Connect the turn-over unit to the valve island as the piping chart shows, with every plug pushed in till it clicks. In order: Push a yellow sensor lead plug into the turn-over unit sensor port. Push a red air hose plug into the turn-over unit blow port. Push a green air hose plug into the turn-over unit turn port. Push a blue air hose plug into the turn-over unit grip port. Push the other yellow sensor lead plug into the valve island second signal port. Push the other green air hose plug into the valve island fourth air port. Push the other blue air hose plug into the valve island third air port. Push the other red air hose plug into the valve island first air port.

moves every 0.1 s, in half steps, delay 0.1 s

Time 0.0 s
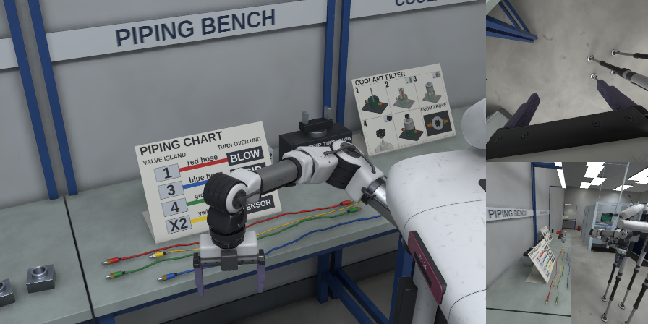C528 R486693469501600500600499504110e550654529

hold
R500494500
R500480500e500482500
R500464500e500464500
R500450500e500452500
R500448500e500450498
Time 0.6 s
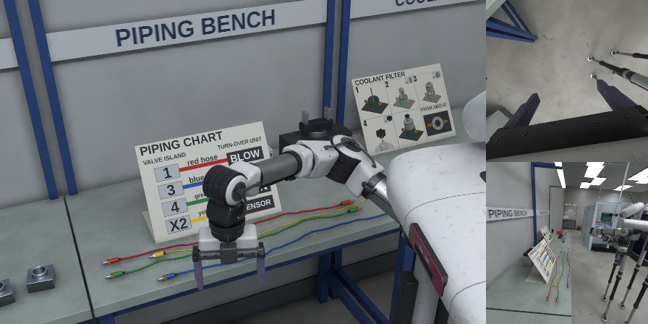C528 R486688469501600500600499504110e550650529

R500448500e500452498
R500460500e500458500
R500478500e499470504
R500494500
hold
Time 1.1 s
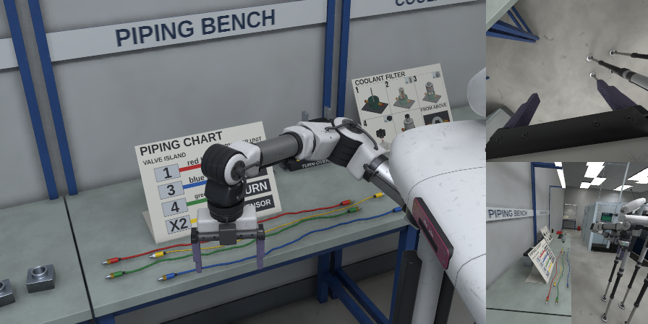C528 R486678469501600500600499504110e550639529

hold
hold
hold
hold
R502500499496500499500
R506502493492500498500e505502505
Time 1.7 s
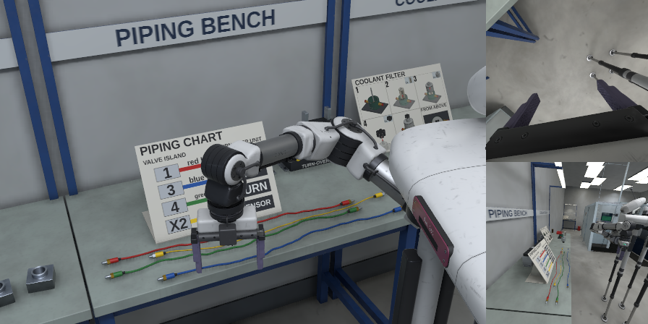C528 R486678469501600499600499504110e550639529

R509504490486498497500e510504511
R512506484481498495500e513502514
R517504482475498494500e518508521
R520502476468500494500e519512523
R521498472463502493500e526516529
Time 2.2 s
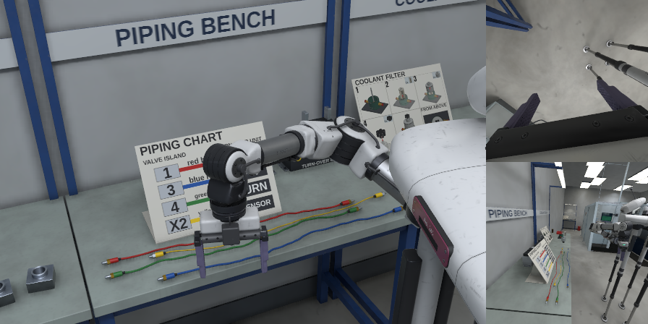C528 R488679466504599486600497506110e553640532

R525492467458502494500e528516529
R525484465452504494500e536518536
R525472465446506493500e540520537
R523458466442510492500e544522538
R518444469438514493500e548524539
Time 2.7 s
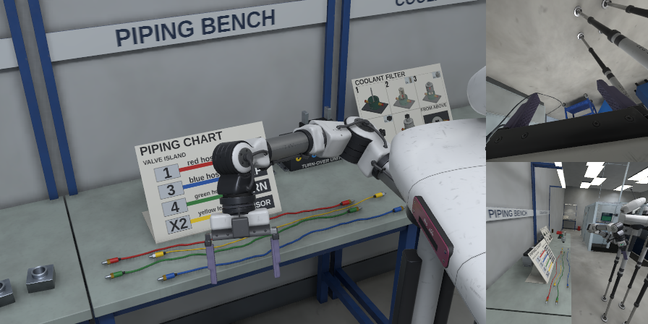C528 R494676458507586450600494505110e561644540

R514430475434518494500e556524541
R507416487429524495500e562530542
R498402501427530494500e567528539
R488392522426536492500e571528536
R479386542426540490500e576534535
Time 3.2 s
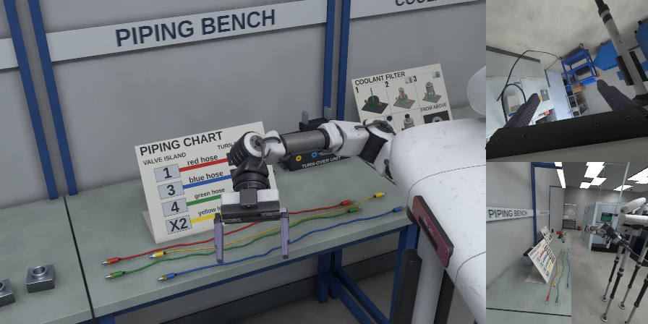C528 R497657453497544410599489491110e575650550

R473386568427546488500e579536532
R467392593427550486500e585538529
R463404618428554484500e587538523
R464418639429556478500e592536519
R467440659432558473500e596536513
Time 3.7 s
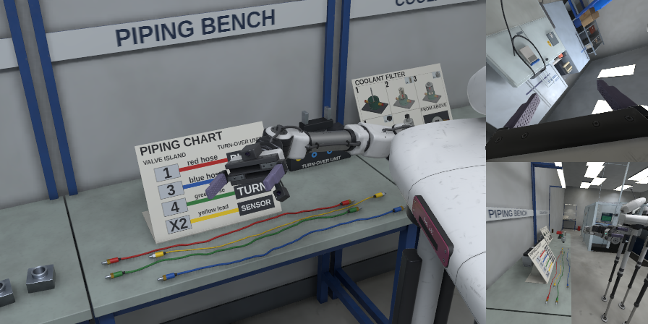C528 R490630472459487410587465466110e596657557

R474466673433558469500e595536507
R482492683435558463500e594540503
R487518688433556453500e583542498
R490536683430552448500
R492550667429546445500e551530494
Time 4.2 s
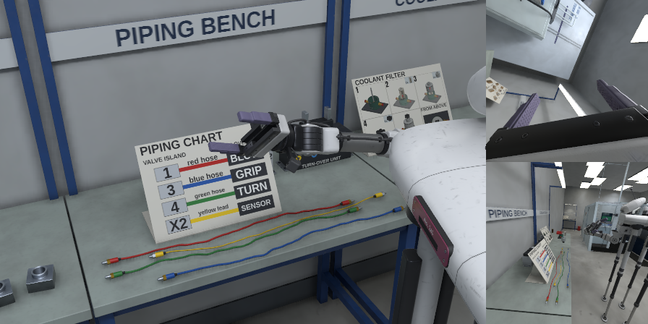C528 R484624521412468464544417466110e622668558

R498558650431540446500e530526495
R507568631432536448500
R520572618432534450500
R532586605431532452500e519514497
R549586594432532450500e524508496
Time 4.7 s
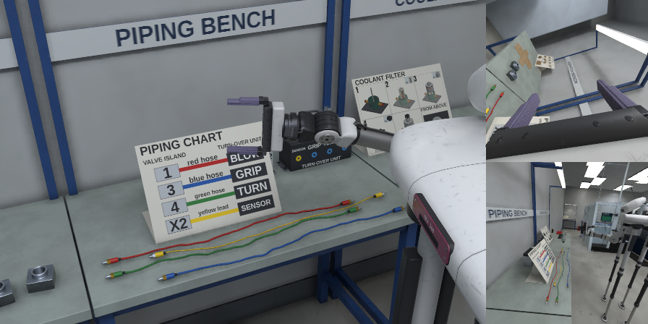C528 R485639553400499503501401512110e628672557

R563594586432532450500e526504494
R578592575432532448500
R593590566434530449500
R603580552436528451500
R606568537439528454500e539466485
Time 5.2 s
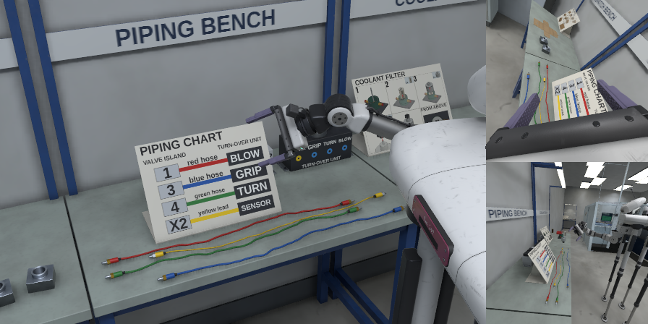C528 R506664575415551514474437573110e638670554

R606554522443526457500e537466484
R603538509447522462500e531466485
R595526501452518468500e526470486
R586516494458516471500e524470485
R577508490463514474500e522476487
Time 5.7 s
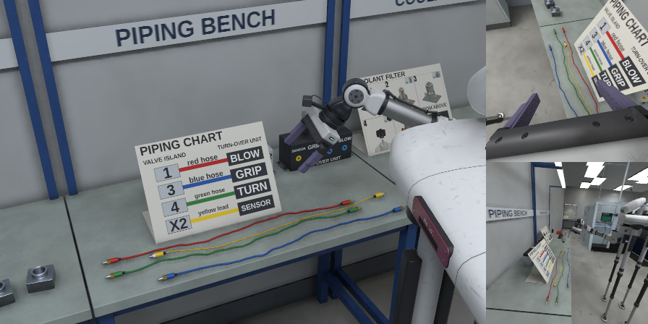C528 R532675578438579497479487597110e647662550

R564502489470510478500e519482488
R554500491475508484500e515486491
R541500492481506487500e510486492
R529498493486504490500
R516498496493502494500
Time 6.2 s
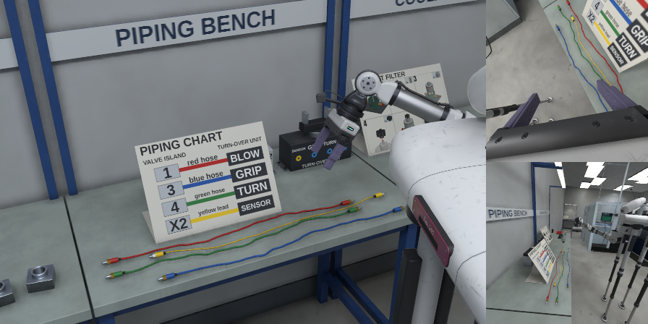C528 R546675575449584483486512598110e650659548

R507498498
R502500500498500500500
R500500500
R500500500500500500500
R500500500500500500460
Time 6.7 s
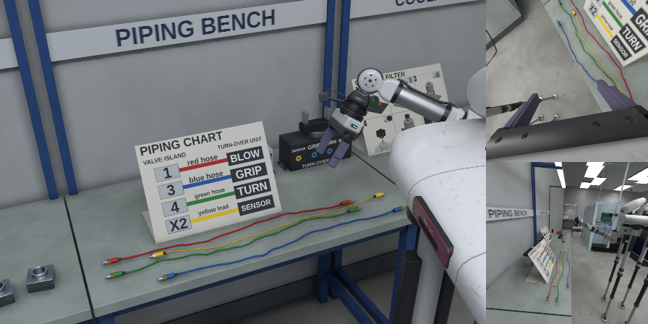C528 R548675575451585480488516598110e650659548

R500500500500500500460
R500500500500500500460
hold
R500500500500500500460
R500500500500500500461
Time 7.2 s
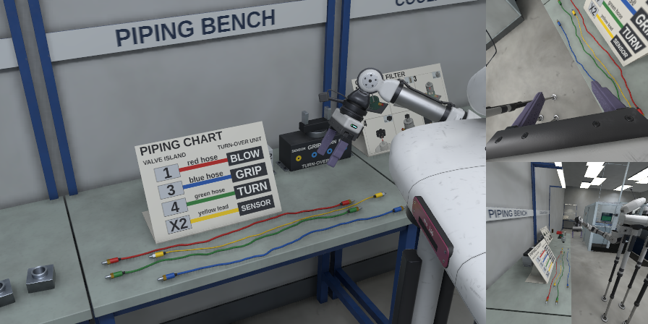C528 R548675575451585480488516598083e651659547

hold
hold
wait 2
B501501500
B505504500
B511509500
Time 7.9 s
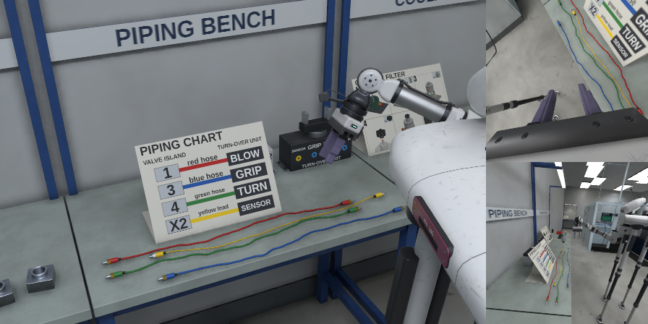C528 R548675575451585480488516598044e650659548

R498502501 B518516500
B525522500
B532527500
B537532500
B542536500
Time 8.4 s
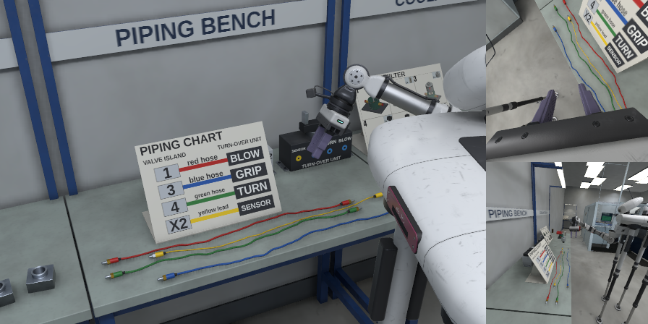C528 R539675584451585480488516598044e641659557

B546539500
B549542501
B551544501
B552545500
B552545500
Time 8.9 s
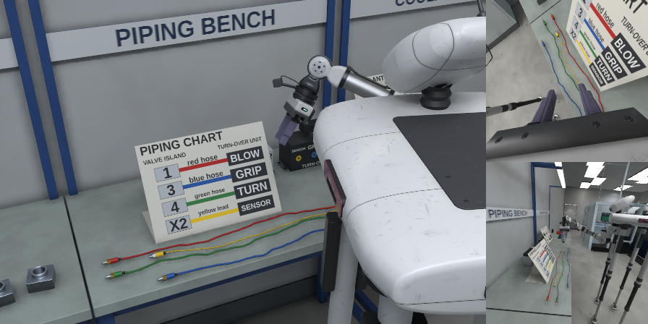C528 R515675609451585480488516598044e615659585

B551544500
B550543501
B547540500
B544538500
B539534500
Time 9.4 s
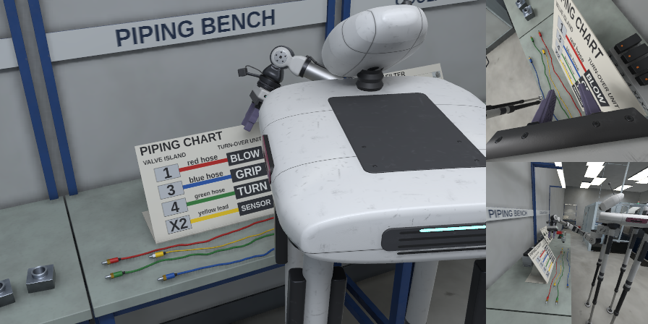C528 R493675631451585480488516598044e596659604

B534530500
B528524500
B522519500
B516513501
B509507500
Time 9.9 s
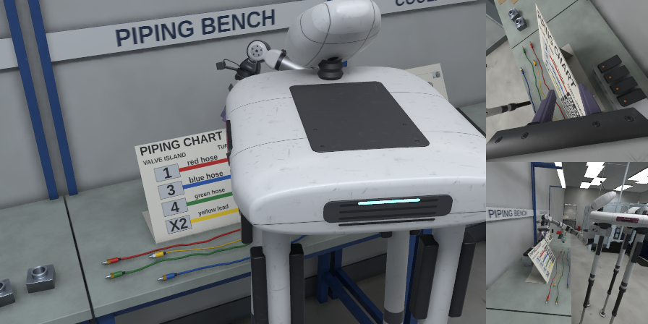C528 R478675647451585480488516598044e581659620

hold
hold
hold
hold
hold
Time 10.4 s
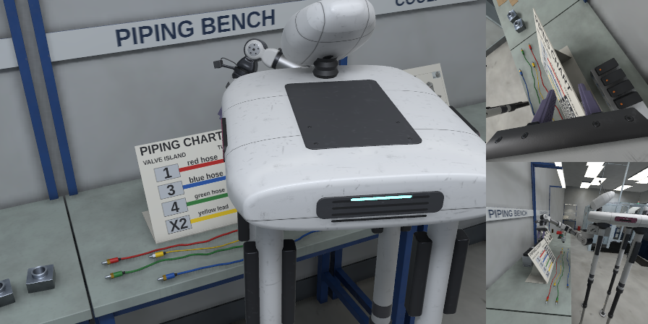C528 R477675649451585480488516598044e580659622

hold
hold
E506507
E521526
E536545
E541551
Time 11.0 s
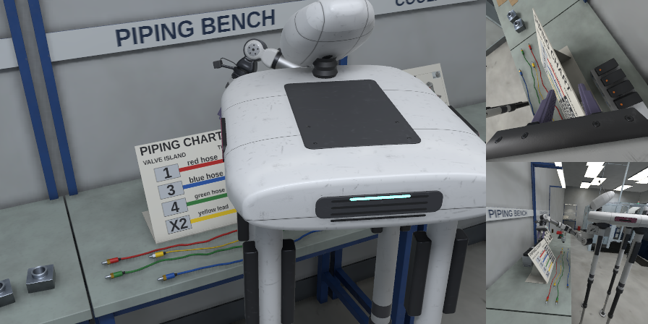C528 R477675649451585480488516598044e579659622

E531538
hold
hold
hold
hold
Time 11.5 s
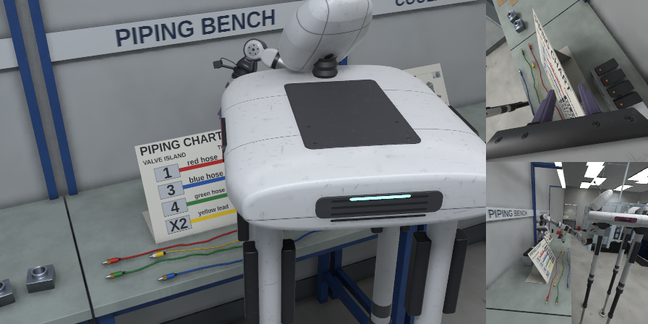C528 R477675649451585480488516598044e579659622

hold
hold
R494510499489494500500
R486522498477486498500
R477538497461476498500
R474544495453470497500
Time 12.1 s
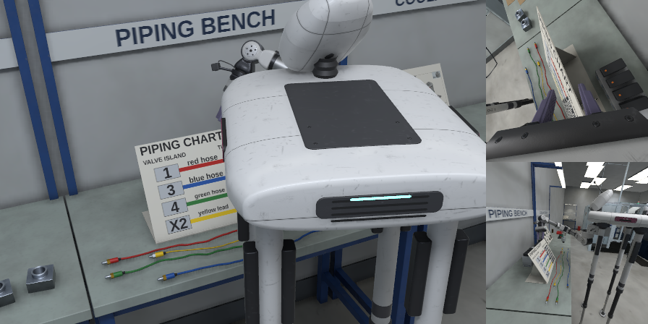C528 R475678649453582468482526595044e576661624

R474546491460474498500
R474540484472482499500e451532518
R480536476485492500500e483522510
R483532473
R487526479
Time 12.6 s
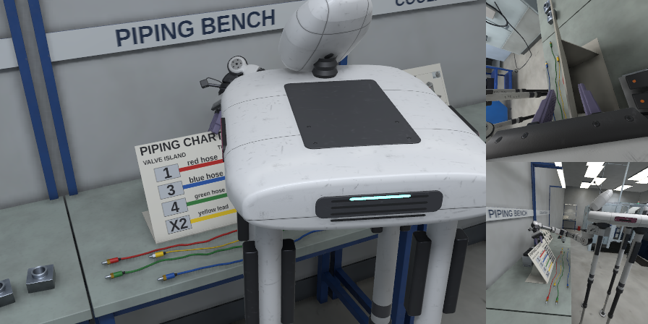C528 R468689644461570440467550580044e563672630

R491518485502500501460
R494510493502500501460
R499504497500500500460
R500500500
R500500500500500500466
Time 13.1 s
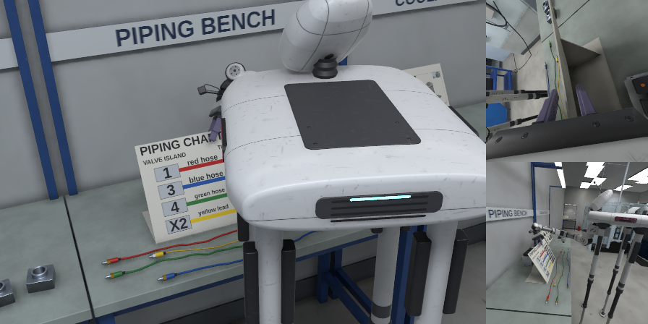C528 R467692642461570440467550580020e563674630

hold
hold
hold
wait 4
R498496499
R493494497
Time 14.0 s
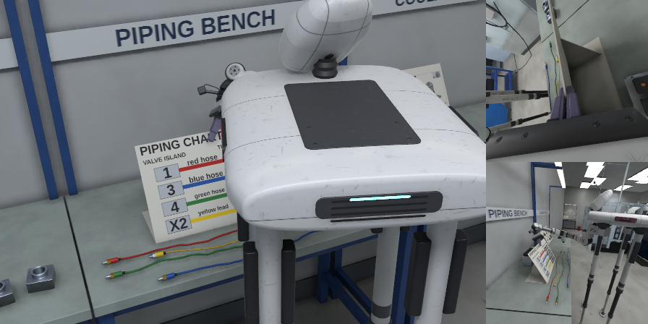C528 R467692642461570440468550580003e563674630

R474490491
R452490481
R430490471e451488511
R414494467e440488513
R409496464e432486510
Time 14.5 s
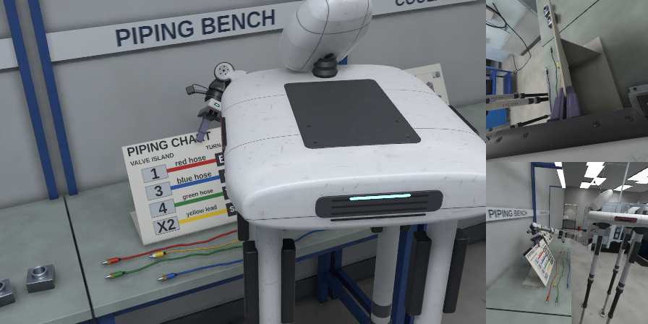C528 R456690638461571441467549581003e557672632

R407500464e428494510
R407498464e428494505
R405494463e422492503
R407502464e419498500
R405496472e419490495
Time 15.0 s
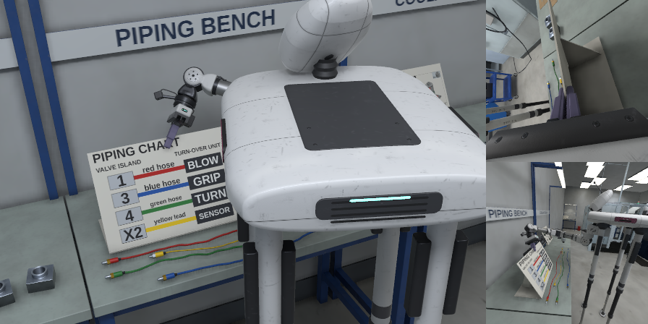C528 R429690628462571441467549581003e534670634

R405498478e410488491
R402500483497500501500e406490485
R401500492e400490478
R406500496e403492473
R420502498e414492471
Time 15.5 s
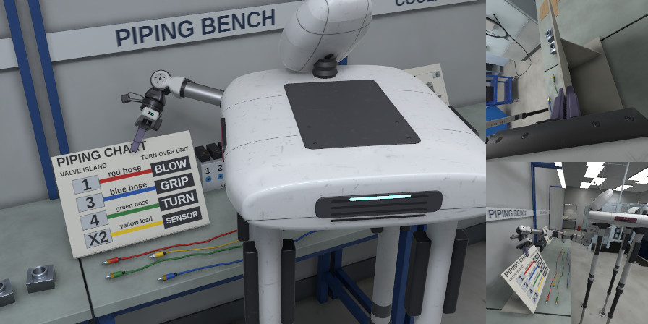C528 R407690625462570440467550580003e515667631

R440504498
R465506500
R487506501
R498504504
hold
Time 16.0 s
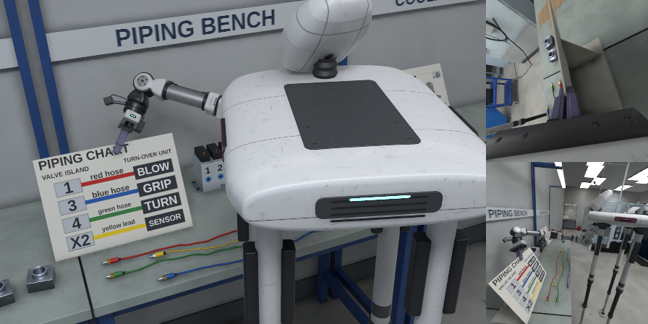C528 R396691625461570440467550580003e501666626

hold
hold
R501502498503500499540
R501502498503500499540
R500502500501500498540
R500502500500500500540
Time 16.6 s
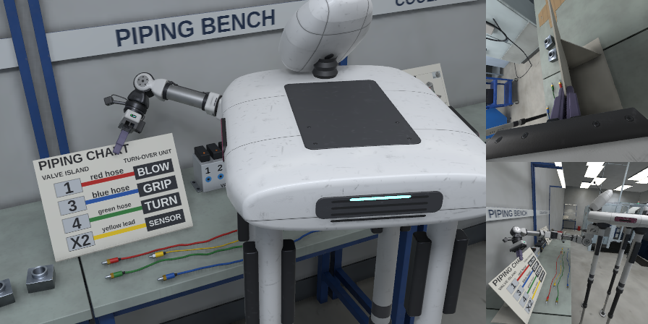C528 R396691625461570440467550580003e501667626

R500502500502500501540
hold
R500500500501500498500
hold
R505490509
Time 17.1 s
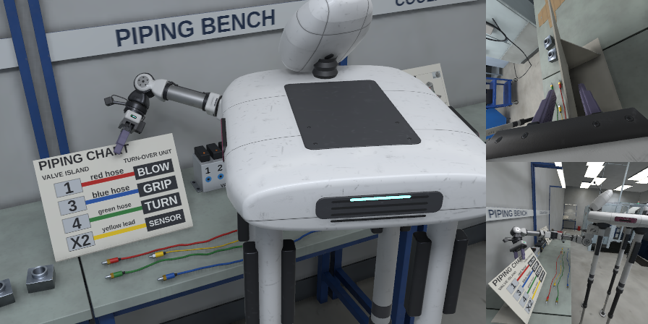C528 R396692625461571441468550580044e501667626

R516472524
R523456536
R526452540
R519462530
R511480516
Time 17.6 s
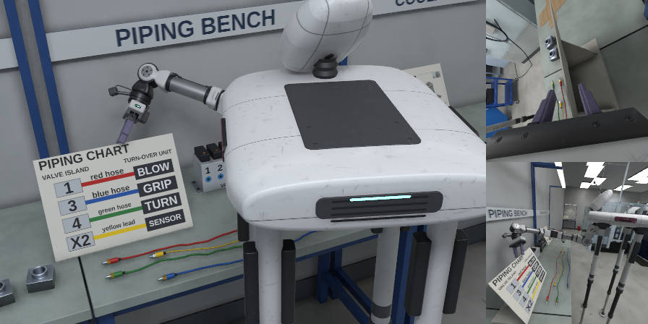C528 R400684631461571441468550580044e501663626

hold
hold
hold
R514500508504512502500
R532498516507526503497e588498534
R559494530511544505500e641490542
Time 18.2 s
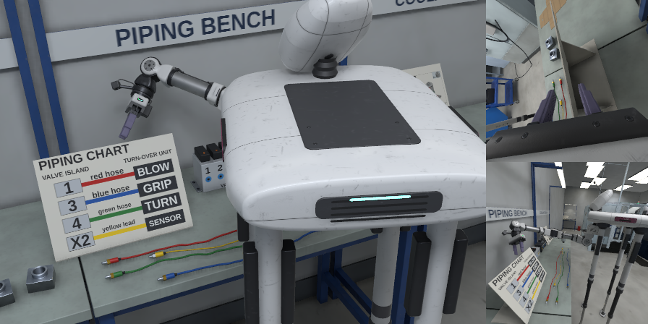C528 R403682634458572444472548583044e509662629

R578490536513558506500e671482533
R597490543515570505500e687466517
R613490547518578504497e689444491
R623496543517572501500e675434470
R628504532515558500500e653442456
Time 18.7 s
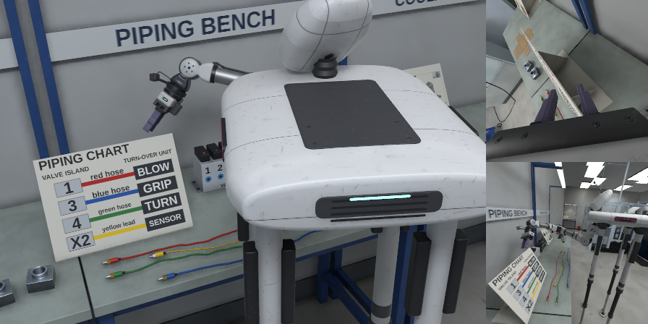C528 R426680644435575486521535591038e554651630

R629514519512542497500e634456448
R630522511511530496500e623472443
R630526507509522495500e615480437
R630526507510520493496
R633526506510520493500
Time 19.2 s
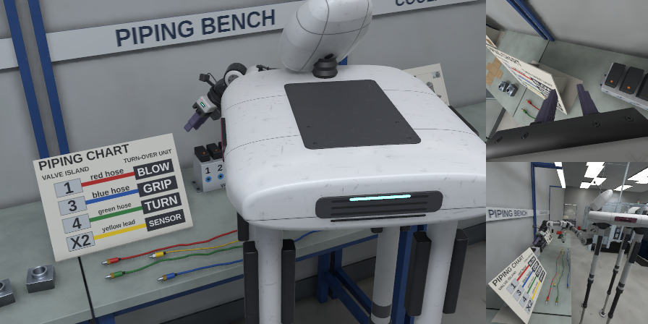C528 R456683648436576513549526583038e580644618

R633526506510520493495e599500419
R633526506510522493500e592498409
R632528508510524493500e584496404
R632528508508528492500e577498398
R632528508508532491497e565494397
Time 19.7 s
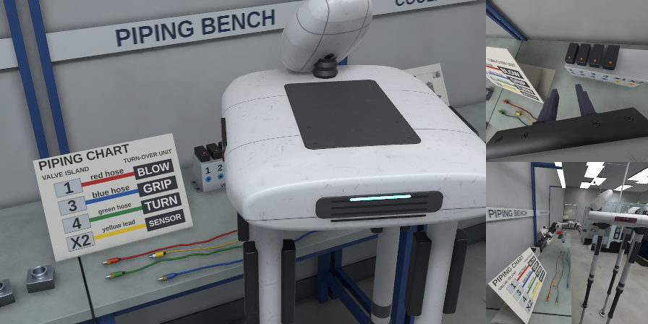C528 R489690649445577532565516574033e605644596

R633530506508536491500e556492393
R635530505510536491500e546492389
R633528506508536491500e539496395
R628526506508534491500e529500404
R605522505506528492500e518500425
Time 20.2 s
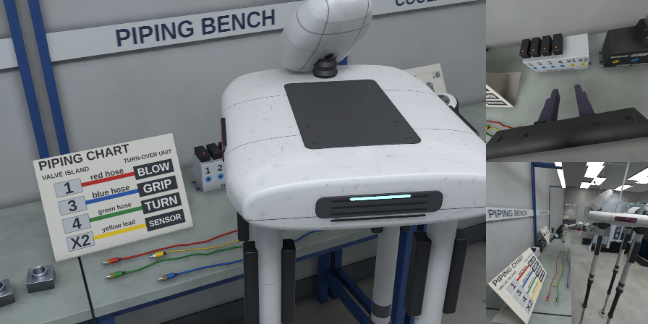C528 R527697650465577554587505549030e620643564

R575516502505522493500
R541508501
R517504501501506498500
hold
hold
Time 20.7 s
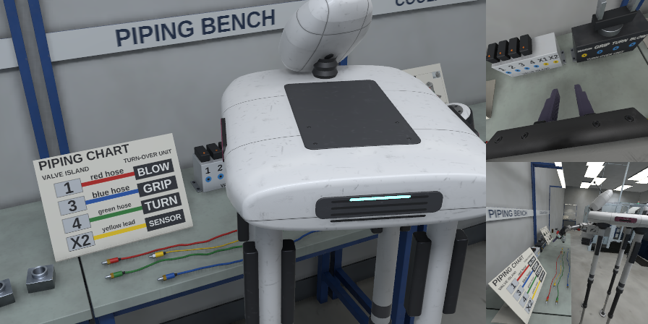C528 R541700651475576560593500538030e622644556

hold
R515508500496510498500
R537518501493522497500e504512502
R569534502486542496500e507524503
R596548501481560498500e503514503
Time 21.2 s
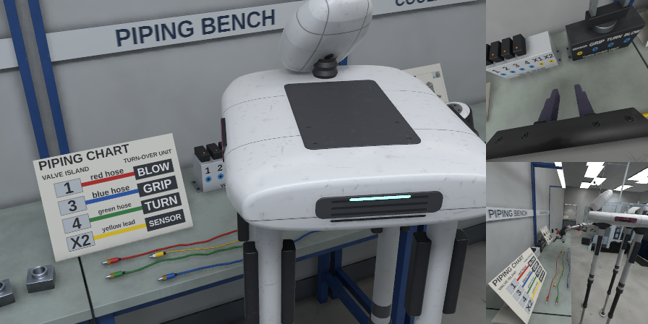C528 R544702651481578559595500531030e622644556

R612558499477572498500e497494507
R617560497476576500500e494490513
R617562497474578504500e497498516
R617562497475578507500e499506517
R616562494476578509500e503518514
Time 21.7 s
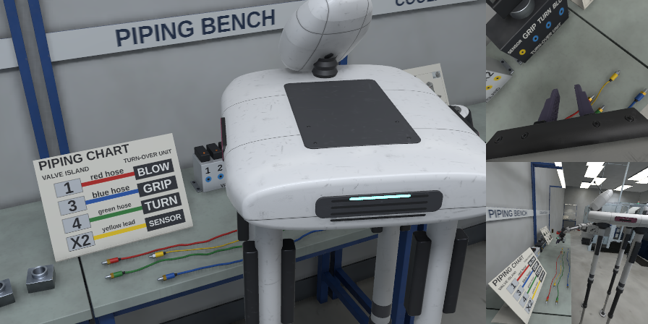C528 R574718650515590541594501465030e622646559

R612560494479576513500e506526511
R610560494482576516500e508534506
R605558496483574519500e508538506
R587556495488564517500e507538503
R564550498493548512500
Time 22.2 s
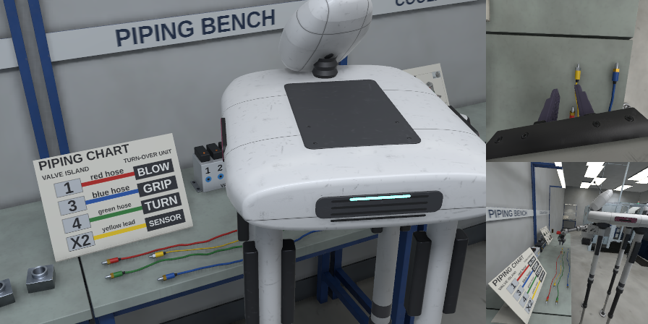C528 R599732648521597514557500418030e624653560

R538538497497528507500
R518524499498512504500
R504512500
hold
hold
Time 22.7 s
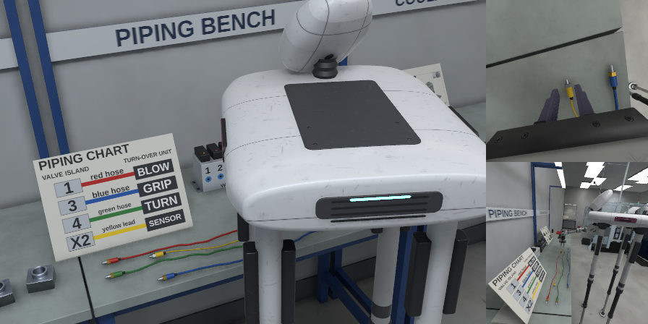C528 R608741648517598506536500407030e625659561

hold
hold
R496508498500498500500
R491516496
R485528494500496500500
R484534493500496500500
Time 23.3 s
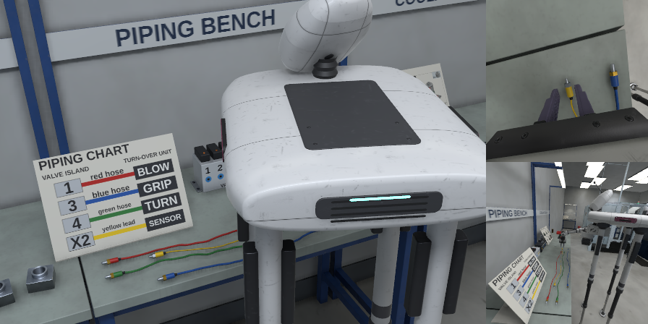C528 R608742647517598506537500407030e625660561

R489536495
R495532498500498500500
R498524499
R499516502e499504508
hold
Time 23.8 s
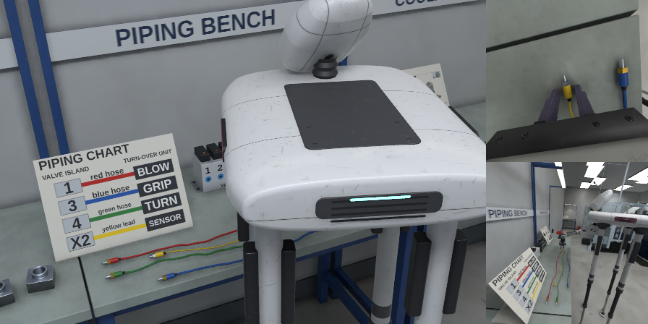C528 R605750646516598507539500408030e625665562

R500504500
hold
R500504500500500500470
hold
hold
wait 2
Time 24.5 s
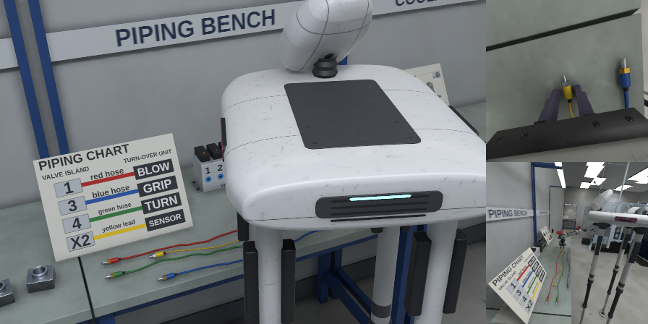C528 R605751646517598507539499408030e625664562

hold
hold
hold
hold
hold
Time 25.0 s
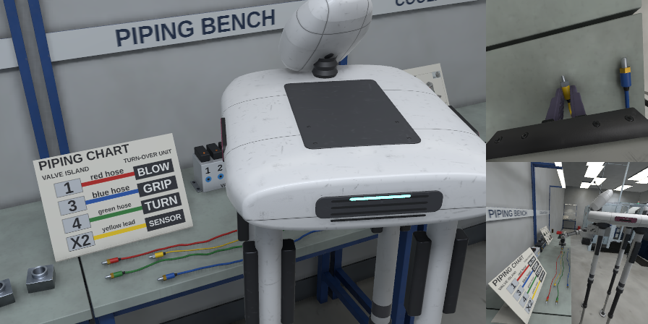C528 R605751646517598507539500408013e625664562

R501494498
R500482500
R492464508500492500500
R478452515500482500500
R455448528500464500500e491470520
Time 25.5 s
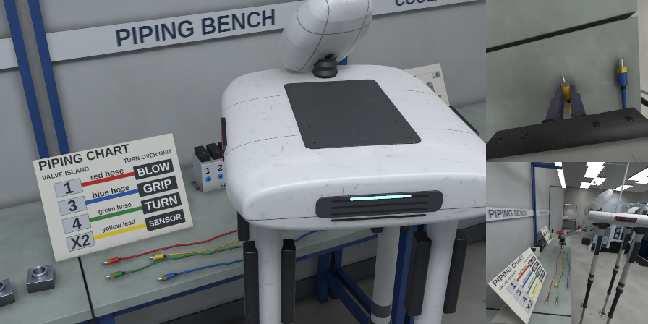C528 R605747647516598507540500409013e625663562

R434452541499446502500e487472536
R418454552499432502500
R412456555499428502500
R410464557498426499500
R407472558498426499500e476502564
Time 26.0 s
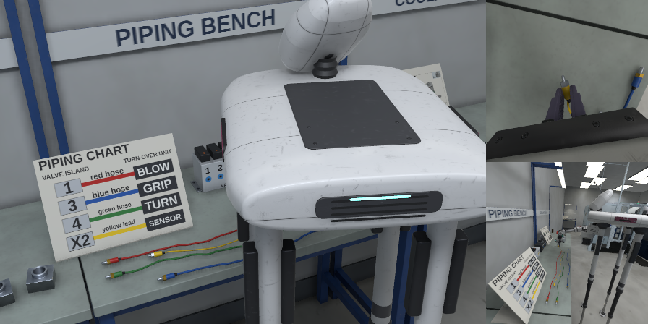C528 R586734659510599514582500442013e621657574

R404486559500424500500e472508569
R404500559499426502500e465512574
R404512559497426501500
R406516559498428499500
R415520554500436500500
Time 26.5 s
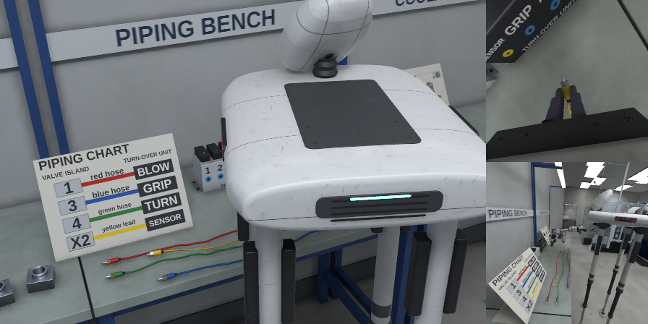C528 R562733674499599515600500505013e612662594

R430524550502448501500
R453530543502466501500e464524548
R471530535500484500500e472516534
R485522524
R494510515
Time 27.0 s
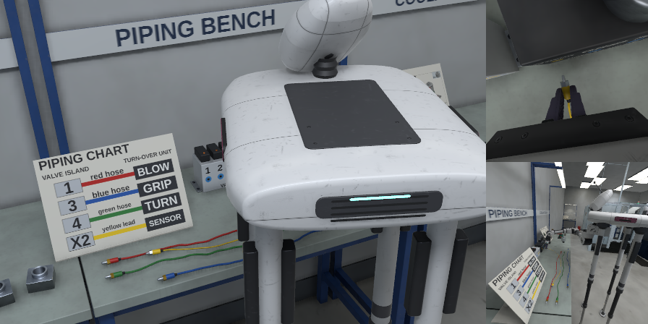C528 R549739685494599514593500537013e604667604

hold
R499500502
R500500500
hold
hold
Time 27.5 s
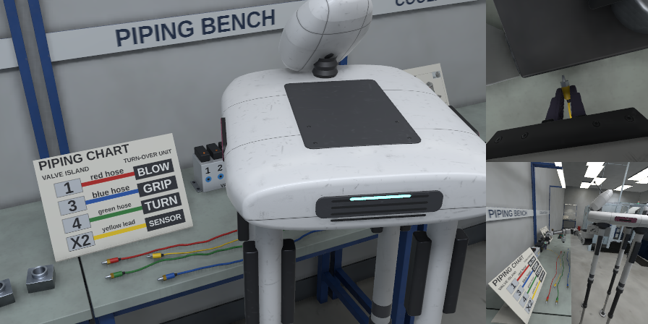C528 R548740687494599514593500537013e603668606

hold
R494500508
R488500517
R487500520
R492500518
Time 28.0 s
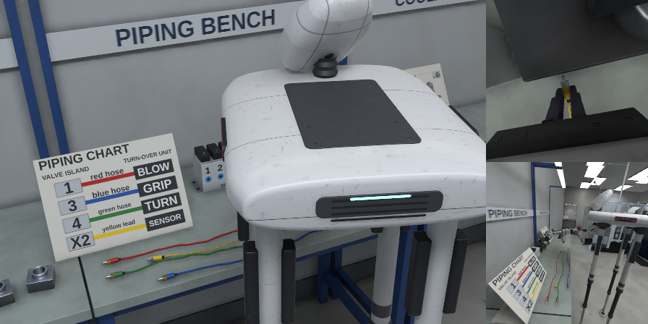C528 R547740688494599514593500537013e602668607

R495500517
R492500518
R491500520503500499500
R492502523
R493502521
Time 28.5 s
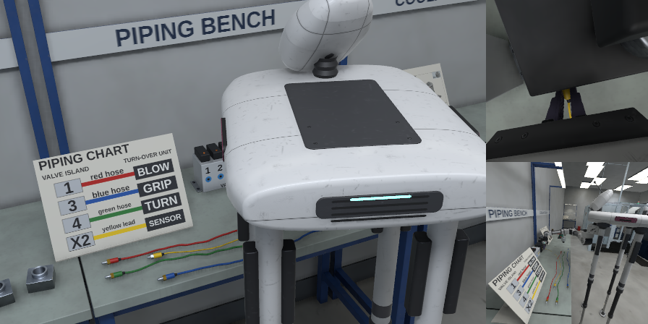C528 R546740691495599513593500537013e598669610

hold
R494502513504500502500
hold
hold
R498502505
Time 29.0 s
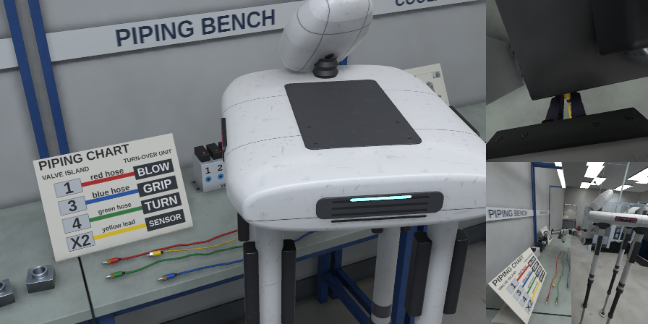C528 R545740692495599513593500537013e598669611

R501502498
hold
R501500498
hold
hold
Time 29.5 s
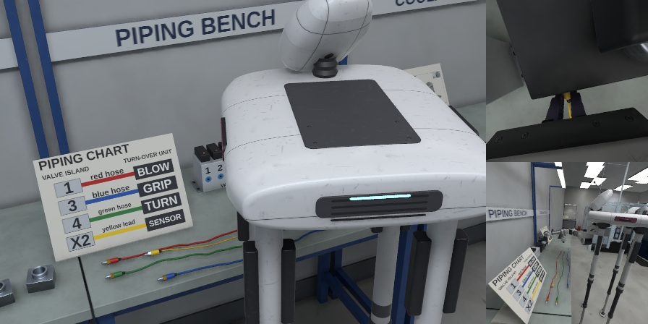C528 R545740692495599514593500537013e599669610

hold
R499500502e497494503
R498500505500500500515e492496508
Re497496503
hold
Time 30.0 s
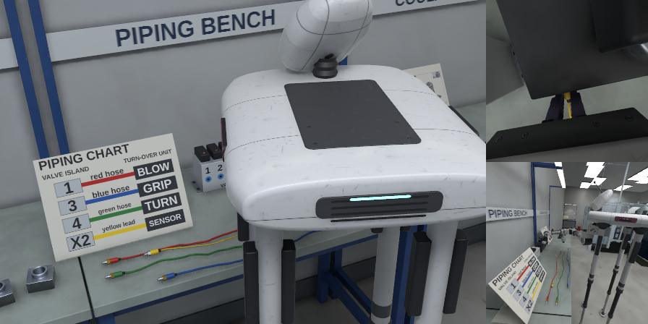C528 R545740692495599514593500537013e598669610

hold
hold
hold
hold
hold
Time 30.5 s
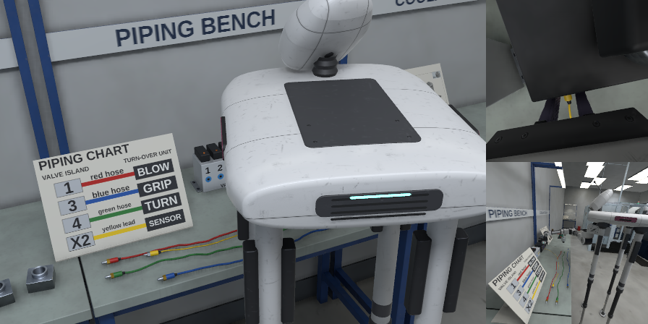C528 R545740693495599514593500537028e598669610

R502492496
R504482491500502500500
R512468477500510500500
R522462459500522500500
R535464439500542500500e541462452
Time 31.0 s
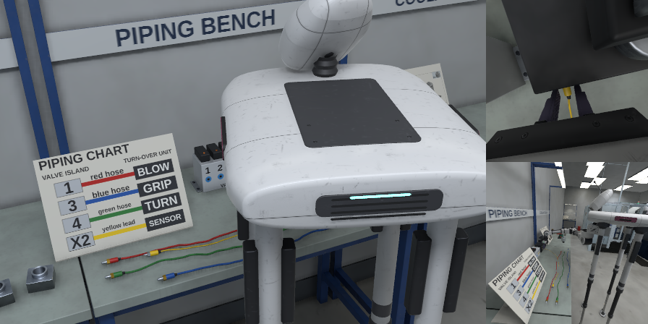C528 R547736690495599515595500533028e602665607

R546472426500558500500e549462438
R552476416500570500500e550462430
R554478412502574501500e548462425
R555488409502576501500e541466426
R555500409500576500500e535472430
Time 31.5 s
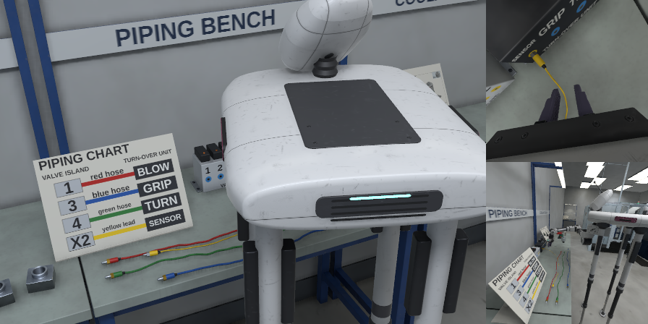C528 R557729672503599517599500485028e611657593

R555514410499576502500e532480431
R554524412499576502500e529488434
R554530412500576500500e525494437
R551532413501574498500e522498440
R543532427500562500500e518504449
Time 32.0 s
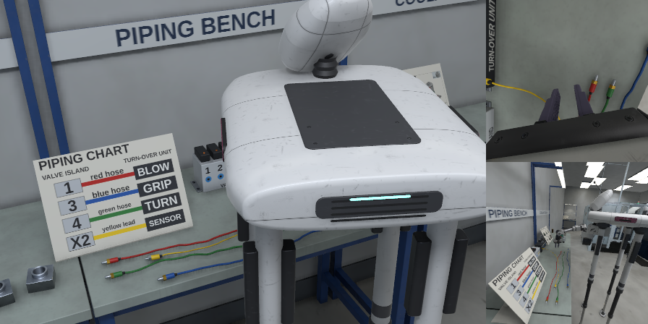C528 R570733649513598512568500427028e620653575

R531534444500546500500e515508461
R518528469498526499500
R507520488498510499500
R501510498
R500504500500500500500
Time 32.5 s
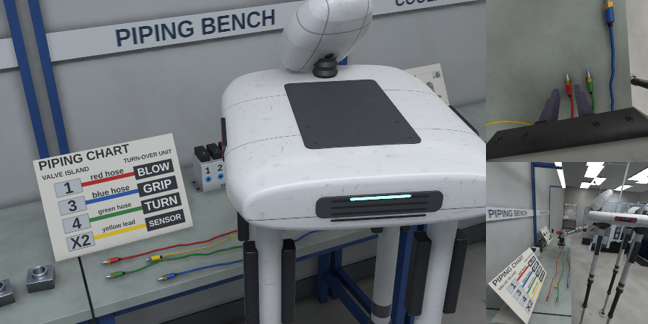C528 R577740637517598507539500408028e623654567

hold
hold
hold
R498510499500502500500
R495520498500506500500
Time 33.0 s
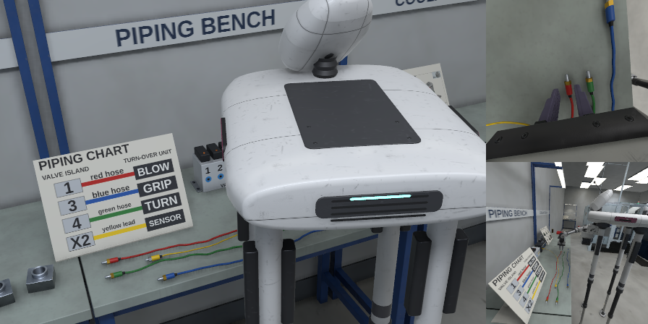C528 R577740637517598507539500408028e623655567

R493530497500508500500
R493536497500510500500
R496536498
R498530499
R500522500e500508504
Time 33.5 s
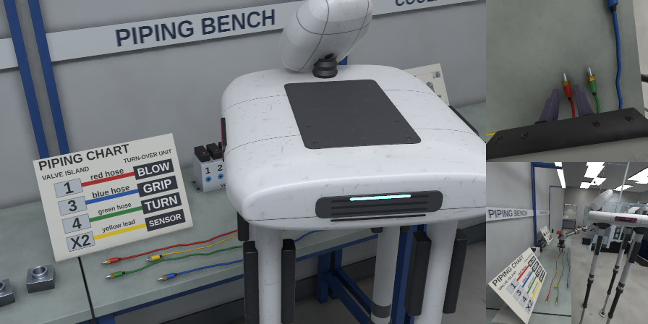C528 R576748636517598506533500406028e623660570

R500516500e501504503
Re498502504
R500506500
hold
R500506500500500500472
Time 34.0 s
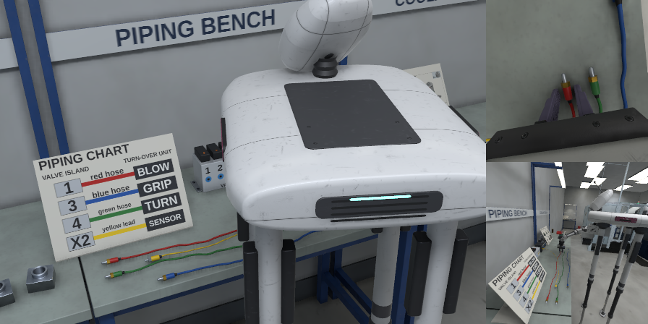C528 R576751636517598506533499406028e623661571

hold
hold
hold
hold
hold
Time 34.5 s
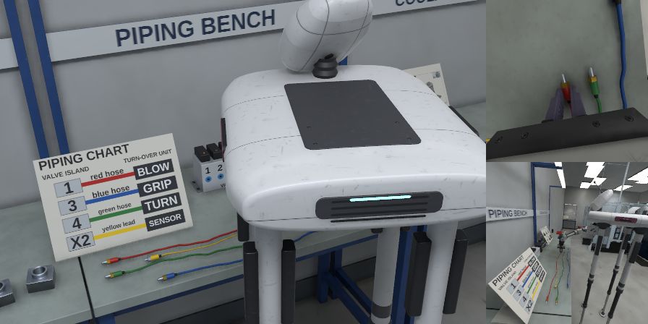C528 R576751636517598505533499406013e623661571

hold
hold
R501496503
R500484504
R503466512500492500500
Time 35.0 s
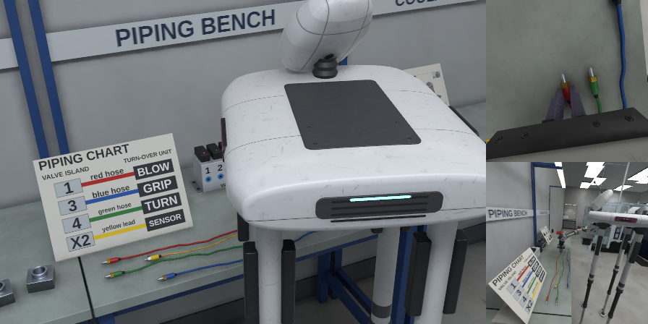C528 R576750636517598506533499406013e623661571

R507450523500482500500
R518446549500462500500e496472500
R523450573499444502500e490474513
R527454593499432502500
R529456598500426500500
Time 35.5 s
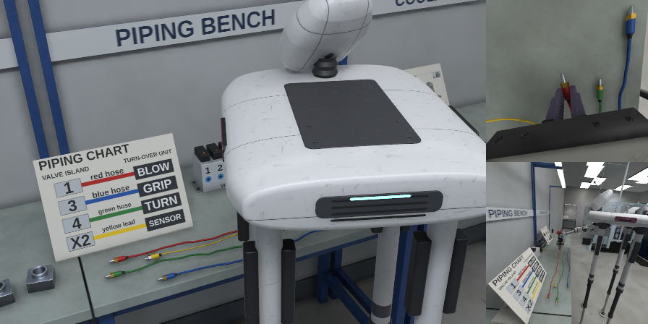C528 R579739646515598509555500416013e622655571

R529462602500422500500
R529470602500422500500e487514540
R531486603501422498500e483522549
R533498604501422498500e480534557
R532510606501422498500e473544567
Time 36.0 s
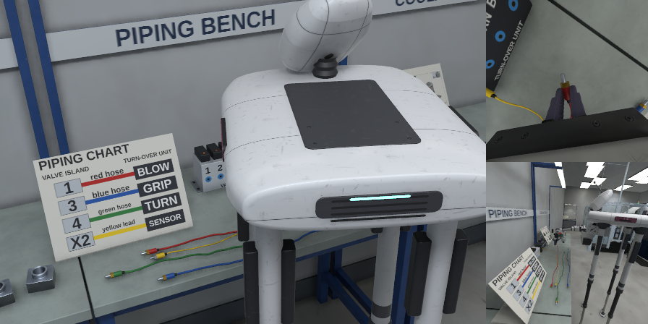C528 R587731671505599516595500468013e619658580

R530516605500424500500e465544570
R527522597501432498500e458540571
R520526585501444498500e453540571
R507532564501462498500e459534554
R498532545501480498500
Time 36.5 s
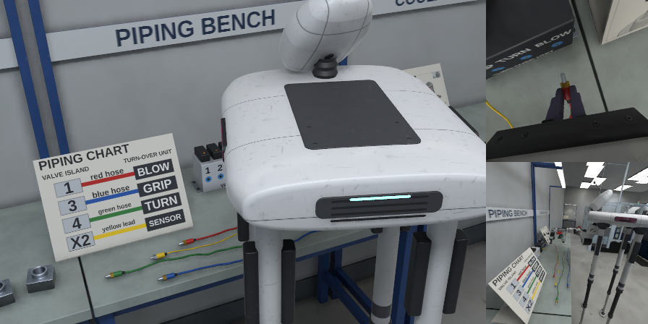C528 R594735696495599515596501529013e609669598

R494524528
R495512517
hold
hold
hold
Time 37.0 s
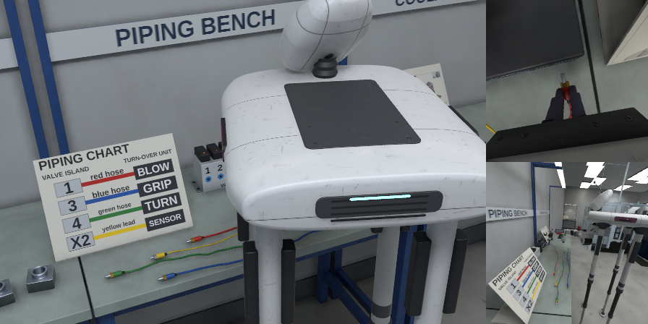C528 R593741703494599515593500537013e604673605

hold
hold
R494500513
R489500526
R488502527
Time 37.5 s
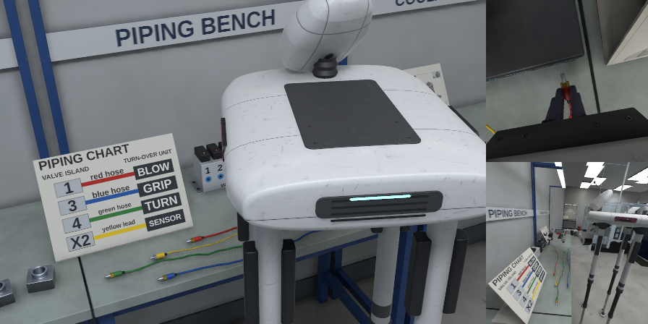C528 R593740704494599515593500537013e603673605

R490502522
R493500521
R489498526
R487500534
R487500534
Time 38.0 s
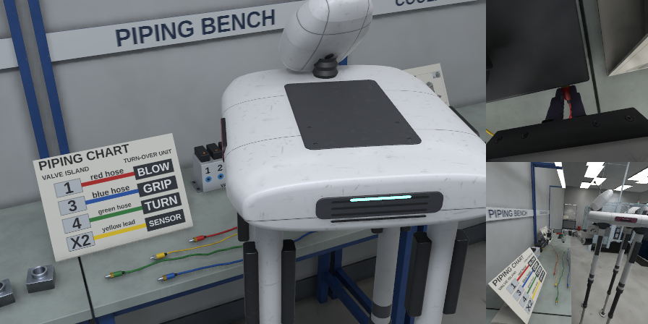C528 R591740710494599514593500537013e595674613

R489502530
hold
hold
R498502510
R501502498e526490481
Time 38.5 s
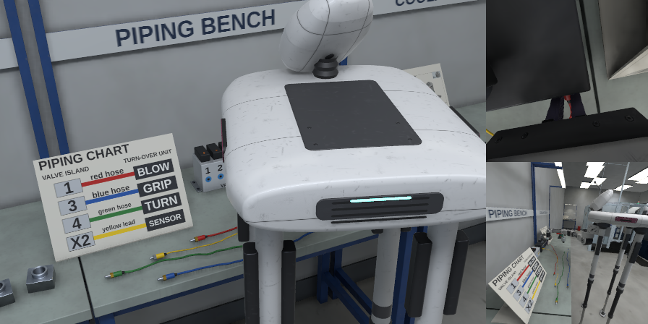C528 R590740711495599512593501537013e594675614

R502502496
R501500498504500502500
hold
hold
hold
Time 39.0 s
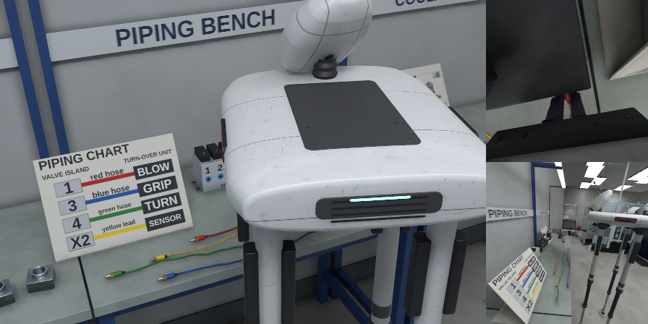C528 R590741711494599515593500537013e596674612

hold
R499500502
R498500505500500500515
hold
R498500505
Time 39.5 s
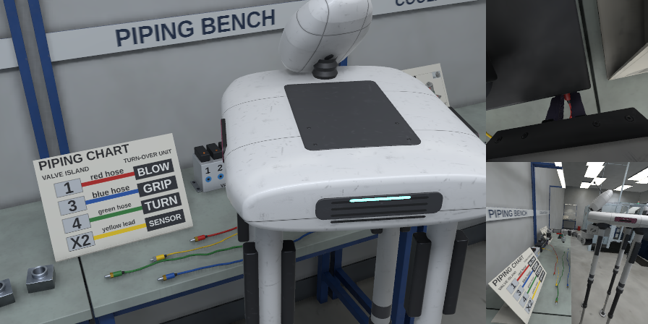C528 R590741711494599515593500537013e596674612

hold
hold
hold
hold
hold
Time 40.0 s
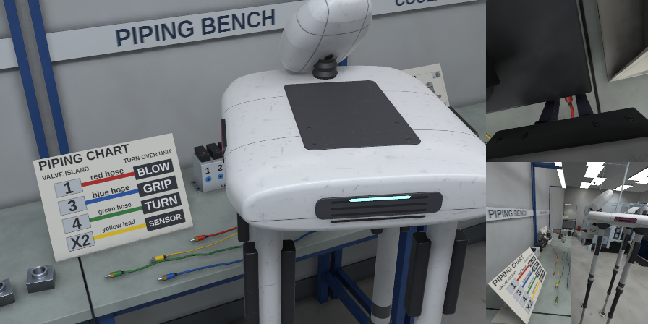C528 R590741712494599515593500537028e595674613

hold
hold
R502492496
R502482490
R503468473500508500500
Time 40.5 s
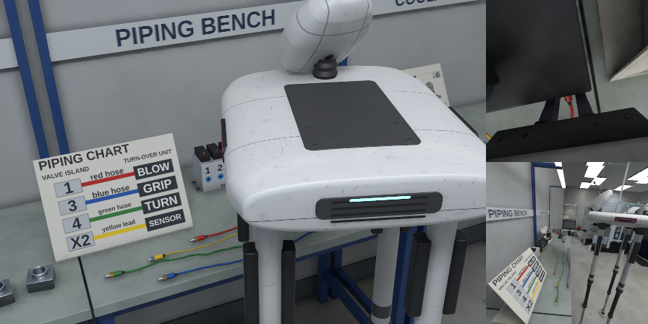C528 R590740711494599515593500537028e597673612

R502462451500518500500
R501464424500534500500
R493472401500548500500e570456415
R489478386501558503500e567452407
R488480379501562503500e556448407
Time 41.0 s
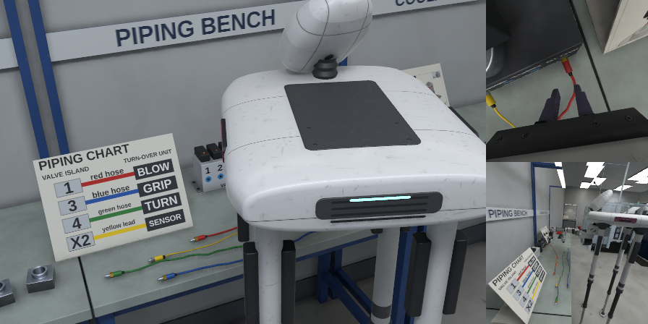C528 R590732697498599517599499516028e608666599

R488484379499562502500e546456411
R488490379497562501500e534456417
R488500379499562502500e528464421
R488512377499564502500e522468425
R488520377499564502500
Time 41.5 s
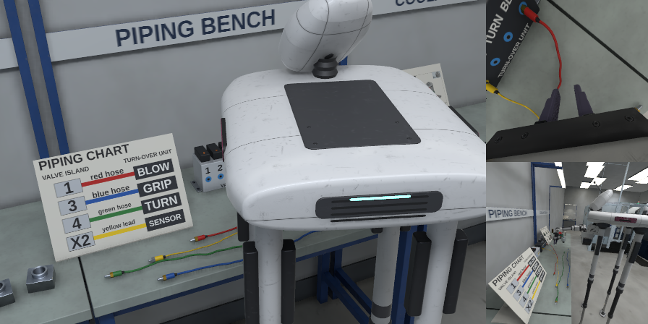C528 R586729663508598516591500458028e621653572

R488526379500562500500
R487528381500562500500e513486436
R488530383499560502500e509486440
R491530402497550501500
R493532427497538501500
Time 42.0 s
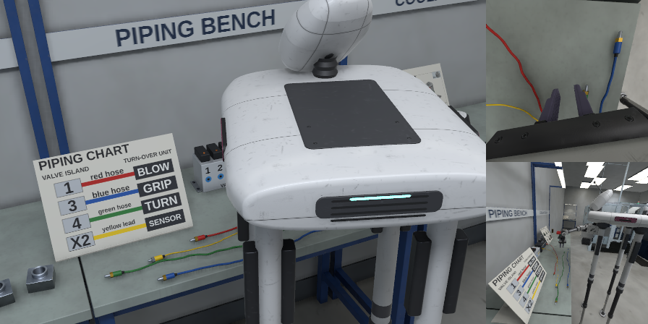C528 R583735633515598511556500417028e624649556

R494528458498522499500
R497520481500510500500
hold
R500504500
hold
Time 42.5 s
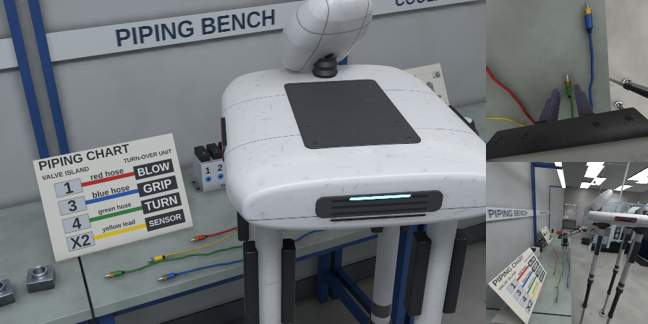C528 R582740626516598508544500410028e624651554

R500500500
hold
hold
hold
R498510499500504500500
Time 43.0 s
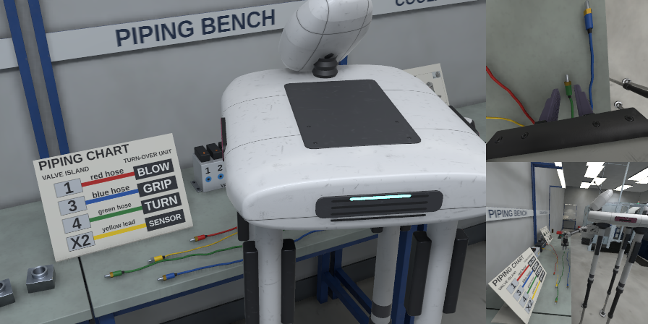C528 R582740626516598508544500410028e624651554

R495520498500508500500
R493532497500510500500
R493538497500512500500e500518520
R495536498
R498530499500504500500
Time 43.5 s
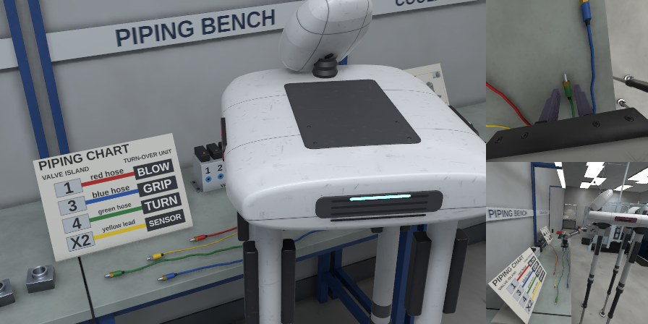C528 R580747625517598506537500407028e625656558

R500522500
R500518500
hold
R500506500500500500472
hold
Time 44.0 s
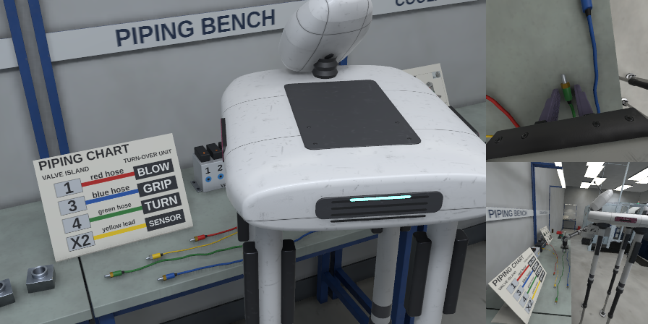C528 R580751625517598506536500407028e625658559

hold
hold
hold
hold
hold
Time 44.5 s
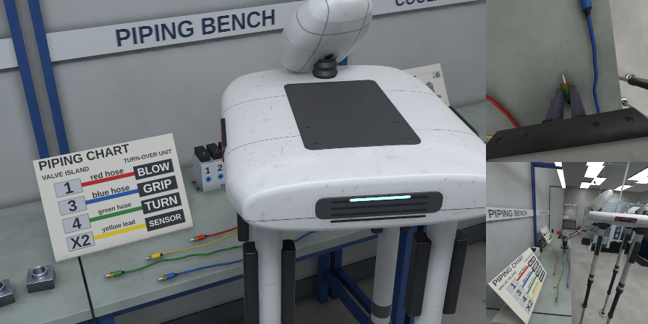C528 R580751625517598506536499407013e625658559

hold
R499496502
R501486503500498500500
R501466512500492500500
R500450524500482500500
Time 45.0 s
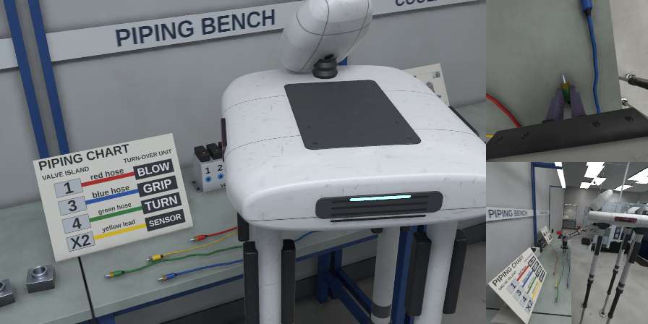C528 R580749625517598506537500407013e625656558

R498446554500464500500e490468518
R500450581500446500500e487476534
R500454600500434500500e487488545
R498456608500428500500e486498551
R497462612500424500500e487508555
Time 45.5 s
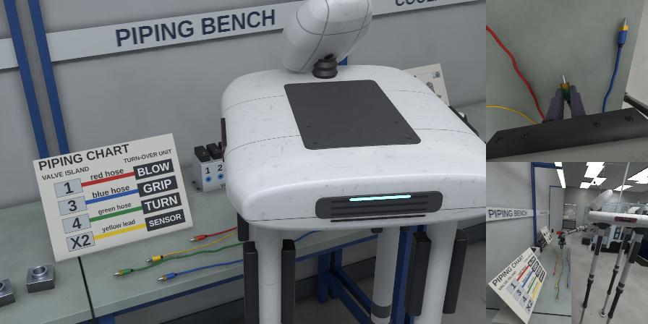C528 R580737640513598511567500425013e623651564

R499470613500422500500e484516561
R499486613500422500500e482526566
R498500615500424500500e477536573
R498510615501424498500e469542580
R498516615501424498500e465548579
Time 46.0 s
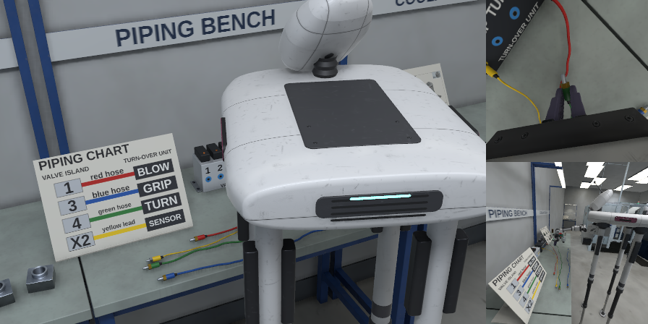C528 R580732669502599516599500483013e618656580

R497522606501432498500e459544578
R495528592501446498500e458544571
R492532568501466498500e463536556
R490530548503482499500e472528538
R494522528e481514522
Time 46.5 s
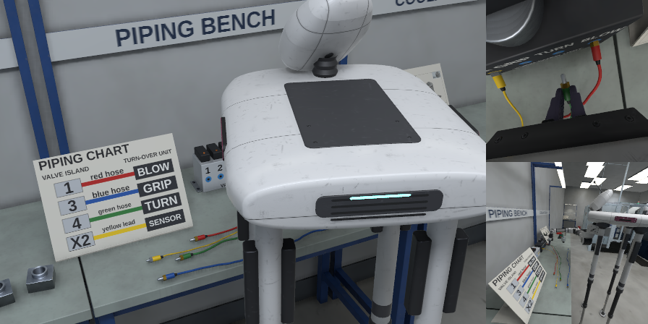C528 R579738695494599515593500536013e607669601

R495512515
hold
hold
R500500500
hold
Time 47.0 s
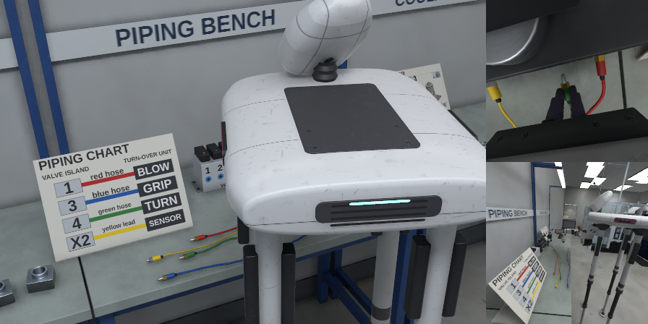C528 R578740698494599516593499537013e606669602

hold
hold
R495500511e490494513
R493502521
R491502525
R491504520
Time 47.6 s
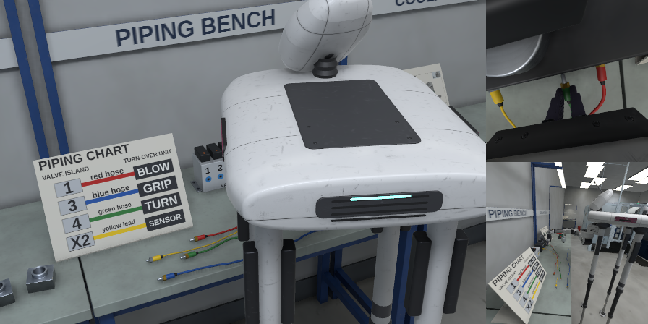C528 R577741701494599516593500537013e604669605

R490498522500500500500
R488498527
R487502534
R488502532
R490502528
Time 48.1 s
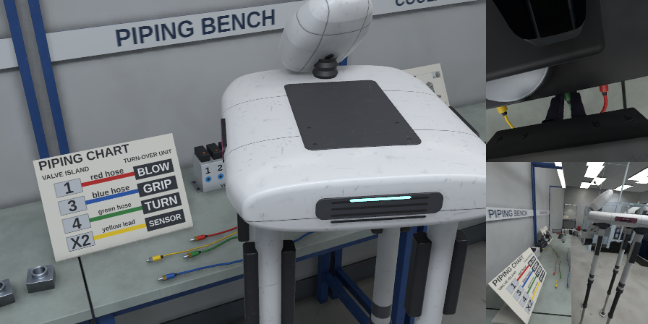C528 R575741705494599514593500537013e599670609

hold
hold
R498502510
R503502499
R502502496
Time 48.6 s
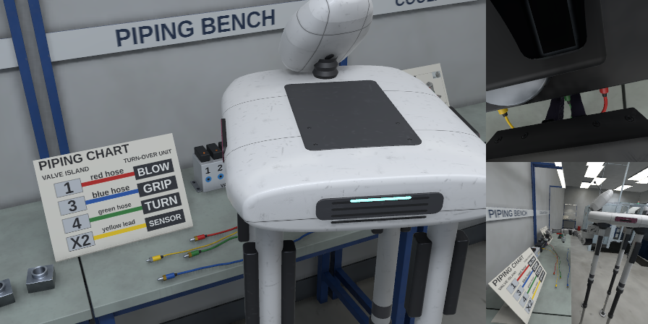C528 R575741705495599514593500537013e598671610

hold
hold
hold
hold
R499500502
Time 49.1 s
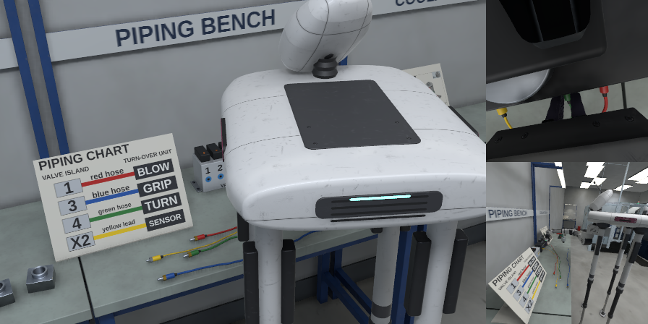C528 R575741705494599516593499537013e600671609

R498502505499500502515
hold
R498502505500500500500
hold
hold
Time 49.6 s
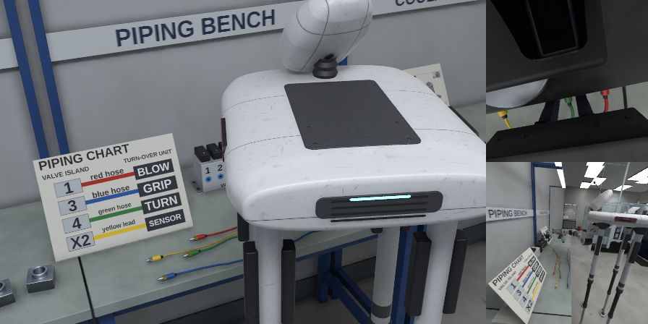C528 R575741706494599515593500537028e599671610

hold
hold
hold
R502490496e503488497
R505480489500502500500e509478489
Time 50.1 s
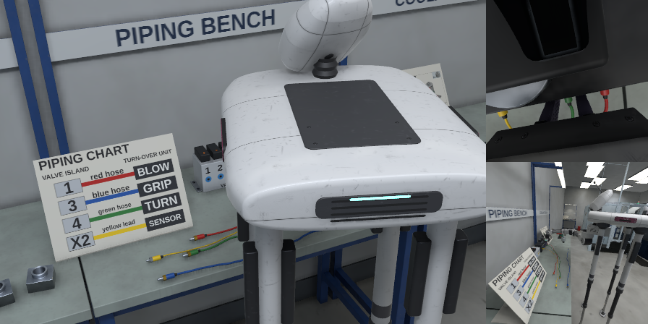C528 R575741706494599515593500537028e599671610

R515468471500510500500
R526466450500520500500
R540460428502536501500
R553472405500548500500e564458414
R559478395500558500500e561456405
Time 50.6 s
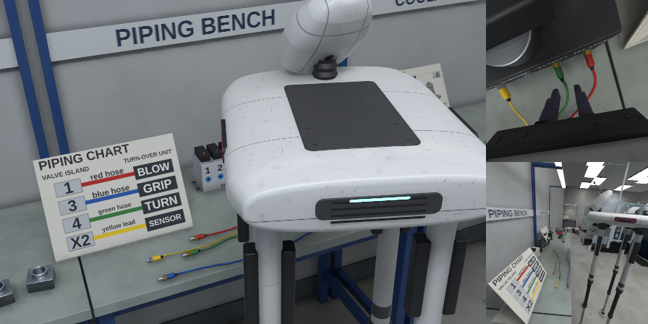C528 R582732691498599517599499515028e610662596

R561480391499562502500e553452399
R562484388499564502500
R565488387499562502500
R562498388500562500500e532470398
R562510388500564500500e522472405
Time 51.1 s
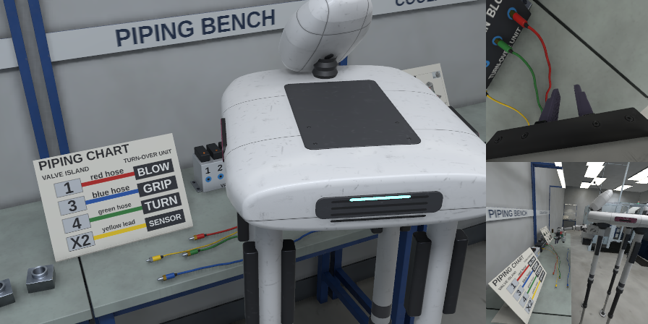C528 R598729663507598517592500461028e621652569

R562520388500564500500e517474402
R564526388499562502500e512486407
R562528389499562502500e507488409
R558528392500560500500e503490414
R548528410498550499500e500494430
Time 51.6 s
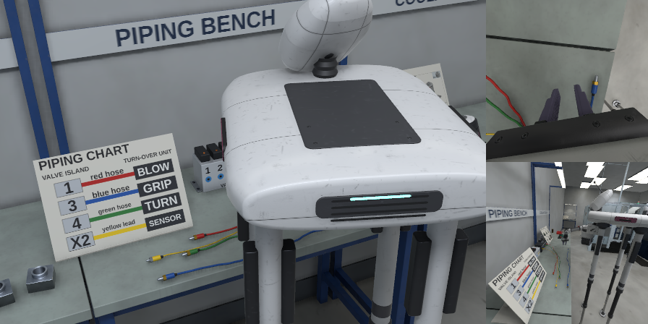C528 R613735635514598511558500418028e624648545

R537530431498538499500
R521528461500522500500
R510520482500510500500
R502510496
hold
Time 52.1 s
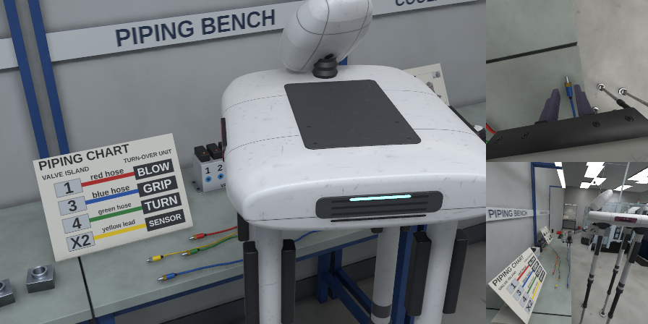C528 R618740625516598508541500409028e624649538

hold
hold
hold
R496508498500502500500
R493518497
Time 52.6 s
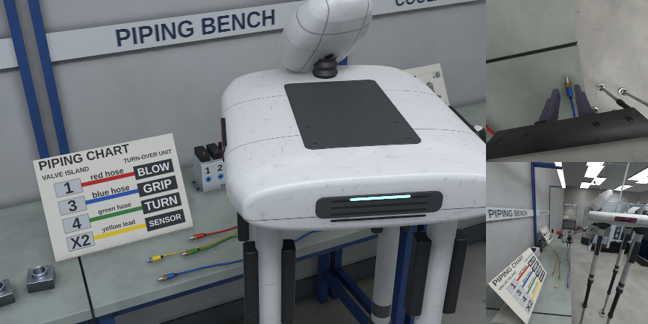C528 R618740625516598507542500409028e624649538

R489530495500502500500
R487536494500502500500
R491536496500502500500e504516511
R496532498e503510508
R500524500
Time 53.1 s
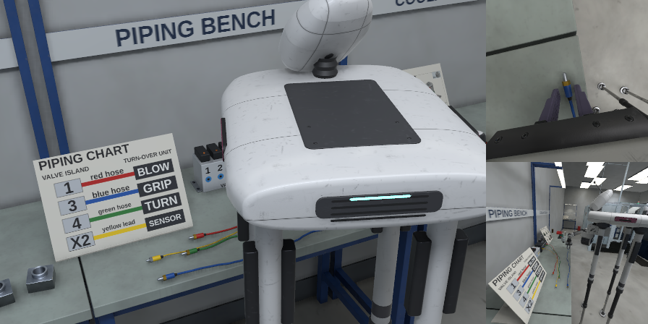C528 R616748624517598507540500408028e625653539

R500516500
R500508500
hold
hold
R500502500500500500472
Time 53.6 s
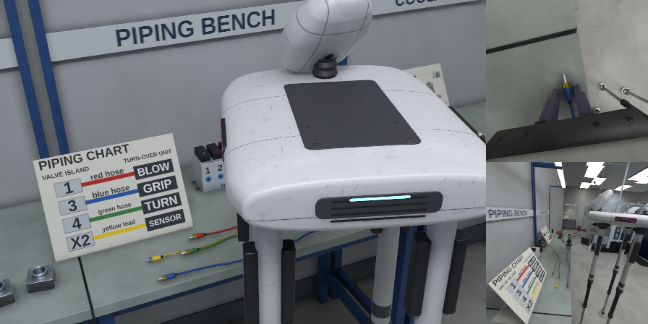C528 R616751624517598507540500408028e626654540

hold
hold
hold
hold
hold
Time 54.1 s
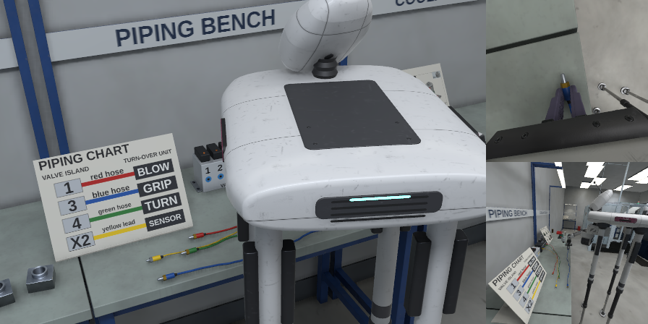C528 R616751624517598507540500408013e626654541

hold
hold
R501492498
R499480502
R490462513500492500500
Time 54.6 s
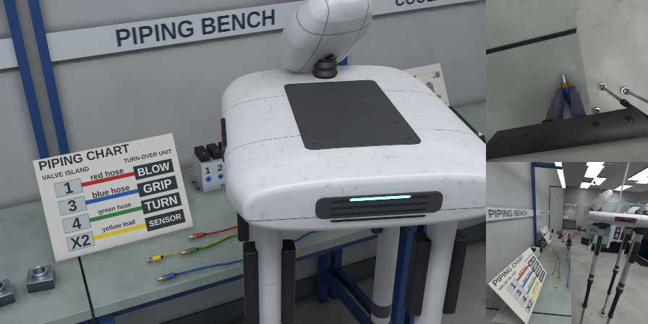C528 R616749624517598507540500408013e625653540

R477450527500480500500
R457448553500460500500
R438452576499446502500e494484563
R424456593497434501500e493488582
R419458600500430500500e490496587
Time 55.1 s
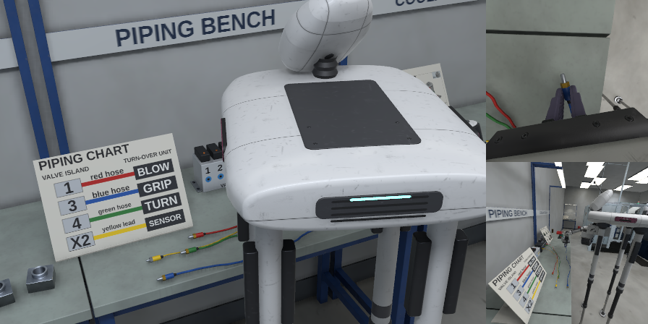C528 R606738636513598511565500424013e625650546

R418464602500428500500e487506588
R419472600500428500500e483512593
R416486601500428500500e479522598
R414500602500428500500e473530602
R414512602500428500500e465538605
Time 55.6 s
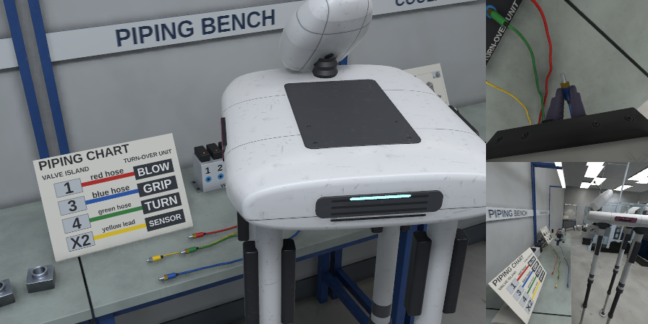C528 R585731662504599516598500478013e621651570

R416518601500430500500e457540603
R423522595500436500500e454544595
R434524585502446501500e451538586
R451528566502464501500e458532565
R470530548503482499500
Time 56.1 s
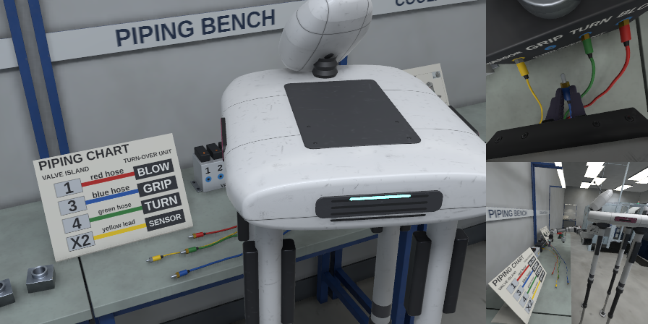C528 R565737687494599515594500534013e608663599

R485524530
R492514518500498500500
hold
hold
hold
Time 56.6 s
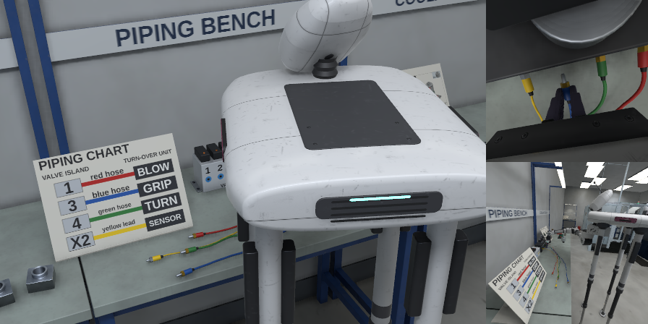C528 R563741692494599515593500537013e605666603

hold
R502500501
hold
hold
hold
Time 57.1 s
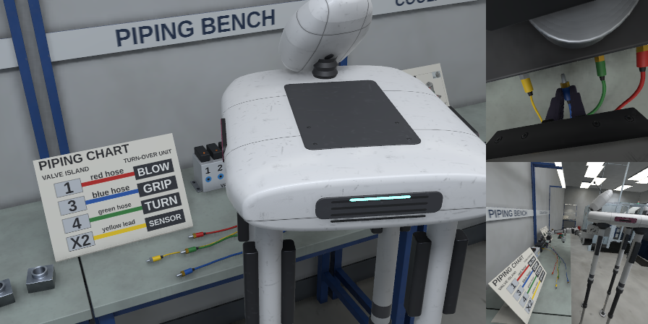C528 R563741692494599515593500537013e605666603

R496500509
R494498519
R490498522
R491500520
R490500522
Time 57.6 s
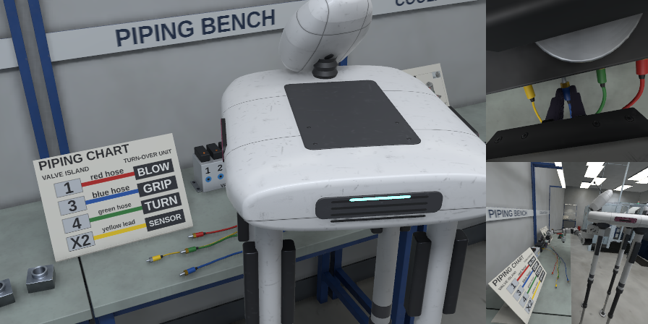C528 R562740695494599515593500537013e603666605

R491500526
R488502532
R488502532
R489502530
hold
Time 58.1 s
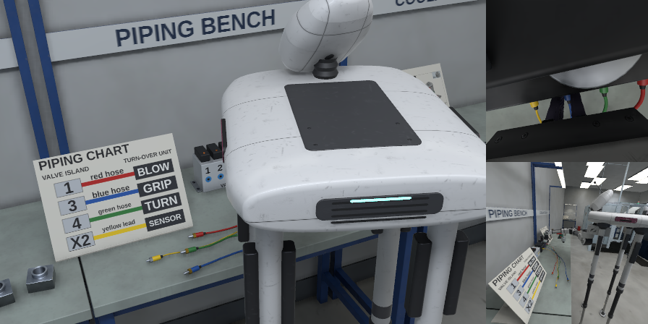C528 R560740699494599513593501537013e599668610

hold
R498502510
R503502499e516490483
R503502497
hold
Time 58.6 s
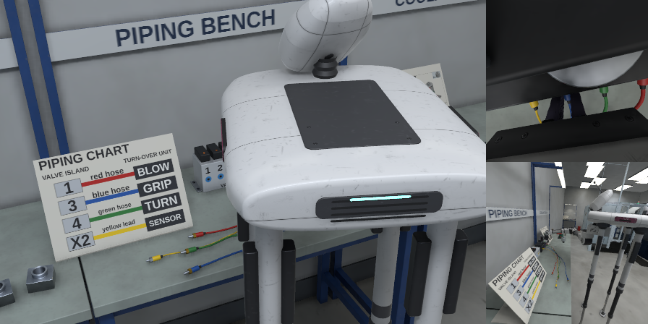C528 R560741699494599515593500537013e599667609

R501500498
hold
hold
R499500502
R498500505500500500515
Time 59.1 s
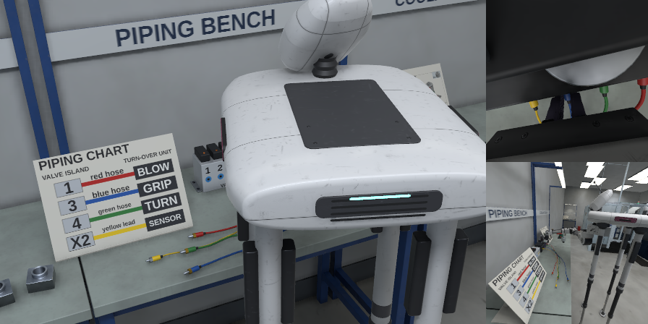C528 R560741699494599515593500537013e600667609

hold
hold
hold
hold
hold
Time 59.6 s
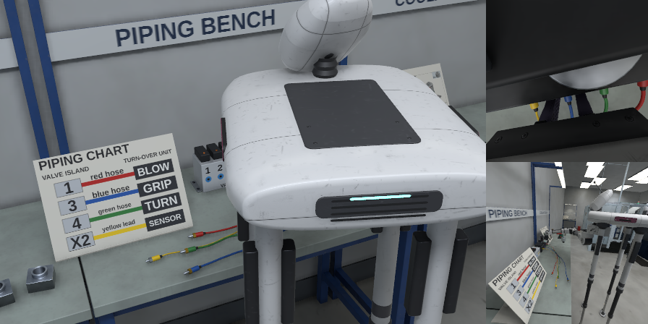C528 R560741700494599515593500537028e599667609

hold
hold
hold
R502490496
R502480490
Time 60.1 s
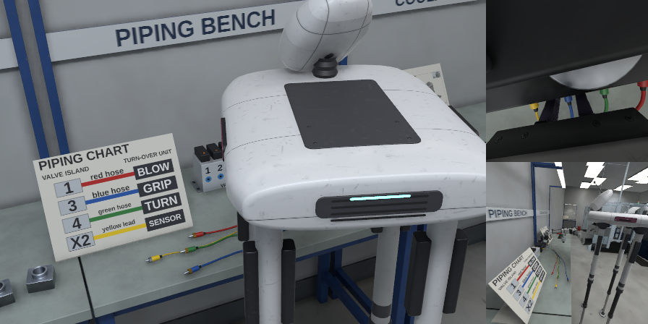C528 R560740699494599515593500537028e600667609

R492470474500496500500
R475466458500488500500
R447472437500478500500e519472476
R425480421500470500500e516472479
R412488411500466500500e512478483
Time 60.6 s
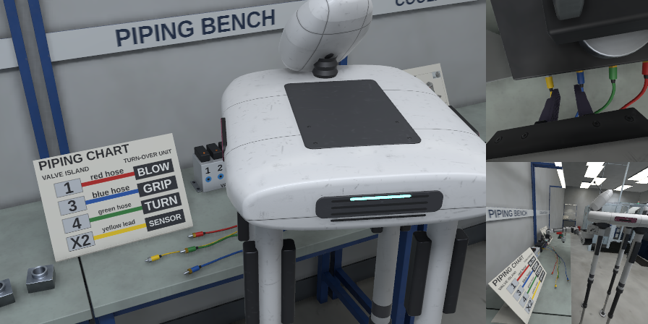C528 R553734689492599515588500547028e603663605

R406490411500464500500e507484488
R404492410500464500500e502488495
R404492410498464499500e494488504
R405492408497464501500e490488509
R403492407499464502500
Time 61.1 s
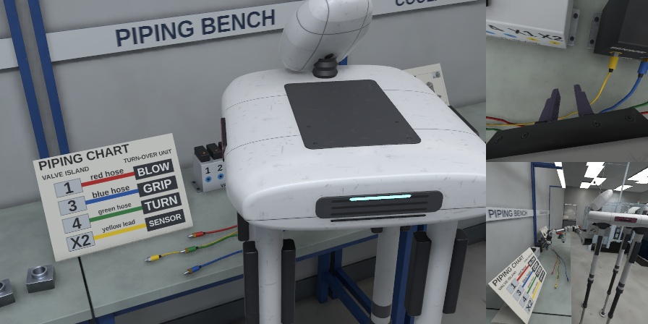C528 R529731667489599512570499572028e604658602

R405490408499464502500
R404490410500464500500e470492528
R404492410500464500500e463490534
R405492408500464500500e455492539
R405494408497464501500e448496543
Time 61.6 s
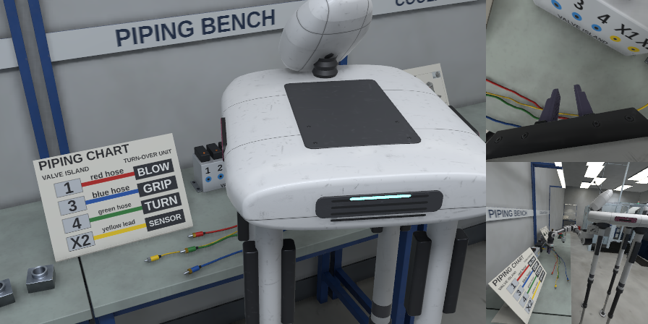C528 R502728641485599508541499591028e596655610

R405498408497464501500e440500548
R404506410499464502500e427502551
R407510409500464500500e418506553
R407512409500464500500e407510553
R407512409499464502500e396510548
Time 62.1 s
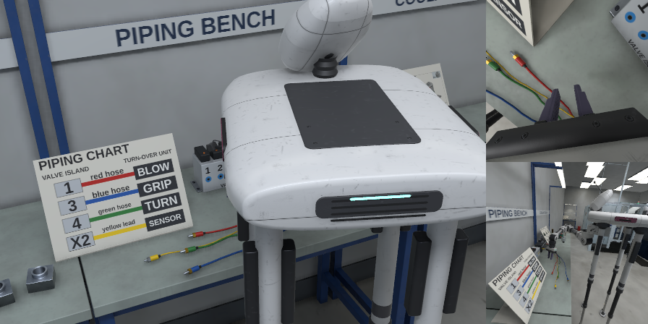C528 R480729621483599503514499599028e581655620

R407514409499464502500e391510544
R407514409499464502500e381512537
R407512409500464500500e371514531
R407512409500464500500e368516523
R407512409499464502500e368518512
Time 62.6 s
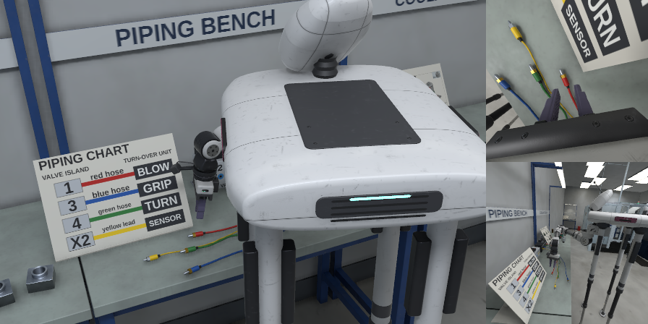C528 R456732598483599497482499598028e552658631

R407514409499464502500e368516501
R409514410499464502500e371520491
R411512413500466500500e373518481
R425516426500470500500e392516477
R442520442499478502500
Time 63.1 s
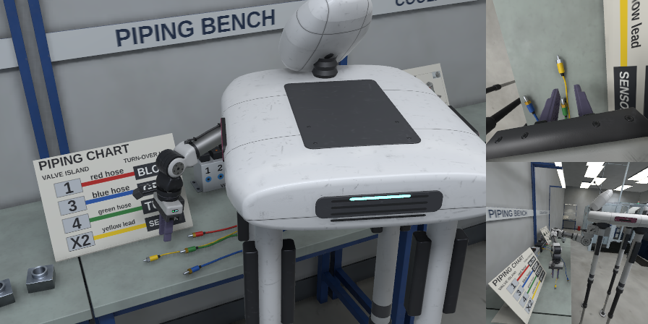C528 R431737574485599492450500587028e513663630

R466522468499488502500
R486518487499494502500
hold
R500502500
hold
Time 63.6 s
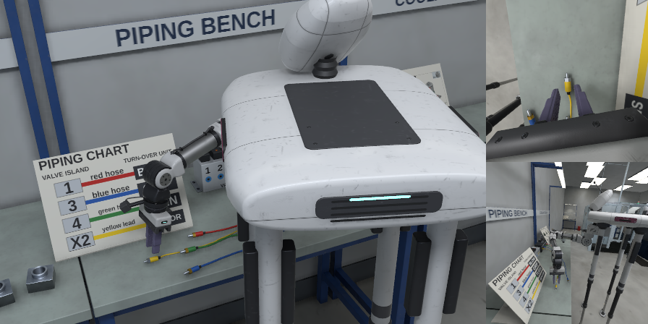C528 R427740569485598490445500583028e507666628

hold
hold
R500510500500508500500
R502520501500516500500
R502530501500522500500
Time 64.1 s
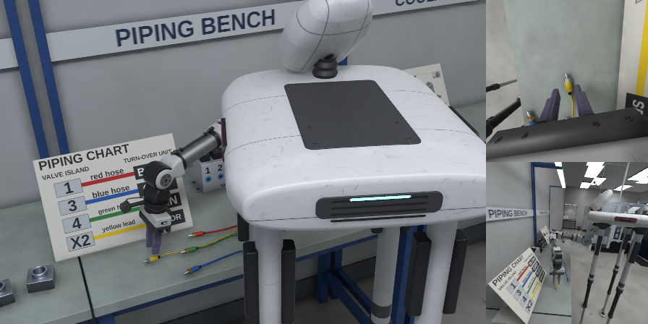C528 R427742569484598491449500586028e506667628

R501536503500522500500
R502534501500514500500e497510501
R502530501500506500500
R500522500
R500518500
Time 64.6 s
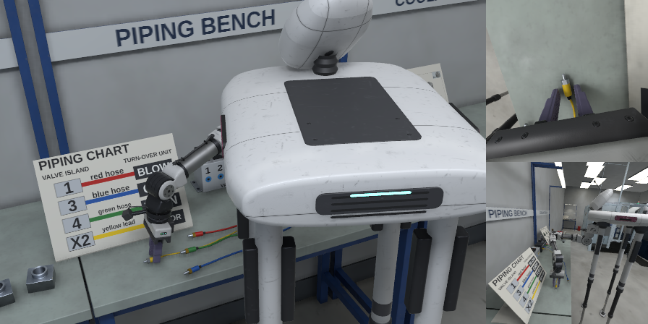C528 R427750570484598493459500591028e506670628

hold
R500502500
R500502500500500500472
hold
hold
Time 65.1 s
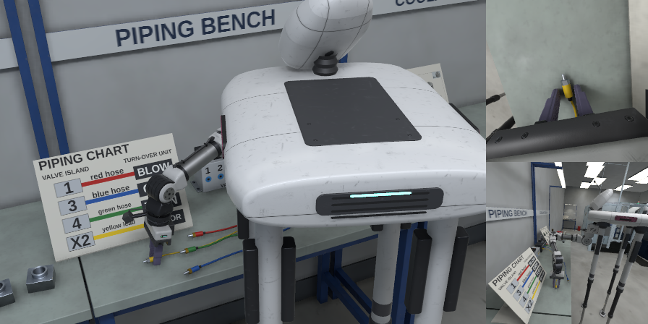C528 R427751570484598493459500591028e506671628

hold
hold
hold
hold
hold
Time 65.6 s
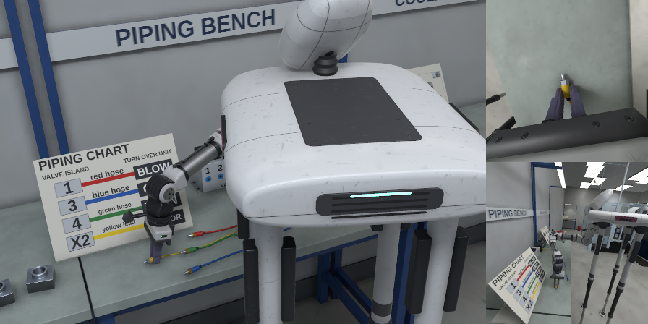C528 R427751569484598493459500591013e506671628

R499500502
R499490502
R501480503
R510464511500506500500
R526454526500514500500
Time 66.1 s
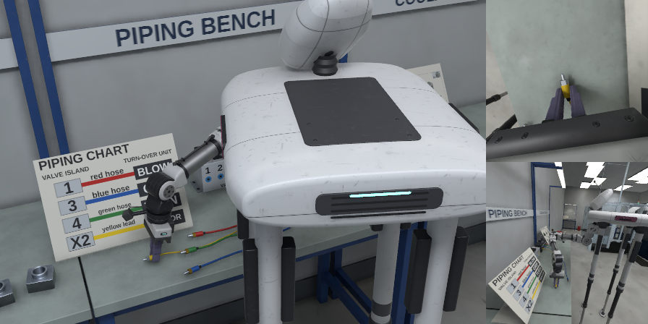C528 R428747570483598493460500592013e507669629

R550456555500526500500e571466518
R569466576498534499500e601466523
R583472591499540497500
R587474595501544498500
R591476597501546498500e630474502
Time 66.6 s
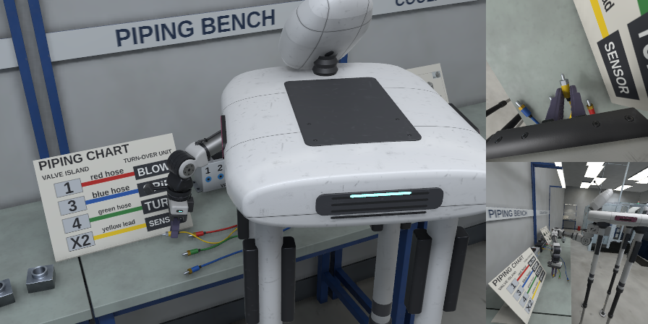C528 R445738589482598498489500599013e533661633

R590476598501546498500e628472493
R590474598501544498500e625474483
R590476598501544498500e620478474
R591480597499544497500e617480468
R591484597499546497500e606484463
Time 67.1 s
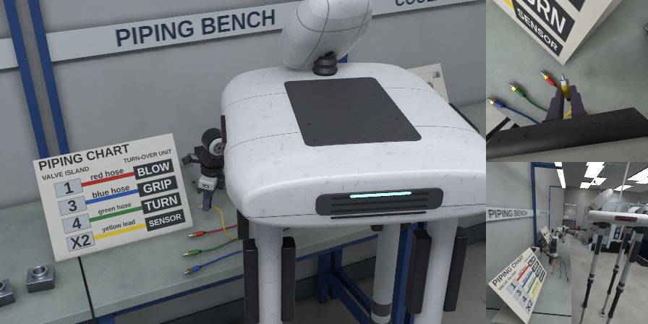C528 R468732614484599505529500596013e565655628

R590492598500546500500e596490459
R590502598500544500500e584494458
R592508599501544498500
R592508599501546498500
R592508599501546498500
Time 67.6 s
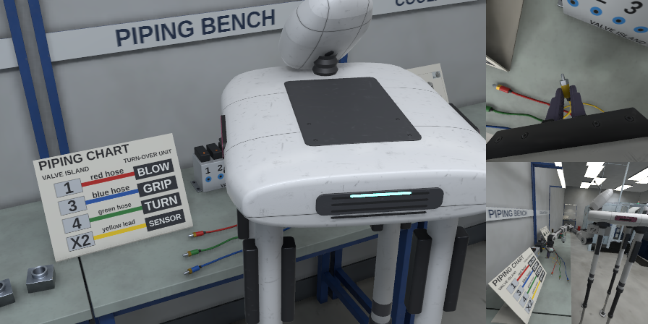C528 R492732638488599510564500577013e586655618

R592510599500544500500e548502466
R593510597500544500500
R591510597500544500500
R581514590501540498500
R564520583501534498500e505510498
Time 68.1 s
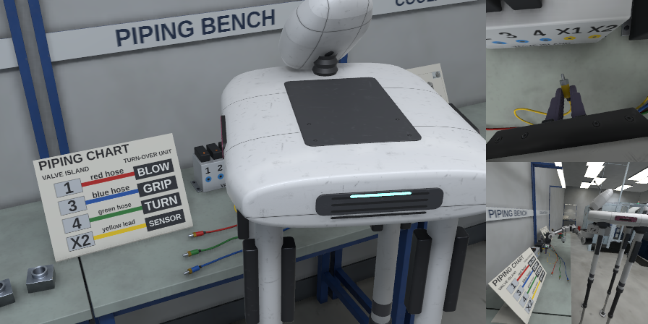C528 R513734661492599513587500550013e595656611

R536526566501522498500
R513528549500512500500
R498522530
R495512517
R497504507
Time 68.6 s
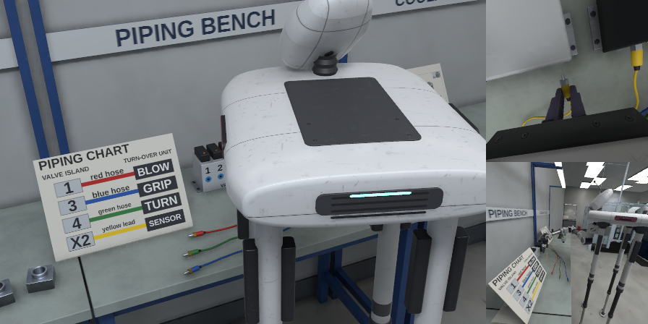C528 R520740674494599514593500537013e594661613

hold
hold
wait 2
R492500508
R486500516
R487500520
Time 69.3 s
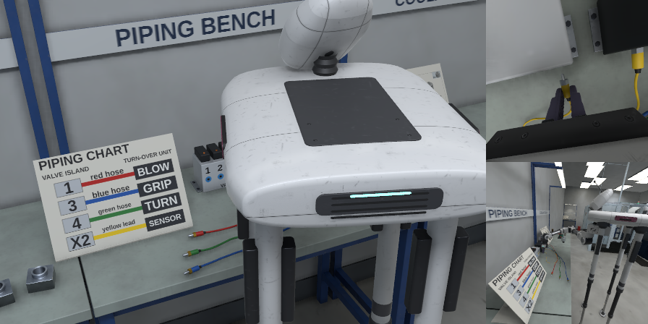C528 R519740675494599514593500537013e593661614

R492498518
R493498516
R492500518
R490500522e484498511
R490500522
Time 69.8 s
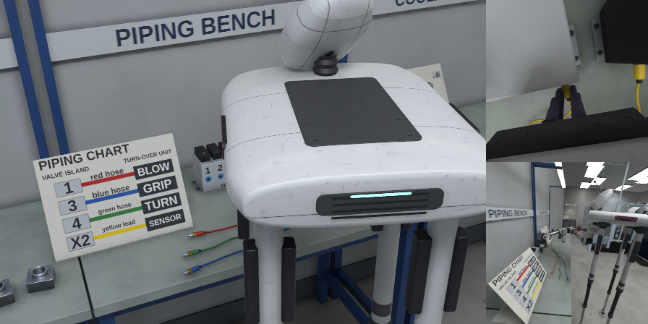C528 R517740679495599513593500537013e589662617

R491500520
hold
hold
R498500505
R501500498
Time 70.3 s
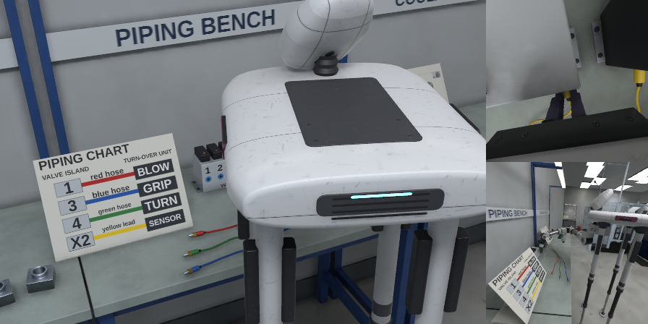C528 R517740680495599512593500537013e588662618

hold
R499500497
R499500497
hold
hold
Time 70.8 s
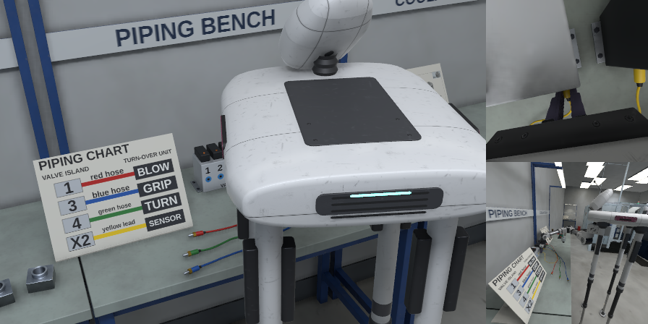C528 R517740680495599514593500537013e589662617

R497500501500500500500
R498500505500500500515
hold
R498500505
hold
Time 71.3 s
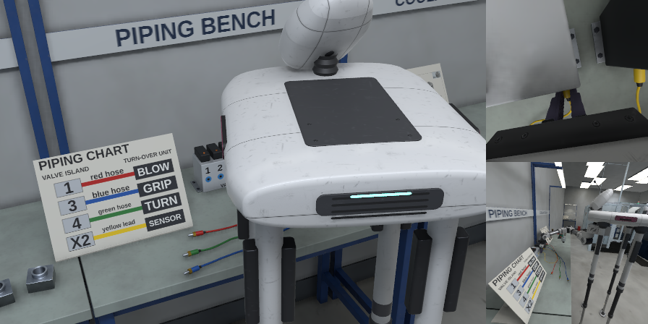C528 R517740680495599514593500537013e589662617

hold
hold
hold
hold
hold
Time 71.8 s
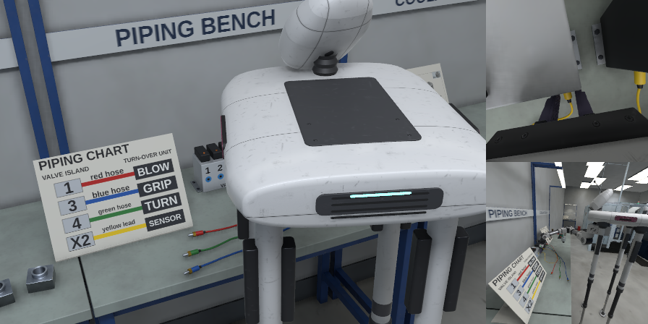C528 R516740681495599514593500537028e589662617

R502490496
R501480487
R494470469500492500500
R483466449500484500500e513472486
R465468426500472500500e510470487
R448476405500462500500e506480492
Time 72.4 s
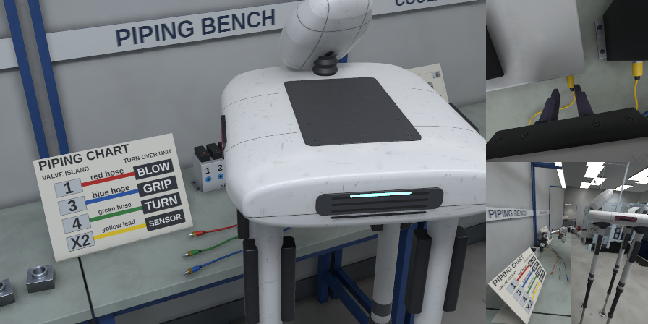C528 R514734673494599514590500544028e591657615

R436484391500454500500e502486496
R432486387500452500500e492488503
R430486386500450500500e485488509
R432488387500450500500e477490514
R432488387499450502500e470492518
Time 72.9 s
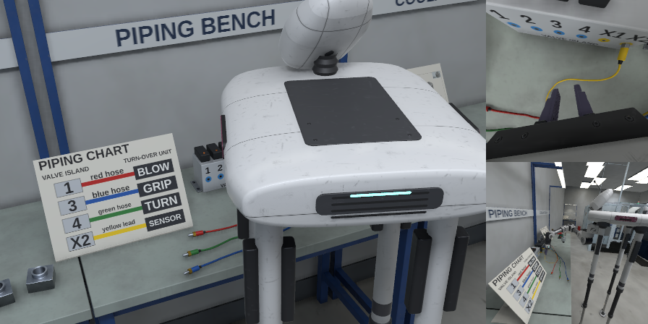C528 R497730646488599511565499576028e589654616

R432492387499452502500e461498524
R430498386499452502500e451504531
R432508387500452500500e440508537
R432516387500450500500e428510540
R432520387497450501500e412512540
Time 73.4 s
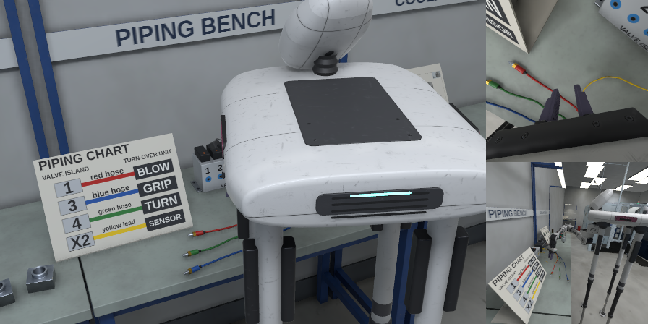C528 R480729617484599506528499596028e575654624

R432520387497452501500e406512540
R433520388499452502500
R433520388499452502500
R436522391499452502500
R447524407500460500500e389518515
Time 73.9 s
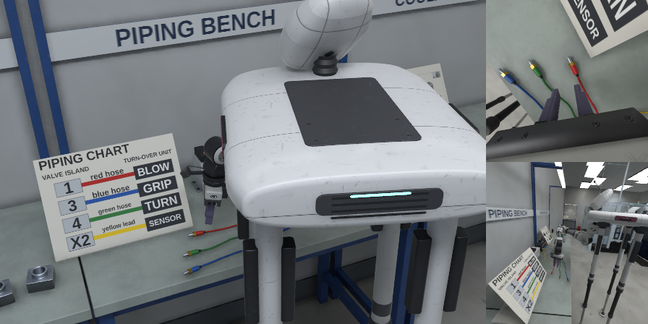C528 R464734591483598498489500599028e554657631

R459526430500470500500e410516506
R476522459499482502500e449514502
R488518482499492502500
hold
hold
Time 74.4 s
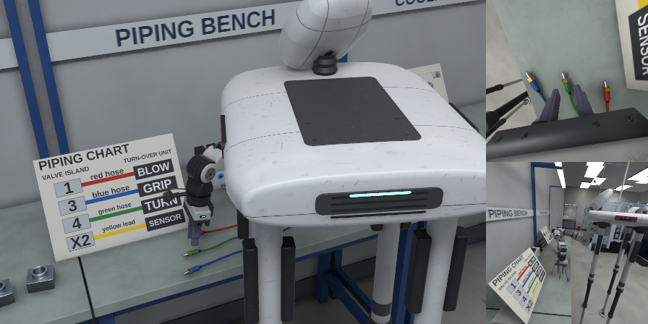C528 R455740576483598494466500594028e534662633

hold
hold
hold
R502510501500496500500
R502522501500492500500
R504532502500488500500
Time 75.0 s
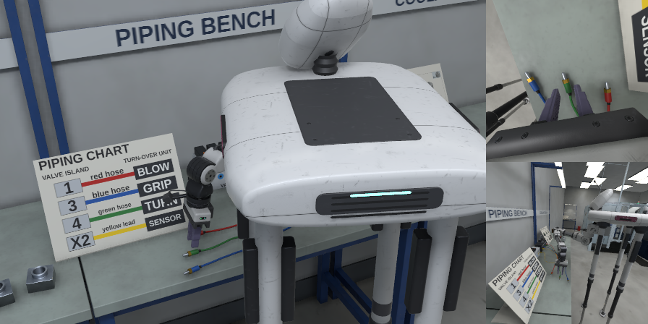C528 R455742576483598494464500593028e534663634

R504538502500486500500
R502536501
R500530500500496500500
R500522500
R500516500
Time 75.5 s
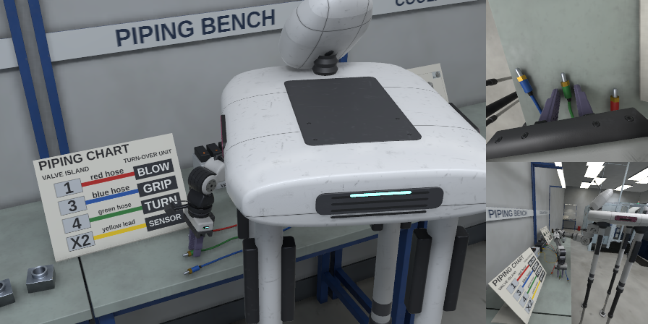C528 R455750576484598493457500590028e534668634

R500510500
R500506500500500500472
hold
hold
hold
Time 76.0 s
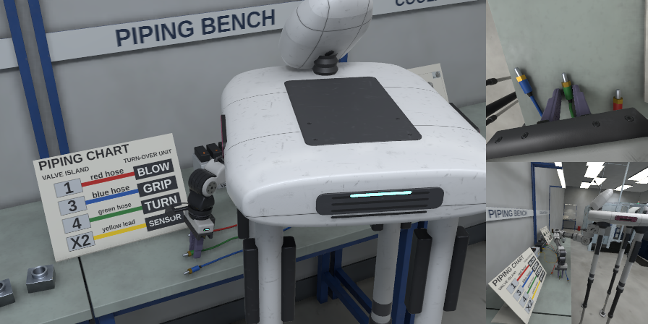C528 R456751575484598492457500590016e534669634

hold
hold
hold
hold
R498496505e498488499
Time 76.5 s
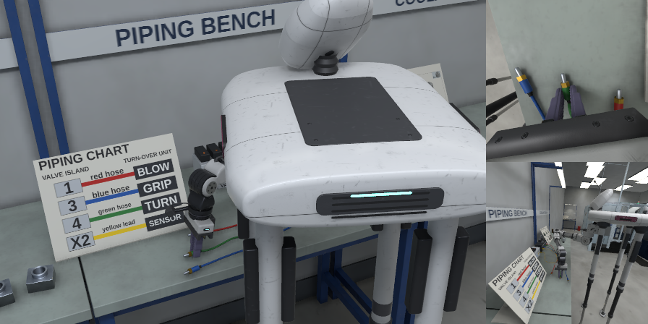C528 R456751575484598492457500590013e534669634

R499484508502502501500
R504464515500508500500
R516448529500518500500
R531448559500534500500
R545456587500548500500e601462488
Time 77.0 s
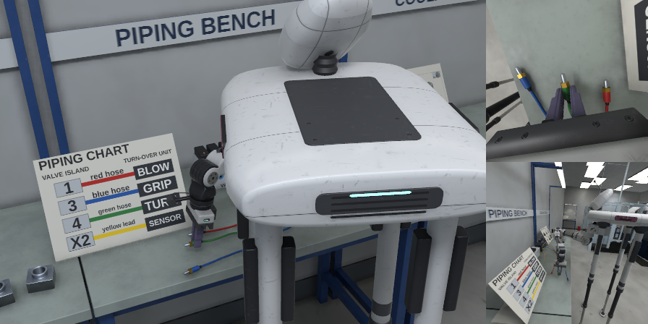C528 R458742582483598495469499595013e542663633

R554462607498558499500e614464480
R559462613501562498500e614466474
R561464616501566498500e603472469
R562468619501566498500e594474465
R562478619500566500500e579484465
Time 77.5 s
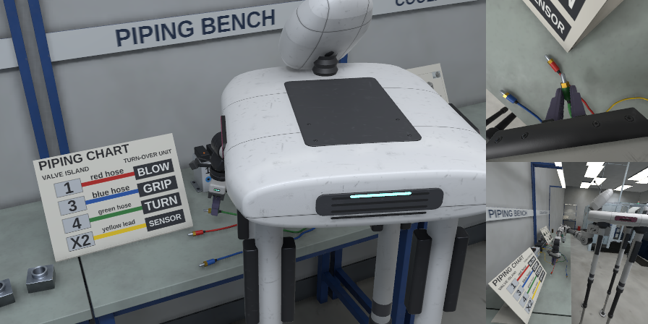C528 R472733607483598503518500598013e565656628

R562488619500564500500e565490467
R562500619500564500500e551498472
R563510619501566498500e543500477
R563514619501566498500e531504483
R562514617500564500500e523508488
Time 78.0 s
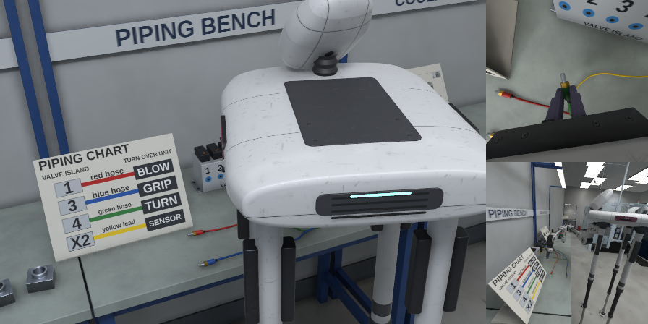C528 R488732638488599512569500573013e582654620

R555518609500558500500e513510495
R544524598500550500500e501516503
R525528577500532500500e490516509
R506530555500516500500
R496522533503506499500
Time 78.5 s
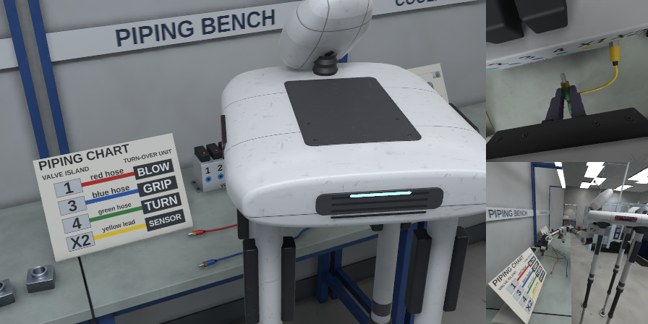C528 R499738662494599514592500539013e584657619

R495512517
R497504507
hold
hold
hold
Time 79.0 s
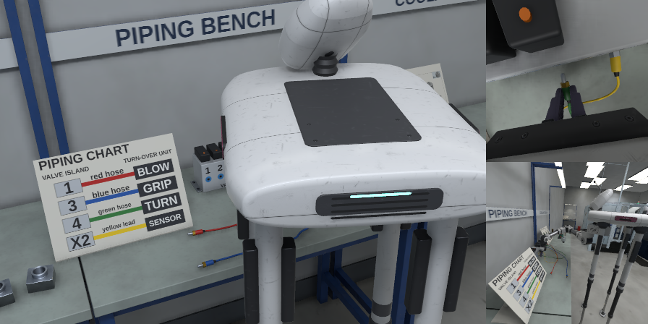C528 R498740665494599516593499537013e582659621

hold
R493500510
R489502519
R489502521
R492500518
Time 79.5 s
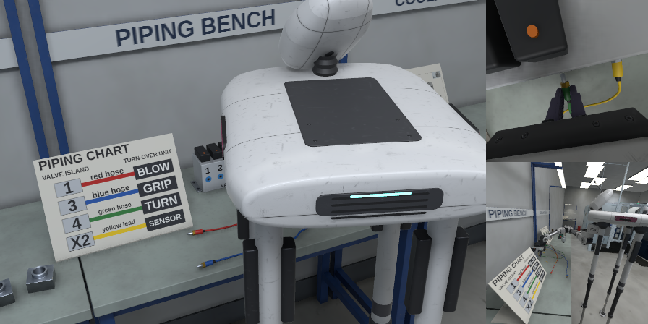C528 R497741668494599516593500537013e580660623

R493498521
R489498526
R486500533
R486502533
R487502529
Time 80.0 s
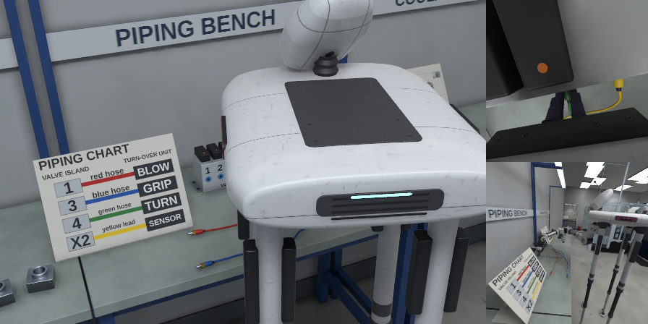C528 R495740672495599514593499537013e577661624

hold
hold
R496502509e506492496
R501502498
R502502496
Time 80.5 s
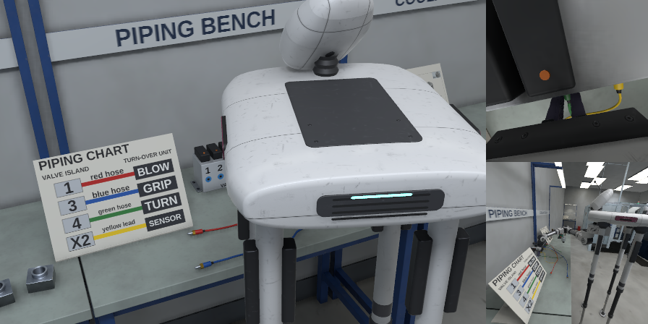C528 R495740672495599515593499537013e577661624

hold
hold
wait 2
R497500501
R497500503500500500515
R496500505
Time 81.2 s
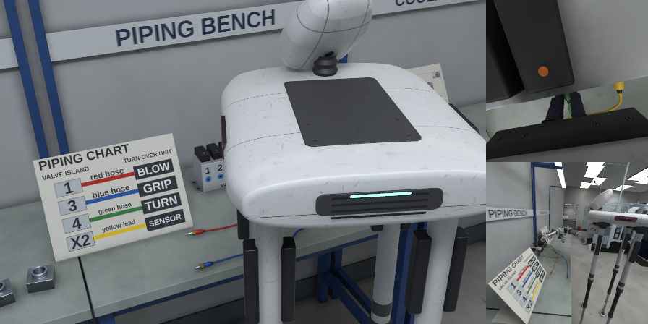C528 R495740672494599516593499537013e577661624

hold
hold
hold
hold
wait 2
R502492496
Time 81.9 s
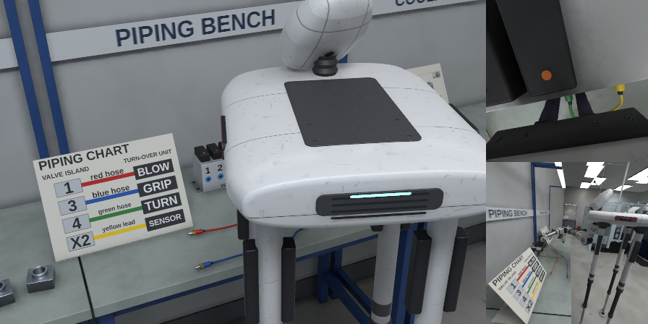C528 R495740673494599516593499537028e577661624

R503480488500498500500
R499468467500492500500
R490464443500482500500e516474488
R477470413498470499500e514472489
R464476393498458499500e508480492
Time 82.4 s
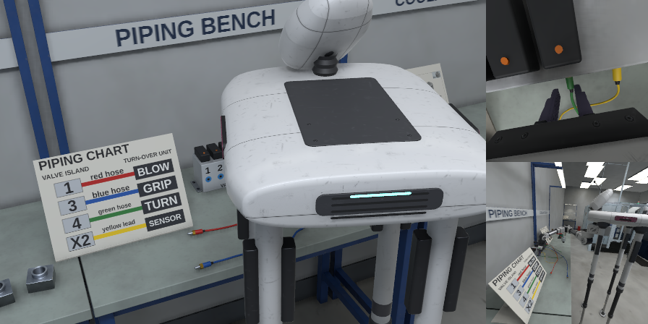C528 R494735667493599516591499542028e579658622

R457484379500452500500e504486495
R456486376500450500500e494484499
R455486373500450500500e485486504
R453486373500448500500e474490510
R453488373499448502500e466492513
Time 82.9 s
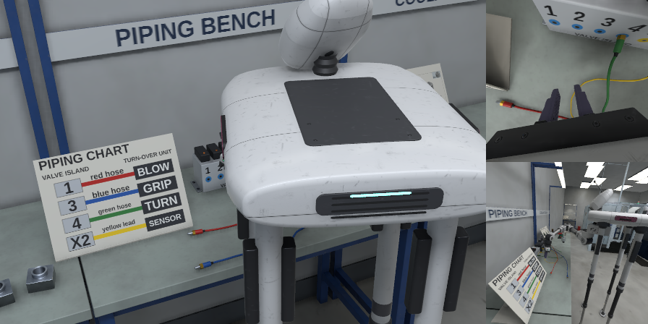C528 R483730634487599512563499577028e578652622

R453490373497448501500
R456498371498448499500
R456508371500448500500e429506528
R455516373500450500500e413508529
R455520373498450499500e399514530
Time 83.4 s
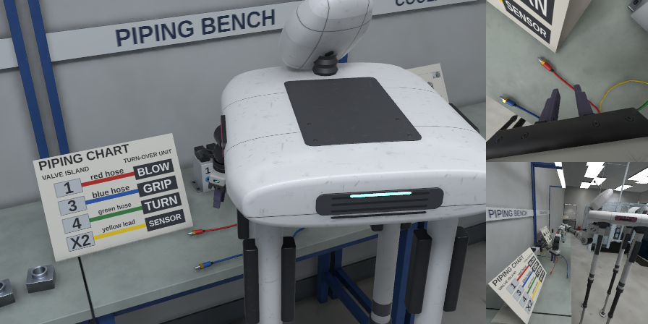C528 R472729605484598506527499596028e566652627

R455520373497448501500e387514523
R455520373499448502500
R457520374499450502500
R458522377500452500500
R465524395498458499500e377522492
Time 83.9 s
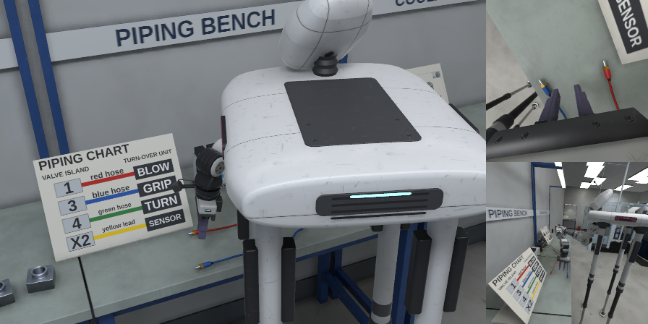C528 R460734573482598498482499598028e537656633

R472526420498468499500e404518489
R483522453499482502500
R494518480499492502500
R500510496
R500504500
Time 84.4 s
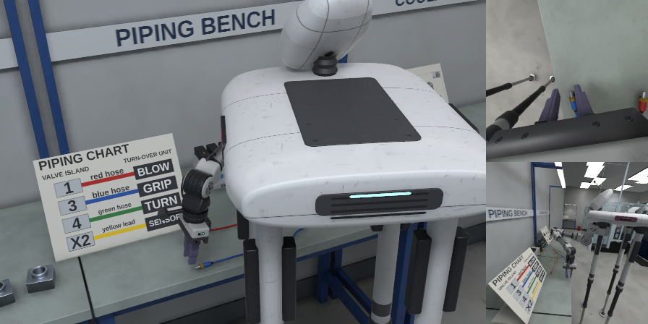C528 R454740555484598493459500591028e515661631

hold
hold
hold
B501497500
B505490500
B510480500
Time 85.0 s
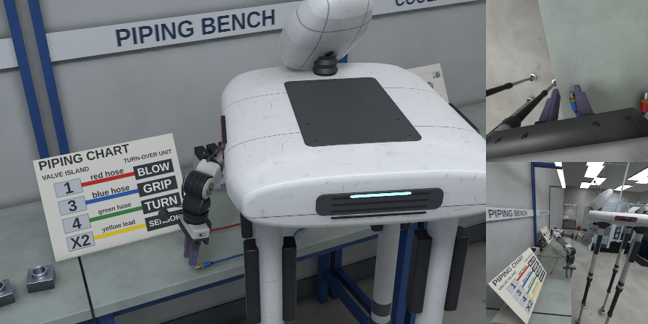C528 R455740555484598493459500591028e516661631

B513474500
B513474500
B509481500
B504491500
hold
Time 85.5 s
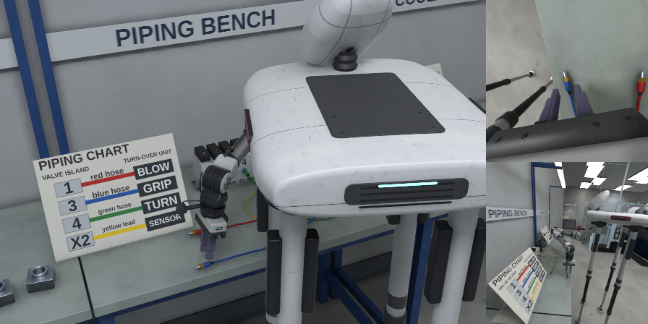C528 R466740562483598493459500591028e527661637

hold
hold
hold
hold
hold
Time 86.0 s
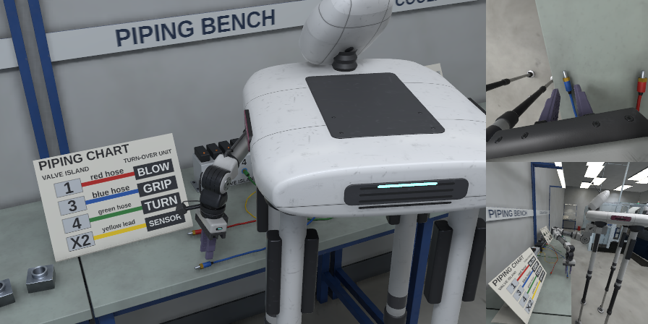C528 R465740561484598493459500591028e527661637

R500510500
R500520500500498500500
R500532500500496500500
R499536502
R500536500
R500530500
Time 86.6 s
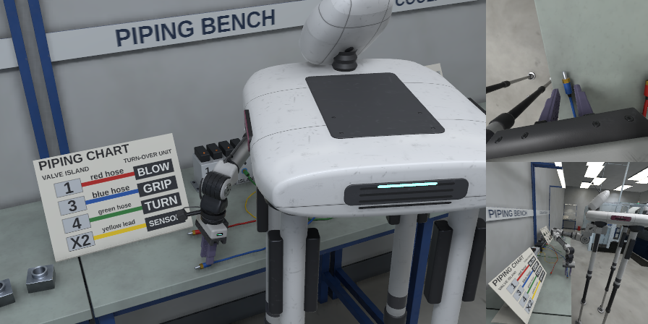C528 R466747561484598493457500590028e526666637

R500522500
R500514500
R500508500
hold
R500504500498500499472
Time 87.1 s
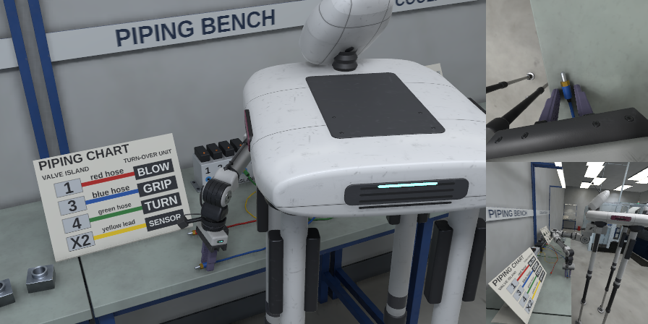C528 R466751561484598493457500590028e525668637

hold
R500504500500500500500
hold
hold
hold
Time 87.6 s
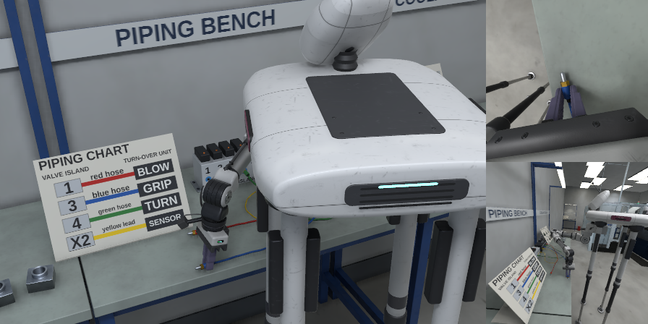C528 R466751561484598492457501590013e525668637

hold
hold
hold
R498492504
R499480506e506480501
R504462517500508500500e521468503
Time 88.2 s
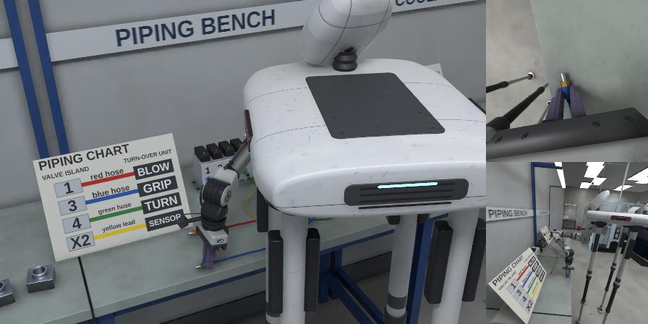C528 R466749562484598492457500590013e526667637

R508452536500518500500e545462507
R518452569500536500500e582464512
R524456600500550500500e611466511
R528460619500560500500e621468503
R530464627501564498500e619474498
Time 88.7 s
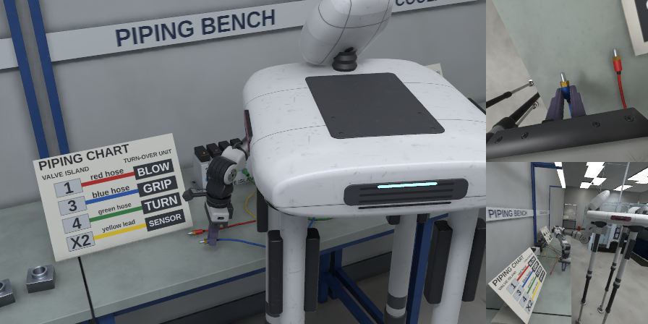C528 R469738578482598497484500599013e541659639

R531466629501564498500e611474490
R531468629500564500500e601476483
R533478630500564500500e589482480
R533490630501566498500e569490482
R534502633501566498500e553496484
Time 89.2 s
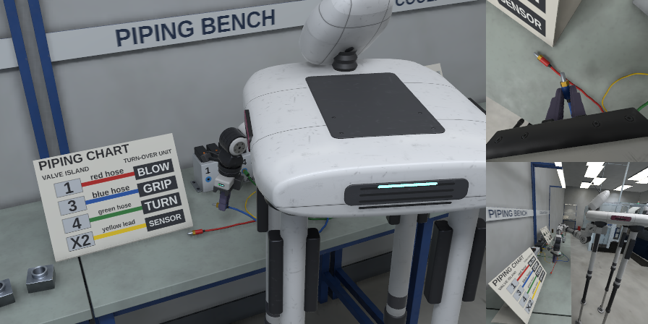C528 R478731610484598506540501592013e569653636

R534510631500564500500e543504486
R534514631500564500500e535506489
R533514630500564500500e520506494
R529518622500558500500
R522522608500548500500
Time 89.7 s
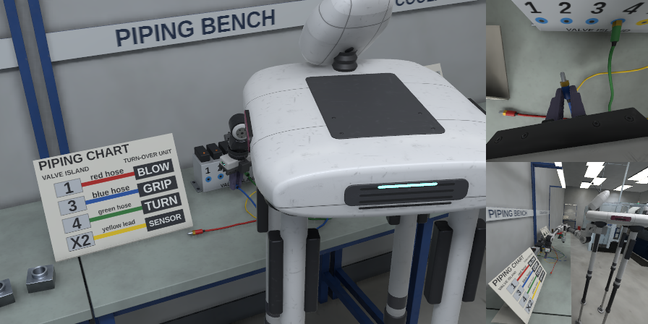C528 R487734643491599513583501555013e580654633

R510530583503532499500
R498530558503518499500e483520510
R492522534e486510507
R494512519500502500500e489504504
hold
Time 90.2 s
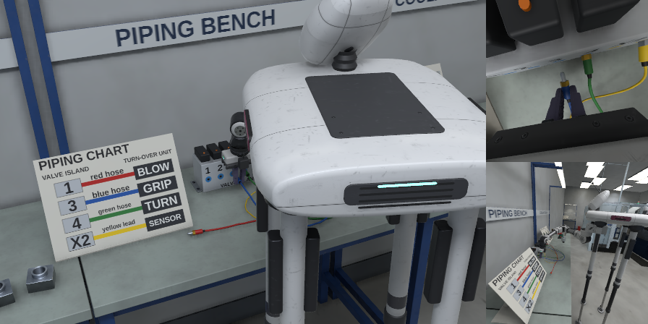C528 R488740660494599515593500537013e577659634

R497502501
hold
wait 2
R495500511
R491498520
R490498524
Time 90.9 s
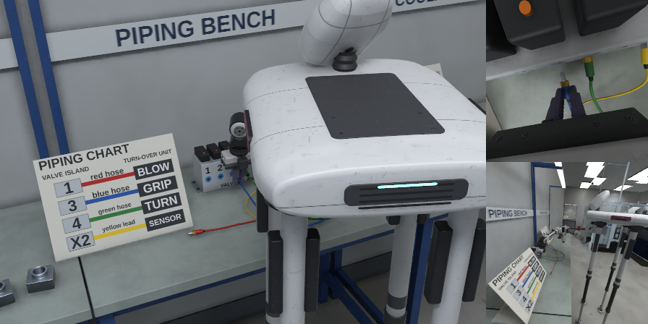C528 R488741661494599515593500537013e577660635

R493500521
R492500523
R489500526
R486500531
R486500531
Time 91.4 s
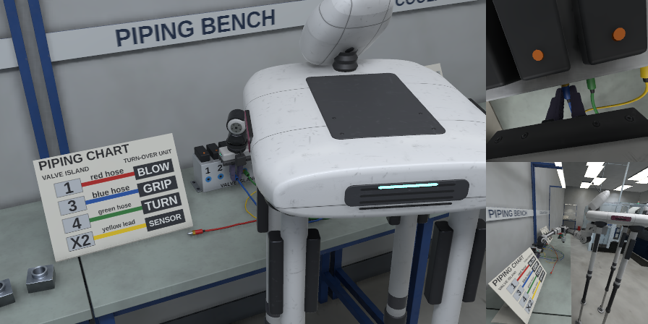C528 R486740666494599515593500537013e574661636

R486502531
hold
hold
R496502509e508490497
R499502497
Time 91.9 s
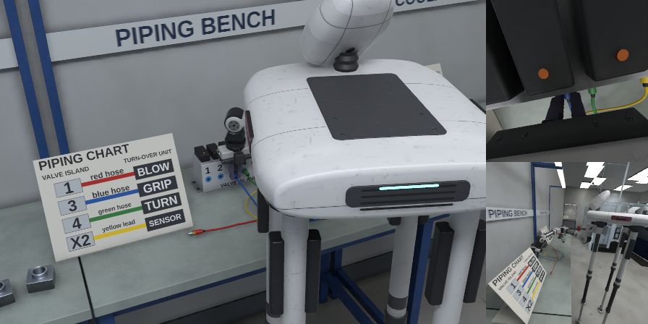C528 R485740668496599513593499537013e572662636

R500502496
R500500496
hold
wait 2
R497500501
R497500503500500500515
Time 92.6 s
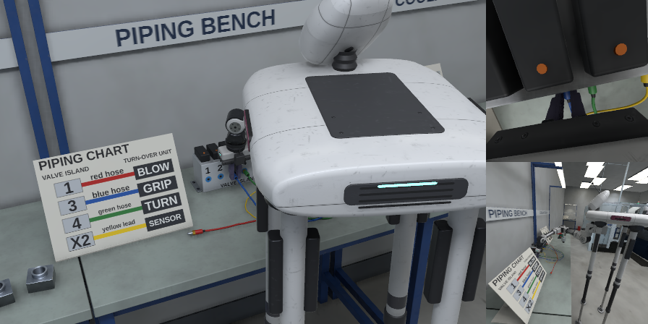C528 R485741668494599515593500537013e573661636

R496500505
hold
hold
hold
hold
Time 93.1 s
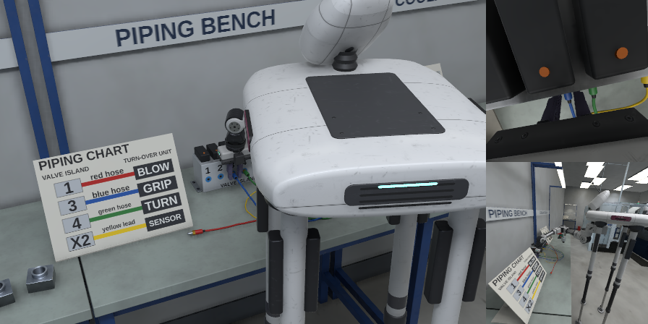C528 R485741668494599515593500537028e573661636

hold
hold
hold
R502492496
R503482488500498500500
R499468473500490500500
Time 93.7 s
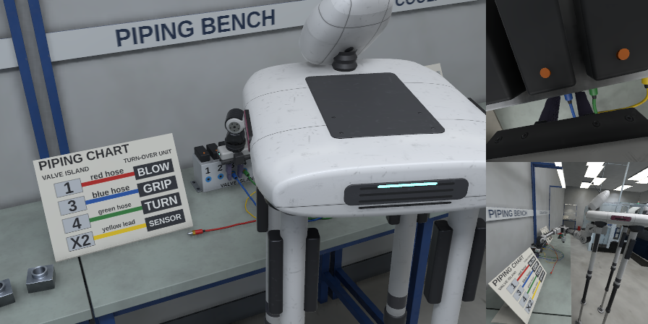C528 R485740668494599515593500537028e573661636

R491462455500480500500
R476464430500462500500e504476495
R463470410500446500500e495476498
R454476395500434500500e484484502
R450480391500430500500e478496506
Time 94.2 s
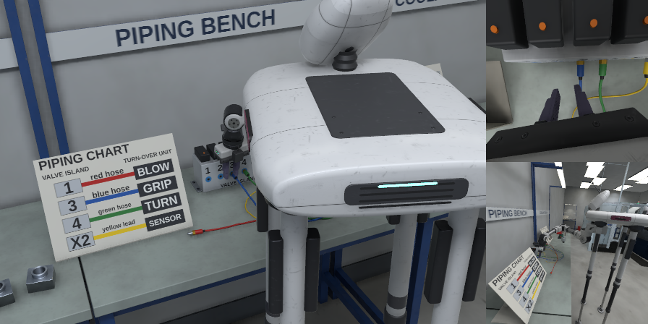C528 R479731652490599513577500563028e573655635

R450486391500430500500e470502509
R450496389500430500500e458504510
R450512389500430500500e449512512
R450524389500430500500e443520515
R452530391497430501500e433526512
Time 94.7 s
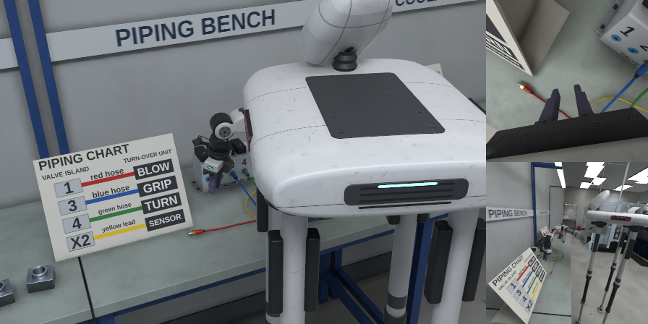C528 R466730624483598505526499597028e562657638

R454532395499434502500e428528510
R462534411500444500500e438524508
R472532433500458500500e450520504
R485526465500476500500
R493518486499490502500
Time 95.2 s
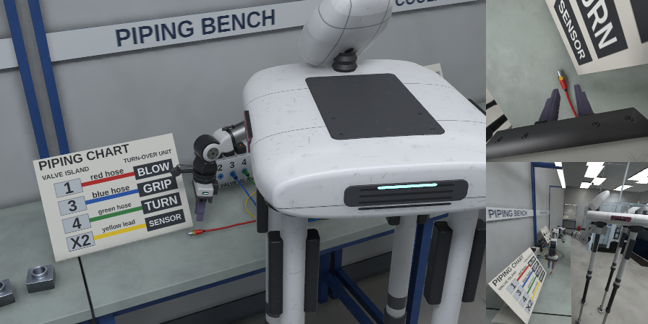C528 R457738603483598497480500598028e549662639

hold
R500504500
hold
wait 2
R502510501500498500500
R504520502500496500500
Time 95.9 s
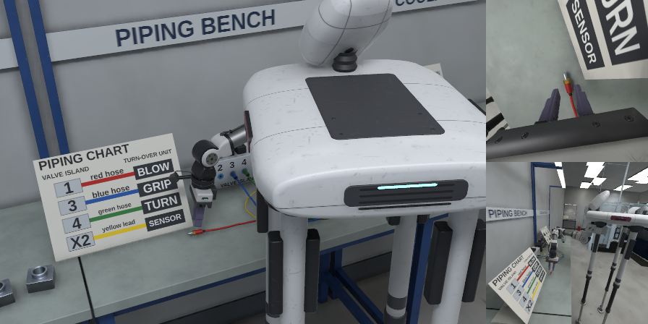C528 R456740601482598496475500597028e547663640

R503532503500494500500
R503536503500494500500
R502536501
R500530500500498500500
R501522498
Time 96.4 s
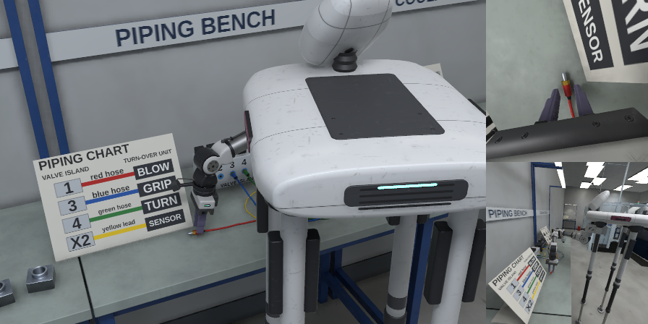C528 R457748602483598495471500596028e547669640

R500516500
hold
R500504500
R500504500500500500472
hold
hold
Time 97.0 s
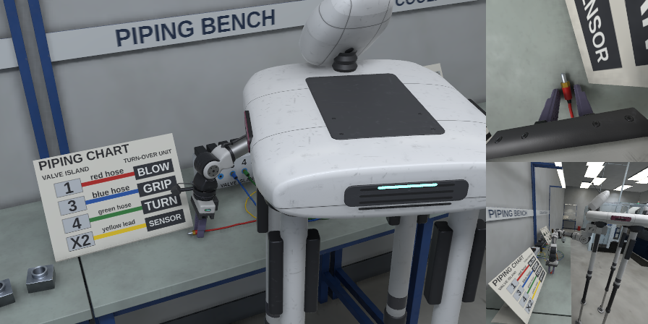C528 R457751601483598494471500596028e547670640

hold
hold
hold
hold
hold
R500494504e496486498
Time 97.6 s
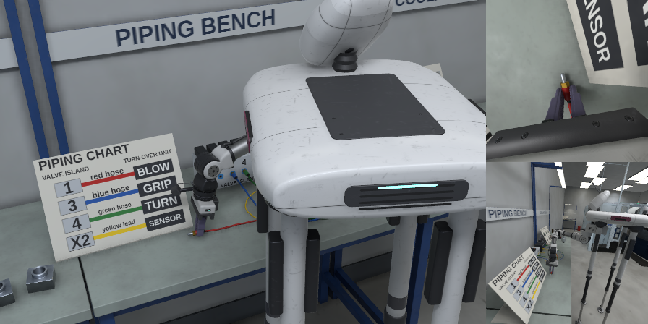C528 R457751601483598494471501596013e547670640

R500480504501502498500e500480500
R504460511500510500500e512474499
R508446521500522500500e520470498
R516440542500544500500e538462497
R522442560500562500500e542462494
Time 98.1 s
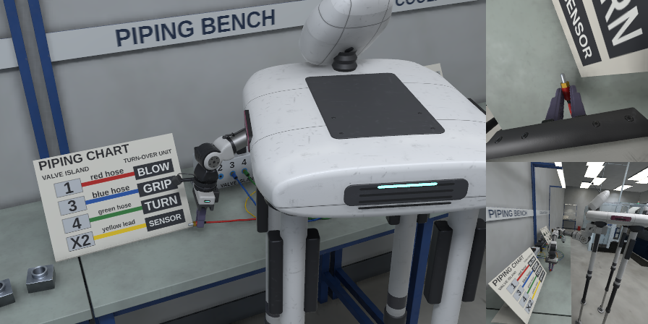C528 R459741606482598498487500599013e551663640

R527450573500576500500e549466493
R526454581500580500500e541466492
R523470587499582497500e531476494
R520488589498582499500e518486495
R517506595500584500500e514494497
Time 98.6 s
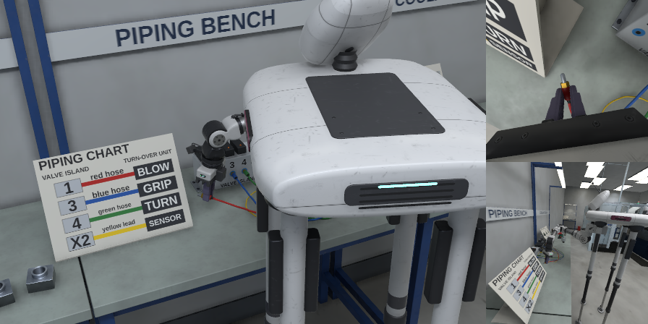C528 R465731624485599508547500588013e560657638

R517516597500582500500e504502500
R513522591500574500500e495510502
R508526582500562500500e492514503
R500530565500542500500e485518504
R495530550500522500500
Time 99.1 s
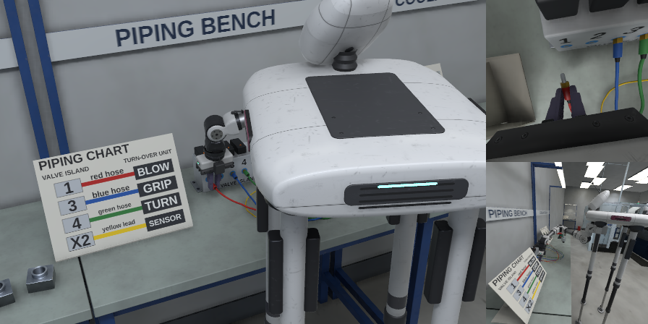C528 R468736647493599515591500542013e561658638

R493522530
R495514517
hold
hold
R500500500
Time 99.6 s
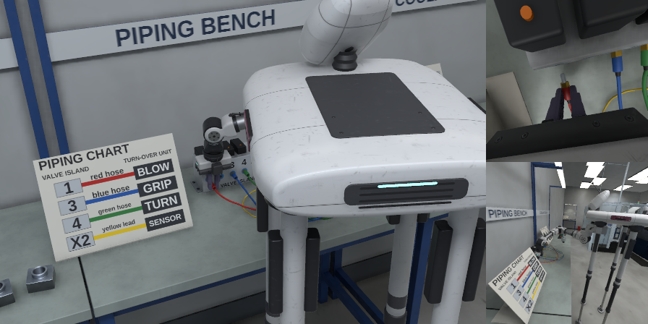C528 R467741652494599515593500537013e558661639

hold
R500500500500502500500
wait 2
R496498509
R493498521
R492498523
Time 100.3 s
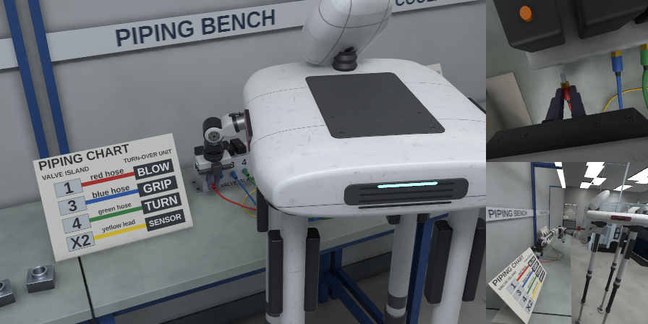C528 R466740654494599515593500537013e558662639

R492500518
R490500522
R489500526
R486500531e487498501
R486500531
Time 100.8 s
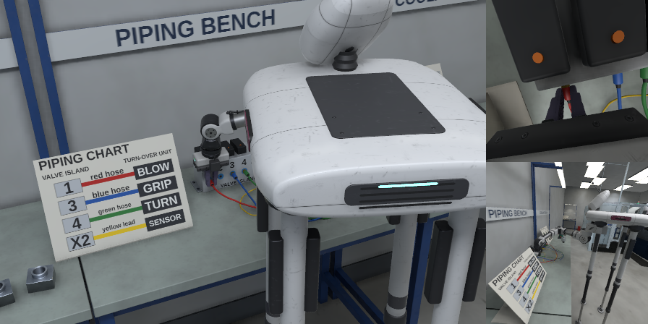C528 R465740658494599514593500537013e556663639

R487500529
hold
hold
R496500509
R501500498
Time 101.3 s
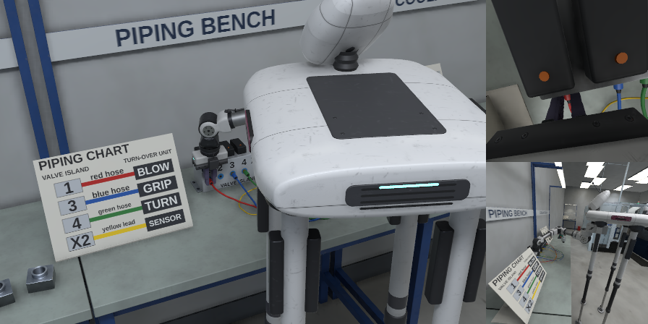C528 R464740660495599513593500537013e554663639

R500500496
R500500496
hold
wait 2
R497500501
R498500505500500500515
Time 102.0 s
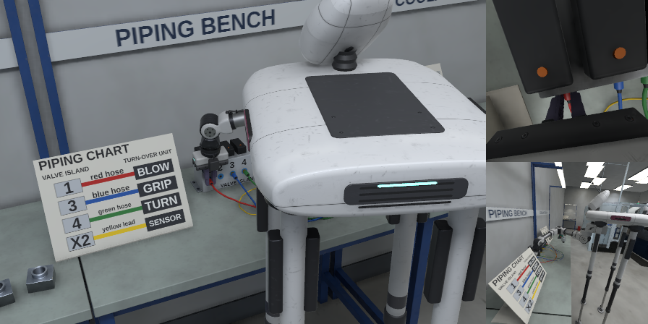C528 R464740660494599515593500537013e555663639

hold
hold
R498500504
hold
hold
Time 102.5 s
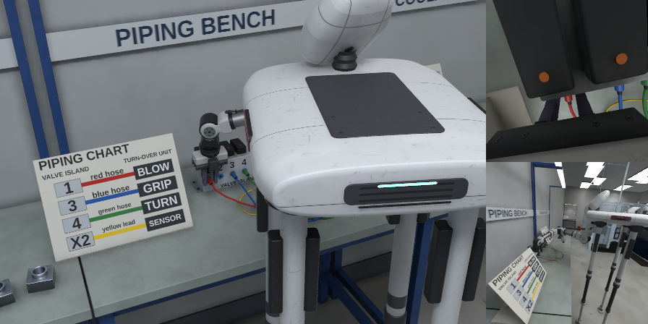C528 R464740661494599515593500537028e555663639

hold
hold
R502490496
R503478488500498500500
R501456472501492503500e511474496
R495438456500486504505e516464494
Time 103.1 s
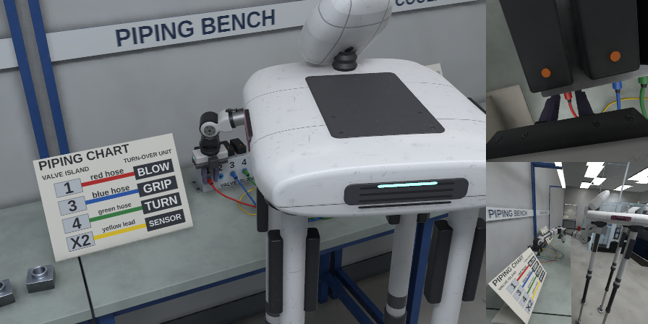C528 R464738660494599515593500537028e556662639

R484418443500474509500e521460492
R473408436503464512507e517458490
R464396443505456513500
R457386459507452514500
R451380472509448515500e499470493
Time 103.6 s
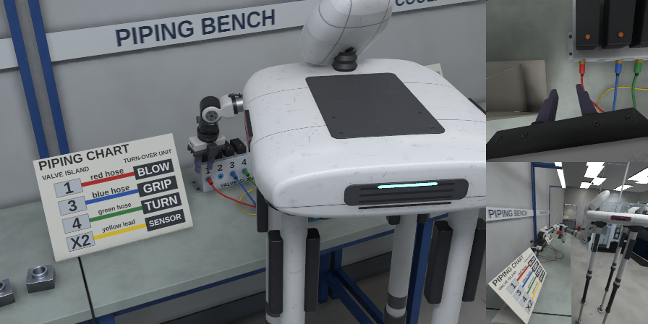C528 R458714645480597515578507562035e560651637

R449378478508448517503e492474494
R446378479507448518500e486482496
R443384480505446518500e478496501
R431404478504442517500e458508506
R412430477501438518505e432522510
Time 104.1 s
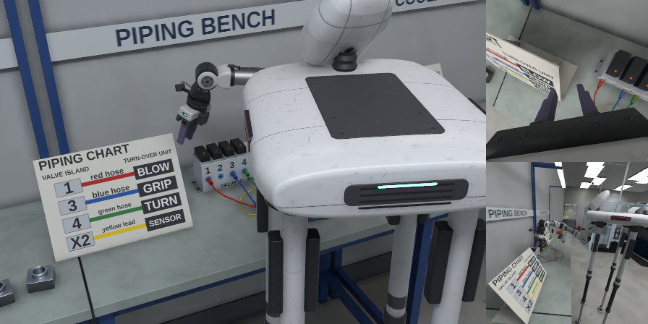C528 R446687640462592508545510589038e557647636

R394464478496436518500e408538510
R388486481495438515500e395546504
R411500485495450511500e405534498
R439500489497466507500
R472500494498484504500
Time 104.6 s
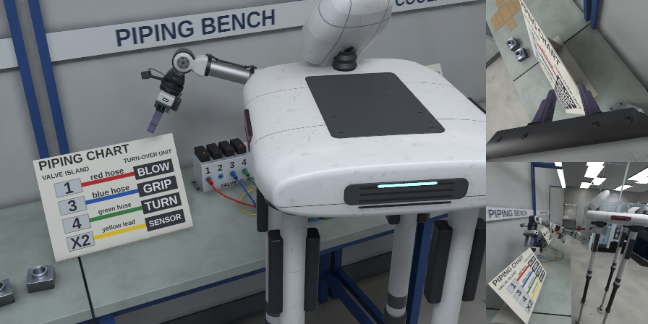C528 R422677635452586483492516598043e535654637

R490500498
hold
hold
hold
R493508501489494500500
R484516502474486500500
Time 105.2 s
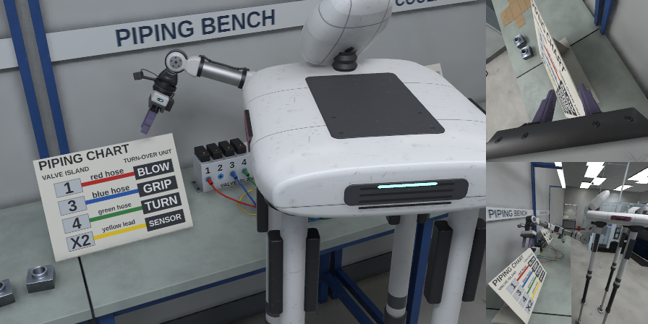C528 R418677634452585478485516597043e530657637

R471528502460478498500
R464534502451474496500
R466536494460478498500
R473534486474486500500
R480530480488492501500
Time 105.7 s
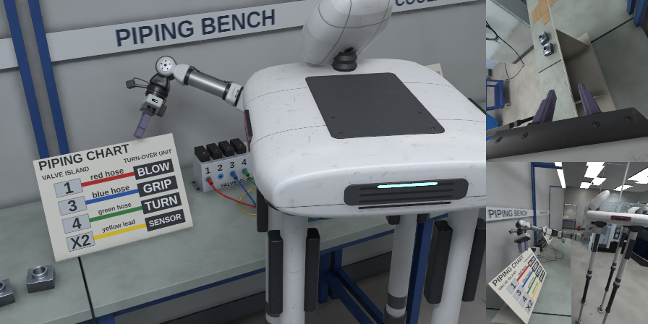C528 R410685634460572443469547582043e512668633

R484530478496498500500
R485526478
R489518484501500498460e501504503
R495508491500500500460
R499502497500500500460
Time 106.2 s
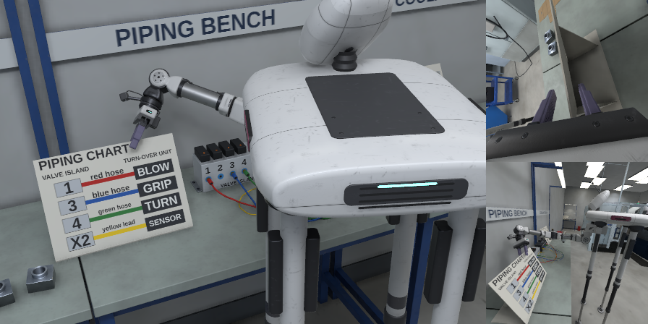C528 R407691630462570440467550580043e511671632

R500502500500500500464
hold
R500500500
hold
hold
R500492500
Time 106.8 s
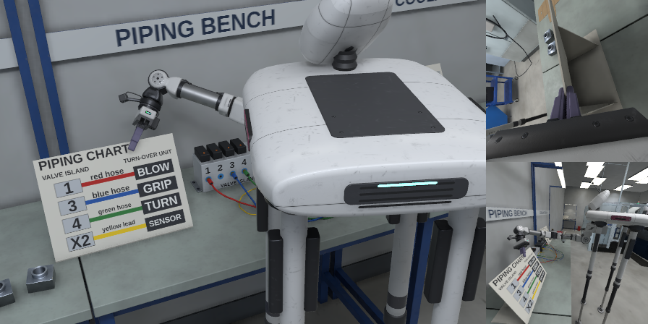C528 R407691629462570440467550580003e511671632

R502482501
R510464498
R519452495
R538442493
R554442491e555484520
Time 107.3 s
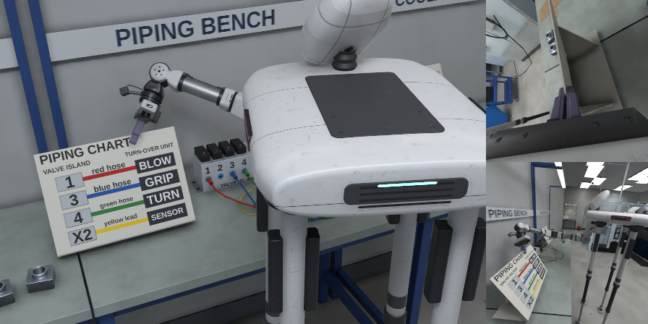C528 R409684629462571441467550580003e512668632

R568442490e567482523
R576448492e571484522
R583458499499500502500
R588472508501500503500
R595484518501500503500
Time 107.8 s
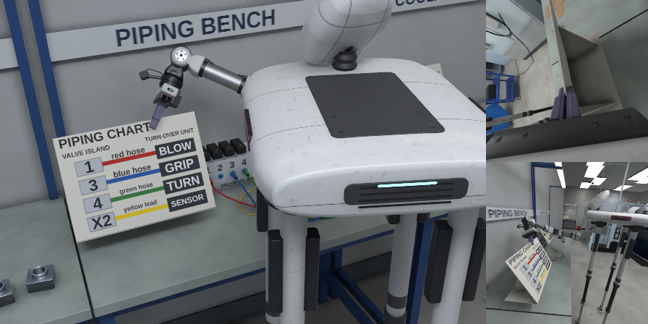C528 R428672627462571441468549581003e528664637

R598490521501500503500e591512512
R601494524503500503500e593512508
R601494524e591512503
R601494524503500503500
R601496524
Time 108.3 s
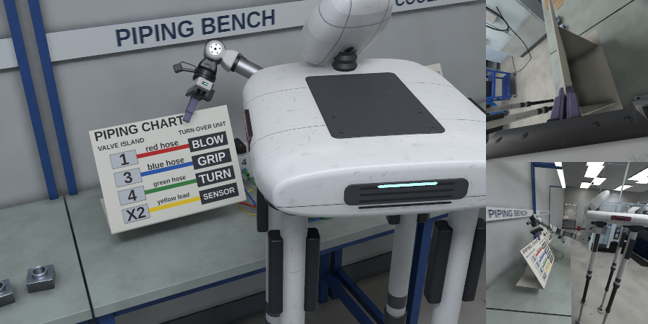C528 R455670633460573444467546583003e555668640

R599494524504500502500e580514491
R598496521504500502500e583512486
R587500516507500505500
R570514511510500507500
R542526503516500509500
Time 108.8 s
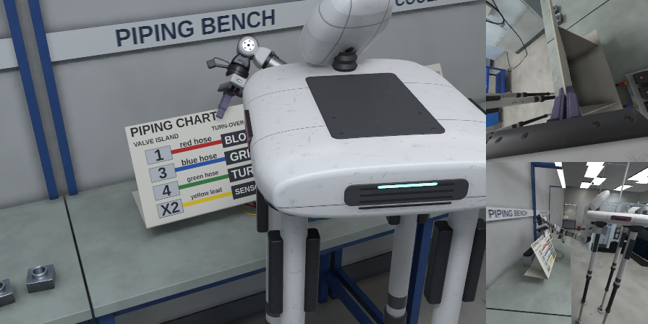C528 R478670637458575449466539585003e574672636

R523536493518500508500
R510538491516500509500e532528488
R505536493510500507500e526520490
R502532496e514522493
R501526498500500500500
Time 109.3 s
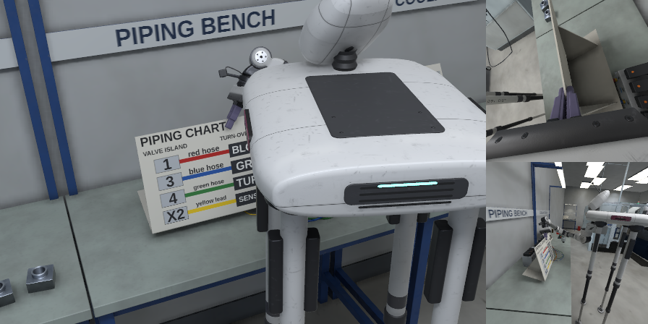C528 R481679636454578459464526590003e582677634

R500516500
R500512500
hold
R501504503
hold
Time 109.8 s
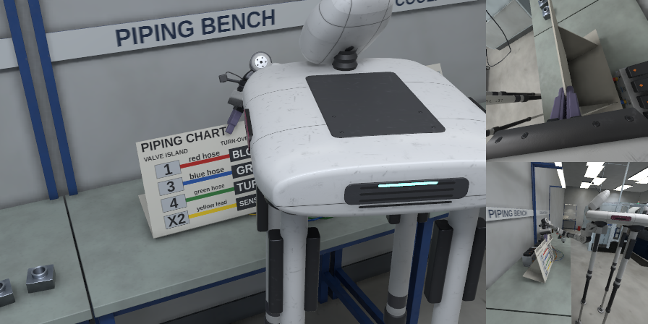C528 R481682636454579459464526590003e582680633

hold
R500506500500500500540
R500506500500500500540
R499504502500500500540
R499504502500500500540
R500502500500500500531
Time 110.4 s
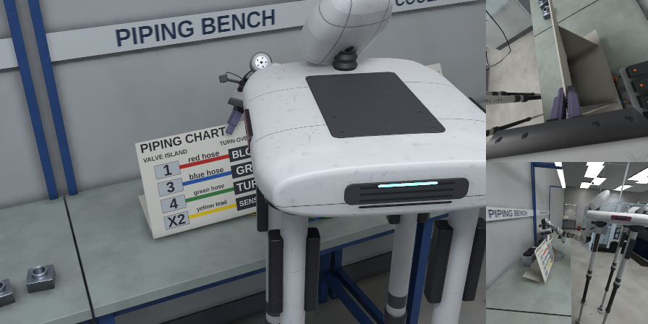C528 R481682636454579459465526590020e582680633

hold
R500500500
hold
R501498503
R508486506
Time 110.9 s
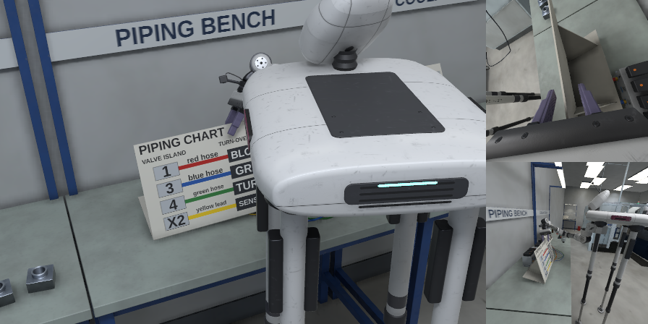C528 R481682636454579459465526590044e582680633

R516472514
R523456521
R530444522e507464499
R531434505e512458499
R528430482
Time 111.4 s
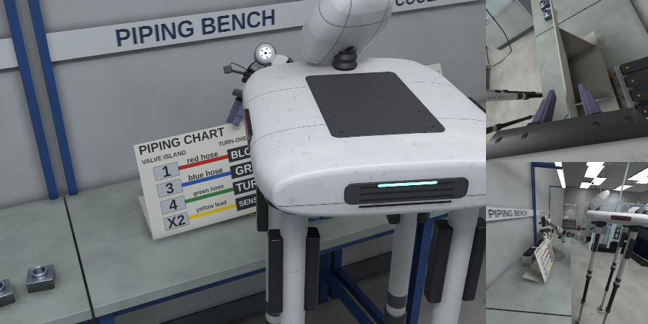C528 R487672640454579459465526590044e584673633

R523430462
R519428456
R515442461e509466495
R510458472e506474496
R505478485e506484496
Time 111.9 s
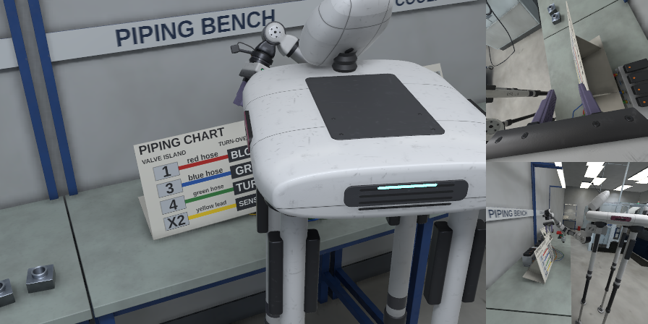C528 R492657632454579459465526590044e586666632

R502494495
hold
hold
hold
hold
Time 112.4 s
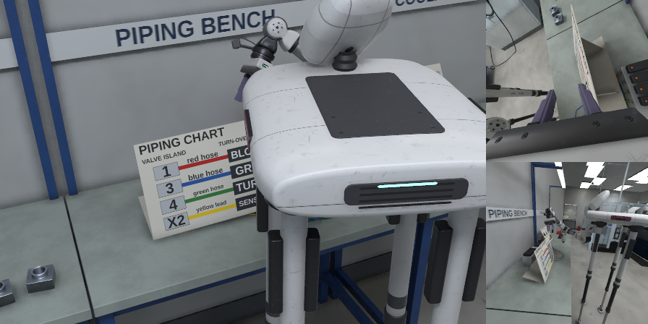C528 R492654630454579459465526590044e586664631

hold
hold
hold
hold
hold
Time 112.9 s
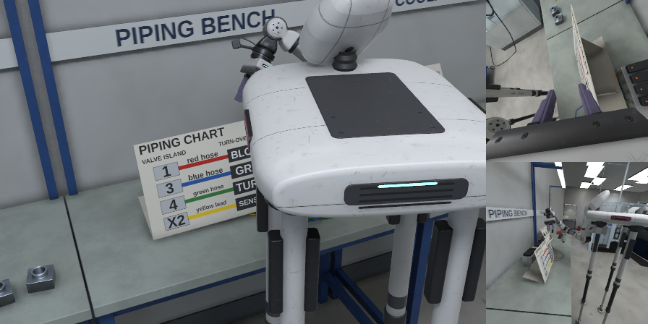C528 R492654630454579459465526590044e586664631

done
